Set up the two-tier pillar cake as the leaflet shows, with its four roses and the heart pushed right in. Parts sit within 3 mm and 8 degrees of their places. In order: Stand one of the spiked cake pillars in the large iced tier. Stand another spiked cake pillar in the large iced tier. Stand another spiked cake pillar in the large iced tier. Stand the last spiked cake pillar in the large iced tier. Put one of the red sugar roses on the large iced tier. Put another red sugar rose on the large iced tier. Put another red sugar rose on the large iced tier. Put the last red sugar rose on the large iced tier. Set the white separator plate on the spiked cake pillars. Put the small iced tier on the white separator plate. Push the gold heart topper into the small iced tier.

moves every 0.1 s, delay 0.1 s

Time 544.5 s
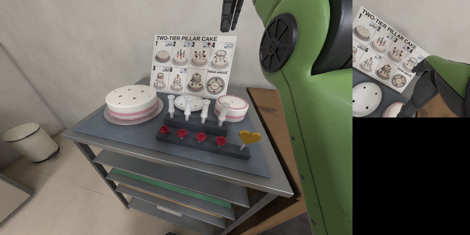C538 R537499362499600501530499595096t515488623i521606624m504606625r487607622e538501287

hold
R500499500
R500497500e500497500
R500493500e500493500
R500489500e500489500
R500486500e500486500
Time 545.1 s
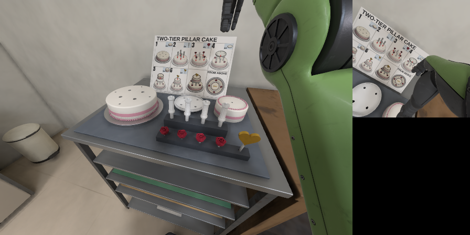C538 R537499362499600501530499595096t515488623i521606624m504606625r487607622e538501287

R500483500e500483500
R500480500e500480500
R500477500e500477499
R500474500e499475498
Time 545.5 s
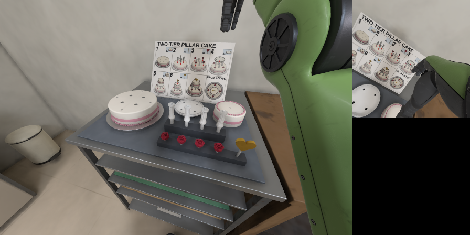C538 R537499362499600501530499595096t515488623i521606624m504606625r487607622e538500287

R500472501e499473497
R500472501e499474497
R500474501e499476498
R500477501e500477500
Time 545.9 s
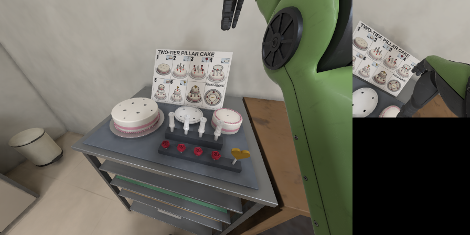C538 R537497362500600503530498595096t515488623i521606624m504606625r487607622e538499286

R499476501e500477500
R499476501e500477500
R499476501e500477500
R500475501e500476499
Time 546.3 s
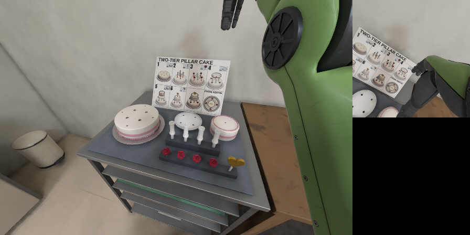C538 R537498362500600502530498595096t515488623i521606624m504606625r487607622e538499286

R500474501e500476499
R500476501e500477500
R500477501e500478500
R500476502e500477500
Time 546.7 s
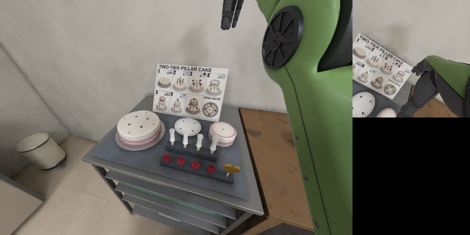C538 R537498362500600502530498595096t515488623i521606624m504606625r487607622e538499286

R500475501e500476499
R500474501e500476499
R500474501e500476499
R500476501e500477500
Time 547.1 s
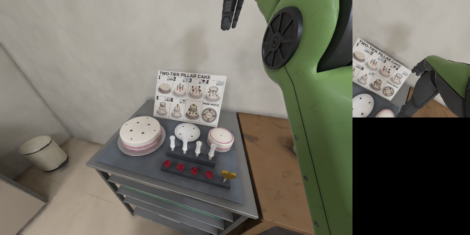C538 R537497362500600503530497595096t515488623i521606624m504606625r487607622e538499286

R500477501e500478500
R500476501e500477500
R499475501e500477499
R499475501e500477499
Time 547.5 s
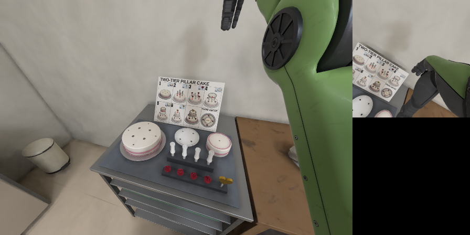C538 R537498362500600502530498595096t515488623i521606624m504606625r487607622e538499286

R500475501e500477499
R500476501e500477500
R500475501e500477499
R500476501e500477500
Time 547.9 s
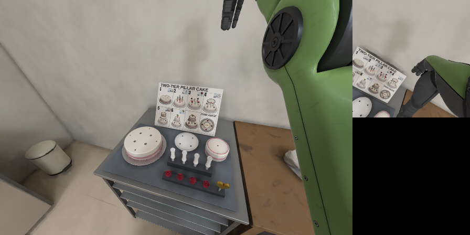C538 R537498362500600502530498595096t515488623i521606624m504606625r487607622e538499286

R500476501e500477500
R500476501e500477500
R500475501e500476499
R500475501e500476499
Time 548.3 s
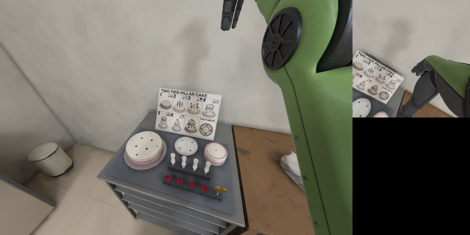C538 R537498362500600502530498595096t515488623i521606624m504606625r487607622e538499286

R499475501e500477500
R499476501e500477500
R500476501e500477500
R500478501e500478501
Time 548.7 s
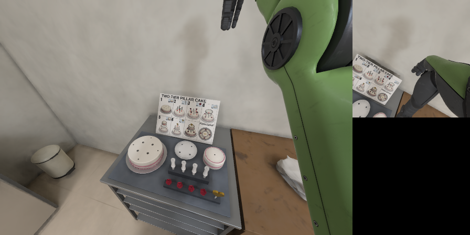C538 R537498362500600502530498595096t515488623i521606624m504606625r487607622e538499286

R500480501e501480503
R500484501e501484503
R500488500e500488501
R500491499e500492500
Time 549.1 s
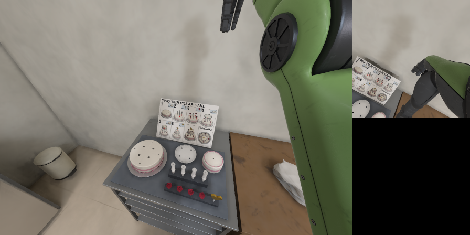C538 R537499362499600501530499595096t515488623i521606624m504606625r487607622e538501287

R500494499e500495500
hold
hold
hold
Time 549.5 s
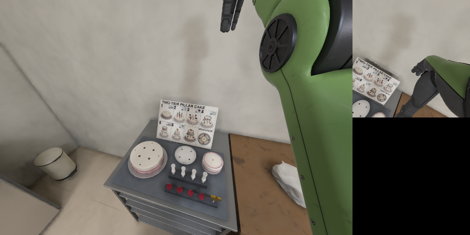C538 R537499362499600501530499595096t515488623i521606624m504606625r487607622e538501287

R500497500
R500492500e500492500
R499485500e500486500
R499479500e500480499
R499474500e499475498
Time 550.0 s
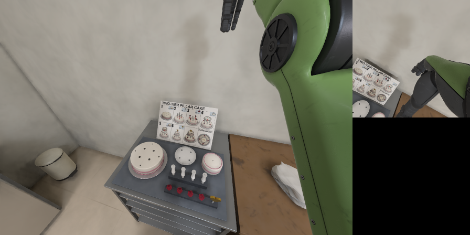C538 R537499362499600501530499595096t515488623i521606624m504606625r487607622e538500287

R500470500e499472495
R500471500e499473496
R500475500e500476499
R500476501e500477500
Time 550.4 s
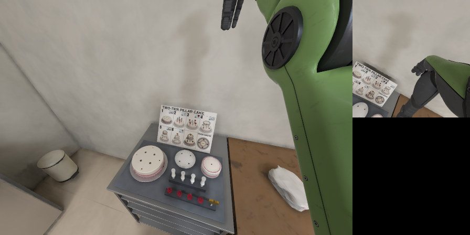C538 R537497362500600503530498595096t515488623i521606624m504606625r487607622e538499286

R500476502e500477499
R500476502e500477500
R500475501e500477499
R500475501e500477499
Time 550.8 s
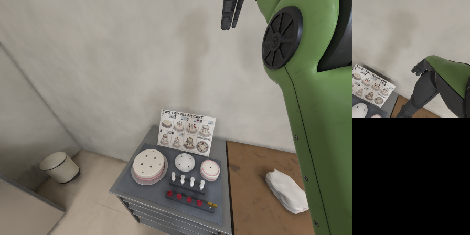C538 R537498362500600502530498595096t515488623i521606624m504606625r487607622e538499286

R500475501e500477499
R500477501e500478500
R500481501e501480503
R499487501e501487504
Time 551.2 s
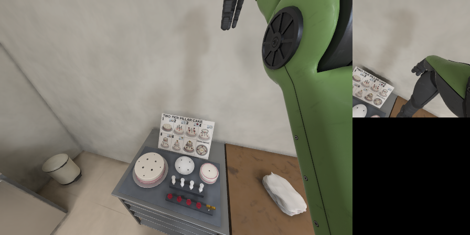C538 R537498362500600502530498595096t515488623i521606624m504606625r487607622e538500287

hold
R500499500
hold
hold
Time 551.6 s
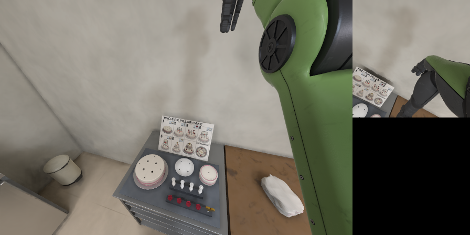C538 R537499362499600501530499595096t515488623i521606624m504606625r487607622e538501287

hold
hold
B495500498
B486500493
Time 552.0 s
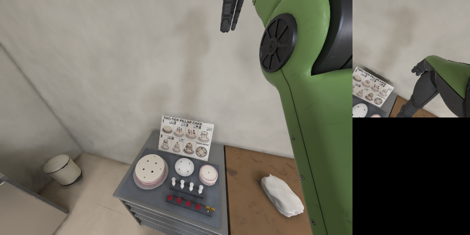C538 R537499362499600501530499595096t515488623i521606624m504606625r487607622e538501286

B475500488
B465501483
B455501479
B448501477
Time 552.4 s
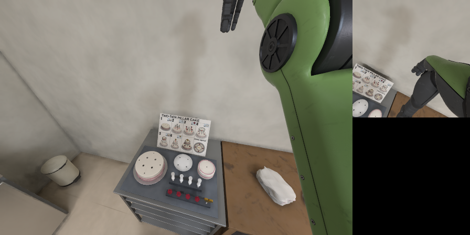C538 R537499362499600501530499595096t515488623i521606624m504606625r487607622e538501286

B441501474
B436502470
B432502469
R500499497 B431502469
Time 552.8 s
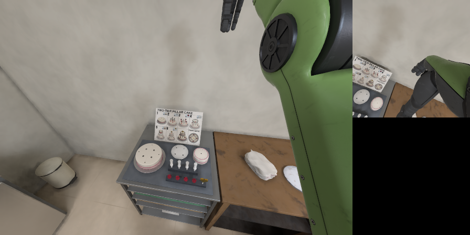C538 R537499362499600501530499595096t515488623i521606624m504606625r487607622e538501286

B430502468
B431502468
B433502470
B438502472
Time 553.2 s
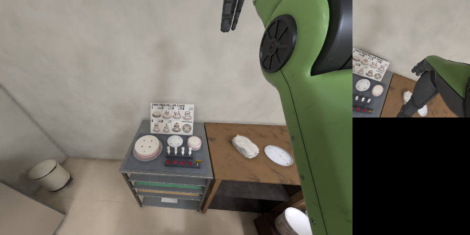C538 R537499362499600501530499595096t515488623i521606624m504606625r487607622e538502288

B444501475
R500501503 B451501479
B459501481
B469501485
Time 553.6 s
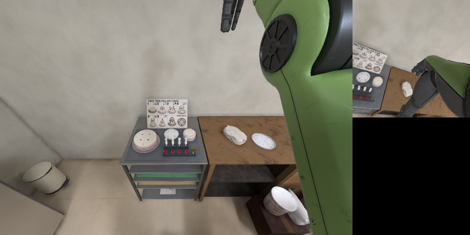C538 R537499362499600501530499595096t515488623i521606624m504606625r487607622e538502288

R500501504 B480500491
B490500497
B499500502
B507500511
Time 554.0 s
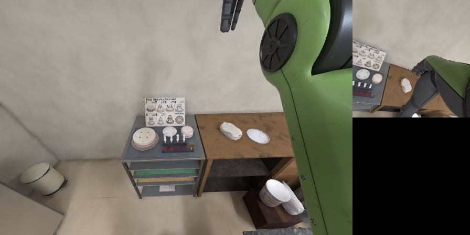C538 R537499362500600502530499595096t515488623i521606624m504606625r487607622e538501288

B514501522
R500501502 B519501533
R498501502 B524501541
B530502550
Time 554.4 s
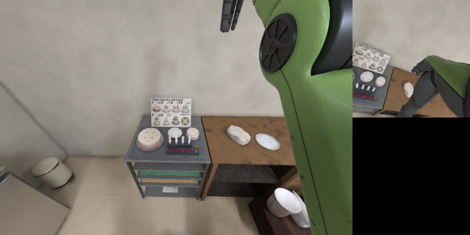C538 R536499362499600501530499595096t515488623i521606624m504606625r487607622e538502288

B535502560
B538502566
B541503571
R498500501 B544503577
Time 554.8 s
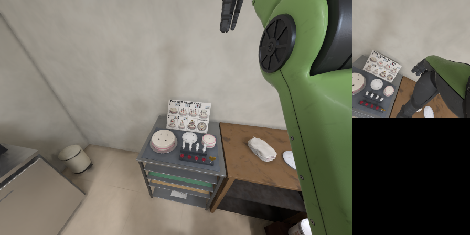C538 R536499362499600501530499595096t515488623i521606624m504606625r487607622e537501287

B546504580
B547504581
B547504581
B546504579
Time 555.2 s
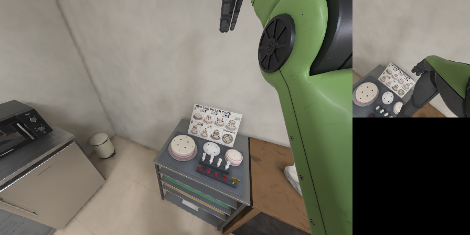C538 R536499362499600501530499595096t515488623i521606624m504606625r487607622e537501287

B544503577
B542503572
B539503567
B535503561
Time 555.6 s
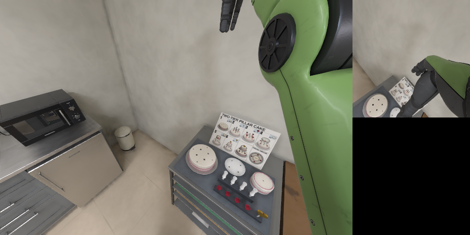C538 R536499362499600501530499595096t515488623i521606624m504606625r487607622e537501287

B530502552
R500499498 B525502543
B520501533
B514501524
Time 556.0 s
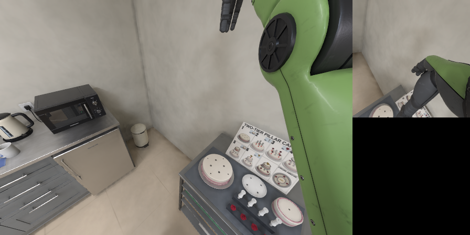C538 R536499362500600501530499595096t515488623i521606624m504606625r487607622e538501286

B508501514
R502499497
hold
hold
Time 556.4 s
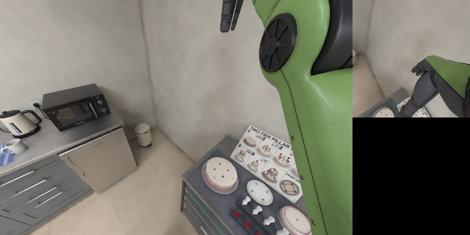C538 R537499362499600501530499595096t515488623i521606624m504606625r487607622e538501287

hold
hold
hold
hold
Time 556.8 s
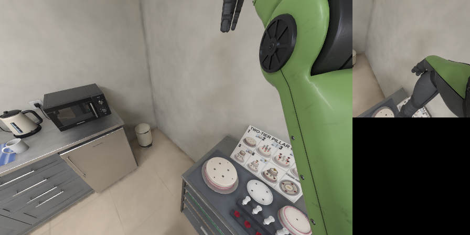C538 R537499362499600501530499595096t515488623i521606624m504606625r487607622e538502287

hold
hold
B500500500
Ri498500500m500488501r500494501
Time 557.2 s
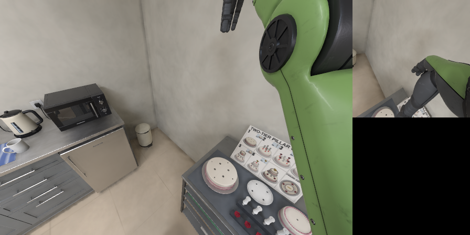C538 R537499362499600501530499595096t515488623i521606624m504606625r487607622e538502287

Ri496500500m500457488r500467498
Ri495500500m501442464r502439474
Rm502458455r502446453
Ri498500500m502482467r505472451
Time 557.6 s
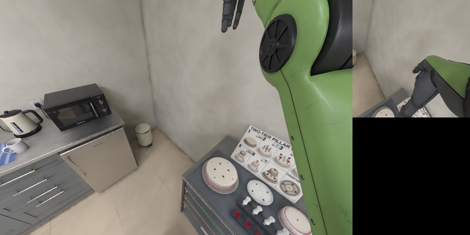C538 R537499362499600501530499595073t515488623i516604624m505548592r489546596e538502287

Rm501496486r501493474
Rm500498493
Rm500499495r500500495
R505503503500500501500t500503501i500498501
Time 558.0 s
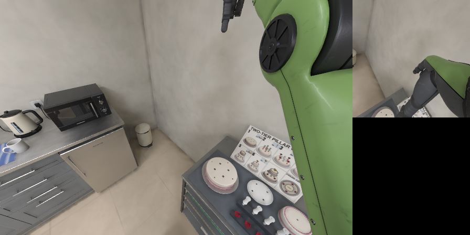C538 R537499362499600501530499595072t515488623i515606624m506544575r490539569e538501287

R517510507499500502500t500510503i500490503m500500497
R529520511499500504500t500502501i500498501m500500499
R538530514499500505500t499500500i500501500m500500501
R541539514499501505500t500501500i499500500m500500501
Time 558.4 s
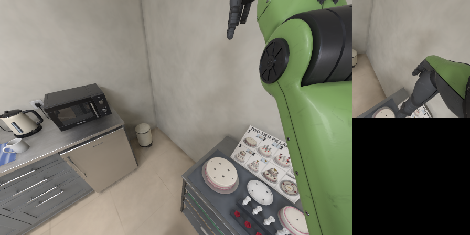C538 R547506366495600501530501595065t515492624i515601625m506543574r490540566e546512295

R537543512500501504500t500510502i500491502m500500499r500500498
R530545509501500503500t500502501i500498501m501500500r500500501
R523547508502500502500t500512502i500488502m500500499r500500499
R520549507503500501500t500497499i500503499m500500501r500500501
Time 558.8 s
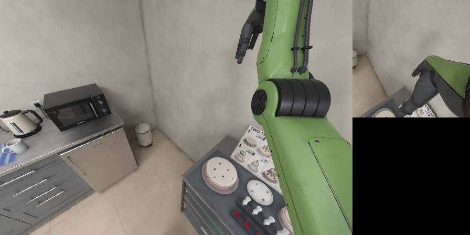C538 R560525371490599502531501595055t515499626i515595627m507543574r490540566e555535303

R520551506504501501500t500505501i500495501m499500500
R521553503504501501500t501515501i501485501m500500497r500501498
R519553498503502500500t500499499i500501499m500500501r500500501
R517551493503502500500t500493498m500500501r500500501
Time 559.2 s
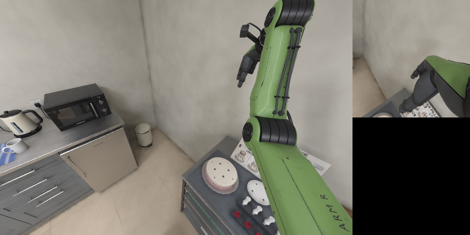C538 R568548372489599508533496594040t516509627i516584628m506543572r490541565e559561305

R515551488502503500500t499490497i499510497m500500502
R513552484501503500500t500498499i500501499
R513553481500503500500t500502499i500497499
R513552479500504500500t500504500i500496500
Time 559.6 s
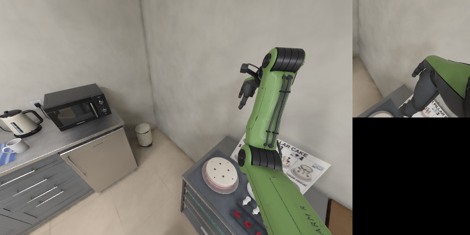C538 R574570366490599511537493593052t515500624i515592625m506543574r490540566e562584300

R513550477499504500500t500504500i500497500
R512548476498504499500t500513500i500487500m500500499r500500499
R511548475498504499500t500502500i500497500m500500501r499500500
R511548475498504499500t500502500i500497500m500500501r499500500
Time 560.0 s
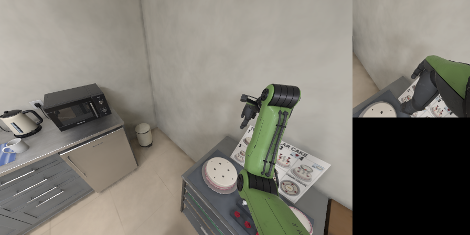C538 R579591356491599511542494590038t515510625i515582625m506543574r490540566e564604289

R512548476497505499500t500499500i500503500r500500501
R512548476497505499500t500502500i500497500m500500499r501500500
R511549475498505498500t500513499i501486499m500500498r501500498
R510549474498504498500t500504500i500497500m500500499r500500499
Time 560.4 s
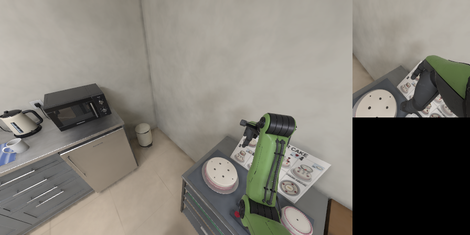C538 R584611345494599508549496587035t515512624i515579625m506543574r490540566e565619275

R509549473498504498500t501512499i501489499m500500499r500500499
R509548473498505498500t500499500i500504500m500500501r500500501
R509547473498505499500
R509547473498504499500t499497500i499504500
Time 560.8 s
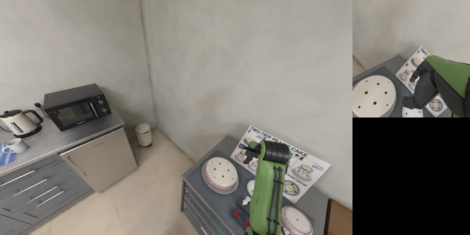C538 R588631334497600506554497584029t515517624i516577625m506543574r490540566e565631256

R509549472498504499500
R509549471498504499500t500503500i500497500
R509548471499504499500t501515498i501486498m500500498r500500498
R510547472499504499500t500501500i500498500m500501500r500500501
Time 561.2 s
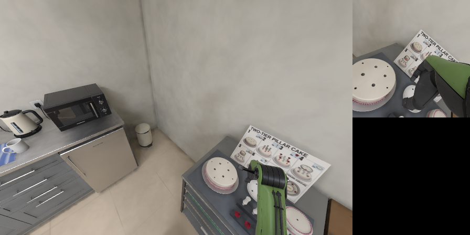C538 R592652322499600504559498581023t515520624i515573625m506543574r490540565e565637237

R510547472498503499500t501512498i501489498m500500499r500500499
R510543474499503499500t499498501i499502501m500500501r500500501
R508534478499503499500t501508499i501492499m500500499r500500499
R505521485t499496501i499504501m500500501r500500501
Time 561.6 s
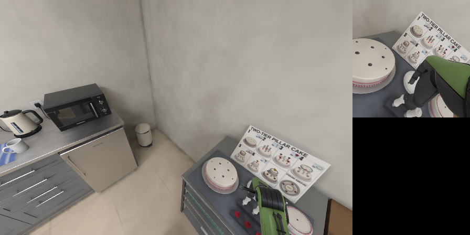C538 R596670311500600502563499578015t515526624i516568625m506543573r490540565e566638222

R502509493t500496501
hold
hold
hold
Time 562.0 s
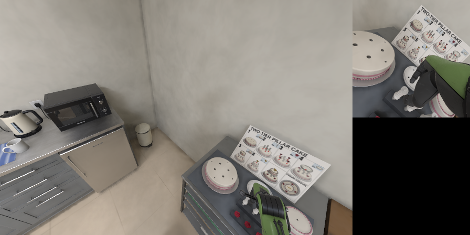C538 R596672309500600501563499578020t515523624i515571625m506543574r490540566e566638219

R501507502
R502515503500499500500
R501522502500498500500
R500523501500498500500
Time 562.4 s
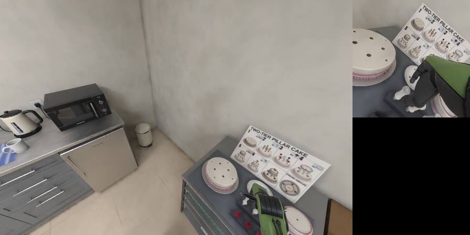C538 R597677310500600501562499579020t515522624i515571625m506543574r490540566e565638220

R500522500500498500500
R500518500500498500500
R499510500
R499503500
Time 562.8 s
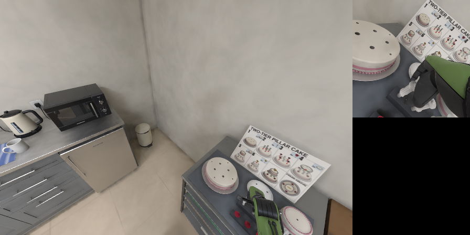C538 R597685310500600501560499580020t515522624i515571625m506543574r490540566e564639220

R500500500
Rt500505500i500497500
Rt500506500i500496500
Rt500506500
Rt500505500i500496500
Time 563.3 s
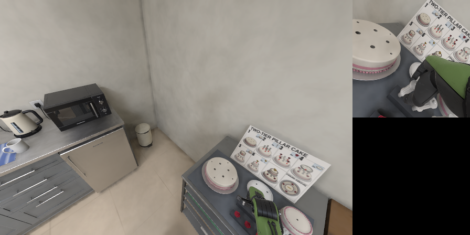C538 R597685310500600501560499580014t515527625i515569625m506543574r490540566e564639219

Rt500504500i500496500
Rt500504500i500496500
Rt500504500i500496500
Rt500505500i500496500
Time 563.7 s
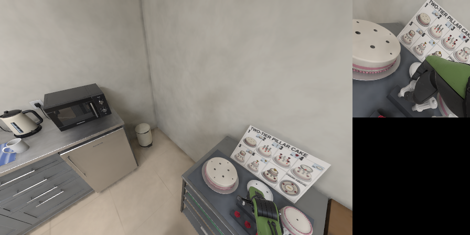C538 R597685310500600501560499580007t515532625i515564625m506543574r490540566e564639219

Rt499505500i500496500
Rt500502499i500498499
Rt501508497i502491497m500500498r500500498
Rt502514495i503485495m500500497r500500497
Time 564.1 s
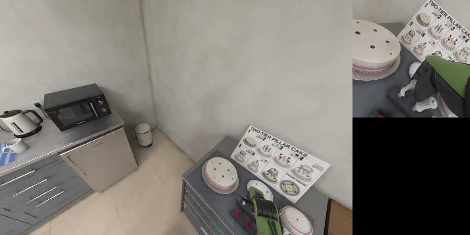C538 R597685310500600501560499580004t515534625i515563625m506543574r490540566e564639219

R500498500t502517494i503484495m500500497r500500497
R499487500500501500500m500500497r500500497
R499474501500502500500m500500497r500500497
R499461502500503500500m500500497r500500497
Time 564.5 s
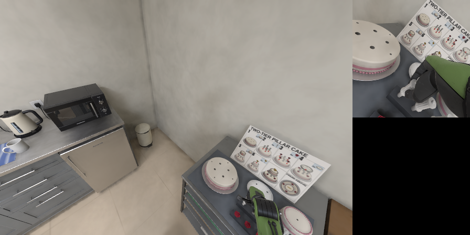C538 R597681310500600501561499580002t515535624i517561625m506544570r490540562e565638219

R498456506500503500500m500500497r500500497
R495459517500499500500
R491467529500495500500m500500497r500501497
R487479541499490500500
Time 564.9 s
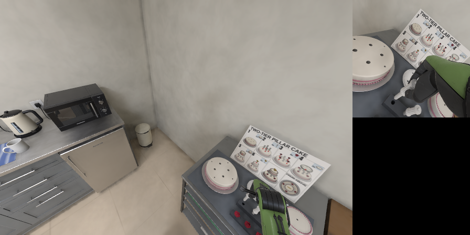C538 R595664315500600502561498579002t515536624i517561625m506544567r490540559e566638229

R484489548499487500500t503516494m500500497
R484495552500487500500m500501498r500501499
R485497552501487500500
R484499551501488500500
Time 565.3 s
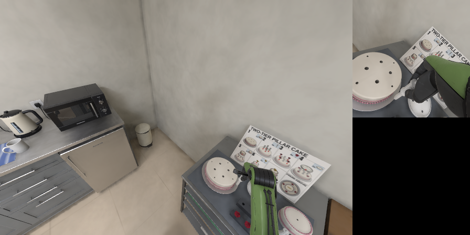C538 R590660335500600501547499589002t516536624i517562625m506544563r490542556e560635249

R483500551500488500500
R483501549500489500500
R485501546501490500500
R488502537501493500500
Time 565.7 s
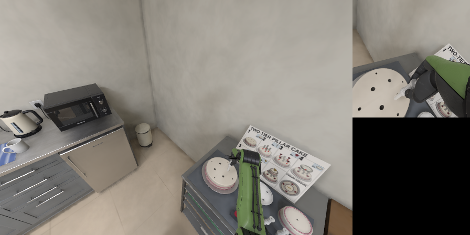C538 R583660356499600500531500595002t516536624i517562625m506545563r490542556e557627267

R491503528501495500500
R494507519501497500500
R495509514501498500500
R497507507
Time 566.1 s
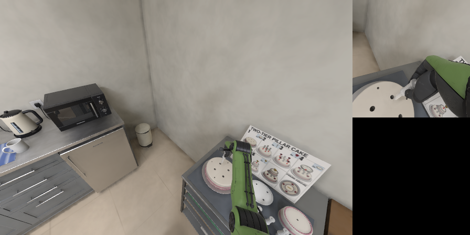C538 R579662367499600501524499597002t516536624i517562625m506545563r490542556e556622274

hold
hold
hold
Rt503515495i501484494m500500499r500501500
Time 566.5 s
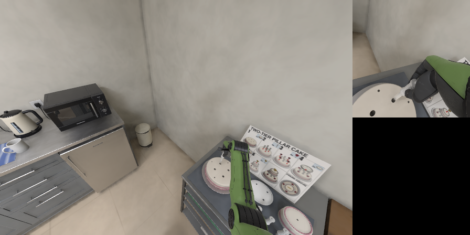C538 R579663369499600501523499597002t516536624i517562625m506545563r490542556e556622275

hold
R500502500
R501506500
R501509499
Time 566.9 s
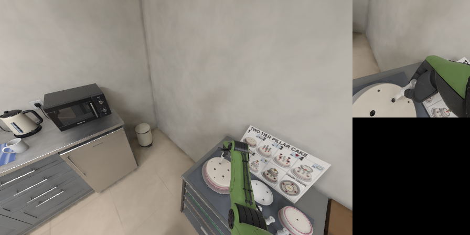C538 R579664368499600501524499597002t517536624i515561625m506545562r490543556e556622274

R501509499
R500509499
R499508499
R499506499
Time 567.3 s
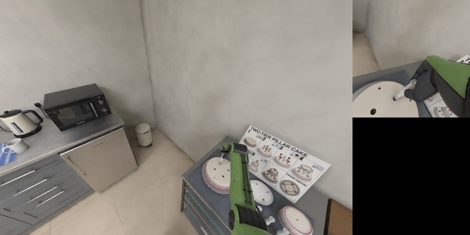C538 R579668368500600501524499597002t517535624i515561625m506545562r490543556e556622274

R499503500
R500501500
hold
hold
R499505498
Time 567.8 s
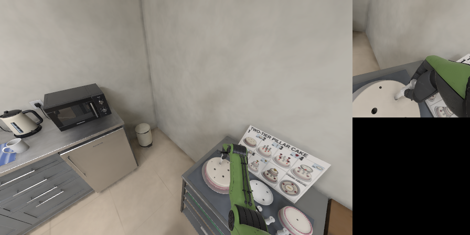C538 R579669368500600501524499597002t517535624i515561625m506545562r490543556e556623274

R498511496
R498518496
R499522498500501500500
R500522499t500516495
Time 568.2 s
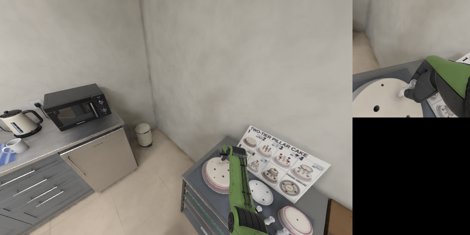C538 R578675367500600501524499597003t517535624i515561625m506545562r490543556e556623273

R501518500
R500513500
R500509500
R500505500
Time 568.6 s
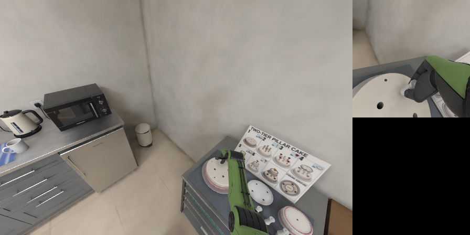C538 R578682367499600501524499597003t517535624i515561625m506545562r490543556e556623273

hold
hold
Rt500512496i502488496
Rt500504499i501496499
Rt500499500i500501500
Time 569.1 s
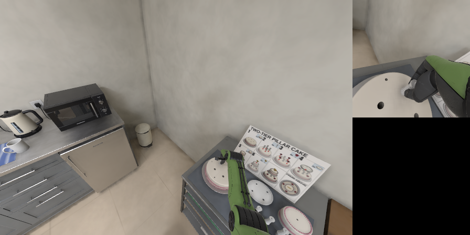C538 R579682367499600502524499597003t516535624i516561625m506545562r490543556e556623273

Rt500498500i500502500
Rt500497500i500503500
Rt500496500i500504500
Rt499489500i499509500m500499505r500498504
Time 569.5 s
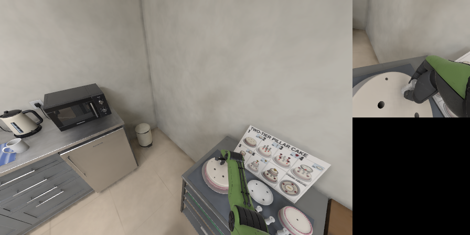C538 R579683367499600501524499597008t516532625i516565625m506545562r490543556e556623273

Ri499506500m500499506r500497506
Ri500503500m500500506r500497507
Rm500500506r500499505
R500497500m500500506r500500504
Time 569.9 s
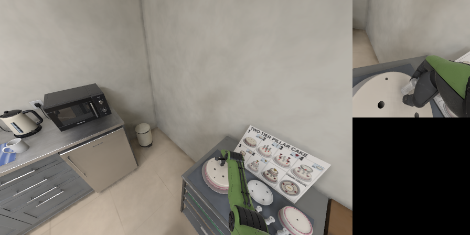C538 R579683367499600501524499597020t515522625i515571625m506544570r490540564e556623273

R499486499m500499504
R500473498m500500502
R502462494500501500500
R505459486500502500500
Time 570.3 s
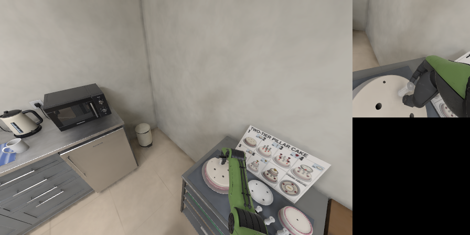C538 R579673366499600502525499597020t515522625i515571625m506543574r490540566e556624271

R511471471500506500500
R517487457499509500500
R520499450499511500500
R521503449499512500500
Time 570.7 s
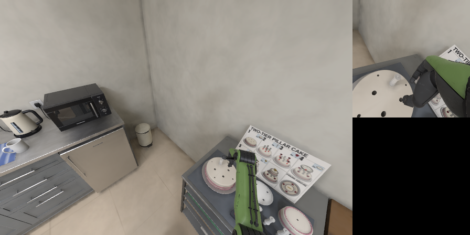C538 R585665350500600502536499593020t515522625i515571625m506543574r490540566e558632258

R521505449499513500500
R521504450500513500500
R521505450500514500500
R521505449499515500500
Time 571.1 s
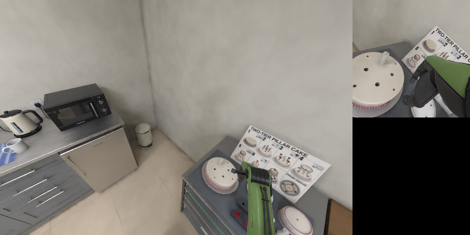C538 R594666329500600502553498585020t515522625i515571625m506543574r490540566e563637239

R521505449499515500500
R521504451500515500500
R518504455499514500500
R515505461499512500500
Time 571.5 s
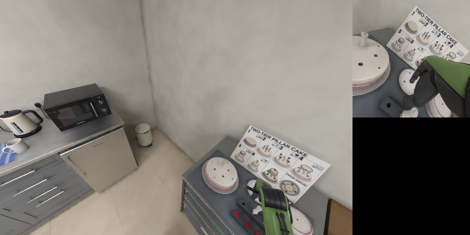C538 R602668309500600502570499571020t515522625i515571625m506543574r490540566e571637220

R511509472500508500500
R508512482500505500500
R504509491
hold
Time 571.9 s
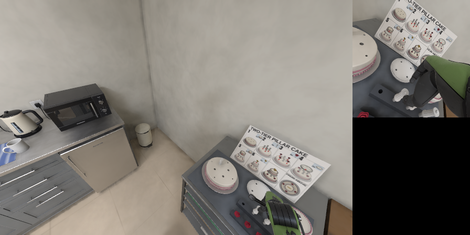C538 R605672300500600502576499565020t515522625i515571625m506543574r490540566e574635211

hold
hold
R501512501500498500500
R501525502500496500500
R500531501500495500500
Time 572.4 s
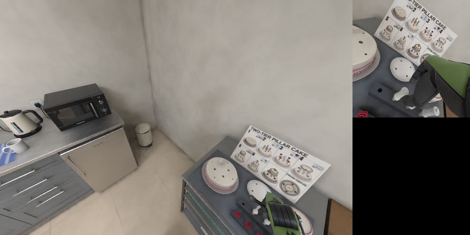C538 R606676300500600501575499567020t515522625i515571625m506543574r490540566e573635211

R500527500500496500500
R499517499500497500500
hold
R500500500
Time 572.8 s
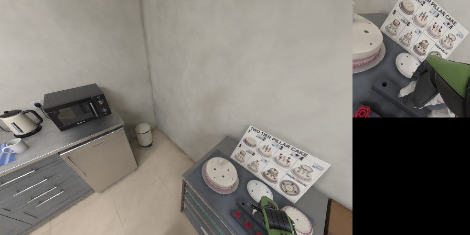C538 R606685300500600501571499570020t515522625i515571625m506543574r490540566e571636210

Rt500505500i500497500
Rt500506500i500496500
Rt500506500i500496500
Rt500505500i500496500
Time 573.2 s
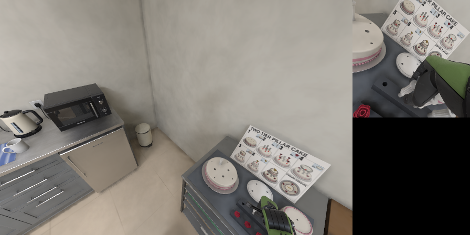C538 R606685300500600501571499570014t515526625i515568625m506543574r490540566e571636211

Rt500505500i500496500
Rt500504500i500496500
Rt500505500i500496500
Rt499505500i500496500
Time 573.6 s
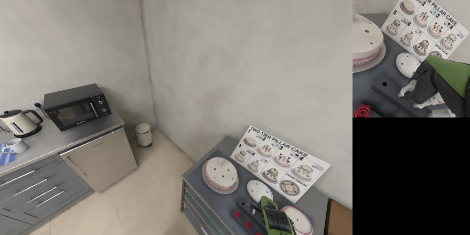C538 R606685300500600501571499570006t516532625i516564625m506543574r490540566e571636211

Rt499505500i500495500
Rt500504499i500496499
Rt501510496i501490496m500500498r500500498
Rt502516494i503484494m500500497r500500497
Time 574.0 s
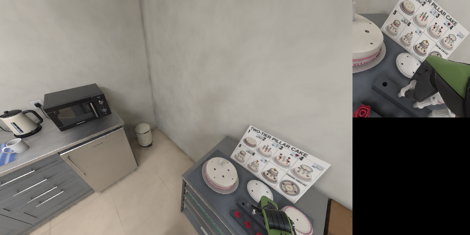C538 R606685300500600501571499570003t515534625i515562625m506544574r490540565e571636211

R500498500t502517493i503484494m500500497r500500497
R500487501500502500500t502517494m500500497r500500497
R500474501500504500500i502484494m500500497r500500497
R499462502500506500500m500500497r500500497
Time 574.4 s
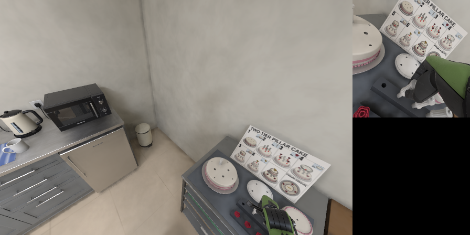C538 R606679300500600501573499568002t515535624i516561625m507544570r490540561e572635211

R498457505500506500500m500500497r500500497
R495459516500502500500
R492467529499496500500m500500497r500501498
R489478541499490500500
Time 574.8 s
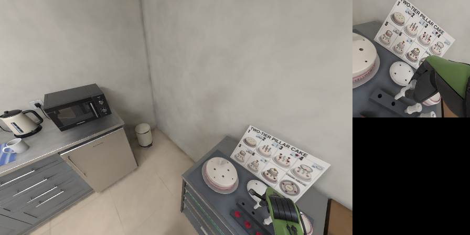C538 R604663307500600501575499567002t515535624i515561625m507544566r490540558e574635220

R487489548500487500500m500500497r500501498
R486495551500485500500
R486498551500485500500
R485499550500486500500m500501499r500502499
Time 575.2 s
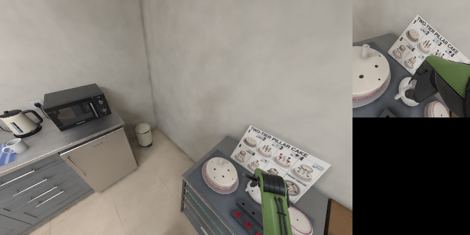C538 R599660327500600500559500580002t515535624i515561625m507544563r490541556e568636240

R484501549501487500500
R484501548501488500500
R484502545501489500500
R487502537501491500500
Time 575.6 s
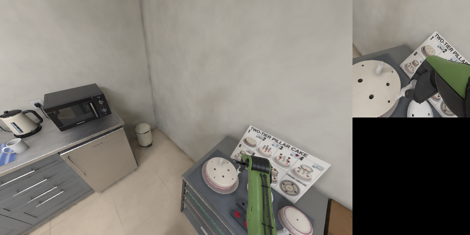C538 R592660347499600501544500590003t515535624i515561625m507545563r490543555e562631257

R491504527501494500500
R495507518501496500500
R496509512500497500500
R498507506
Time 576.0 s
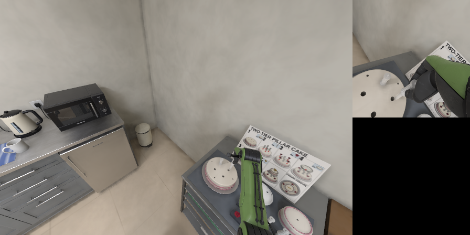C538 R589663356499600501537500593003t515535624i515561625m507545563r490543555e561628265

hold
hold
hold
R499503499501500500500
R499506498
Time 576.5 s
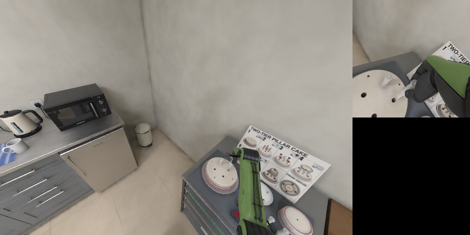C538 R589664357500600501537499593003t515535624i515561625m507545563r490543555e561628265

R499508498
R499508498
R500508498
R500507499
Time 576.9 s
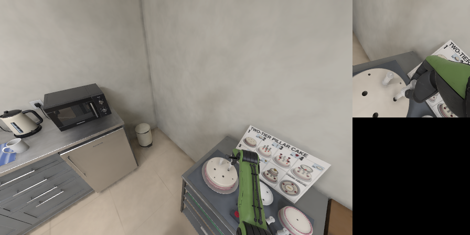C538 R589667356500600501537499593003t515535624i515561625m507545563r490543555e560629263

hold
R500501500
hold
hold
R499505498
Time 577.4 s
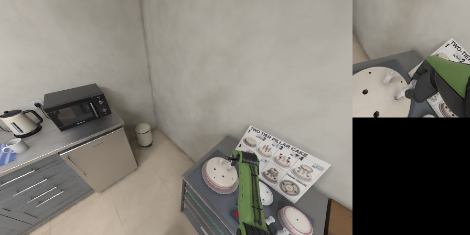C538 R589669356500600501537499593003t515535624i515561625m507545563r490543555e560629263

R498511497
R498519498
R499524499
R499524499
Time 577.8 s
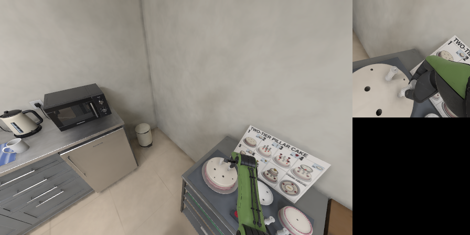C538 R588676355499600501537499593003t515535624i515561625m507545563r490543555e559629262

R499519499
R499513500
R499509500
hold
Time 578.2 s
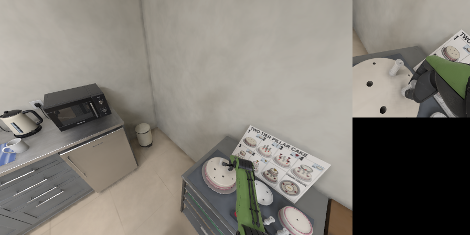C538 R588682355499600502537499593003t515535624i515561625m507545563r490543555e559629262

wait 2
Rt502512496i502488496
Rt501504499i501496499
Rt500499500i500501500
Rt500498500i500502500
Rt500497500i500503500
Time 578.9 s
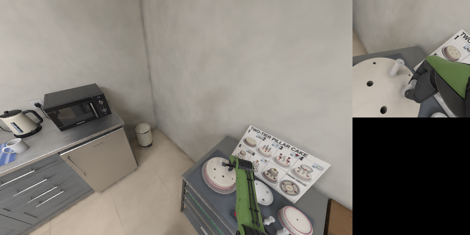C538 R588682355499600502537499593005t515534624i515563625m507545563r490543555e559630262

R500501500t500496500i500503500
Rt500490500i500508500m500499505r500498504
Rt500491500i500506500m500498507r500497506
Rm499499508r500497507
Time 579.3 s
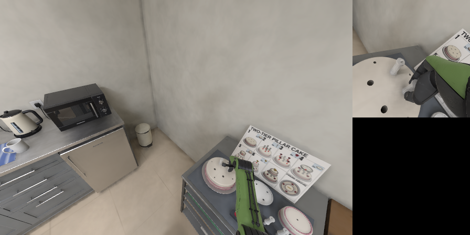C538 R588683355499600501537499593015t515527624i515569625m507544566r490542558e559630262

Rt500497500m499500506r500499506
R500497500m500500502r500500504
R499487499m500500503
R500475498r500500501
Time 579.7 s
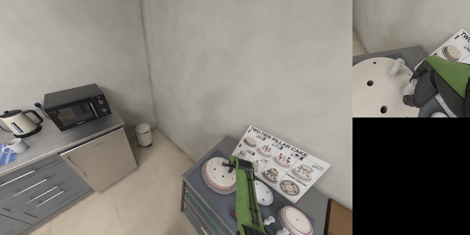C538 R588682355499600501537499593020t515523624i516571625m506543572r490540565e559630262

R502463495500501500500r500500501
R505460488500503500500m500501501
R511471474500507500500
R517487460499511500500
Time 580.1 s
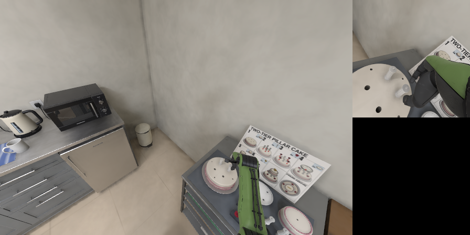C538 R590667351500600502540498592020t515522624i516571625m506543574r490540566e561632257

R520499452499513501500
R520503450500514500500
R520504450500514500500
R520503451499514500500
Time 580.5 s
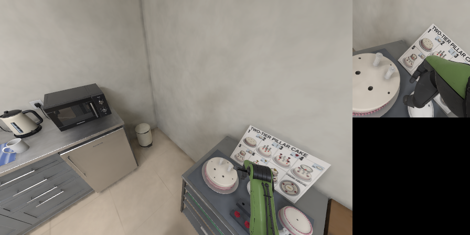C538 R597666331500600502556498583020t515522624i516571625m506544574r490540566e566636239

R520503451499515500500
R521503450499516500500
R521504449499517500500
R520504450500517500500
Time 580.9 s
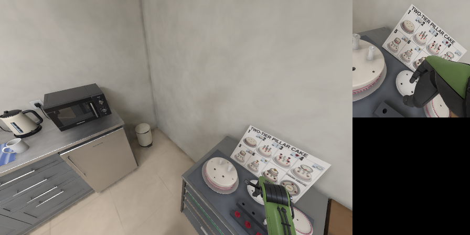C538 R606667310500600501573499568020t515522624i516571625m506544574r490540566e575635220

R517504455500516500500
R515505464500514500500
R511509474499509500500
R508511483499505500500
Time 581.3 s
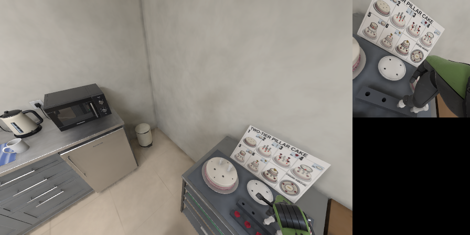C538 R613669293500600502586499550020t515522624i516571625m506544574r490540566e581630206

R504508491
hold
hold
hold
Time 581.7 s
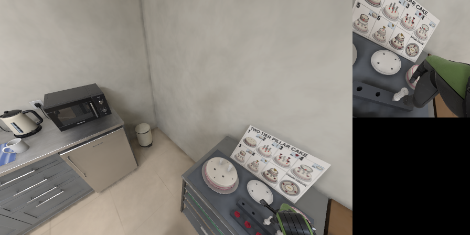C538 R614672290500600501588499548020t515522624i516571625m506544574r490540566e582630204

R500512501500496500500
R501525501500493500500
R500531500500492500500
R500528499500493500500
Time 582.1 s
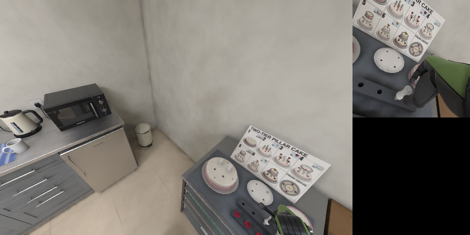C538 R615680290500600501584499555020t515522624i516571625m506544574r490540566e580631203

R499517499
R500506500
hold
Rt500504500i499497500
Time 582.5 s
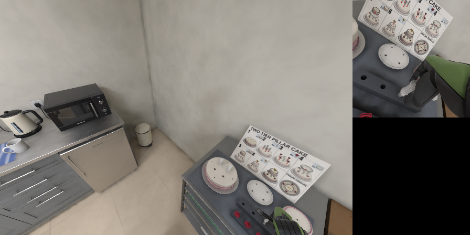C538 R615685290500600501582499557020t515522624i516571625m506544574r490540566e578631203

Rt500505500i499496500
Ri500496500
Rt500504500i500495500
Rt500504500i500495500
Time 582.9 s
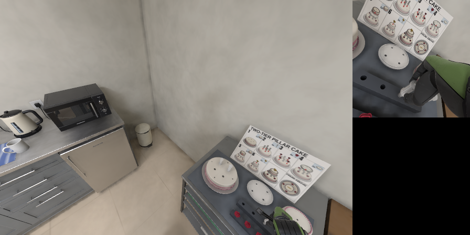C538 R615685290500600501582499557013t515528624i515567625m506544574r490540566e578631203

Rt500504500i500495500
Rt500504500i500495500
Rt500504500i501495500
Rt500504500i501495500
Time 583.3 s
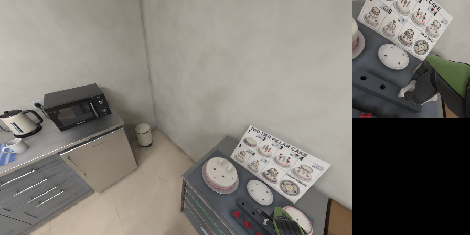C538 R615685290500600501582499557006t515532624i515561626m506544574r490540566e578631203

Rt500502499i500497499
Rt501508497i501491497m500500498r500500498
Rt501515495i502485494m500500497r500500497
R500498500t502517494i503485494m500500497r500500497
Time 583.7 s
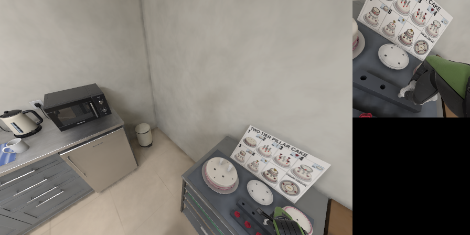C538 R615685290500600501582499557004t515533624i516559625m506544573r490540564e578631203

R500485501500503500500i503485494m500500497r500500497
R500471502500507500500m500500497r500500497
R498459504500509500500m500500497r500500497
R495455508500509500500i502484494m500500497r500500497
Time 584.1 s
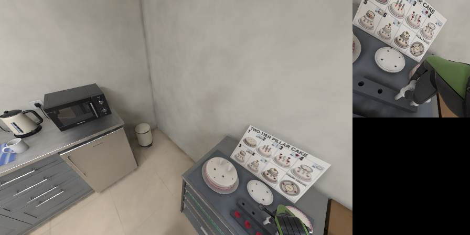C538 R614674290500600501586499550003t515534624i517559625m506544569r490540560e581630204

R488459518500501500500
R480469528500492500500m500500497r500501497
R476481534499485500500
R474491535499482500500m500500497
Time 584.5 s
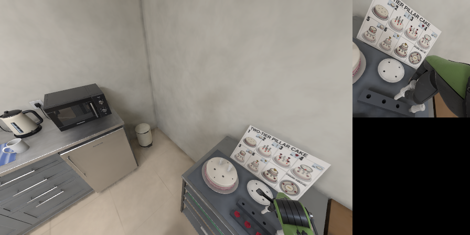C538 R608661300500600501582499557003t515534624i516559625m506544566r490541557e579633215

R474497536500481500500m500500497r500501499
R473499538501481500500
R472500540500481500500
R470500541500481500500m500501499r499501500
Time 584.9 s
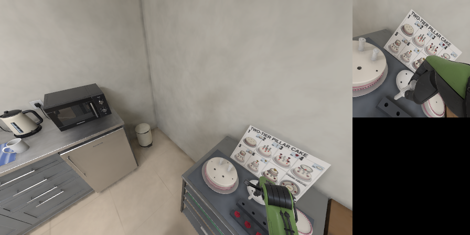C538 R597660316500600501563499577003t515534624i516559625m507544563r490542556e568637229

R468500543500481500500
R467501545501482500500
R466501546501482500500
R466501546501482500500
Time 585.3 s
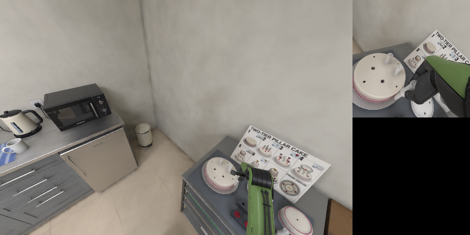C538 R584660334500600501540499592004t515534624i516559625m507545562r489543556e557637246

R466501546500483500500
R467501544500485501500
R473500536501489501500
R480501526501492500500
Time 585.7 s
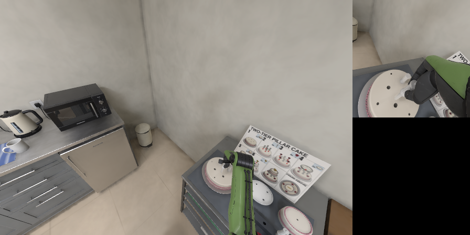C538 R571661352499600501519500598004t515534624i516559625m507545562r489543556e549632261

R487505517501494500500
R491508511500496500500
R494507506
hold
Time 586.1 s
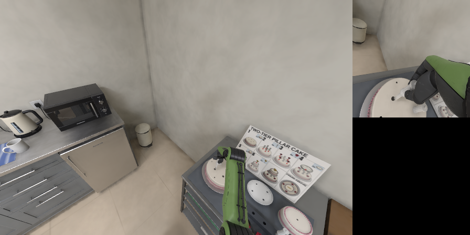C538 R566663358499600500513500599004t515534624i516559625m507545562r489543556e547629265

hold
hold
R501504499
R501508499
R501509499501501500500
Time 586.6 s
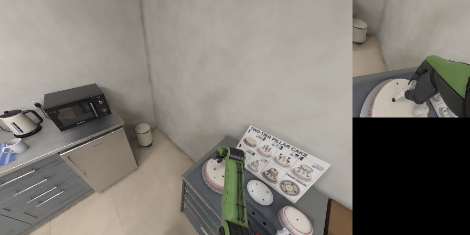C538 R567664358499600501513499599004t515534624i516559625m507545562r489543556e547630265

R500508500t503516495
R500508499
R500507499
R500505499
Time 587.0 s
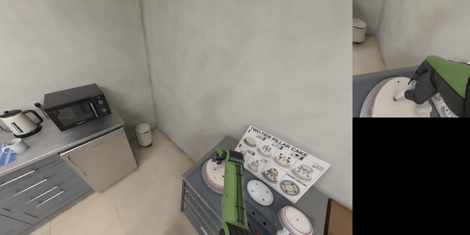C538 R567668358499600502514498599004t516534624i516559625m507545562r489543556e547630263

hold
hold
hold
R499505499
R499511499
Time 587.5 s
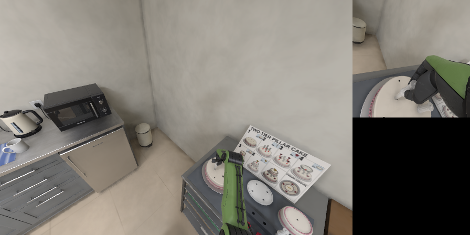C538 R567669357499600502514498599004t516534624i516559625m507545562r489543556e547631263

R500519498499500500500
R501522499
R500522499500501500500
R500518500
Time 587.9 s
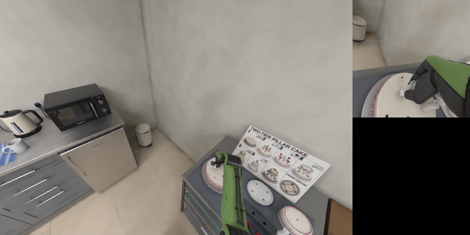C538 R567677357499600501514499599004t516534624i516559625m507545562r489543556e547631262

R500514500
R500509500
hold
hold
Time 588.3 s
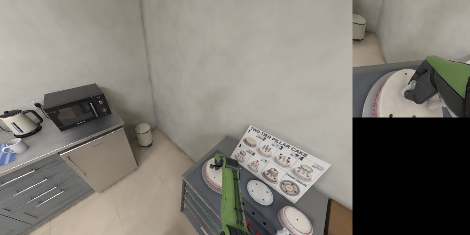C538 R567682357499600501515499599004t516534624i516559625m507545562r489543556e547631262

Rt502512496i502488496
R500502500t500504499i500496499
Rt500499500i500501500
Rt500498500i500502500
Rt500497500i500503500
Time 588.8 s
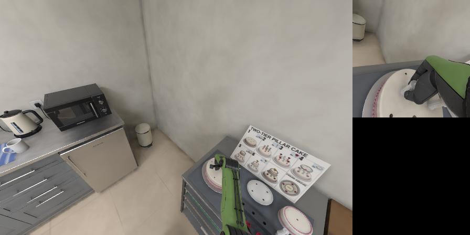C538 R567682357499600501515499599007t516532624i516561625m507545562r489543556e547631262

Rt500496500i500504500
Rt499492500i499509500m500499505r500498504
Rm500499506r501497506
Rm500500506r501498507
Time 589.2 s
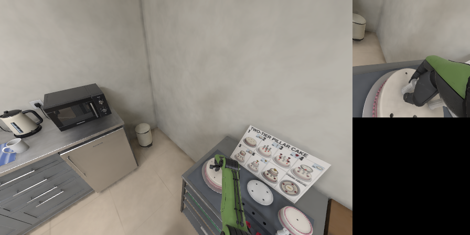C538 R567683357499600501515499599017t515525624i515569625m507544566r490541560e547631262

Rt500498500m500500506r500500505
R500497500m500500505r500500504
R500485500m500499504
R500472499m500500502
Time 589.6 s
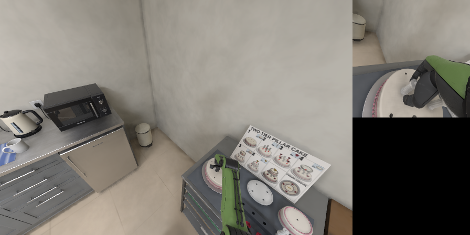C538 R567680357499600501515499599020t515523624i515571625m507544573r490540566e547631262

R504462494500501500500
R510461486500503500500m500500501
R520474473500508500500
R528490461499512500500
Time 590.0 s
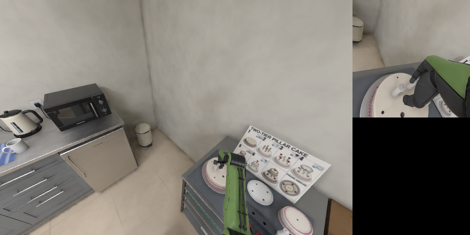C538 R571666351499600502520498598020t515523624i515571625m507544574r490540566e549633258

R532500455499515500500
R532503454500516500500
R533503454500517500500
R533502455499517500500
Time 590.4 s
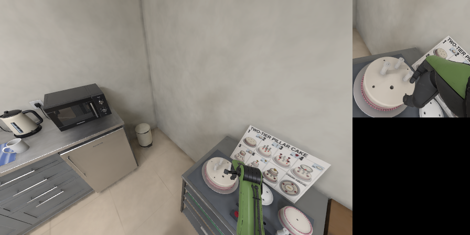C538 R584666332499600502542498591020t515523624i515571625m507544574r490540566e556638242

R533502455499518500500
R533503456499518500500
R533502457499518500500
R533501458500519500500
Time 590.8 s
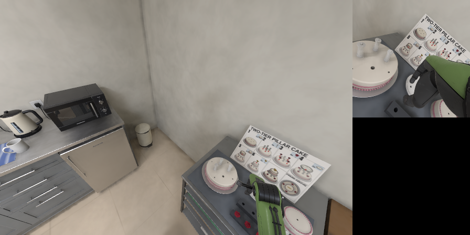C538 R598667314500600501564499577020t515523624i515571625m507544574r490540566e567638225

R531501460500519500500
R529501461499519500500
R527501464499518500500
R526501466500518500500
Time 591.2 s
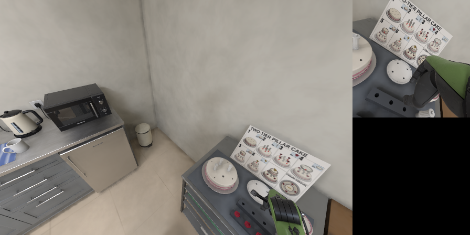C538 R610668297500600501583499556020t515523624i515571625m507544574r490540566e579633211

R524501469500519500500
R522501471500519500500
R520503473499518500500
R519505475499517500500
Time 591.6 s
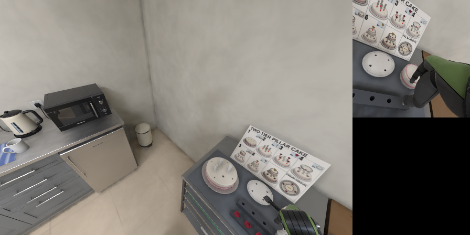C538 R619669285500600501595499532020t515523624i515571625m507544574r490540566e586627203

R515508481500512500500
R509510487500506500500
R504507493
hold
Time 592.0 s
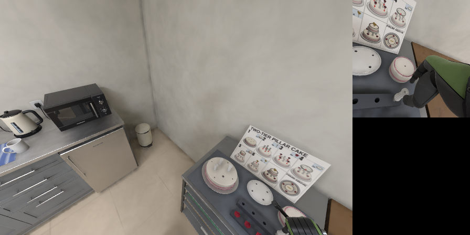C538 R623672279501600501598499521020t515523624i515571625m507544574r490540566e588625200

R500500500500500500500
hold
R500501500
R500506500500496500500
R500513501500492500500
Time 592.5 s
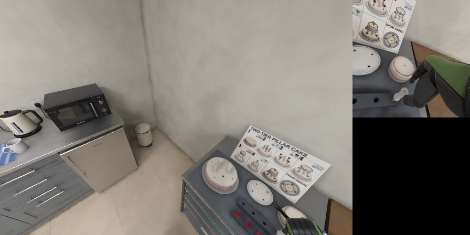C538 R623673279501600501597499522020t515523624i515571625m507544574r490540566e588625199

R500520500500490500500
R500524500500489500500
R500522500500490500500
R500517500500493500500
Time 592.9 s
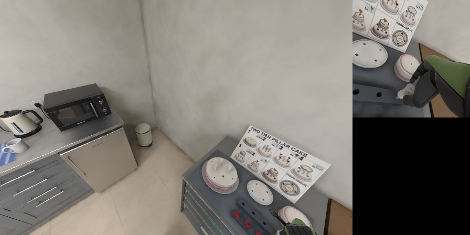C538 R624682279501600501593499537020t515523624i515571625m507544574r490540566e586626197

R500510500500496500500
hold
hold
Rt500503500i500496500
Rt500504500
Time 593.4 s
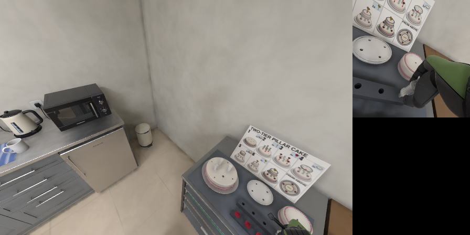C538 R624685279501600501592499540019t515523624i515571625m507544574r490540566e585626197

Ri500496500
Rt500503500i500495500
Rt500503500
Rt500503500i500495500
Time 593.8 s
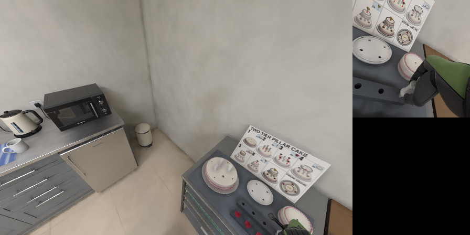C538 R624685279501600501592499540012t515527624i515565625m507544574r490540566e585626197

Rt500503500i500495500
Rt500503500i501495500
Rt500503500i501495500
Rt500504500i501495500
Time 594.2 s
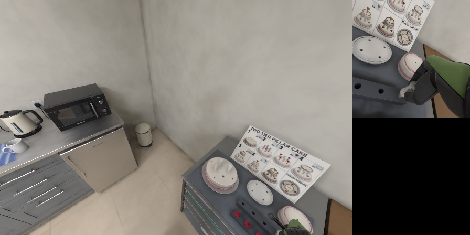C538 R624685279501600501592499540007t515530624i516560626m507544574r490540566e585626197

Rt500505499i500494498
Rt501511497i502489496m500500497r500500497
R500498500500501500500t502517494i503484493
R500488499500505500500m500500497r500500497
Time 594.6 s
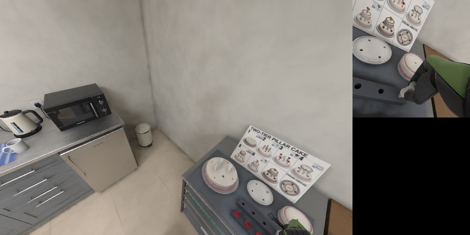C538 R624685279501600501592499540004t515531624i516558625m507544573r490540564e585626197

R499477499500509500500t501517494i502483493m500500497r500500497
R499467501500514500500i502483494m500500497
R498463503500516500500m500500497r500500497
R492461511
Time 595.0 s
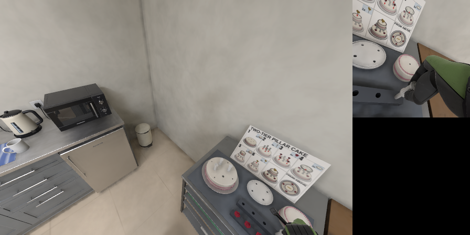C538 R623674279501600501597499525004t515532624i516558625m507544569r490540561e588625200

R486463520500499500500t502516495m500500497r500501497
R483473526500490500500
R482485527499484500500m500500497r500501498
R481493528499481500500
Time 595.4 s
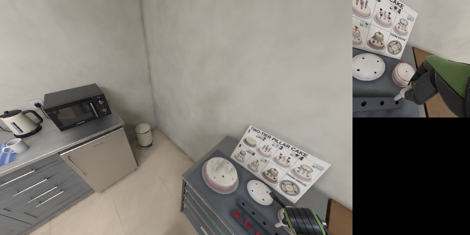C538 R618661287501600501596499529004t515532624i516558626m507544566r490541558e587628208

R480498529500481500500i503483493m500501498r500501499
R479500530500481500500
R477501532500481500500
R475500535501481500500t502517495m500500499r500501499
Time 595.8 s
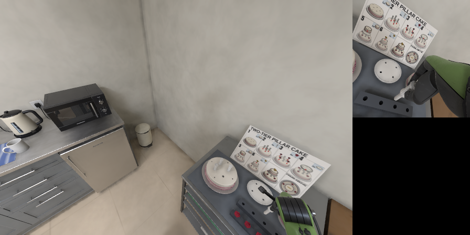C538 R610660300501600501584499554004t515532624i517558625m507545564r490542556e579633217

R473500536501481500500
R472499539500481500500
R471500541500481500500
R469501544501481500500
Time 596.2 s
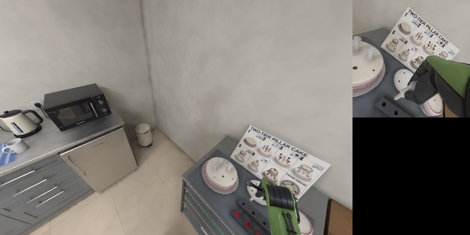C538 R599660315500600501565499576004t515532624i517558625m507545563r490543556e568637231

R468502546501481500500
R467500546500482500500
R468500543500483500500
R473500535500486500500
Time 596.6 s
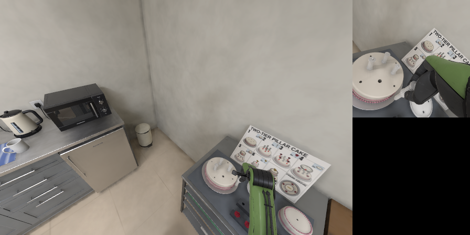C538 R586660334500600501543499590004t515532624i517558625m507545563r490543556e557636247

R480502527501490500500t503517494
R486506519501493500500
R490509513500496501500
R494506507500498501500
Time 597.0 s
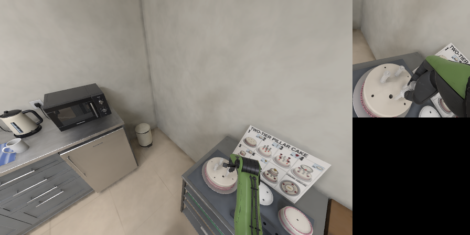C538 R578662344500600501529499596004t516532624i517558626m507545563r490543556e553634254

hold
hold
hold
R500504500
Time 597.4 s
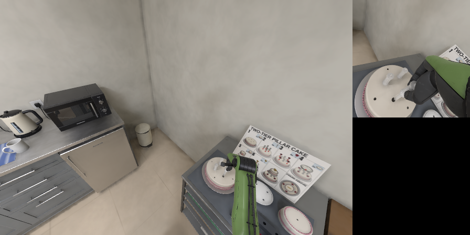C538 R577663346499600501529499596004t516532624i517558626m507545563r490543556e552634255

R500507501
R500509500
R500508500
R500509499
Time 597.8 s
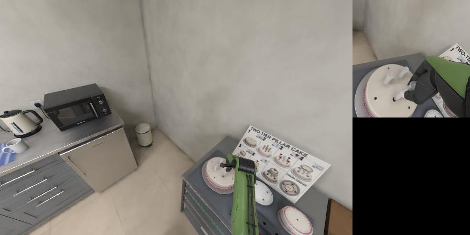C538 R577667346499600501529499596004t516532624i517558626m507545563r490543556e552634254

R501508500
R501505500
hold
hold
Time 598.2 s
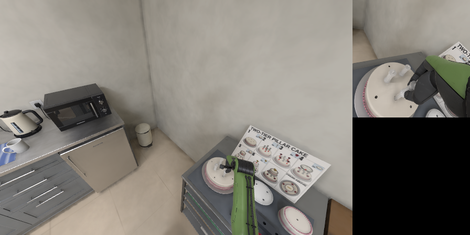C538 R577669346499600501529499596004t516532624i517558626m507545563r490543556e552635254

hold
R499505499
R498511498t504517495
R498519498
R499524499
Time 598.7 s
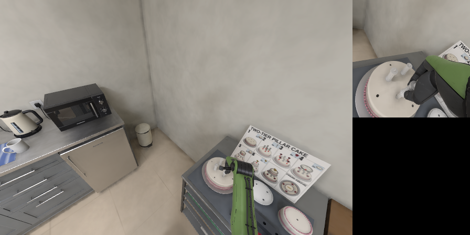C538 R577673345499600501529499596004t517532624i517558625m507545563r490543556e552635252

R499523499
R499518499
R499512499
R499509499
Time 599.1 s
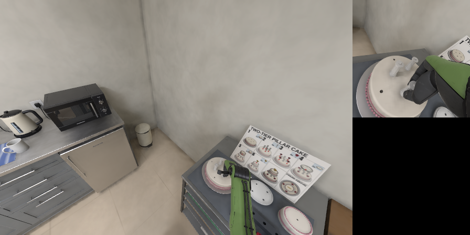C538 R576681345499600501529499596004t518532624i517558625m507545563r490543556e551636251

Rt501517494
hold
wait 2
Rt501508498i501491497
Rt500501500i500500501
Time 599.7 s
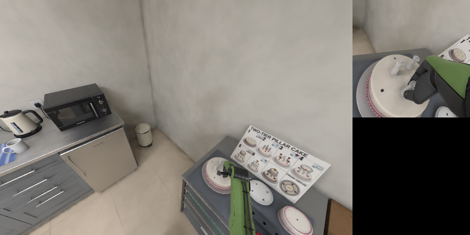C538 R576682345499600501529499596005t517532624i516559626m507545563r490543556e551636251

Rt500499500i500501500
R500502500t500497500i500502500
Rt500496500i500503499
Rt500492500i500509499m500500502r500499502
R500499500t499493500i499510500m500497504r500498506
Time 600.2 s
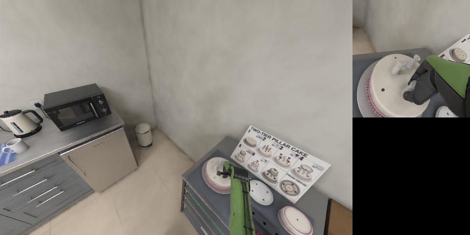C538 R576683345499600501529499596010t517529624i516562626m507545563r490543556e551636251

Rt498495500m500498508r500498508
Ri499503500m499499507r500498506
Rm499501506r500499504
Rm500501504
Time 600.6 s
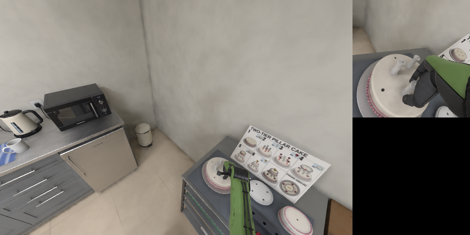C538 R576682345499600501529499596019t515523624i515571626m506543571r490540564e551636251

Rr500500502
R500494500m500501502
R500482500m500501502
R501470497m500500501
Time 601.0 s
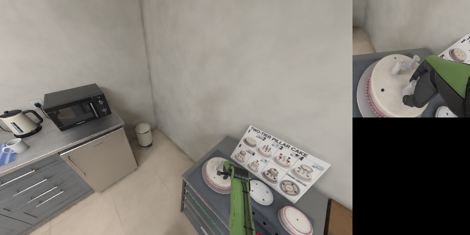C538 R576681345499600501529499596020t515522624i515572625m506544574r490540566e551636252

R501461492
R502467479500500498500
R504484463499499496500
R505502452498499495500
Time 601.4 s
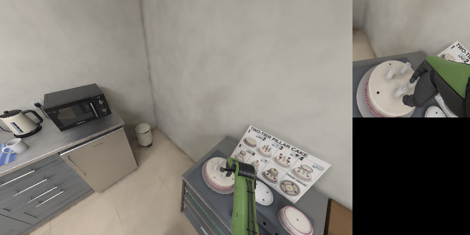C538 R577667339501600501529498596020t515522624i515572625m507544575r490540566e552638245

R505510449498499494500
R505512449498499495500
R505513448498500495500
R505515452498499495500
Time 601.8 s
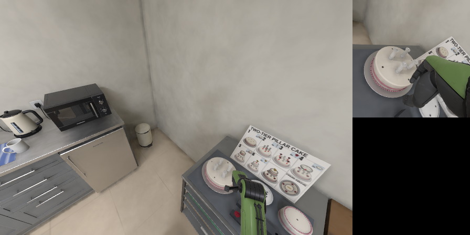C538 R580671318509600499528498596020t515522624i515572625m507544575r490540566e552641224

R505518458498497494500
R505523468498497495500t500499500i500501500
R503528477499499498500
R502530486t500498500i500502500
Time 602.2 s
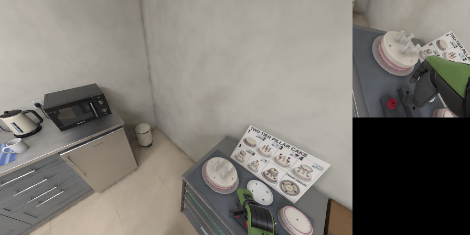C538 R582679301516599497524499597021t515522624i515572625m507544575r490540566e553640208

R501529493500500500500
R500521498500499500500
R499510500
hold
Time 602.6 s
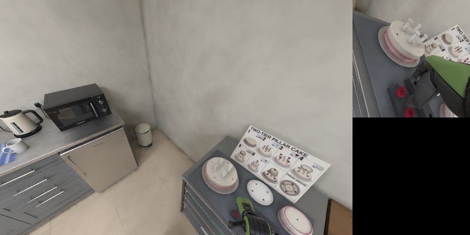C538 R582689298516599497524499597023t515520624i515574626m507544575r490540566e552639206

hold
R500508500
R500516500
R500519500500499500500
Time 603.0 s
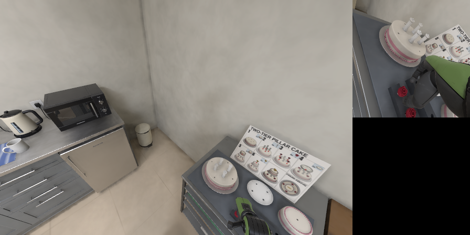C538 R582692298516599497524499597023t515520624i515574626m507544575r490540566e552639206

R500517501
R500510500
R500503500
hold
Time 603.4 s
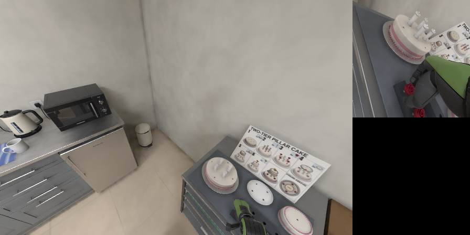C538 R582697298516599497523499597023t515520624i515574626m507544575r490540566e551640207

R500500500t500505500i500496500
Ri500495500
Rt500505500i500495500
Rt500505500i500495500
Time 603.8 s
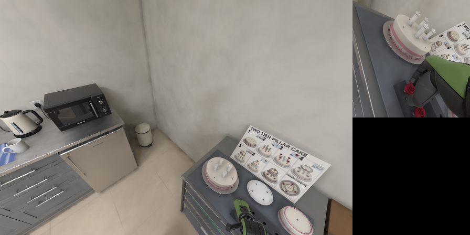C538 R582697298516599497523499597016t515525624i515569626m507543575r490540566e551640207

Ri500495500
Rt500504500i500495500
Rt500504500i500494500
Rt500501499i500498499
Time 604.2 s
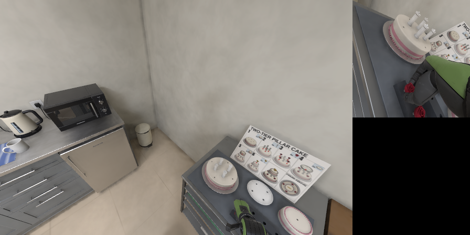C538 R582697298516599497523499597011t515529625i515565626m507543575r490540566e551640207

Rt500505498i501494498m500500498r500501499
Rt500509497i501491497m500500497r500500497
R500498500m500500497
R500487500t501509498m500500497r500500497
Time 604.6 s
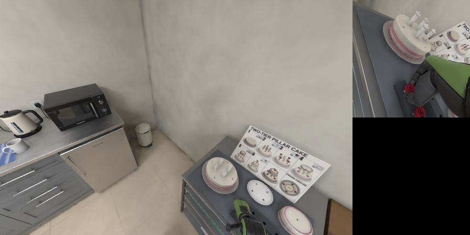C538 R582697298516599497523499597009t515529624i515564625m507544572r490540564e551640207

R500473500500501500500m500500497r500500497
R500461502500502500500m500500497r500500497
R500455505500502500500t501509498i501491498m500500497r500500497
R501453512499502500500m500500497r500501497
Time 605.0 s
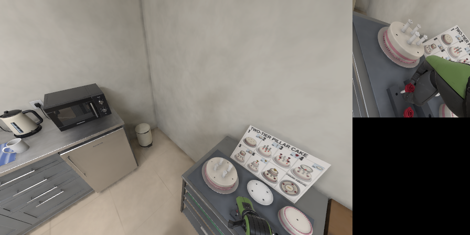C538 R582682299516599497525498597009t515529624i515564625m507544568r490540560e553639207

R502456518m500500497r500501497
R504462528
R506468537500499500500m500500497r500501498
R507476545500498500500
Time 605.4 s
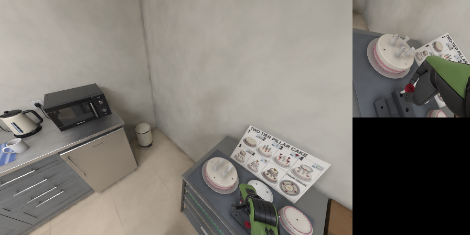C538 R584666310516599497526499597009t515529624i515563626m507544565r490541557e556640221

R507484548500497500500
R508492550500496500500m500501499r500501500
R508497552500496500500
R508499553500496500500
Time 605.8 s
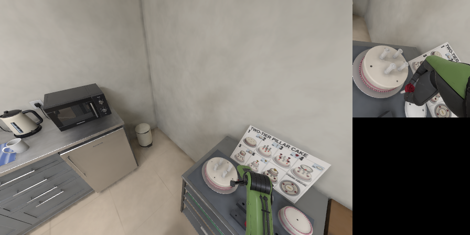C538 R587662331516599497521500598010t515529624i515563626m507545563r490543556e558637243

R507499554501496500500
R508498554501496499500
R509498553501496499500
R508500549501497500500
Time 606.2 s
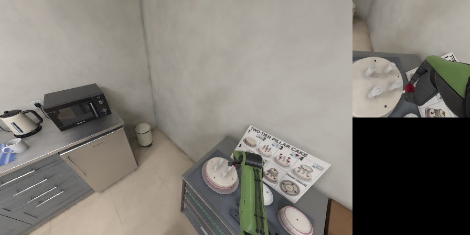C538 R591661354516599498515500599010t515529624i515563626m507545563r490543556e560628263

R506503543501497500500
R503509532
R502516522501498500500
R501523511
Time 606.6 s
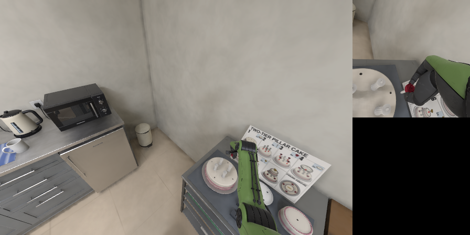C538 R593665368516599498511500599010t515529624i515563626m507545563r490543556e562619276

R500525504
R500526499
R500523499
R500515499
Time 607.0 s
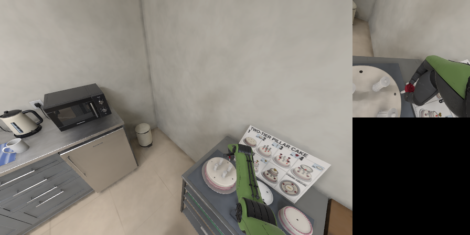C538 R593675369516599499511499599010t515529624i515563626m507545563r490543556e562618277

hold
R500500500
hold
hold
R499504500
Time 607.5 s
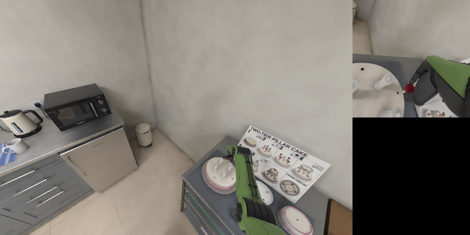C538 R593676369516599499511499599010t515529624i515563626m507545563r490543556e563618277

R498509501500499500500
R498511501
R499509500
R500505500
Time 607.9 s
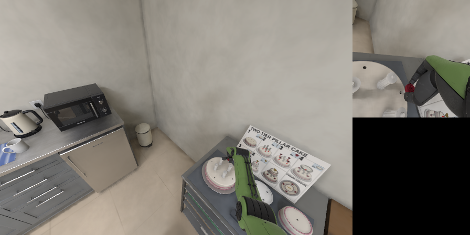C538 R592680369517599499510499599010t515529624i515563626m507545563r490543556e562617278

R500502500
hold
hold
R500505500
R500510500
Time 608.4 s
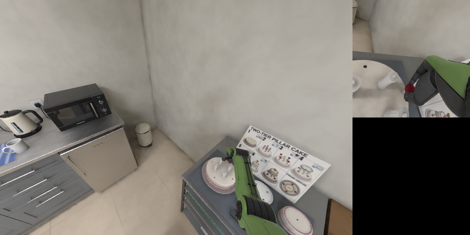C538 R592681370517599499510499599010t515529624i515563626m507545563r490543556e563616279

R500512500
R500511500
R500509500
R500507500
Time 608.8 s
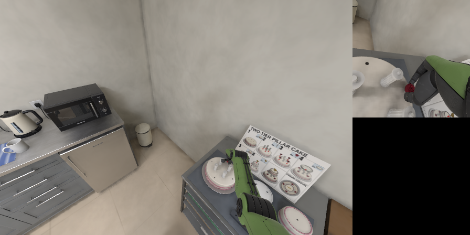C538 R592686369517599499510499599010t515529624i515563626m507545563r490543556e563614281

R500504499
hold
hold
hold
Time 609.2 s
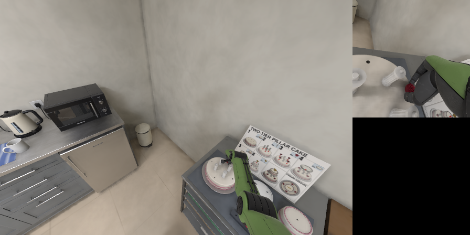C538 R592687370517599500510499599010t515529624i515563625m507545563r490543556e563614281

Rt500505499i501495499
Rt500501500i500500501
Rt500498500i500502500
Rt500497500i500502500
R500502500t500496500i500504499
Rt500495500i500507500m500500502r500499502
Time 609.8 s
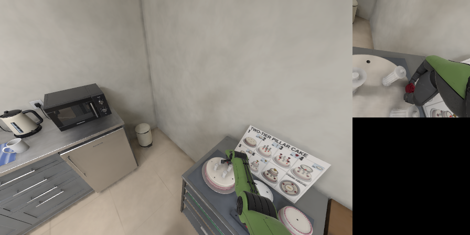C538 R592687370517599500510499599013t515527624i515565626m507545563r490543556e563614281

Ri500508500m500500504r500499505
Ri500507500m499500506r500498506
Ri500505500m499500506r500498506
Ri500501500m500500505r500499505
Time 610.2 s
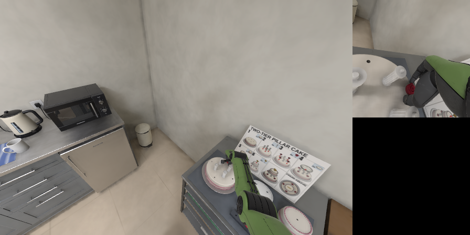C538 R592687370517599499510499599021t515523624i515573625m506545568r490541562e563614281

R499494500i500498500m500499505
R499481500m500500502
R499466500i500498500m500500502
R499454499m500500501
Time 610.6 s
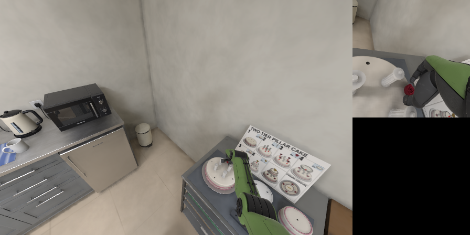C538 R592682369516599499510499599021t515522624i515572625m506544573r490540566e562617278

R499456489500501500500
R499468472500503500500
R500485456499505500500
R500497447499505500500
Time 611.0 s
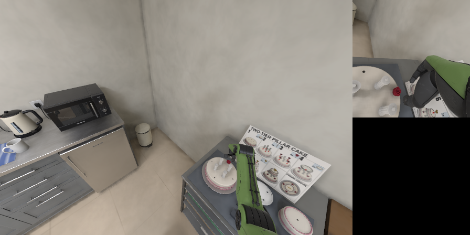C538 R592666362517599499513498599021t515522624i515572625m506544574r490540566e561626267

R500504445499506500500
R501507444500507500500
R500508445500507500500
R499509445499506500500
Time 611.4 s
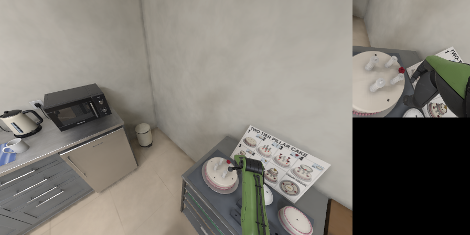C538 R592667339516599498522498598021t515522624i515572625m506544574r490540566e560636246

R499509445499506500500
R500509446499507500500
R500508446499507500500
R500508446500507500500
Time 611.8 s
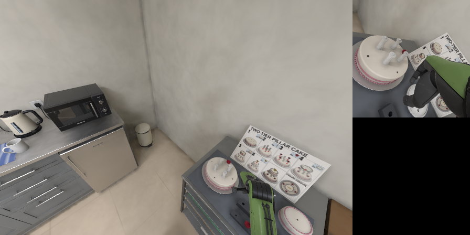C538 R591671316516599496531499595021t515522624i515572625m506544574r490540566e560640223

R500510448500506500500
R499513452499504500500
R499519461t500499500i500501500
R500527471
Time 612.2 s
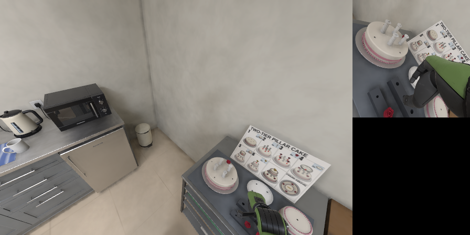C538 R591676295516599495538499593021t515522624i515572625m506544574r490540566e563637202

R500531482500499500500t500498500
R499530491500498500500
R499522497500498500500
R499510499
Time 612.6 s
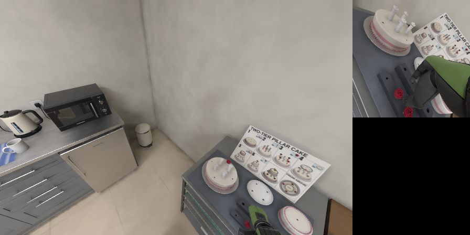C538 R591688288515599495536499593023t515520624i515573625m506544574r490540566e561635196

hold
R500500500
hold
R501504501
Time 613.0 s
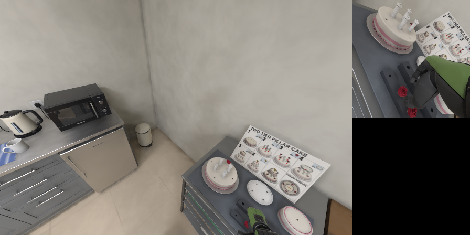C538 R591689288516599495535499594023t515520624i515573625m506544574r490540566e561635196

R501512501500499500500
R501518501
R500520500500498500500
R500515499
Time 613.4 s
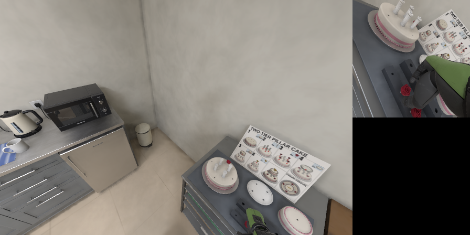C538 R591696288516599495534499594023t515520624i515573625m506544574r490540566e560636197

R500507499
hold
hold
Rt500505500i499495500
hold
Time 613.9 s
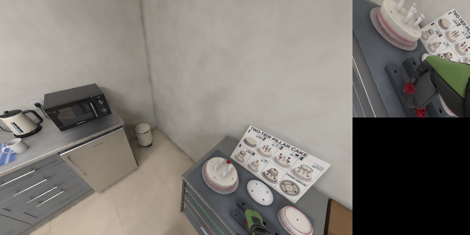C538 R591697288516599495533499594022t515521624i515572625m506544574r490540566e559636198

Rt500505500i500495500
Rt500504500i500495500
Rt500503500i500495500
Rt500503500i500495500
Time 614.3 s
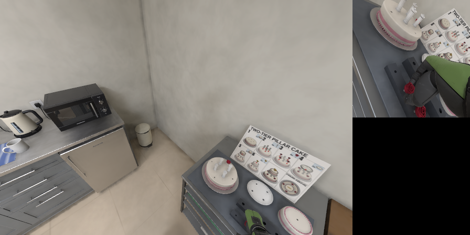C538 R591697288516599495533499594013t515527624i515565626m506544574r490540566e559636198

Rt500504500i501494500
Rt500501500i500498500
Rt501505499i501494498m500500499r500500499
R500501500t501509497i501490496m500500497r500500497
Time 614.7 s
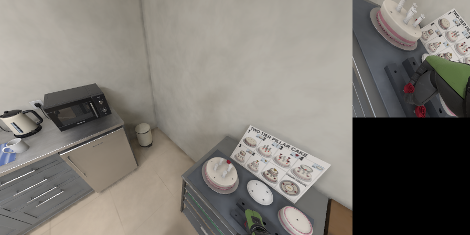C538 R591697288516599495533499594011t515527625i515563626m506544574r490540565e559636198

R500493500t501510498
R500479500500502500500t501511497i502490497m500500497r500500497
R500465501500503500500m500500497r500500497
R499457503500503500500m500500497
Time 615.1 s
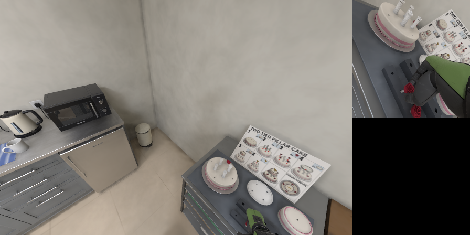C538 R591690288516599495536499593010t515528624i516562625m506544570r490540561e561635196

R497453509500503500500m500500497r500500497
R495453517
R492458526499499500500t501510498m500500497r500501497
R489465535499496500500
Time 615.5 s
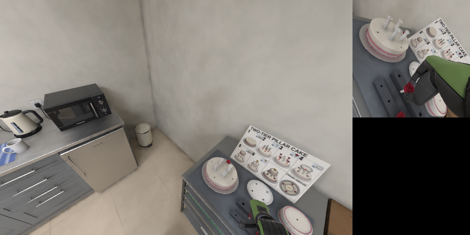C538 R589671294516599495537499593010t515528624i516562625m507544567r490541558e562637204

R486473542500492500500m500500497
R483481547500489500500m500500497r500501499
R482489550500487500500
R482495552500487500500
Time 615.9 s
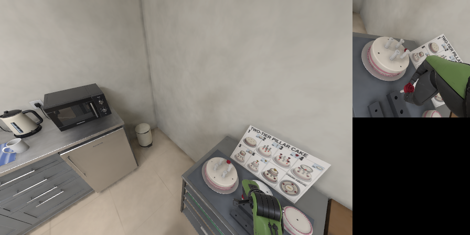C538 R583662313516599497524499597010t515528624i516562625m507544563r490542556e555640226

R482498553500487500500
R482499553500487500500
R482499552501488500500
R482500552501489500500
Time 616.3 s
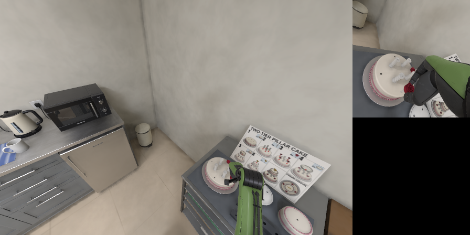C538 R576661335517599500505500600010t515528624i516562625m507544563r490542556e549637246

R483501552500490500500
R483500552500490500500
R483499550501491500500
R484501548501493500500
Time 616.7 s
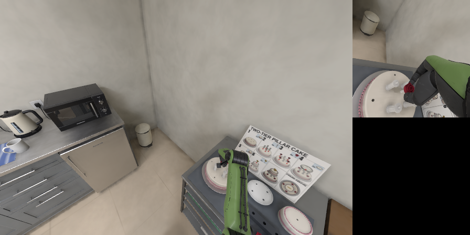C538 R569661357516599502490500599010t515528624i516562625m507544563r490542556e547629265

R486505540501494500500
R490511529501496500500
R494519517
R497525508
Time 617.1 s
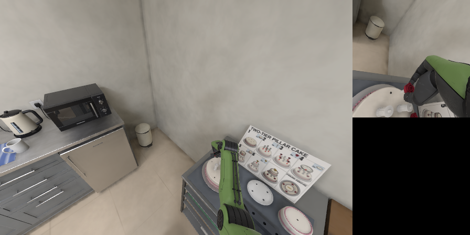C538 R565666371516599503484500599010t515528624i516562625m507544563r490542556e547622275

R499527502
R500526499501501500500
R500520499
hold
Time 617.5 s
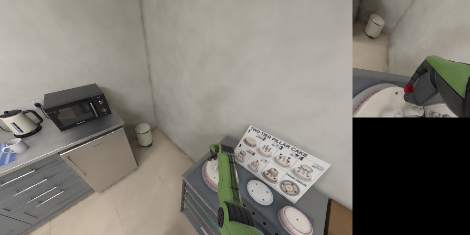C538 R564676371516599503485499599010t515528624i516562625m507544563r490542556e548622276

R500502500
Rt502511497m500501500r500501499
hold
R500502500
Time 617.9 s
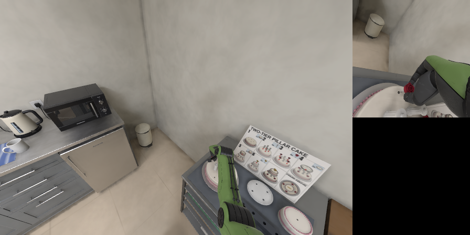C538 R564677371517599504485499599010t516529624i516562625m507545563r490543556e548622276

R500506501500501500500
R501508502
R501509502
R500507500
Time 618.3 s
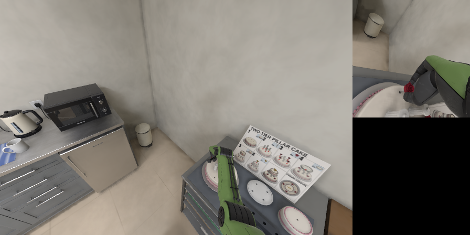C538 R565680372516599504486499599010t516529624i516563625m507545563r490543555e548621277

hold
hold
hold
R500505501
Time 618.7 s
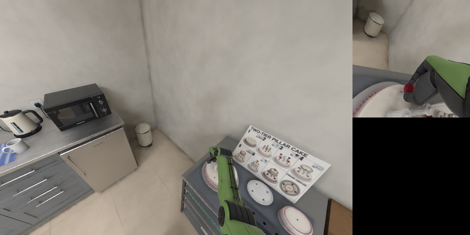C538 R565681372516599504486499599010t516529624i516563625m507545563r490543555e548621276

R500509501
R500511501
R499511501500501500500
R500509501
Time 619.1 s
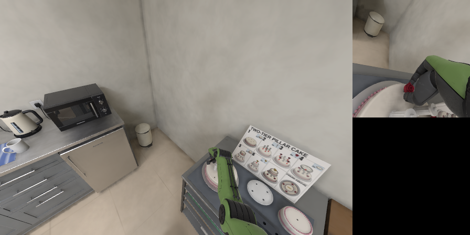C538 R564685372516599503486499599010t516529624i516562625m507545563r490543555e549620278

R500507501
hold
R499502500
hold
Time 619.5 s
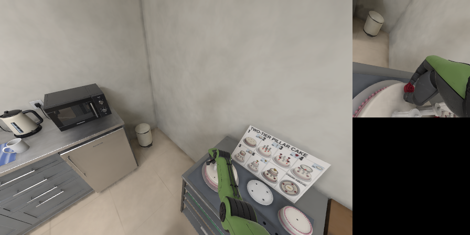C538 R565686372516599503486499599010t516529624i516562625m507545563r490543555e550619279

hold
R500500501
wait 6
Ri500491498
Rt501510498
Rt501505499i501496499
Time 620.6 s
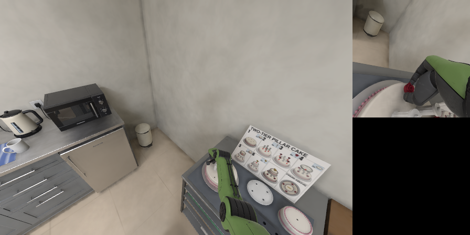C538 R565686372516599503486499599010t516528624i515562625m507545563r490543555e550619279

Rt500499500i501500500
Rt500499500i501502500
Rt500498500i500503500
Rt500497500i500504500
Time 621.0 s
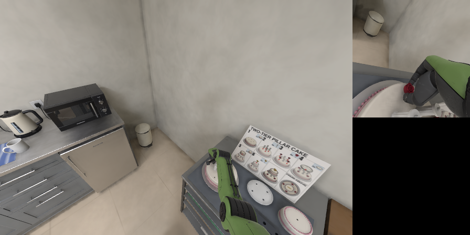C538 R565686372516599503486499599013t516526624i516564626m507545563r490543555e550619279

R500500500t500495500i500506500m500499503r500499503
Ri499505500m500499506r500499505
Rt499499500r500499506
Ri499502500m500500506r500499506
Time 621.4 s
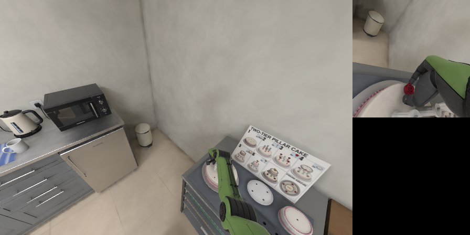C538 R565687372516599503486499599020t516522624i516570626m507544567r490542559e550619279

Rm500500505r500499505
R500492500m500499504r500499504
R499480500m499500502r500499502
R498467499500499500500m499500502
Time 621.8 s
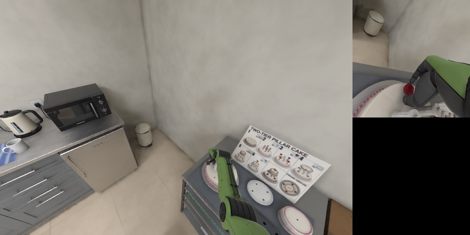C538 R565684372516599503486499599020t515523624i515572626m507543573r490541565e549620278

R498456498500498500500
R504457489500500500500m500500501
R510469473499503500500
R516485459499506500500
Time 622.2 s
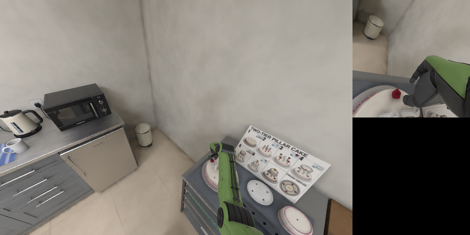C538 R566668369516599504486498599020t515523624i515572626m506543574r490540566e547625272

R518497453500508500500
R519505450500510500500
R519507449499510500500
R519507449499511500500
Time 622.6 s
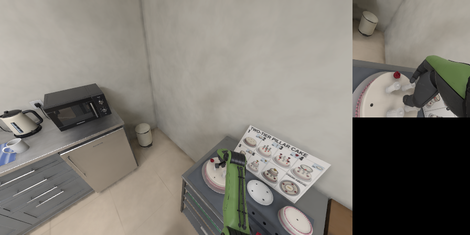C538 R572666350516599502498498600020t515523624i515572626m506543574r490540566e548635255

R520506450499511500500
R521506449499512500500
R520507450499512500500
R520508450499512500500
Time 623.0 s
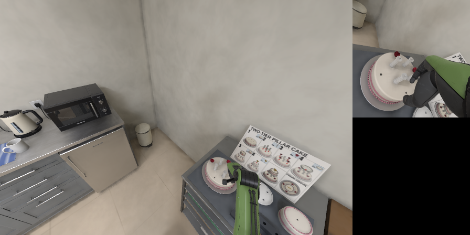C538 R580669328516599499514499599020t515523624i515572626m506543574r490540566e552640235

R520507451500513500500
R520506451500513500500
R520506451499513500500
R520506450499512500500
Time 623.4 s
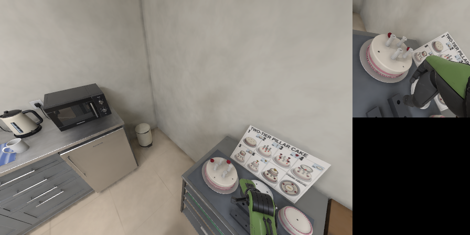C538 R588671307515599496532499595020t515523624i515572626m506543574r490540566e560639214

R521507449499512500500t500499500
R519509453500511500500
R517511459500508500500
R513518468t500499500i500501500
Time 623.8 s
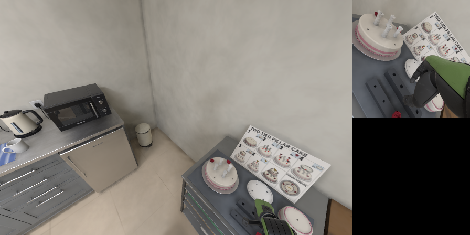C538 R596675287514599493548499588021t515522624i515572626m506543574r490540566e571632194

R510526477i500500499
R506530486499498500500t500498500i500501500
R503528493500496500500t500499500
R500520497500497500500
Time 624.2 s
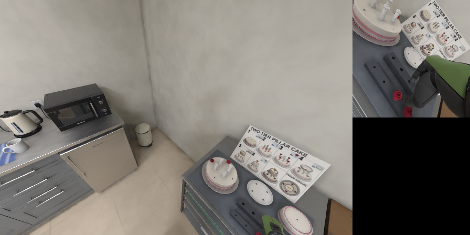C538 R600686278515599493548499588022t515521624i515573625m506543574r490540566e571629188

R500509499
hold
hold
R500501500
R500509500500499500500
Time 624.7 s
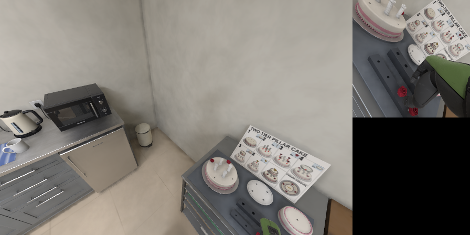C538 R600689278515599493546499589023t515521624i515573626m506543574r490540566e571629188

R501517500500498500500
R501520500500497500500
R500518500
R500511499500499500500
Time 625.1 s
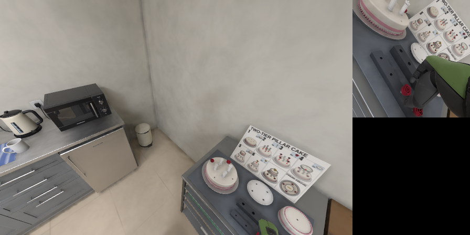C538 R600696278515599493543499590023t515521624i515573626m506543574r490540566e568631190

hold
hold
Rt500504500i500495500
Rt500505500i500494500
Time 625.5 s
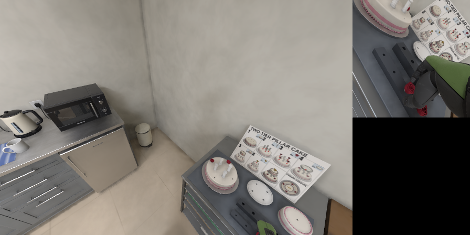C538 R600698277515599494543499590021t515521624i515572626m506543574r490540566e568631190

Rt500505500i500494500
Rt500504500i500494500
Rt500504500i500494500
Rt500504500i500494500
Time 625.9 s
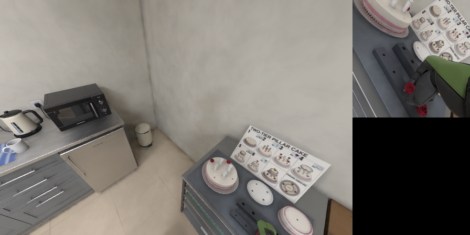C538 R600698277515599494543499590012t515527624i515565626m506543574r490540566e568631190

Rt500501500
Rt501504499i501494498
Rt501508498i501491497m500500497r500500497
Rt501511497i502490496
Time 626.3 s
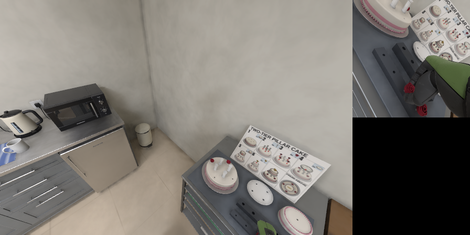C538 R600698277515599494543499590010t515528624i515562626m506544574r490540565e568631190

R499498500t500512497i501489497m500500497r500500497
R500486500500501500500m500500497r500500497
R500472500500503500500m500500497
R499460502500505500500t501510498i502489497m500500497r500500497
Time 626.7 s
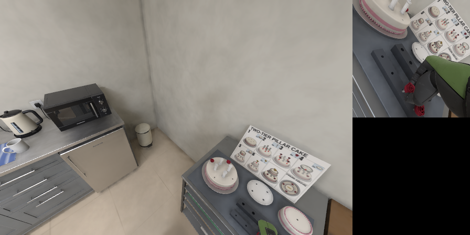C538 R601692277515599493545499589010t515528624i515562626m506544569r490540561e570630188

R498454505500507500500
R498453512500508500500m500500497r500501497
R497455520500507500500
R496461531t501511497i501490497m500500497r500501498
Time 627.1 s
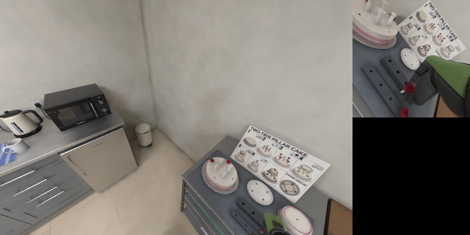C538 R599673282514599492554499584010t515528624i516562626m506544566r490541558e574629192

R494468540499499500500
R493478548499494500500m500501497r500501499
R493486552500490500500
R492492553500488500500
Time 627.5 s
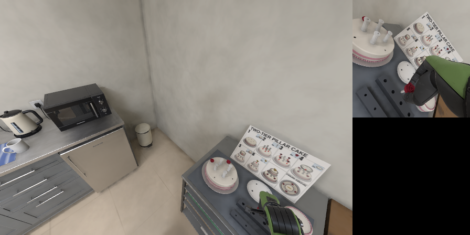C538 R597663301515599493548499588010t515528624i515562626m506545563r490542556e569637214

R492494553500488500500
R492496554500488500500
R491498555501488500500
R490500553501489500500
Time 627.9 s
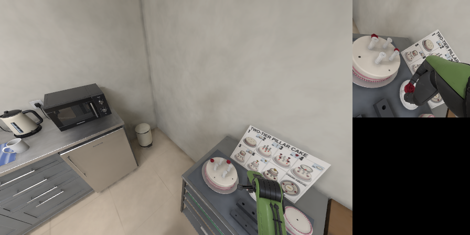C538 R594661324516599495532500595010t515528624i515562626m506545563r490542556e563638237

R491502548501490500500
R493508537501492500500
R495515525501495500500
R497523512501497500500
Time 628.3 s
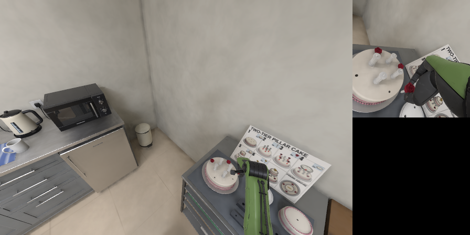C538 R591664340516599497520500598010t515528624i515562626m506545563r490542556e560635250

R499527504
R500527500
R500523500500500500500
R500515500
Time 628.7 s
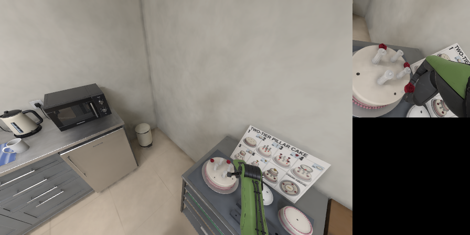C538 R591675341516599498519499598010t515528624i515562626m506545563r490542556e559635250

hold
hold
hold
hold
R498504500
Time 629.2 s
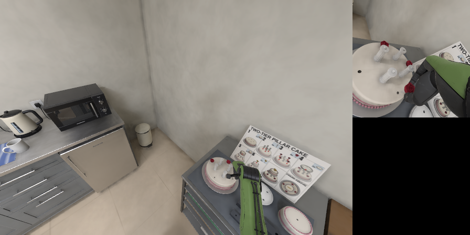C538 R591677341516599498519499598010t515528624i515562626m506545563r490542556e558635250

R497508500500499500500
R497510500
R499509500
hold
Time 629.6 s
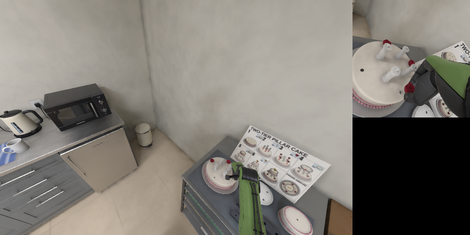C538 R590680341516599498518499598010t515528624i515562626m506545563r490542556e558635249

hold
hold
R500505500
R500510500
R500512500
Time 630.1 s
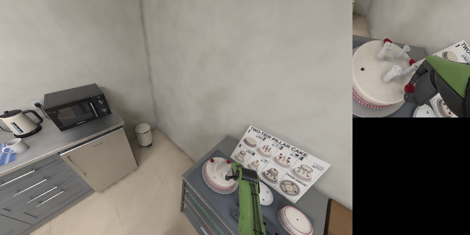C538 R590682341516599498518499598010t515528624i515562626m506545563r490542556e558635249

R500512500
R500510500
R499507500
R499504500
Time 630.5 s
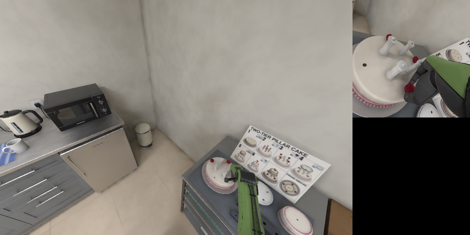C538 R590687341516599498518499598010t515528624i515562626m506545563r490542556e558635250

hold
R500501500500500500500
hold
Rt501508498i501492498r500501499
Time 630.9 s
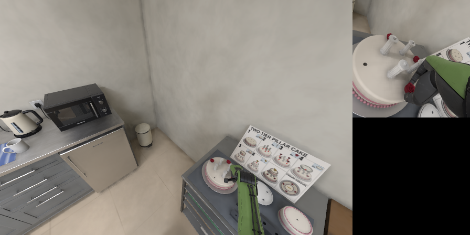C538 R590687342516599498518499598010t514528624i515562626m506545563r490542556e558635250

Rt500503499i500497499r500501500
Rt500499500i500501500r500499500
Rt500498500i500502500r500499501
Rt500497500i500504500
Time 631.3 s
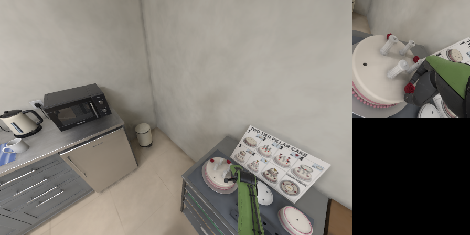C538 R590687342516599498518499598013t514526624i515563626m506545563r490542556e558635250

Rt500496500i499505500
Rt501495500i500509500m500499505r500499504
R500501500t501498500i500510500m500499504r500499505
Ri500508500m500499507r500498506
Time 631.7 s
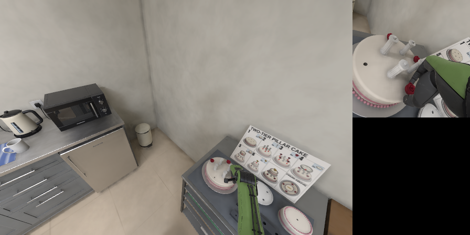C538 R590687341516599498518499598020t515522624i515571625m506544566r490541560e558635250

Ri500505500m500500506r500499505
R500499500m500500506r500500504
R500488500t500504500i500498500
R499473501t501508499i501492499m500500499r500500499
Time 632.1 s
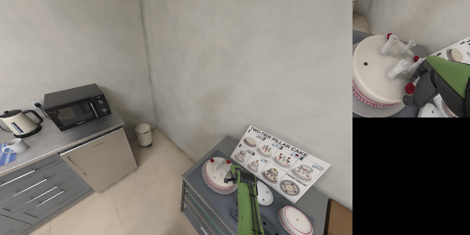C538 R590685341516599498518499598021t515523624i515575625m506544573r490540565e558636249

R499459502t501510498i501489498m500500497r500500497
R500453498500501500500t500497500i500499500m500500502r500500501
R505461484500505500500t499493501i499504501m500500502
R509476468500508500500m500500502
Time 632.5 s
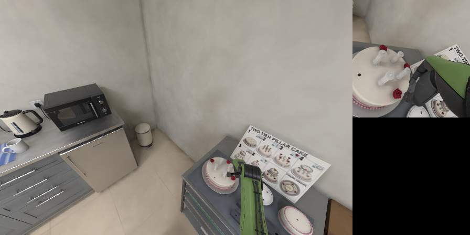C538 R591668339516599498521498598016t515525624i515570625m506543573r490540565e559636248

R512492455499510500500m500500501
R514502450499511500500
R514507449500512500500
R513508450500512500500
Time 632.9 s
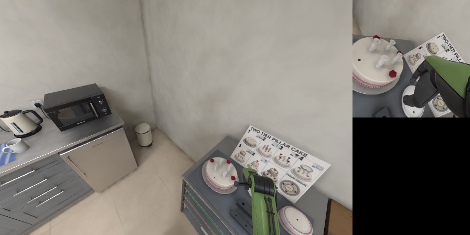C538 R596667319516599496536499593020t515522624i515572625m506543574r490540566e564638231

R512508451499512500500
R512508450499512500500
R512508449499512500500
R512507448500511500500
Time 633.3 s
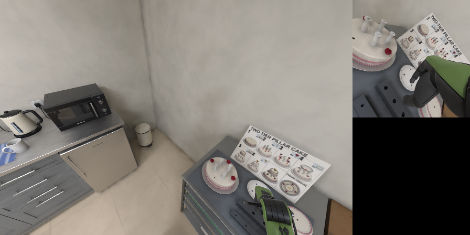C538 R601671298514599492551499586020t515522624i515572625m506543574r490540566e571636209

R513506449500511500500
R513507450499510500500
R512511454499507500500
R510516460t500499500i500501500
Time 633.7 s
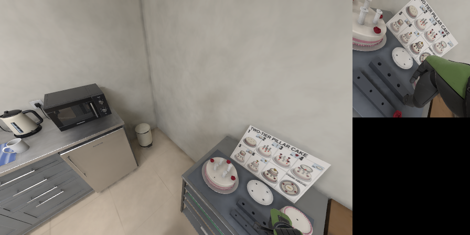C538 R606674277513599490563499578020t515522624i515572625m506543574r490540566e581625189

R508523470500497500500
R506529479500493500500t500498500i500501500
R503530489500493500500i500501500
R501525496500494500500
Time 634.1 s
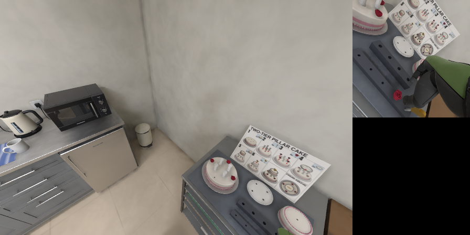C538 R609685267514599491557499582022t514521624i515573625m506543574r490540566e582619180

R500515500500496500500
hold
hold
hold
R501508500500499500500
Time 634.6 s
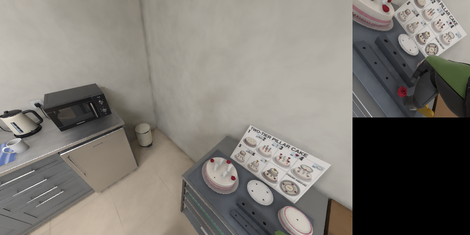C538 R609689267514599492554499584023t514521624i515573625m506543574r490540566e581620180

R501517500500497500500
R501521500500497500500
R500519500500497500500
R500511499
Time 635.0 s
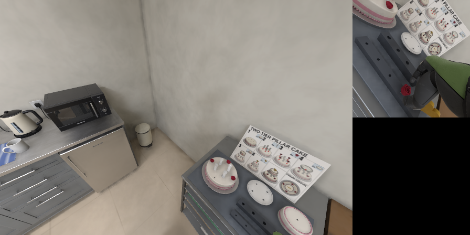C538 R609696267514599492551499586023t514521624i515573625m506543574r490540566e577623182

R500504499
R500500500
Rt501505500i500496500
Ri500495500
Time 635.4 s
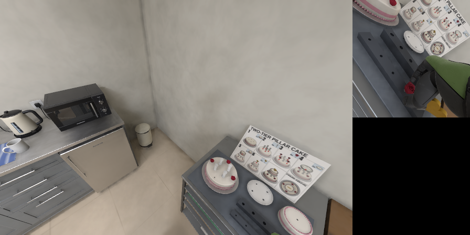C538 R609698267515599493550499586021t515521624i515572625m506543574r490540566e577624182

Rt501505500
Rt500504500i500495500
Rt500504500i500495500
Rt500504500i500495500
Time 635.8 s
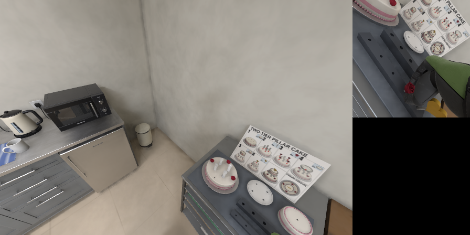C538 R609698267514599493550499586012t515528624i515566625m506543574r490540566e577624182

Rt500504500i500495500
Rt500501499i500498499
Rt500505498i501494498m500500499r500500498
Rt500510497i501490497m500500497r500500497
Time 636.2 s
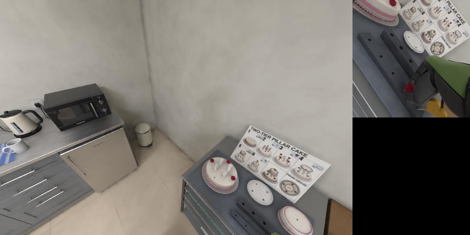C538 R609697267515599493550499586010t515528624i515564625m506543574r490540566e577624182

R500498500t501510498i501491498r500500497
R500486500500502500500m500500497r500500497
R500471500500505500500m500500497r500500497
R499459502500508500500m500500497r500500497
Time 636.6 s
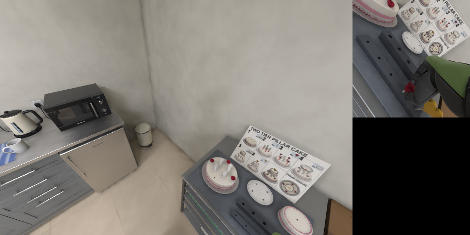C538 R609692267514599492553499585009t515529624i515564625m507544570r490541561e580621181

R496453504500510500500m500500497r500500497
R492451511500511500500
R488453519499510500500m500500497r500501497
R482461529499503500500
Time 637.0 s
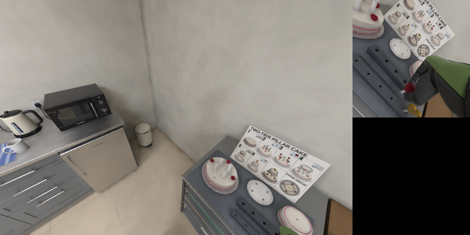C538 R606672271513599490565499576009t515530624i515564625m507544567r490541558e585620184

R478470536499495500500m500500497
R475480541500488500500r500501499
R474488544500484500500
R473495546500481500500m500501498r500501499
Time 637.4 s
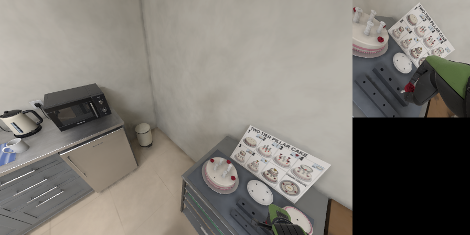C538 R596662288514599492554499584009t515530624i515564625m507544564r490542556e573633200

R472499547500481500500
R471501546500481500500
R470500546500481500500
R469499546501481500500
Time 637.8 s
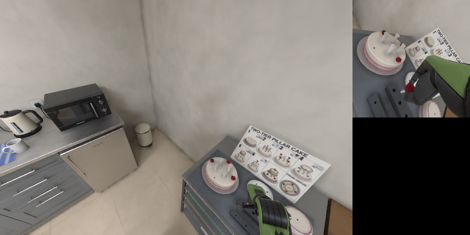C538 R585662307516599495529500596010t515530624i515564625m507545562r490543556e558640220

R469498547501482500500
R469498548500483500500
R469498548500483500500
R469499546501484500500
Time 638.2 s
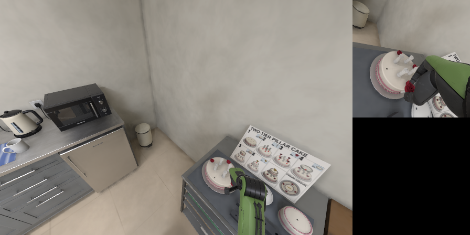C538 R572661327517599500503500600010t515530624i515564625m507545562r490543556e546640239

R471502542501486501500
R478508533500490501500
R484514523500494500500
R491521513501497500500
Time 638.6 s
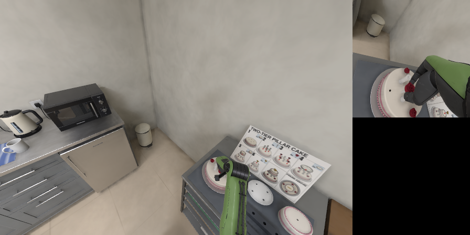C538 R563664342516599502487500599010t515530624i515564625m507545562r490543556e540636251

R496526505
R499527501500501500500
R500525500
R500516500501501500500
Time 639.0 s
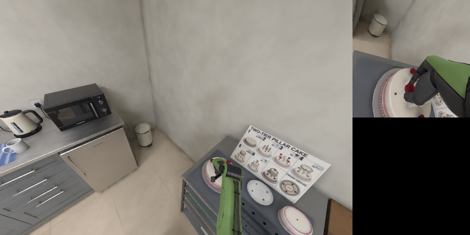C538 R562675343516599502487500599010t515530624i515564625m507545562r490543556e540637250

hold
hold
hold
hold
R499504500
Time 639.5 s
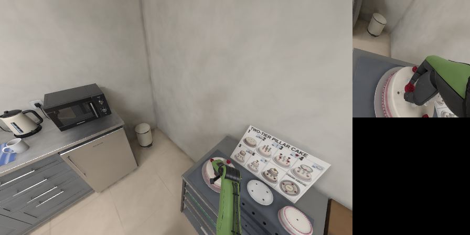C538 R562677343517599503488499599010t515530624i515564625m507545562r490543556e540637249

R499508500t500508498
R499510499
R500508499499501500500
R500505499
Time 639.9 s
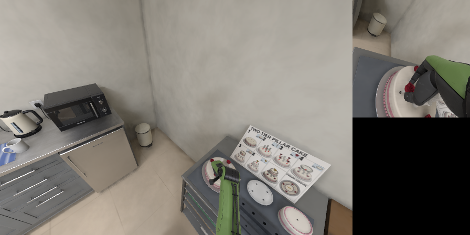C538 R562680343516599503488499599010t515530624i515564625m507545562r490543556e540637249

R500501500500500500500
R500501500
hold
R500501500
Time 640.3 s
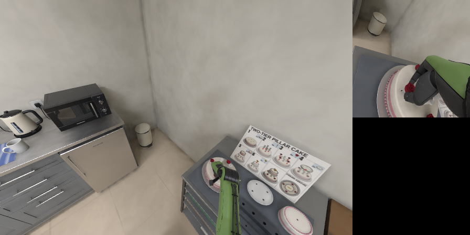C538 R562681343516599503488499599010t515530624i515564625m507545562r490543556e540637249

R500505501
R500510501
R500512501500501500500
R500511500
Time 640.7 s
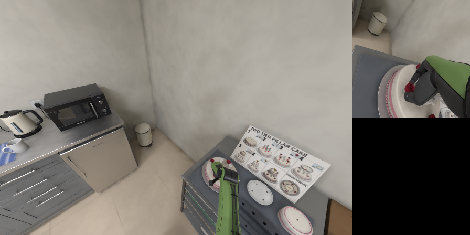C538 R562684343516599503488499599010t515530624i515564625m507545562r490543556e540637249

R500509500
R499508500
hold
hold
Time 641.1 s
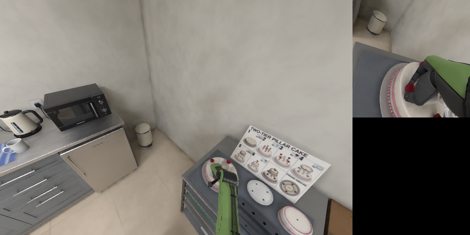C538 R562687344516599503489499599010t515529624i515564625m507545562r490543556e540637249

R500500501500500500500
hold
R500501500
hold
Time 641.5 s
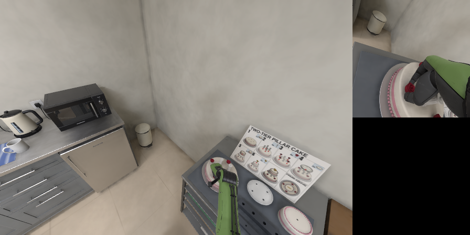C538 R562687344516599503489499599010t515529624i515564625m507545562r490543556e540637249

R500500500
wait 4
Rt500504499i500496499
Rt500499500i500501500
Rt500498500i500502500
Rt500497500i500503500
Rt500496500i500504500
Rt500496500i500505500m500499503r500499503
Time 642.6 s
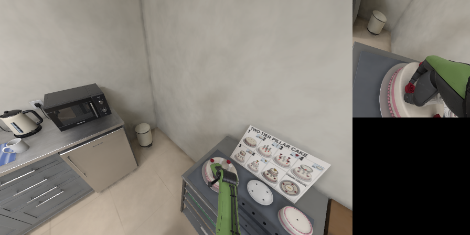C538 R562687344516599503489499599014t515526624i515567625m507545562r490543556e540637249

Rt500497500m500499506r500498506
Rr500498508
Rm500500506
Rm499500506r500500504
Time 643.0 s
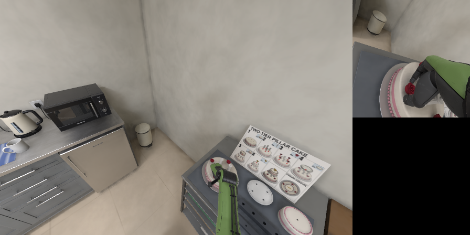C538 R562687344516599503489499599019t514523624i515571625m507544568r490540563e540637249

R500493500
R500483500
R500470501500499500500t501499500m500500502r500500501
R500459501500498500500
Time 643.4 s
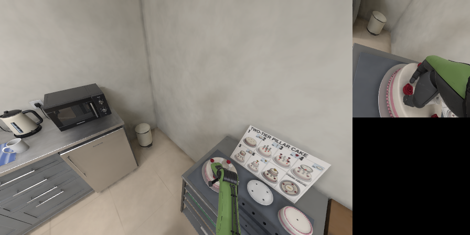C538 R562682343516599503489499599019t514523624i515571625m506543573r490541565e540637249

R506458504500501501500
R514466507499505502500
R521478510499510504500
R525488511500513505500
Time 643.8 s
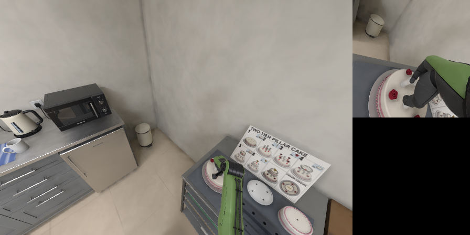C538 R566666346515599502493499600020t515522624i515571625m506543574r490541566e544635255

R528496511500515505500
R529499512500516505500
R529500512501516505500
R528501511501516505500
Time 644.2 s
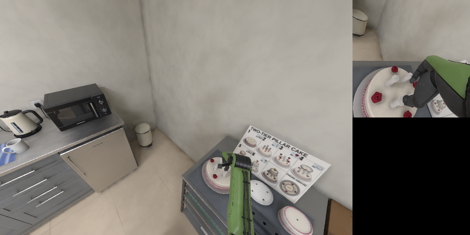C538 R577665351507600500515499599020t515522624i515571625m506543574r490541566e553632260

R526502510501515505500
R523502509502513504500
R517506506502509503500
R511512504
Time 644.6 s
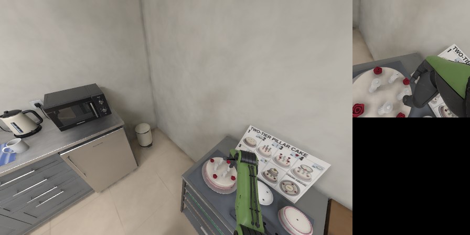C538 R586665355500600501535499594020t515522624i515571625m506543574r490541566e559629263

R506511502500501500500
hold
R501501500
hold
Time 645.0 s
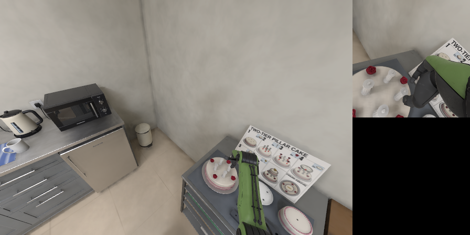C538 R589669356500600501537499593020t515522624i515571625m506543574r490541566e560629263

hold
R500504500
R500512500
R500518500
R500521500
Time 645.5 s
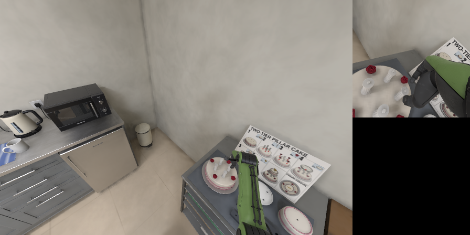C538 R589672356500600501537499593020t515522624i515571625m506543574r490541566e560629263

R500520500
R500518500
R499512501
hold
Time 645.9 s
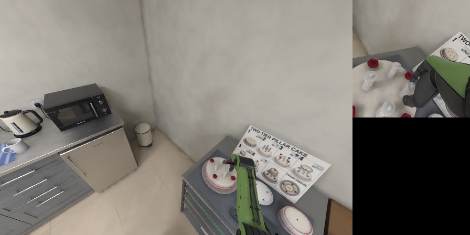C538 R589680356499600501537499593020t515522624i515571625m506543574r490541566e560629263

R500500500
Ri500499500
Rt500504500i500495500
hold
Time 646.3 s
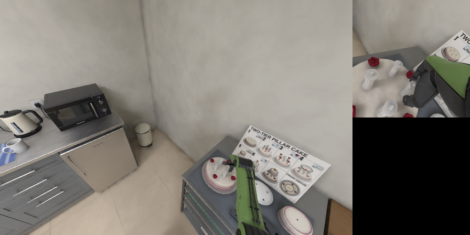C538 R589681356499600501536499593019t515523624i515570626m506543574r490541566e560629263

Rt500504500i500495500
Rt500504500i500495500
Ri500495500
Rt499503500i500494500
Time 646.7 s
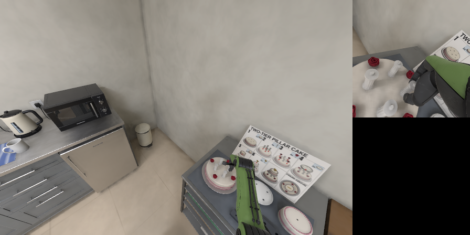C538 R589681356499600501537499593010t515528624i515564626m506543574r490541566e560629263

Rt499504500i500494500
Rt500504500i501494500
Rt500504500i501494500
Rt501503499i501495498
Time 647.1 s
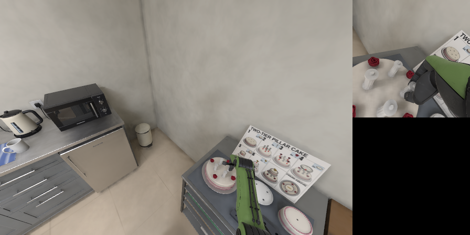C538 R589681356499600501537499593006t515530625i516559626m506543574r490541566e560629263

Rt501508497i501491496m500500497r500500498
Rt501514495i502486494r500500497
Rm500500497
R500500499m500500497r500500497
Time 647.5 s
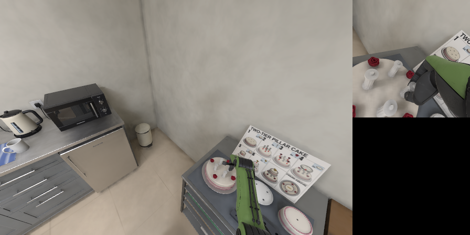C538 R589681356499600501537499593004t515531624i516557625m506544572r490541563e560629263

Rt502514496m500500497r500500497
Rm500500497
Rm500500497r500500497
hold
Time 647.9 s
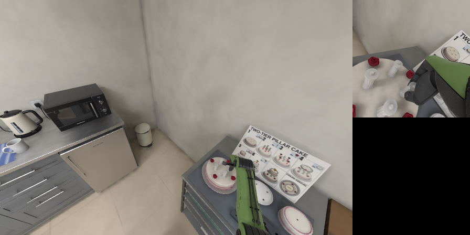C538 R589681356499600501537499593004t515531624i516557625m506544568r490541560e560629263

Rm500500497r500501497
hold
R501500501m500500497r500501498
hold
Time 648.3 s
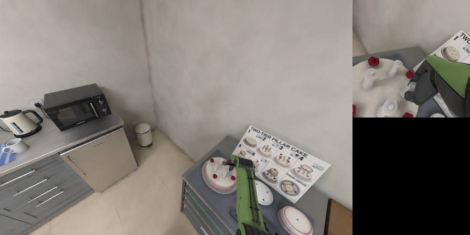C538 R589681356499600501537499593004t515531624i516557625m506544565r490542557e560629263

hold
Rm500501498r499501499
hold
Rt502513497i502488496m500501499
Rt501506498i501494498
Rt500499500i500500499m500499501r501499501
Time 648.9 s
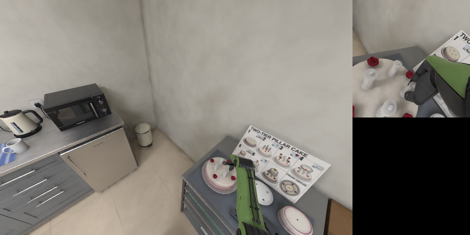C538 R589681356500600501537499593005t515531624i516558625m506545562r489543556e560629263

Rt500498500i500501500
Rt500497500i500503500
Rt500497500i499504500
Rt500492500i499511500m500500502r500499502
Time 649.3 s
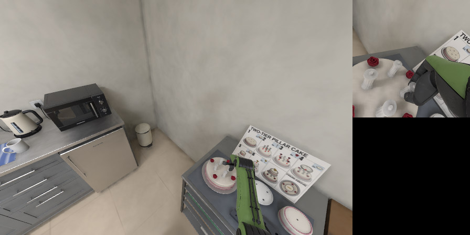C538 R589681356500600501537499593009t515528624i516560625m506544563r490542556e560629263

Ri499511500m500500504r500499505
Rt500496500r500499505
Ri500504500m500499507r500499506
Rm500500506r500500505
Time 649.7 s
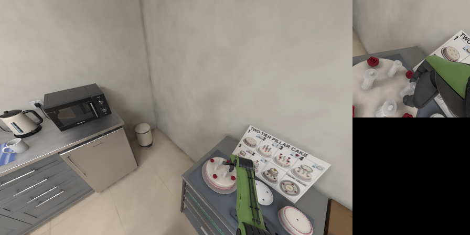C538 R589681356500600501537499593021t515522624i515571625m506544567r490541561e560629263

R499493500m500500502
R499484500m500500502
R499474500m500500502
R500467500500501500500
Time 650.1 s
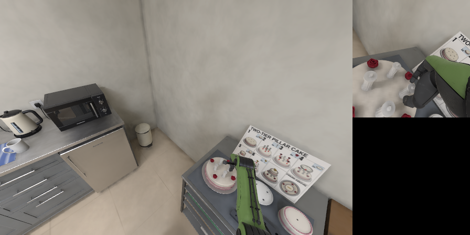C538 R589677356500600501537499593021t515522624i515572625m507543572r490541566e560629263

R500468501
R500475501
R499485501500500500500
hold
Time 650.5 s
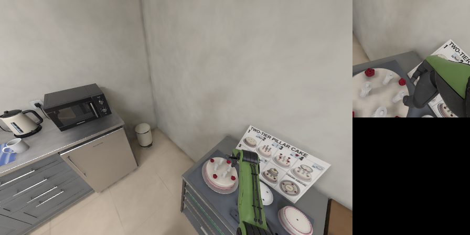C538 R589665356499600501537499593021t515522624i515573625m507543574r490541566e560628264

Rm500500501
R500500500
hold
Rt500498501i500502501
Rt500491502i499511502
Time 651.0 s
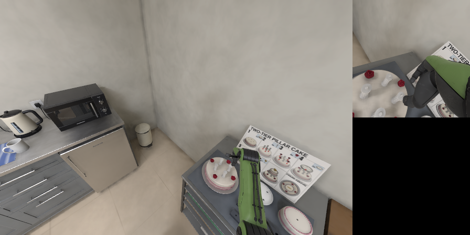C538 R589664356499600502537499593022t515521624i515573626m507543574r490541566e560628264

Rt500479502i499522501
Rt500472499i500527498
Rt501477496i501521496
Rt501487497
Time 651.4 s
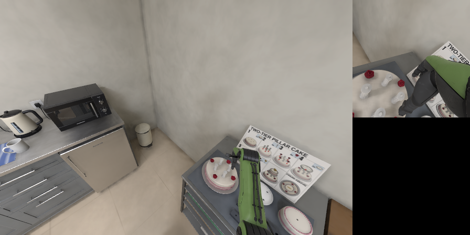C538 R589664356499600502537499593065t515493625i515602625m507543574r490541566e560628264

hold
hold
hold
hold
hold
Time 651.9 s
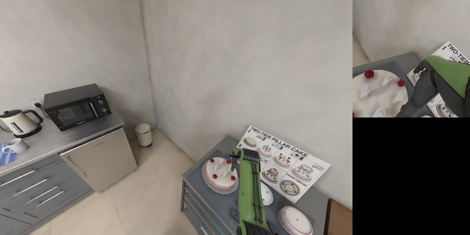C538 R589664356499600502537499593072t515488623i515606623m507543574r490541566e560628264

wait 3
B500500506
B500500520
R499500501 B500500539
R498500501 B500500554
R498500502 B500500559
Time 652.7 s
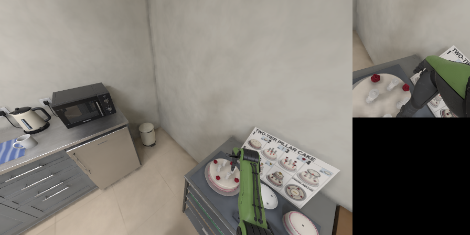C538 R588664357499600502537499593072t515488623i515606623m507543574r490541566e559628266

B500500555
B500500542
B500500524
R501499498
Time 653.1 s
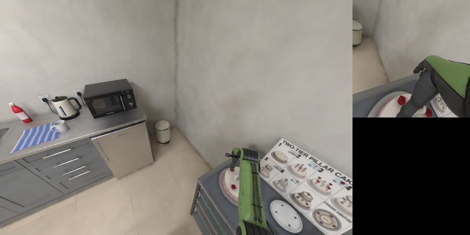C538 R589664356499600501537499593072t515488623i515606623m507543574r490541566e560628264

R501499498
hold
hold
hold
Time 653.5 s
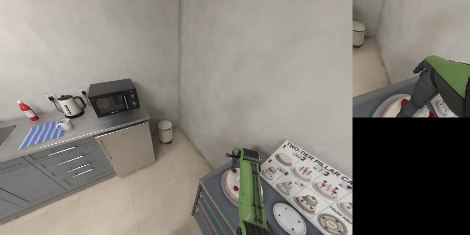C538 R589664356499600502537499593072t515488623i515606623m507543574r490541566e560628264

hold
hold
hold
hold
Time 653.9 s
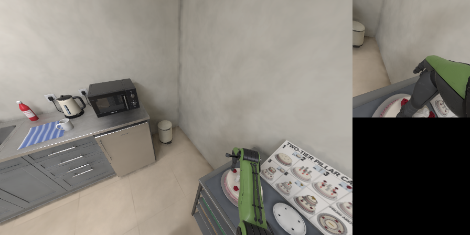C538 R589664356499600502537499593072t515488623i515606623m507543574r490541566e560628264

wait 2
R508500489502503499500t500503501i500496501
R517500476504507498500t500504501i500490503m500500499
R527501463506510497500t500502501i500492502m499500500
R532501456508511496500t500507501i500490501
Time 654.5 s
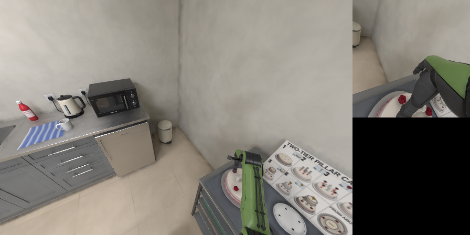C538 R593664350501600505543495590065t516491624i515599625m506543574r490541566e563632254

R534501453508511495500t500513500i500491498
R534499454508510495500t500512500i500491493
R533498455507509494500i500492489m501500500
R533498455507507494500t500503496i500493487
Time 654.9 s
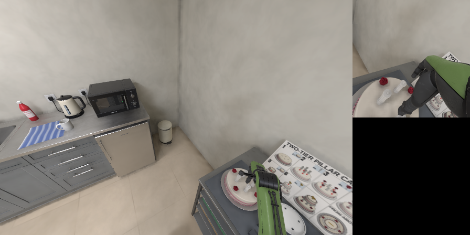C538 R608664331510598516556481581046t516504625i515586621m506543574r490541566e572636232

R533500455508505494500t500507491i501490488
R533503455508502494500t500511483i501494493
R532508456508497494500t500510485i501490497
R530511459509491494500t500509491i501488500
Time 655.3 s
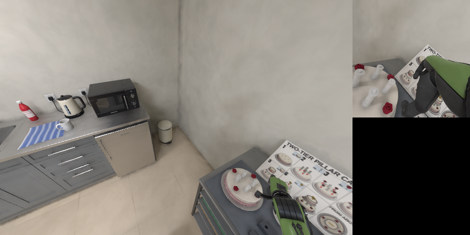C538 R622664313520594527558467575030t516514612i516576608m507543574r490541566e586628207

R527515463507488495500t501509497i501489500
R524517466504489497500t502512499i501495500
R523523469502492499500t501509500i500498500
R522529471501494500500
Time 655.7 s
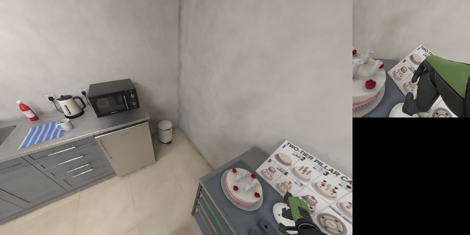C538 R633671298520590538543457579013t517526606i518564608m507543574r490541566e596616192

R520535474500498500500t499495500i500497499m500500499
R517538478500501500500t500498500i500499500m499500500
R515541482500503500500t500499499i500499499
R514541483500504499500t501505498i501497498m500500499r500500499
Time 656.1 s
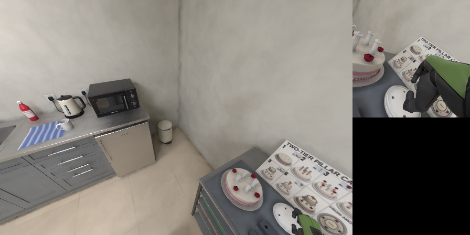C538 R641686287519590539542457580012t517526607i518563608m506543574r490541566e593619193

R511536486500504499500t500501500i500501500m500500501r500499500
R508528490500503500500t500502500i500498500m500500499r500500499
R504516494t500501501i499502501m500500501r500500501
R502505498499501500500
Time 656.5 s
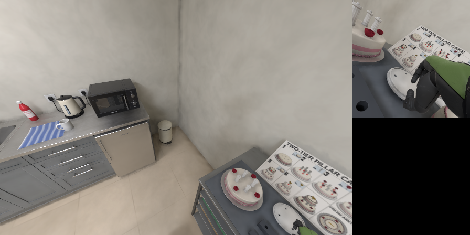C538 R645700281521590538545456578008t517529606i518562607m506543574r490540565e589624199

R501500500
hold
R500501501
R501506502500501500500
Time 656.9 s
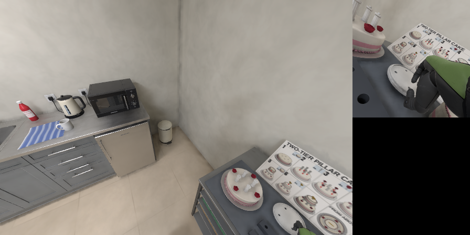C538 R646700281521590538546457578008t517530606i518563607m506543574r490540566e589624199

R501512503500502500500
R501513503500502500500
R501510503500502500500
R501507501
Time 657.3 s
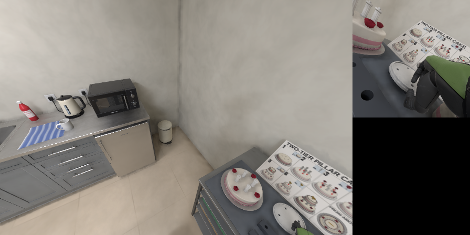C538 R646704282522590537547457577008t517530606i518563607m506543574r490540566e587627204

R500506501500501500500
R501504502
R502501504500501500500
R501501503
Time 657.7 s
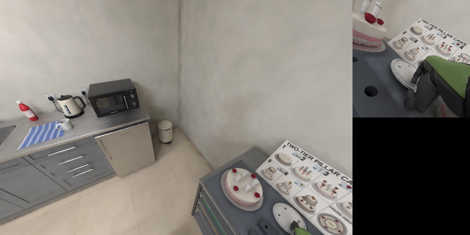C538 R647707283523590537549456576008t517530606i518563607m506543574r490540566e587628207

R500502502
hold
R500502500t500505500i500495500
hold
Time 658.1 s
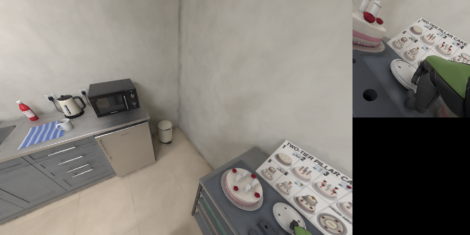C538 R647707283523590537549457576006t517532607i518562608m506543574r490540566e587628207

Rt501500500
Ri501495500
Ri501495500
R500503500i501495500
hold
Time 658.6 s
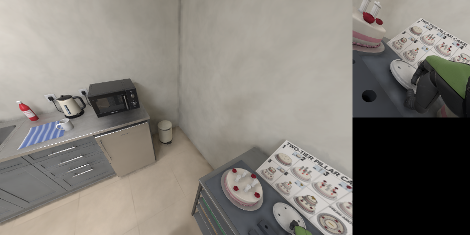C538 R647706284523590537549456575006t518530607i518560608m506543574r490540566e587628207

Ri500495500
Ri500494500
Rt500505498i501496498
Rm500500498r500500498
Ri501496498
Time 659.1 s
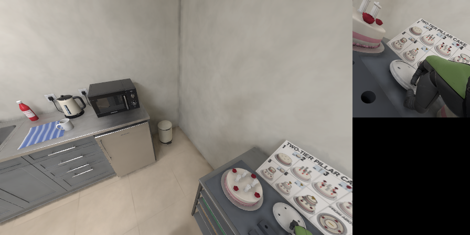C538 R647706284523590537549456575005t518531607i519558607m506543574r490540566e587628207

Rm500500498r500500498
R500502500m500500498
R500500499r500500499
R500498500
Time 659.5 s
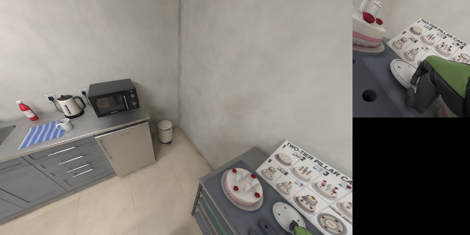C538 R647706283523590537549456575001t518533606i519556606m506543571r490540564e587628207

R500496500t500503499i500498500
R500493500t500504498i500498500
R499490500500499500500i500498500
R499488501i500497500
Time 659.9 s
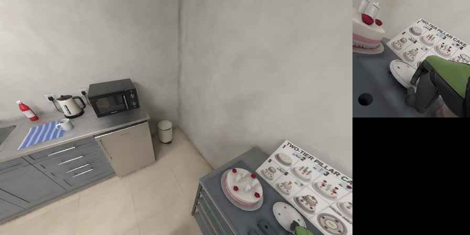C538 R647704283523590537549457576000t518534606i519555606m506543571r490540563e587627204

R499488500500499500500t500504498
R499488499i501496499
R499488499500499500500t501506497i501496498r500500499
R499489499500499500500
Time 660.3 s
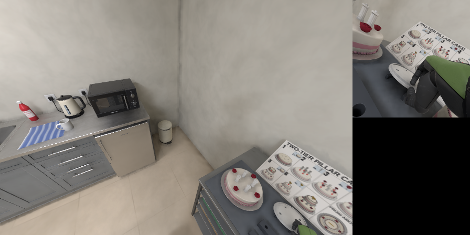C538 R646699283522590537548457577000t517534606i519554607m506543571r490540563e589624200

R500489500500499499500t501507497i501495498m500501499
R500492500500499500500t501508496i501494497
hold
Rt501509495i501493496m500500499r500501499
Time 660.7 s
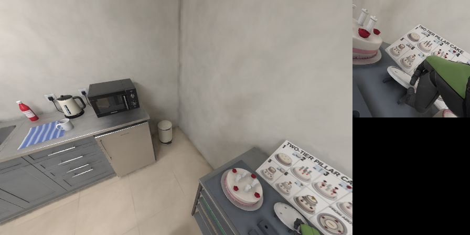C538 R647696283521590537547457577000t518534607i520554607m506544569r490541562e591622198

hold
Rt501511495i501492496m500500499
R500497500501498499500t501511494m500500499r500500499
R500492500503496498500t501512494i501491495m500500499r500500498
R500487499505493497500t501512493i501490494m500500498
R500484498506491497500t501513493m500500498r500501498
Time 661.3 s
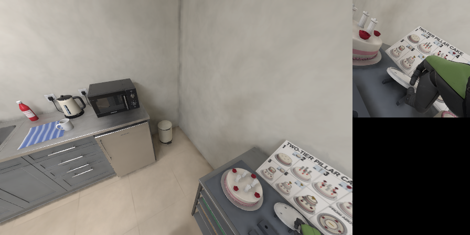C538 R647694283521589541543454578000t518535607i521554607m506544568r490541560e592621196

R499483498506491497500t501513492i500489492m500500498
R497482500507491497500t502513492i501488491m500500498r500501498
R493480504508490497500t502514492i501487490m500501498
R490477507510488497500m500501498r499500498
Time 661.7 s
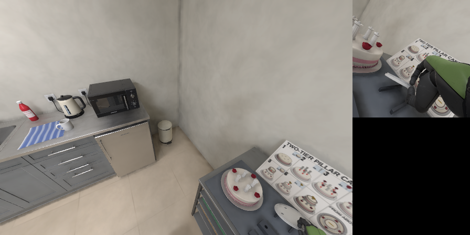C538 R646686284519584551530445578000t517535606i519555608m506544565r490543558e595617193

R486474510511487497500i503487491m500501498
R484472512512487497500
R481473515512488497500
R478477517512490498500
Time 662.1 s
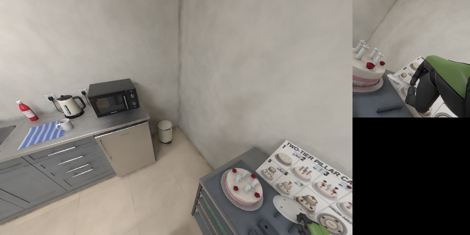C538 R640675289511574567513432572000t517536606i519555608m506545563r489542557e597615193

R474481519510493499500
R470486522506496499500t502513493r500501499
R467490524503499499500
R465495525501502500500
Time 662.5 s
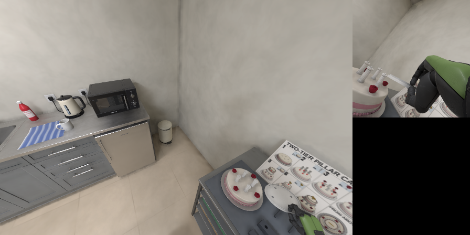C538 R628668297507565576506424565000t517535606i519555608m506545563r489543556e593619193

R465497526500504500500i503487490
R465498527500506500500
R465499527500506500500
R464499527500506500500
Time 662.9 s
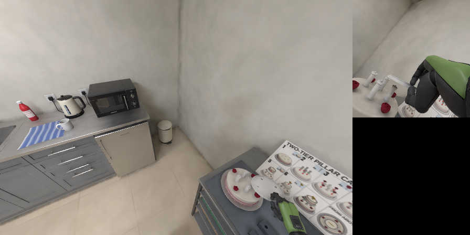C538 R614667309512565575510424564000t517536606i519555608m506545563r489543556e582627196

R467499524501505500500
R471499520501504500500
R480499513500503500500
R491499506
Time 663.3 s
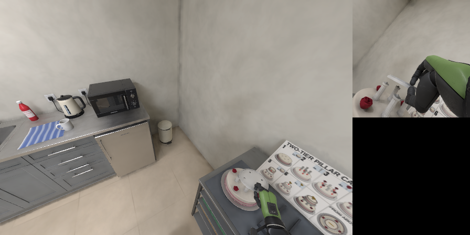C538 R601666318517565574515424563000t517535606i519555608m506545563r489543556e569635201

hold
hold
hold
B497500495
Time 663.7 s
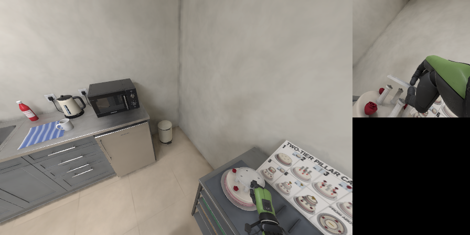C538 R600667319518565574515424563000t517535606i519555608m506545563r489543556e569635201

Rt502512494 B490500482
B483500468
R500499496 B481501463
B485500472
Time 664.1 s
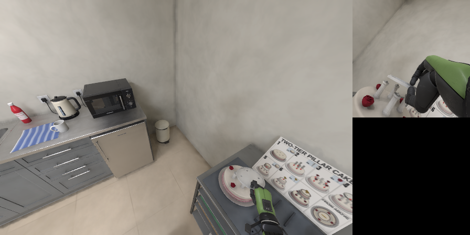C538 R600667319518565574515424563000t518535607i519555608m506545563r489543556e568635198

hold
R499501505
R499502507500500500500i503486489
hold
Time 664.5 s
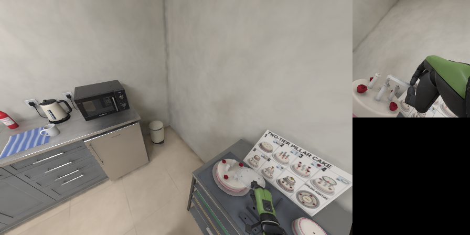C538 R600667319518565574515424563000t518535607i519555608m506545563r489543556e569635201

hold
R500498496
R500499499
hold
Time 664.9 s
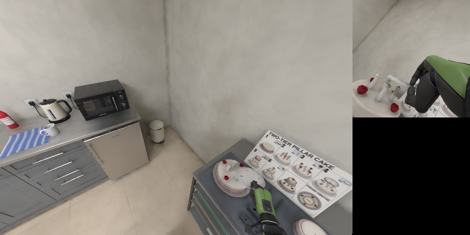C538 R600666319518565574515424563000t518535607i519555608m506545563r489543556e569635202

hold
hold
R496499507503501500500
R491500516506501501500
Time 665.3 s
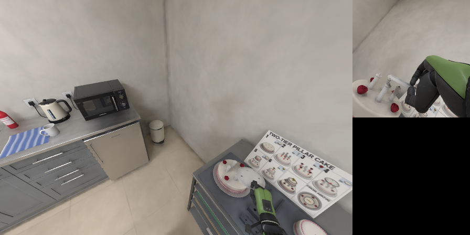C538 R600667319518565574515424563000t518535607i519555608m506545563r489543556e568635202

R487501526508502501500
R484502531509502501500
R485503531509502501500
R487503525509501501500t501512495i503486488
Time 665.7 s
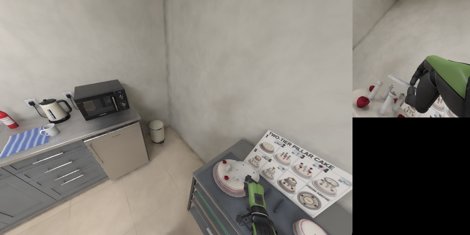C538 R594667330519556581518417553000t518535607i519555608m506545563r489543556e559639215

R490502517507501500500
R493503511
R497506506
R499508502
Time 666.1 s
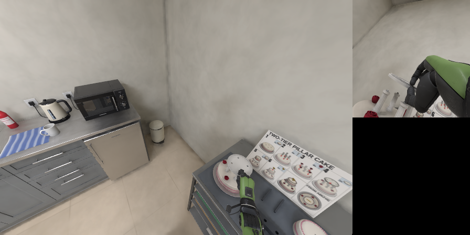C538 R590668338520549585519413546000t518535607i519555608m506545563r489543556e556640222

R500509500500500500500
R500510499
R500509500
R500508500500500500500
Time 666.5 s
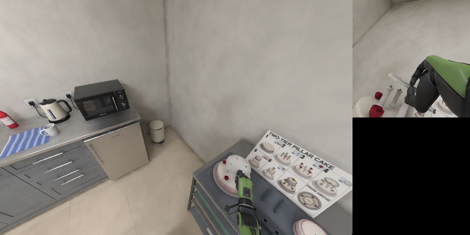C538 R590672338520549585519413546000t518535607i519555608m506545563r489543556e555640224

hold
R499501500
hold
hold
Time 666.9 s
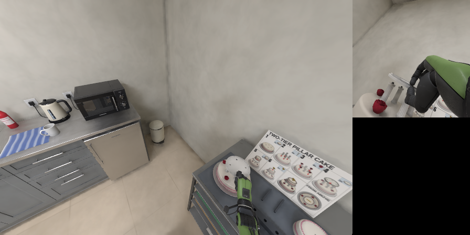C538 R590674338520549585519413546000t518535607i519555608m506545563r489543556e555640225

hold
R500500500 B500500504
B500500507
B500500507
hold
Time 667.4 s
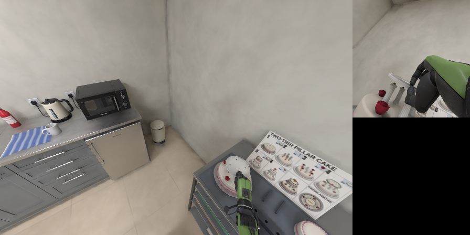C538 R590674338520549585519413546000t518535607i519555608m506545563r489543556e555640225

hold
hold
R502499498498500501500
R503498497495500502500t501511495i503486487
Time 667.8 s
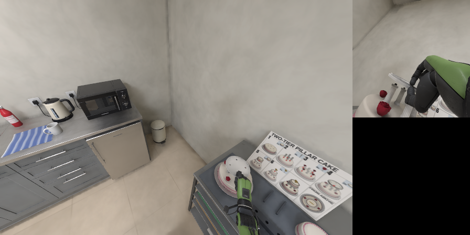C538 R591674338520550584520414547000t518535607i519555608m506545563r489543556e556640224

R504498497494500502500
R504499497495500502500
hold
hold
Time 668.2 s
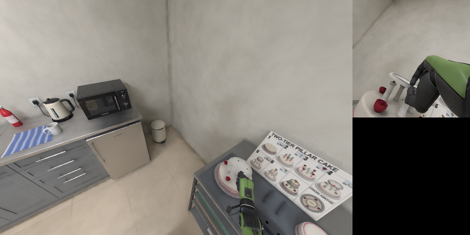C538 R592674336519557580522418553000t518535607i519554608m506545563r489543556e557640222

R500500501500500500500
hold
B499500501
B492500507
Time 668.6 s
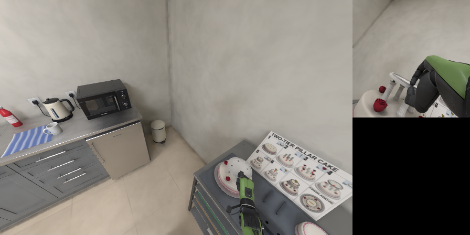C538 R592674336519557580523418553000t518535607i519554608m506545563r489543556e557640222

B482500514
B477500517
B483500511
hold
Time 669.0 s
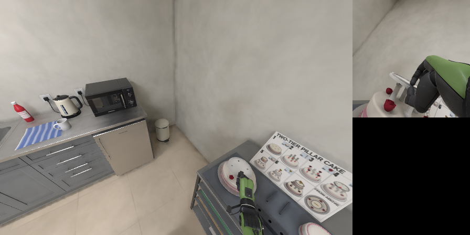C537 R593674337519556580522418552000t518535607i519554608m506545563r489543556e557640223

hold
hold
hold
hold
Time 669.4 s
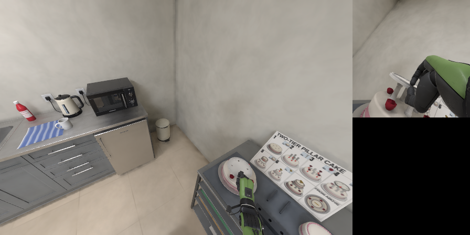C538 R592674336519557580523418553000t518535607i519554608m506545563r489543556e556640220

hold
hold
hold
hold
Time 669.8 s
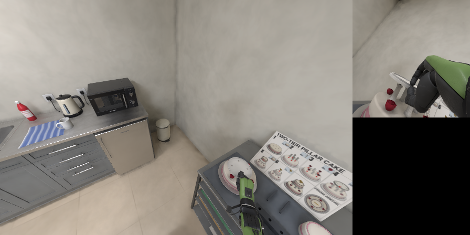C538 R592674336519557580523418553000t518535607i519554608m506545563r489543556e557640222

hold
R504498501499500500500
R510497504498501500500
R514498507498501500500
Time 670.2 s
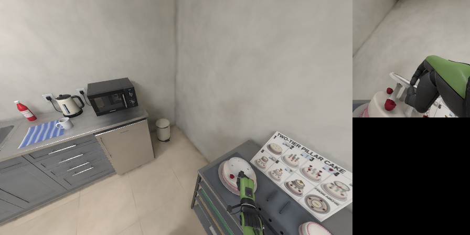C538 R594673338519558579523419554000t518535607i519554608m506545563r489543556e558640223

R514500507497501500500
R511501506498501500500
R507501504
hold
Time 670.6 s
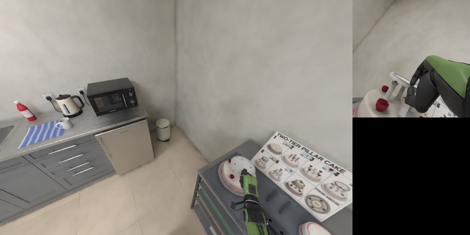C538 R599674339520560577524420556000t518535607i519554608m506545563r489543556e561639225

hold
hold
R501502501499500500500
R501504501498501500500
R500505501
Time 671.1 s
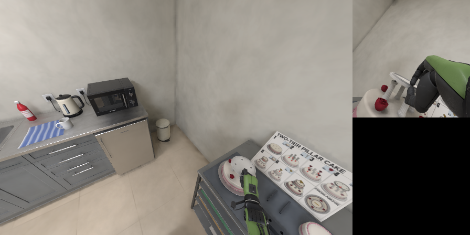C538 R599675340520561577524421556000t518535607i519554608m506545563r489543556e561639226

R499505500
R500503500
R500501500t501511496
hold
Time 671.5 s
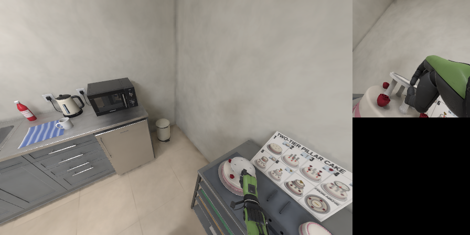C538 R600676340521562576524421557000t518535607i519554608m506545563r489543556e561639227

hold
Rt501506498i502492494
Rt500500499i500500501
Rt500498500i500502500
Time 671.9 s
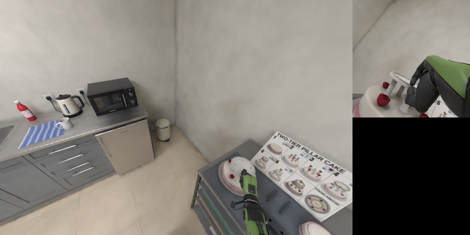C538 R599676340521562576524421557000t518535607i520554608m506545563r489543556e561639227

Rt499497500i498503499
Rt500496501i499505500
Rt500494500i499508500m500499503r500499502
Rt500497499i499507500m500499506r500499505
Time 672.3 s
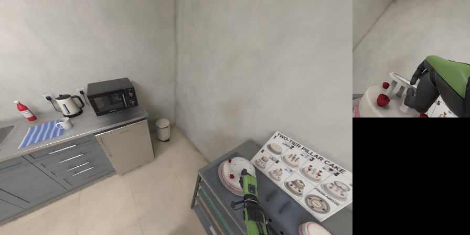C538 R599676340521561576524421557006t518531608i519559608m506545563r489543556e561639227

Rm500498507
Rm500499507r501499505
Rm500500505r501499505
R499498498500500501500r500499504
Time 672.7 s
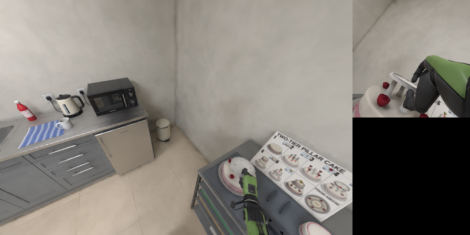C538 R599676340521561576524421557010t518529606i518564607m506543572r490542562e561639227

R497494493r500499503
R497488490500499500500m500500501
R498482490
R503478490500499500500
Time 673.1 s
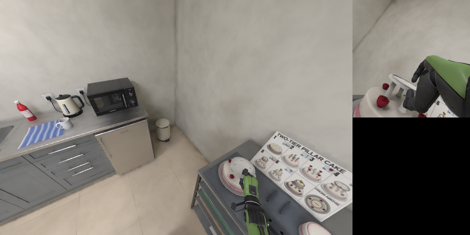C538 R598673337519562576524422557010t518529606i518565607m506543574r490540566e561639221

R512474487499499500500
R521477483496500501500
R528486479490502503500
R533494475486504504500
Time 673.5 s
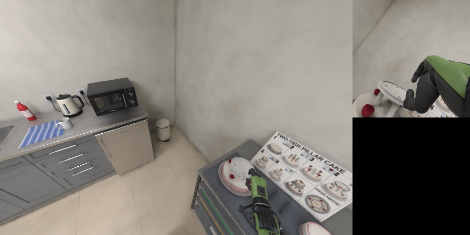C538 R605664331518565573525425561010t518529606i518565607m506543574r490540566e571636212

R538497471485506504500
R541500469485508504500
R542500469486510505500
R540500470487512505500
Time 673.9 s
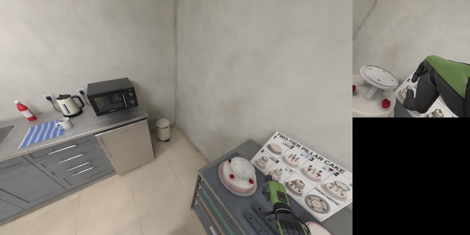C538 R621663317519581556535441573010t518529606i518565607m506543574r490540566e586627202

R537499473488514505500
R533499476489515505500
R528499479491516505500
R524499482492517505500
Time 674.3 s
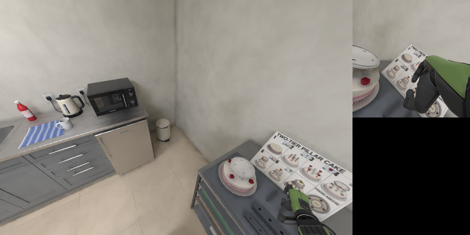C538 R635663305522590537554457572010t518529606i518565607m506543574r490540566e596619199

R522499484493517504500
R520499486494517504500
R519500487495517504500
R518501488496518505500
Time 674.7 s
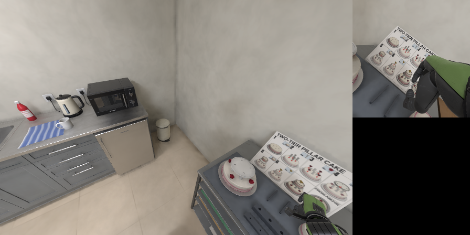C538 R644663298523595523573468560010t518529606i518565607m506543574r490540566e599617201

R517500489496518505500
R516499489496518504500
R516499489497518504500
R515499489498518504500
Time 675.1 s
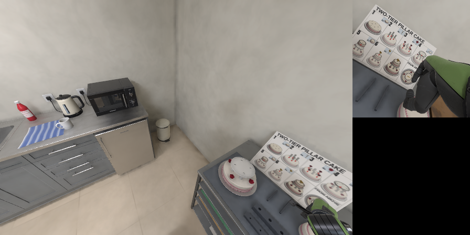C538 R651664293521597512589476540010t518529606i518565607m506543574r490540566e600618206

R514499490498518504500
R513499490498518504500
R513499491498518504500
R512500491499518504500
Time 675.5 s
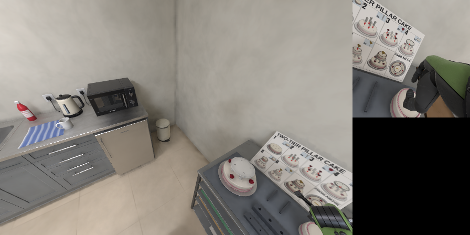C538 R657664288517598505597483515010t518529606i518565607m506543574r490540566e600618213

R511500492499518504500
R510500492499519505500
R509500493500519505500
R507501493500518504500
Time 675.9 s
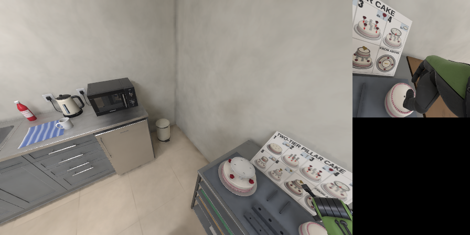C538 R661664285510599500599490488010t518529606i518565607m506543574r490540566e601618221

R507501494500517504500
R506500495501518504500
R506500496501518504500
R508503493501518503500
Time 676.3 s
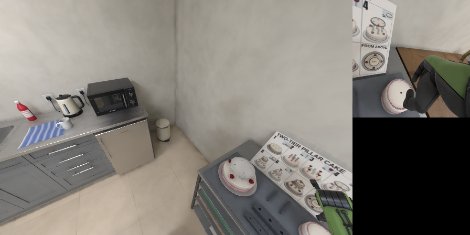C538 R664665283504600500593496463010t518529606i518565607m506543574r490540566e602617229

R513508488501517502500
R515516486500510501500
R514525488500500500500
R510528492500492500500
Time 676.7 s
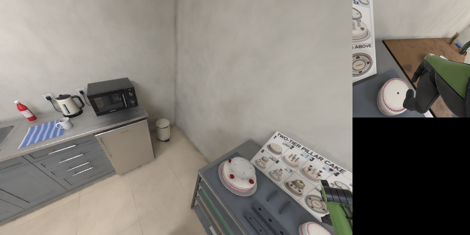C538 R669670279501600500584499446010t518529606i518565607m506543574r490540566e603616233

R504524496500490500500
R501515499500492499500
hold
R500501499
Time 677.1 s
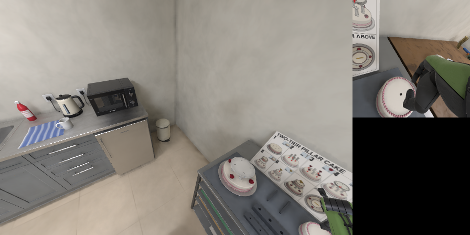C538 R671679277501600500590499457010t518529606i518565607m506543574r490540566e602617231

hold
R500500500500500500500
Rt500499502i499503502m500500501
Rt500488511i499514506m499502508r500500506
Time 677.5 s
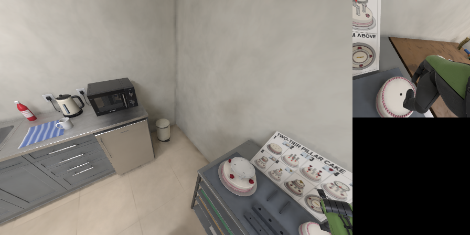C538 R671679277501600500590499457011t518529607i518565608m506543574r490540566e602617231

Rt499465515i497540508m498526534r498509529
Rt498445503i502552501m497565538r497547548
Rt497450489i505544493m499579521r496581533
Rt497470486i504525491m500556501r498573510
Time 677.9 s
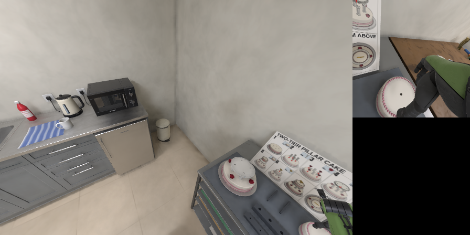C538 R671679277501600500590499457096t516477617i518619613m503602616r486584616e602617231

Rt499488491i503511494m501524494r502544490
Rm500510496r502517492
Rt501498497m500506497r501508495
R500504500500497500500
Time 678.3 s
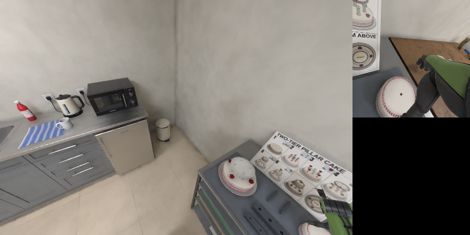C538 R671679277501600500590499457096t515464607i521629607m504629609r488630606e602617231

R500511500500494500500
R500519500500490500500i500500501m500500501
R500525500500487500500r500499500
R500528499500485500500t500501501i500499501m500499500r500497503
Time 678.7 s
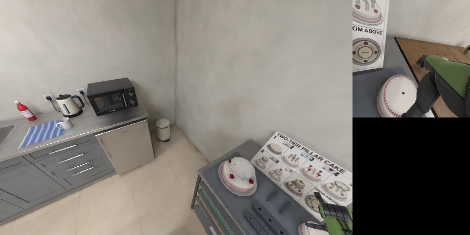C538 R671686277501600500595499469096t515464606i521630607m504630609r487631605e600619230

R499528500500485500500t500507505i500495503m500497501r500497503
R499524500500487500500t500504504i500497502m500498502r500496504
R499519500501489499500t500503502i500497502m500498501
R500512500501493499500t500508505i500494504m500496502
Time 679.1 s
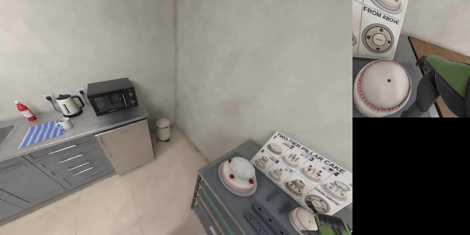C538 R671696277501600501599499488096t515468610i521626610m504628610r488626609e598620230

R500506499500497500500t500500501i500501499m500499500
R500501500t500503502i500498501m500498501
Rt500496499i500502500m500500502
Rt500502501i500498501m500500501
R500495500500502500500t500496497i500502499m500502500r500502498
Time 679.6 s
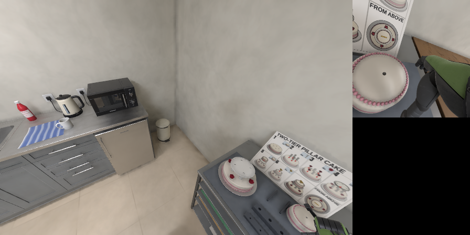C538 R671698277501600501600499491096t515471612i521624611m504626612r488626609e598620231

R500487500500506500500
R500478500500511500500t500494495i500505497m500503497r500504497
R500472500500515500500
R501472500500515500500t500496497i500503497m500503497r500503497
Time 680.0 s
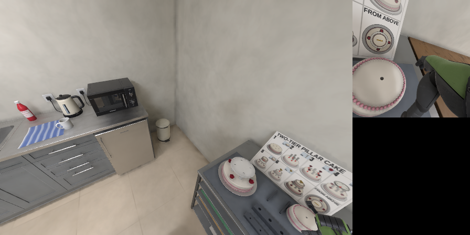C538 R671691277501600501598499480096t515466609i521627609m504628610r487629607e599619230

R500478501500512500500t500498498i500502498
R499486500500508500500r500501499
hold
R500498500
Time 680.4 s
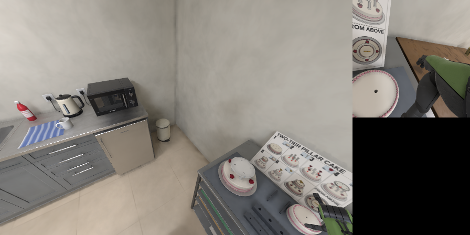C538 R671683277502600501594499465096t515464606i521630607m504630608r487631604e601618230

hold
hold
R499501504500496500500
R498502509500492500500
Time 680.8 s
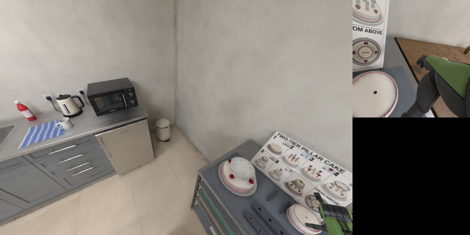C538 R671683278501600501594499465096t515464606i521630607m504630608r487631604e601618230

R498503515500488500500
R498504520500485500500
R497504523500483500500
R497505525500483500500
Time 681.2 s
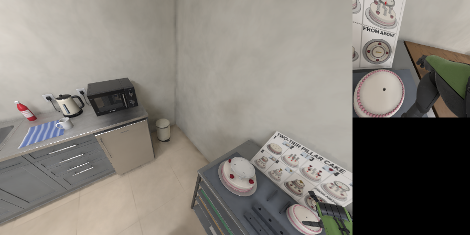C538 R670685284501600501599499484096t515464606i521630607m504630608r487631604e599619232

R497506526500484500500
R497509526500484500500t500502502i500497502m500497502r500497502
R498515519500486500500t500504503m500498501
R500521510500489500500t500503503i500497503m500497503r500497503
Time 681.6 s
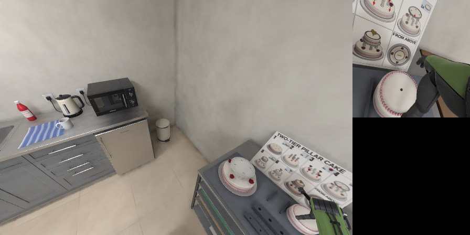C538 R669688295501600501600499508096t515465607i521628608m504629609r487629605e598619240

R500524503501492500500t500501501i500499500m500500501r500497503
R500521500501494500500t500506504i500496502m500498501
R499513499500496500500t500501501i500500501m500499500
Rt500504503i500497503m500497501
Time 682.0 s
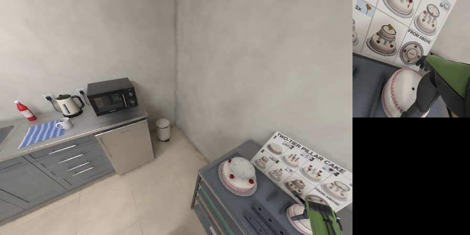C538 R669697296500600501598500519096t515469611i521625610m504627611r488626609e597618245

Rt500498500i500500501m500499502
Rt500502502i500498501m500499501
Rt500509506i500494503m500497502
Rt500498499i500501499m500500501
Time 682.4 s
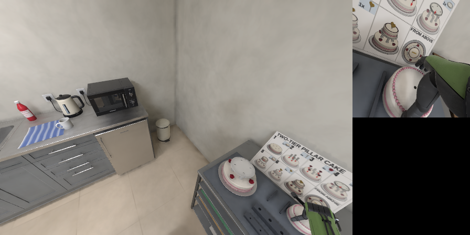C538 R669697296500600501598499519096t515471613i521624612m504625612r488626609e597618244

Rt500501501i500497503m500496504r500495504
Rm500496504
Rt500502501m500494504r500495504
Rt500502501i500495504m500494504r500495504
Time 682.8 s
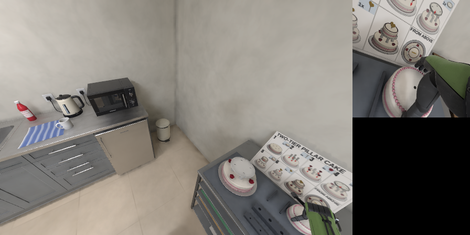C538 R669697296500600501598499519096t515473615i521620615m504621616r488622612e597618244

Rt500502501i500495503m500495503r500495504
Rt500502501i500494503m500495503r500494504
Rt500503502i500494503m500495503r500494504
Rt500503502i500497503m500496503r500494503
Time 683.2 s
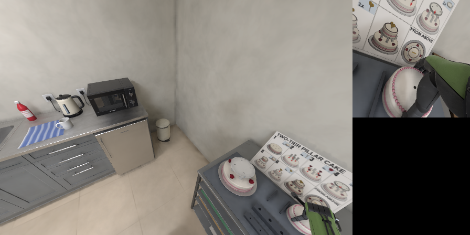C538 R669697296500600501598499519096t515476616i521614619m504614620r488615617e597618244

Rt500504502i500502499m500501500r500494503
Rt500504502i500503498m500502499r500494503
Rt500504502r500495502
Ri500495503m500497501r500498500
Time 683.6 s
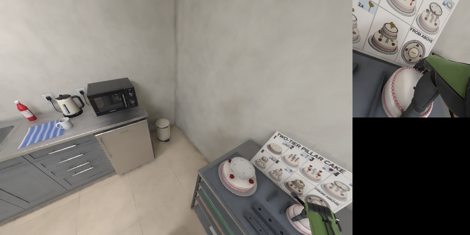C538 R669697296500600501598499519096t515480619i521615618m504614621r488609621e597618244

Rt500510503i500489505m500494502r500497501
Rt500518505i500486505m500492502
Rt500519505
Rt500520505i500488504m500492502r500495501
hold
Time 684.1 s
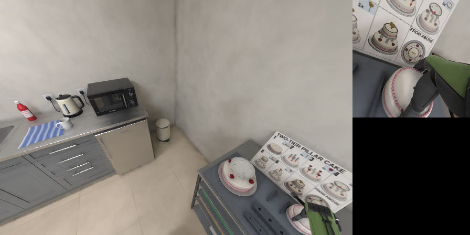C538 R669697296500600501598499519096t516482620i521611621m504612622r487609621e597618244

hold
Ri499487505r501495501
R501494500500502500500
R501483499500505499500
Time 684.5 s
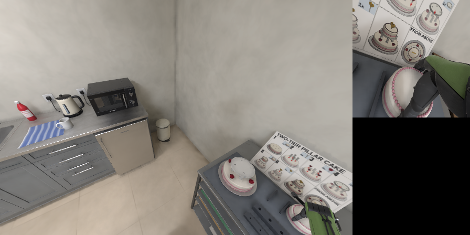C538 R669697296500600501598500519096t515483620i521613620m504612622r487609620e597618245

R502468499500509499500t498518504r501496501
R499457500501512499500
R497451501501514500500
R496450502500513500500
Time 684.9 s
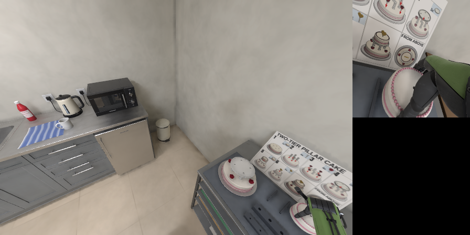C538 R669684296501600501600499505096t516483620i521613621m504612623r487609621e598619237

R493452508500509500500
R489455513500505500500t497518503i499486504r502496501
R482460519500499501500
R476466524500492500500
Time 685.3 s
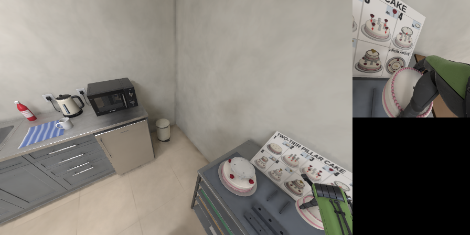C538 R665665299501600501600499493096t516484620i521613621m504612623r487609620e600617237

R470475529500486500500
R468484530500483500500
R468491530500481500500
R468497530500481500500t496516503m501491502r501494502
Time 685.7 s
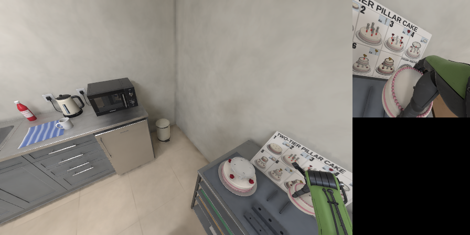C538 R653657310501600501599499514096t516484620i521613620m504613622r487609620e596620240

R469499530500481501500
R468499530500482500500
R466498531500482500500
R465498531500481500500
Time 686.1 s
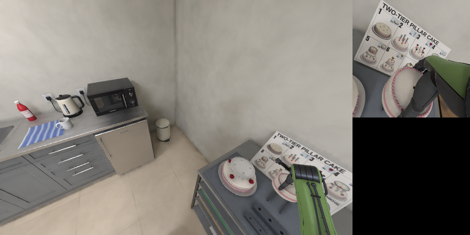C538 R640657322501600501591499540096t515484620i521613620m504612623r487609621e589623245

R464498532500481500500r502493502
R462499532500482500500
R462499533500482500500
R462498534500482500500
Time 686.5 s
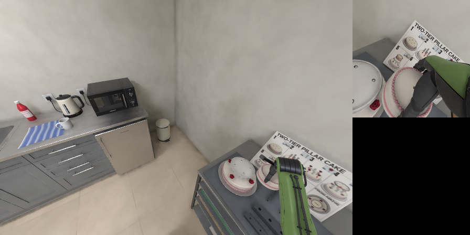C538 R625657335500600501577499564096t515484620i521612620m504612623r488609621e581626253

R464498532501484500500
R468499529501486500500
R474500522500489500500
R480500516500492500500
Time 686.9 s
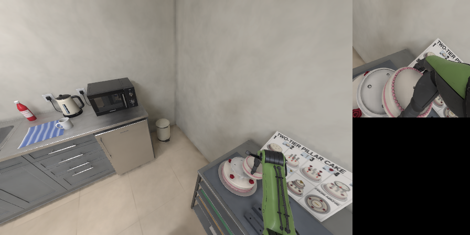C538 R612657348500600501561499580096t515484620i521612620m505612623r488609621e573625261

R486503511500494500500
R489506509500496500500
R493505506500497500500
R496502503501499500500
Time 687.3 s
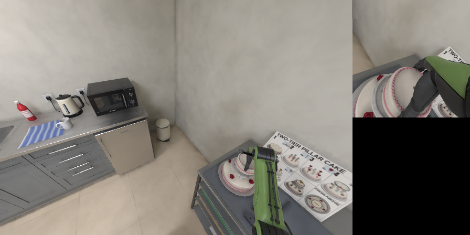C538 R606659353500600501554499584096t515484620i521612620m505612623r488609621e570625264

Rt498516503i498487504r501492502
hold
hold
hold
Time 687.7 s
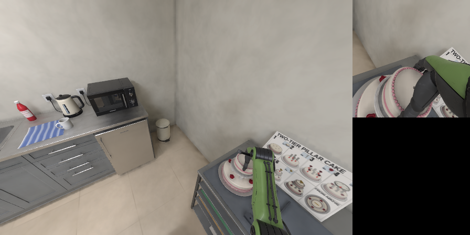C538 R605660353500600502554499584096t515484620i521612620m504612623r487609621e570625264

R499502500
R499505500500499500500
R498507500
R498505500500499500500
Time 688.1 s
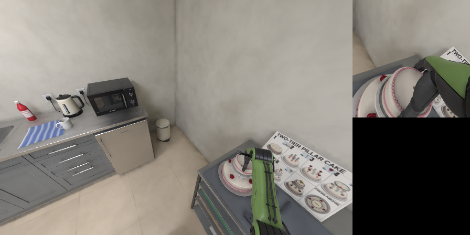C538 R605662354500600501553499585096t515484620i521612620m504612623r487609621e570625264

R499504500
R500503499
R500502499
hold
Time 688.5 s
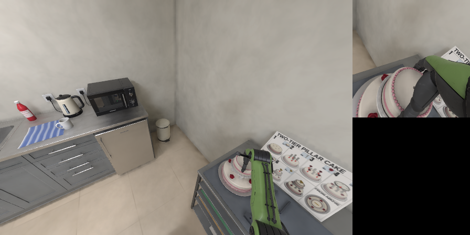C538 R605664354500600501552499585096t515484620i521612620m504612623r487609621e569625264

hold
R500499500
hold
hold
hold
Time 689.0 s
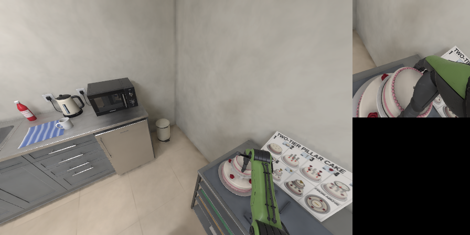C538 R605663354500600501552499585096t515484620i521612620m504612623r487609621e569625264

hold
R500498500
Ri498487504m500492501r502491502
hold
R499500500t499511503i498491503m500494501r502494502
Rt499503501i500498501m500498500r500499501
Rt500499500i500501500m500501500r500501499
Rt500498499i500502499m500502499r500502498
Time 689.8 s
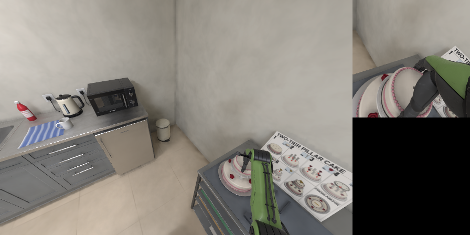C538 R605663354500600501552499585096t516482620i521614620m504613622r487610621e569625264

R500500500t498497498i500502498m500503498r500503498
Rt505496497i500503497m500505496r500505497
Rt502489493i500510492m500511492r500514490
Rt501491495i500508494m500508493
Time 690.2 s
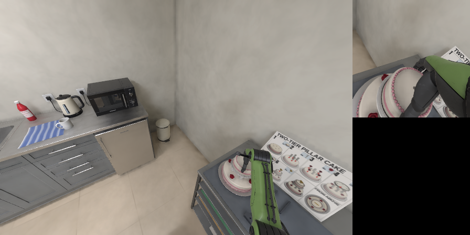C538 R605663354500600501552499585096t519475616i521619616m504620618r487617616e569625264

Rt496494496
Rt497498498
R500497500
R500488500r501500500
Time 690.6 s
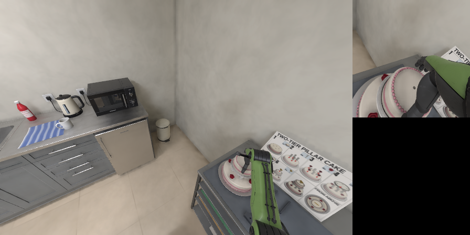C538 R605663354500600501552499585096t515469612i521624612m504624613r487625609e569625264

R500479500500501500500
R500475500
R500477501
R499486501
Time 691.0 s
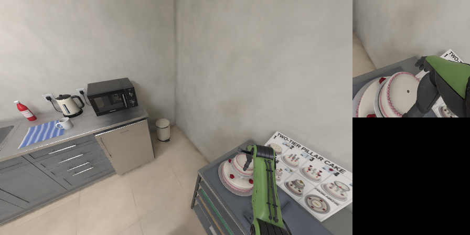C538 R605654354500600502553499585096t515469612i521624612m504624613r488625609e570624265

R499495500
hold
R500500500
B499500498
B492500488
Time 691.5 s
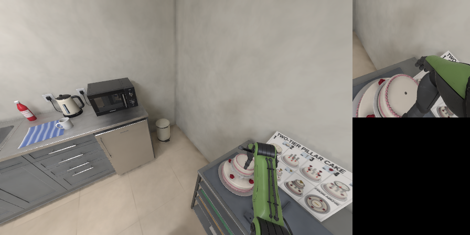C538 R605653354500600501553499585096t515469612i521624612m504624613r488625609e571624266

B481500472
R501498496 B473501463
B475501467
R499498496 B486500483
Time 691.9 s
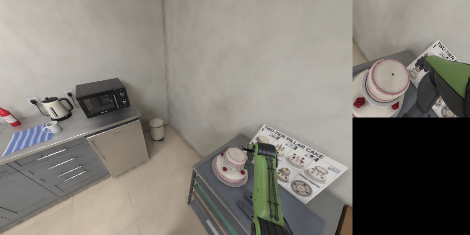C538 R605652354500600501553499585096t515469612i521624612m504624613r488625609e571624267

R497502504
R499505510
R501504508
hold
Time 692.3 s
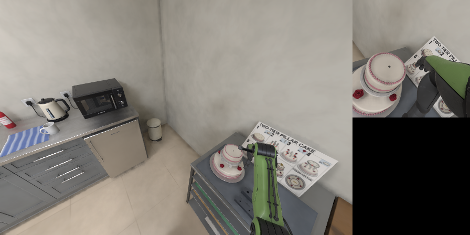C538 R605653353500600501553499585096t515469612i521624612m504624613r488625609e571624263

hold
hold
hold
hold
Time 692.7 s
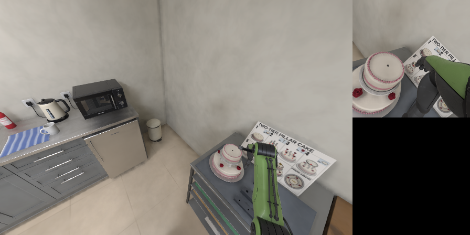C538 R605652354500600502553499585096t515469612i521624612m504624613r488625609e571624267

hold
hold
hold
Rt500503503i501496504m500498502r500495503
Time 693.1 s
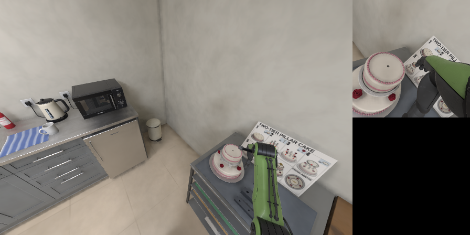C538 R605653354500600501553499585096t515469612i521624612m504624613r488625609e570624266

Rt501508506i501490508m501493506r499465508
Rt501514509i502487510m502487510r500427489
Rt501515508i502486508m502485509r502426460
Rt502511505m501489506r504456452
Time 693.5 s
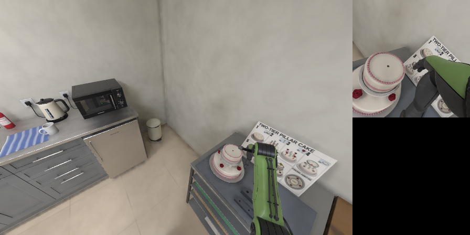C538 R605653354500600501553499585096t516482621i523611622m506612623r488552599e571624265

Rt499506502r502488469
hold
Rr500500496
hold
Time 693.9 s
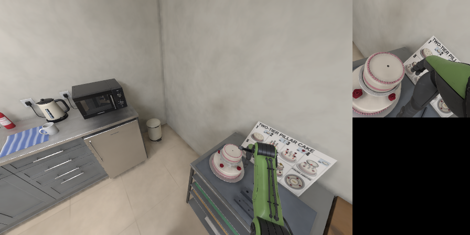C538 R605653354500600501553499585096t515488623i524606624m506607625r490540567e571624266

hold
hold
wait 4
R504501488502504500500i500499500m500499500
R508504474504508500500t500502501i500498501m500497500
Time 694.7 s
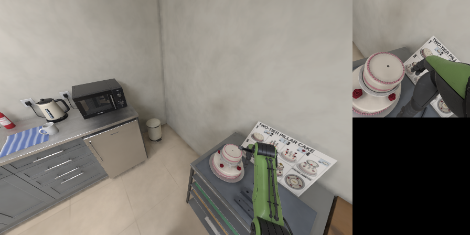C538 R605653354500600502554499584096t515488623i524606624m506607625r490540566e571625264

R510508460506512500500
R511510452507514501500i500497501m500497500
R512513448507515501500t500502501
R512515449507514501500i500498500m500498500
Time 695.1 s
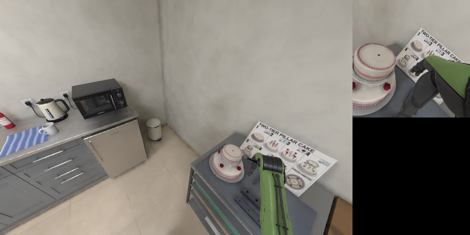C538 R609656337500599511568492573096t515490624i524603625m506603625r490540566e574633243

R512516450507514501500t500506502i500497501m500496501
R513515450507514501500t500501500i500499500m500499500
R514513449506513502500t500506501i500497501m500498500r500500499
R514512449506512502500t500501500i500499500r501500500
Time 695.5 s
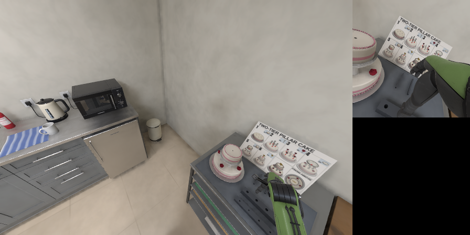C538 R615662316502598521582486556092t515493624i524600626m506601626r490540566e580633218

R514512452506511503500t500504501i500498500m500497500r500500499
R513512454505511503500t500499499m500498500r500500501
R512511456504510504500t500501500m500498500r499500500
R511510457504509504500t500507501i500496501m500495500r500500498
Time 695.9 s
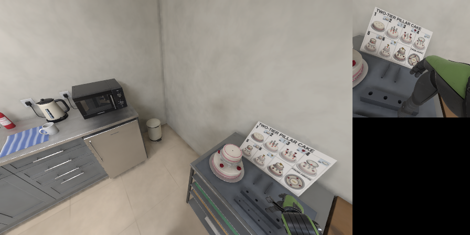C538 R621667296502596528590486541086t515497625i524598626m506598625r490540566e589623196

R510510459504509505500t500499500i500501500m500499500r500500501
R510509461503508506500t500505500i500498500m500497500r500500499
R510509461502508506500t500497499i500501499m501501500r500500501
R510508462501508506500t500501500i500501500m500497500
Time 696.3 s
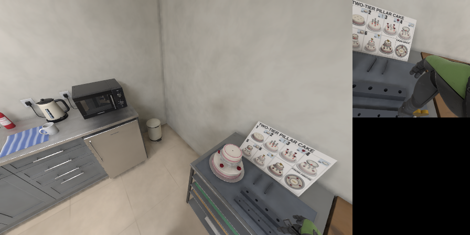C538 R625671279499594534595491529080t515500626i524596626m506595625r490540565e599607183

R510509463501507507500t500507501i500497501m500494500r500500498
R510511466501505508500t500498500i500501500m500499500r500500501
R507513475502499507500t500502500i500498500m500499500r500500499
R504514486503492506500t500496499i500501499m500501500r500500502
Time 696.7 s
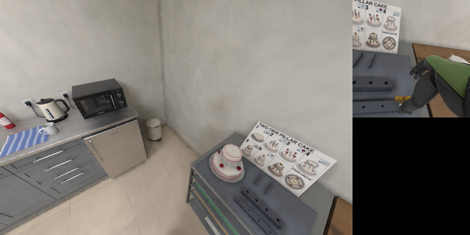C538 R629675264492593536598500521078t515501626i524596626m506592625r490540565e607592178

R501511493503490505500t500499499i500498499r500500501
R499507497502491503500t500499499i500498499
R499503500501495501500t500498500i500501500
Rt500507501i500497501m500496500r500500499
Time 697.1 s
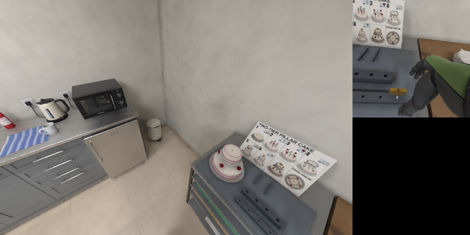C538 R629679262482591538594505534078t515500625i524594625m506592625r490540566e608589178

Rt500502500i500498500m500501500r501500500
R500499501500500500500t500505500i500496500m500497500r500500499
R500500501500499500500t500497499i500500499m500499500r500500501
R499503502501496500500t500501499i500498500
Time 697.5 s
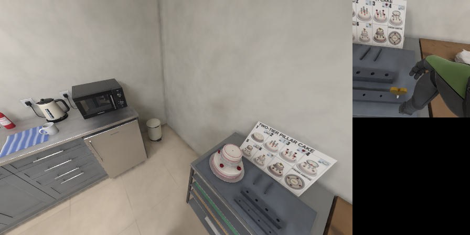C538 R629679262482591538594505534072t515504625i524591626m506590625r490540566e608590178

R499506503503493500500t500502500i500498500m500498500r500500499
R499507505505491499500t500501500i500496500m500497500r500500499
R499508506506489498500t500504500i500495500m500495500r499500500
R499508506507488498500i500495500m500495500r500500501
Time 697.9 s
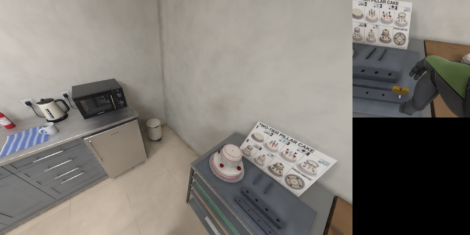C538 R629682264478589540590502545068t515505625i524588625m506587625r490540565e605594177

R499508505508489498500t500507500i500495500m500495500
R498510506506494497500t500504500i500495500m500495500
R497511508505499497500t500507500i500495500m500495500
R495512509503502498500t500503500i500495500m500495500
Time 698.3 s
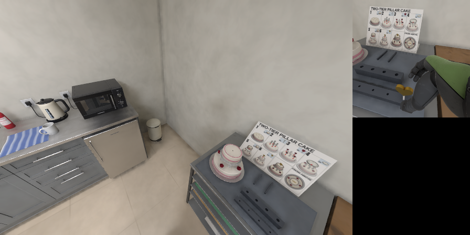C538 R628685266476586546583494555055t515511625i524582625m506581626r490540566e599602177

R495511508502503498500t500504500i500495500
R497507506t500504500i500497500
Rt500504499m500497499r500500499
Rt500502500m501500500r499500500
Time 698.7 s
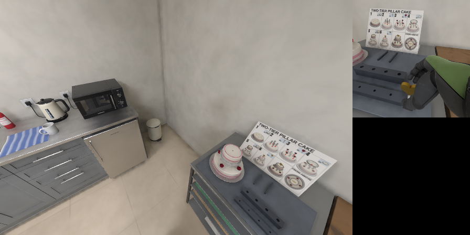C538 R627689269479585549585491553045t515516625i524577625m506577625r490540566e595608178

Rt500504500i500497500m500497500r500500499
Rt500502500m500497500r500500501
Rt500505500i500495500m500495500
Rt500504500i500495500m500495500
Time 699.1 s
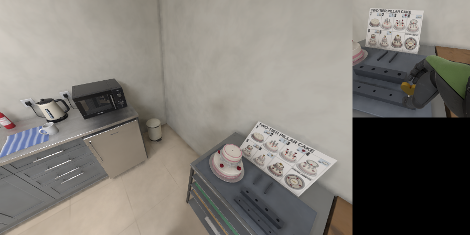C538 R627689269479585549585491553039t515520624i524574625m506573625r490540566e595608178

Rt500504500i500495500m500495500
Rt500504500i500495500m500495500
Rt500504500i500495500m500495500
Rt500504500i500495500m500495500
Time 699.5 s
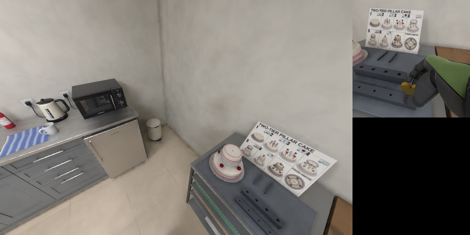C538 R627689269479585549585491553027t515525624i524567625m506567625r490540567e595608178

Rt499504500i500495500m500495500
Rt499505500i500495500m500495500
Rt500505500i500495500m500495500
Rt500505500i500494500m500495500
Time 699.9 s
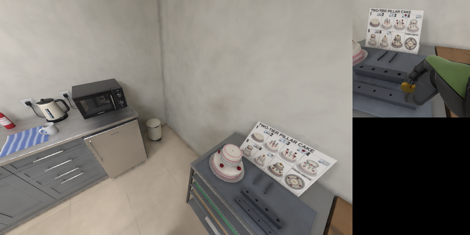C538 R627689269479585548585491553016t515530624i524561626m506560625r490540567e595608178

Rt500505500i500494500m500495500
Rt500505500i500494500m500495500
Rt500505500i500494500m500495500
Rt500504499i500498499m500498499r500500499
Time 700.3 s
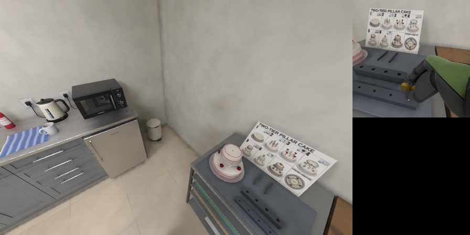C538 R627689269479585549585491553006t515534625i524555626m506555626r490540567e595608178

Rt501511496i499496497m500496497r500500497
Rt502517493i498493496m499494495
R500498500t502518494i498492497m499492496r500500497
R502489499499498501500i498491497r500500497
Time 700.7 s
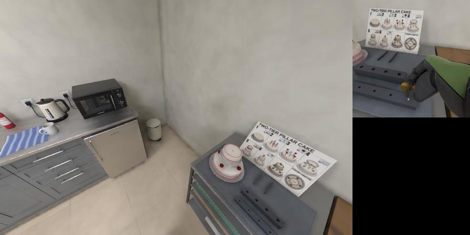C538 R627689269479585548585491553003t515536624i524554625m506555625r490540564e595608178

R502479502499497501500r500500497
R497472513499497500500t502516494r500500497
R490469525500498499500r500501497
R485471536502500496500
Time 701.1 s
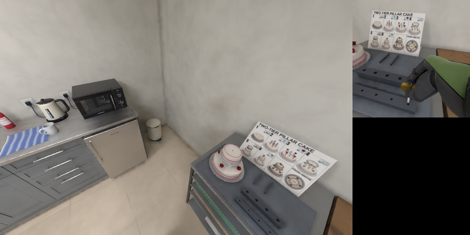C538 R626680272477585547583492556003t515536624i524554626m506555625r490540560e602599179

R484476543504503494500r500501497
R483480546505505494500
R484480547504506495500
R484479547503505495500r500501499
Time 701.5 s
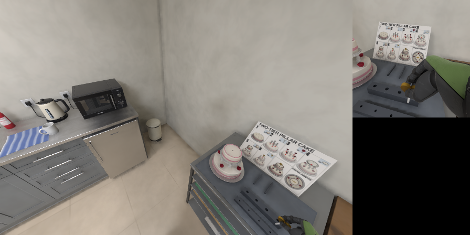C538 R620670290486584552584483551003t515536624i524554625m506554625r490542557e595613185

R484478547502504496500
R485478547501504497500
R486478547
R486478547500502500500
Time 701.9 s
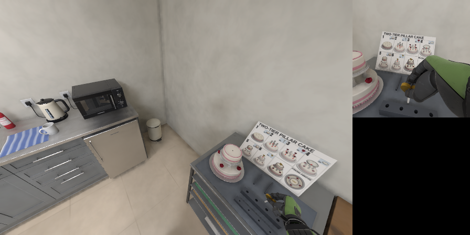C538 R614661310494584554586477545003t515536624i524554625m506554625r490542556e583628202

R486478547499501501500
R486477547498500501500
R487477546497499502500
R487477545497498503500
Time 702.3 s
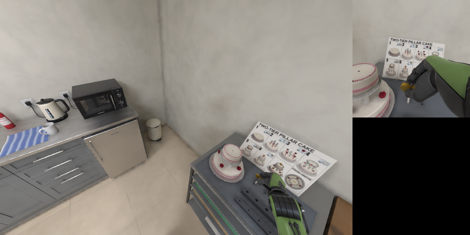C538 R608652330493585553587479545003t515536624i524554625m506554625r490542556e575635226

R487476544497498503500
R487476544497497504500
R488478545497496504500
R487481547496496505500
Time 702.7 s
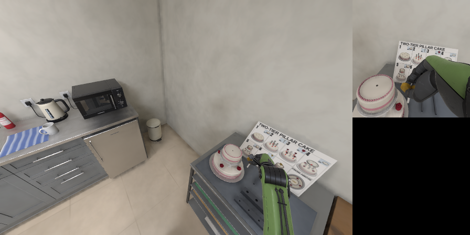C538 R602642348486587548586486549003t515536624i524554625m506554625r490542556e570632250

R486484547496495505500
R487489543496496505500
R489494535497496504500
R491500525498497503500
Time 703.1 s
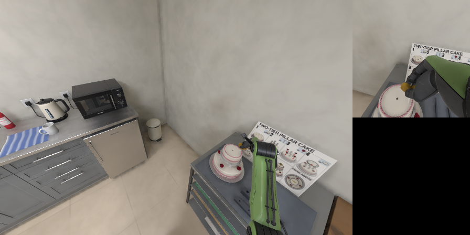C538 R597636367477588542583496555003t515536624i524554626m506554625r490542556e567623269

R494505516499498502500
R497505508499499501500
hold
hold
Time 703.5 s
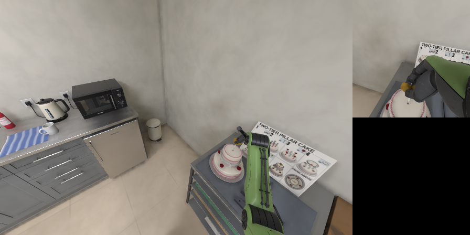C538 R594638373474588539582499557003t515536624i524554626m506554625r490542556e566620274

hold
R501506501t502515495r500501500
R503511501t502514496m500493497
R503513501t502513496i498492497
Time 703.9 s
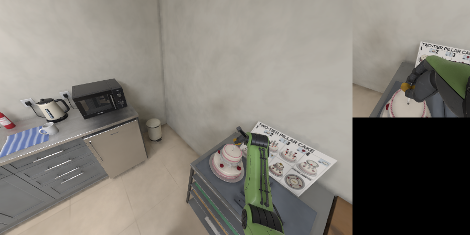C538 R595640373474588539582499557003t515536624i524554625m506554625r490543556e566620273

R502511501t502513496i498493497m500494497
R501510500
R500507500t501512495
R500504500t501512496
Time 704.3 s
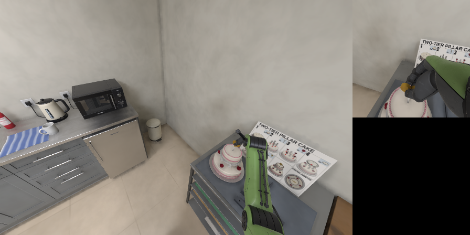C538 R595644374474588539582499557003t515536624i524554625m507554625r490543556e566621273

Ri498494498m499495498
R500500500
hold
R499500500m499495497
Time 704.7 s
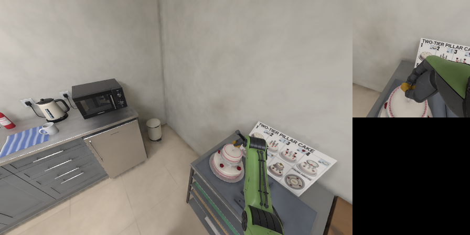C538 R595645374474588539582499557003t515536624i523554626m506554625r490543556e566621273

R499504499
R499509499
R499512500
R499513501499499500500
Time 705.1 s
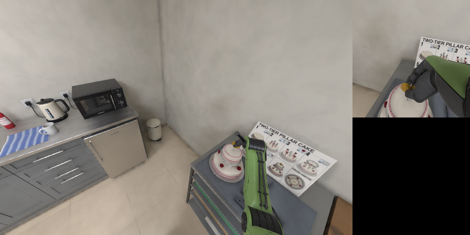C538 R595648373474588539582499557003t515536624i523554626m506554625r490543556e565621272

R500513501
R500512500
R500509499
R500506499
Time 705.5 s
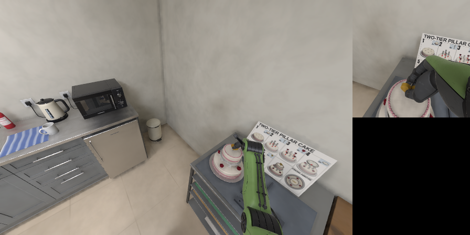C538 R595653373474589538582499558003t515536624i523554626m506554625r490543556e565622271

R500503500
hold
hold
Rt501506498i499497499m500497499
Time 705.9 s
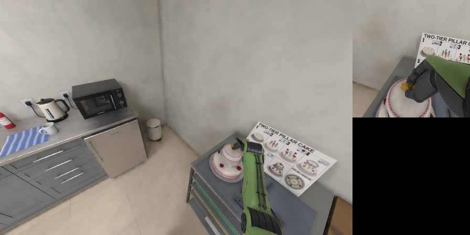C538 R595653374474589538582499558003t515536624i523554626m506554625r490543556e565622272

Rt499500500i500499500m500500501
Rt500498500i500502500m500502500
Rt500497500i500503500m500503500
Rt500497500i500504500m500504500
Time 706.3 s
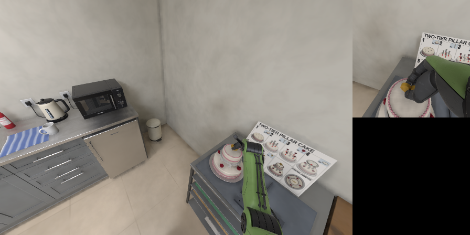C538 R595653374474589538582499558008t515533624i523556626m506556625r490543556e565622272

Rt500493500i500510500m500509500r500499502
Rt500486500i500517500m500516500r500498506
Rt500487500i500517500m500516500r500497507
Rr500498506
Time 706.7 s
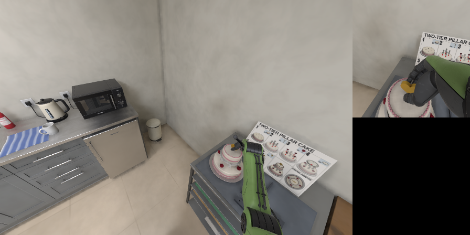C538 R595653374474589538582499558036t515521624i523572626m506572625r490541561e565622272

R500500500r500499504
Ri500501500
hold
Rr500500501
hold
R501496498
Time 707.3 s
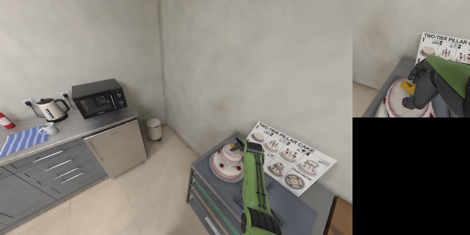C538 R595653374474589538582499558044t515517624i523577626m506576625r490540566e565622272

R503489495500501500500
R505482491500503500500t500492500i500507500m500508500
R507478486500503500500i500508500m500509500
R507478485500504500500m500506500
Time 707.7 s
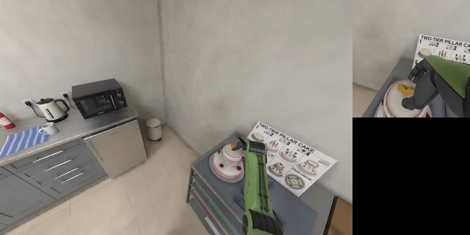C538 R597647370475589539583499555055t515512625i523582626m506582625r490540566e566623269

R506481487500503500500t500489500i500510500m500510500
R504488492500502500500
R502495497
hold
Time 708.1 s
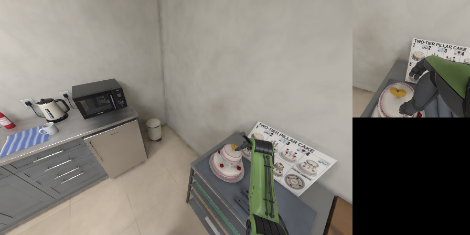C538 R599641366477589540585499552075t514502625i523592626m506592626r490540566e568624268

hold
hold
hold
hold
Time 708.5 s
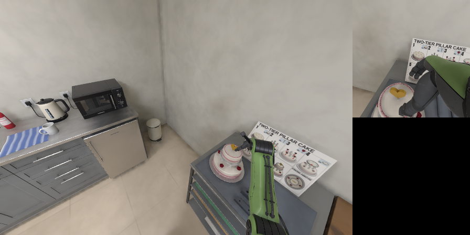C538 R599641366477589540585499552076t514501624i523592626m506592625r490540566e568624268

hold
hold
hold
hold
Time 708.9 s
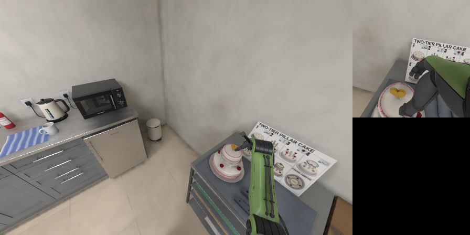C538 R599641366477589540585499552076t514501624i523592626m506592625r490540566e568624268

done
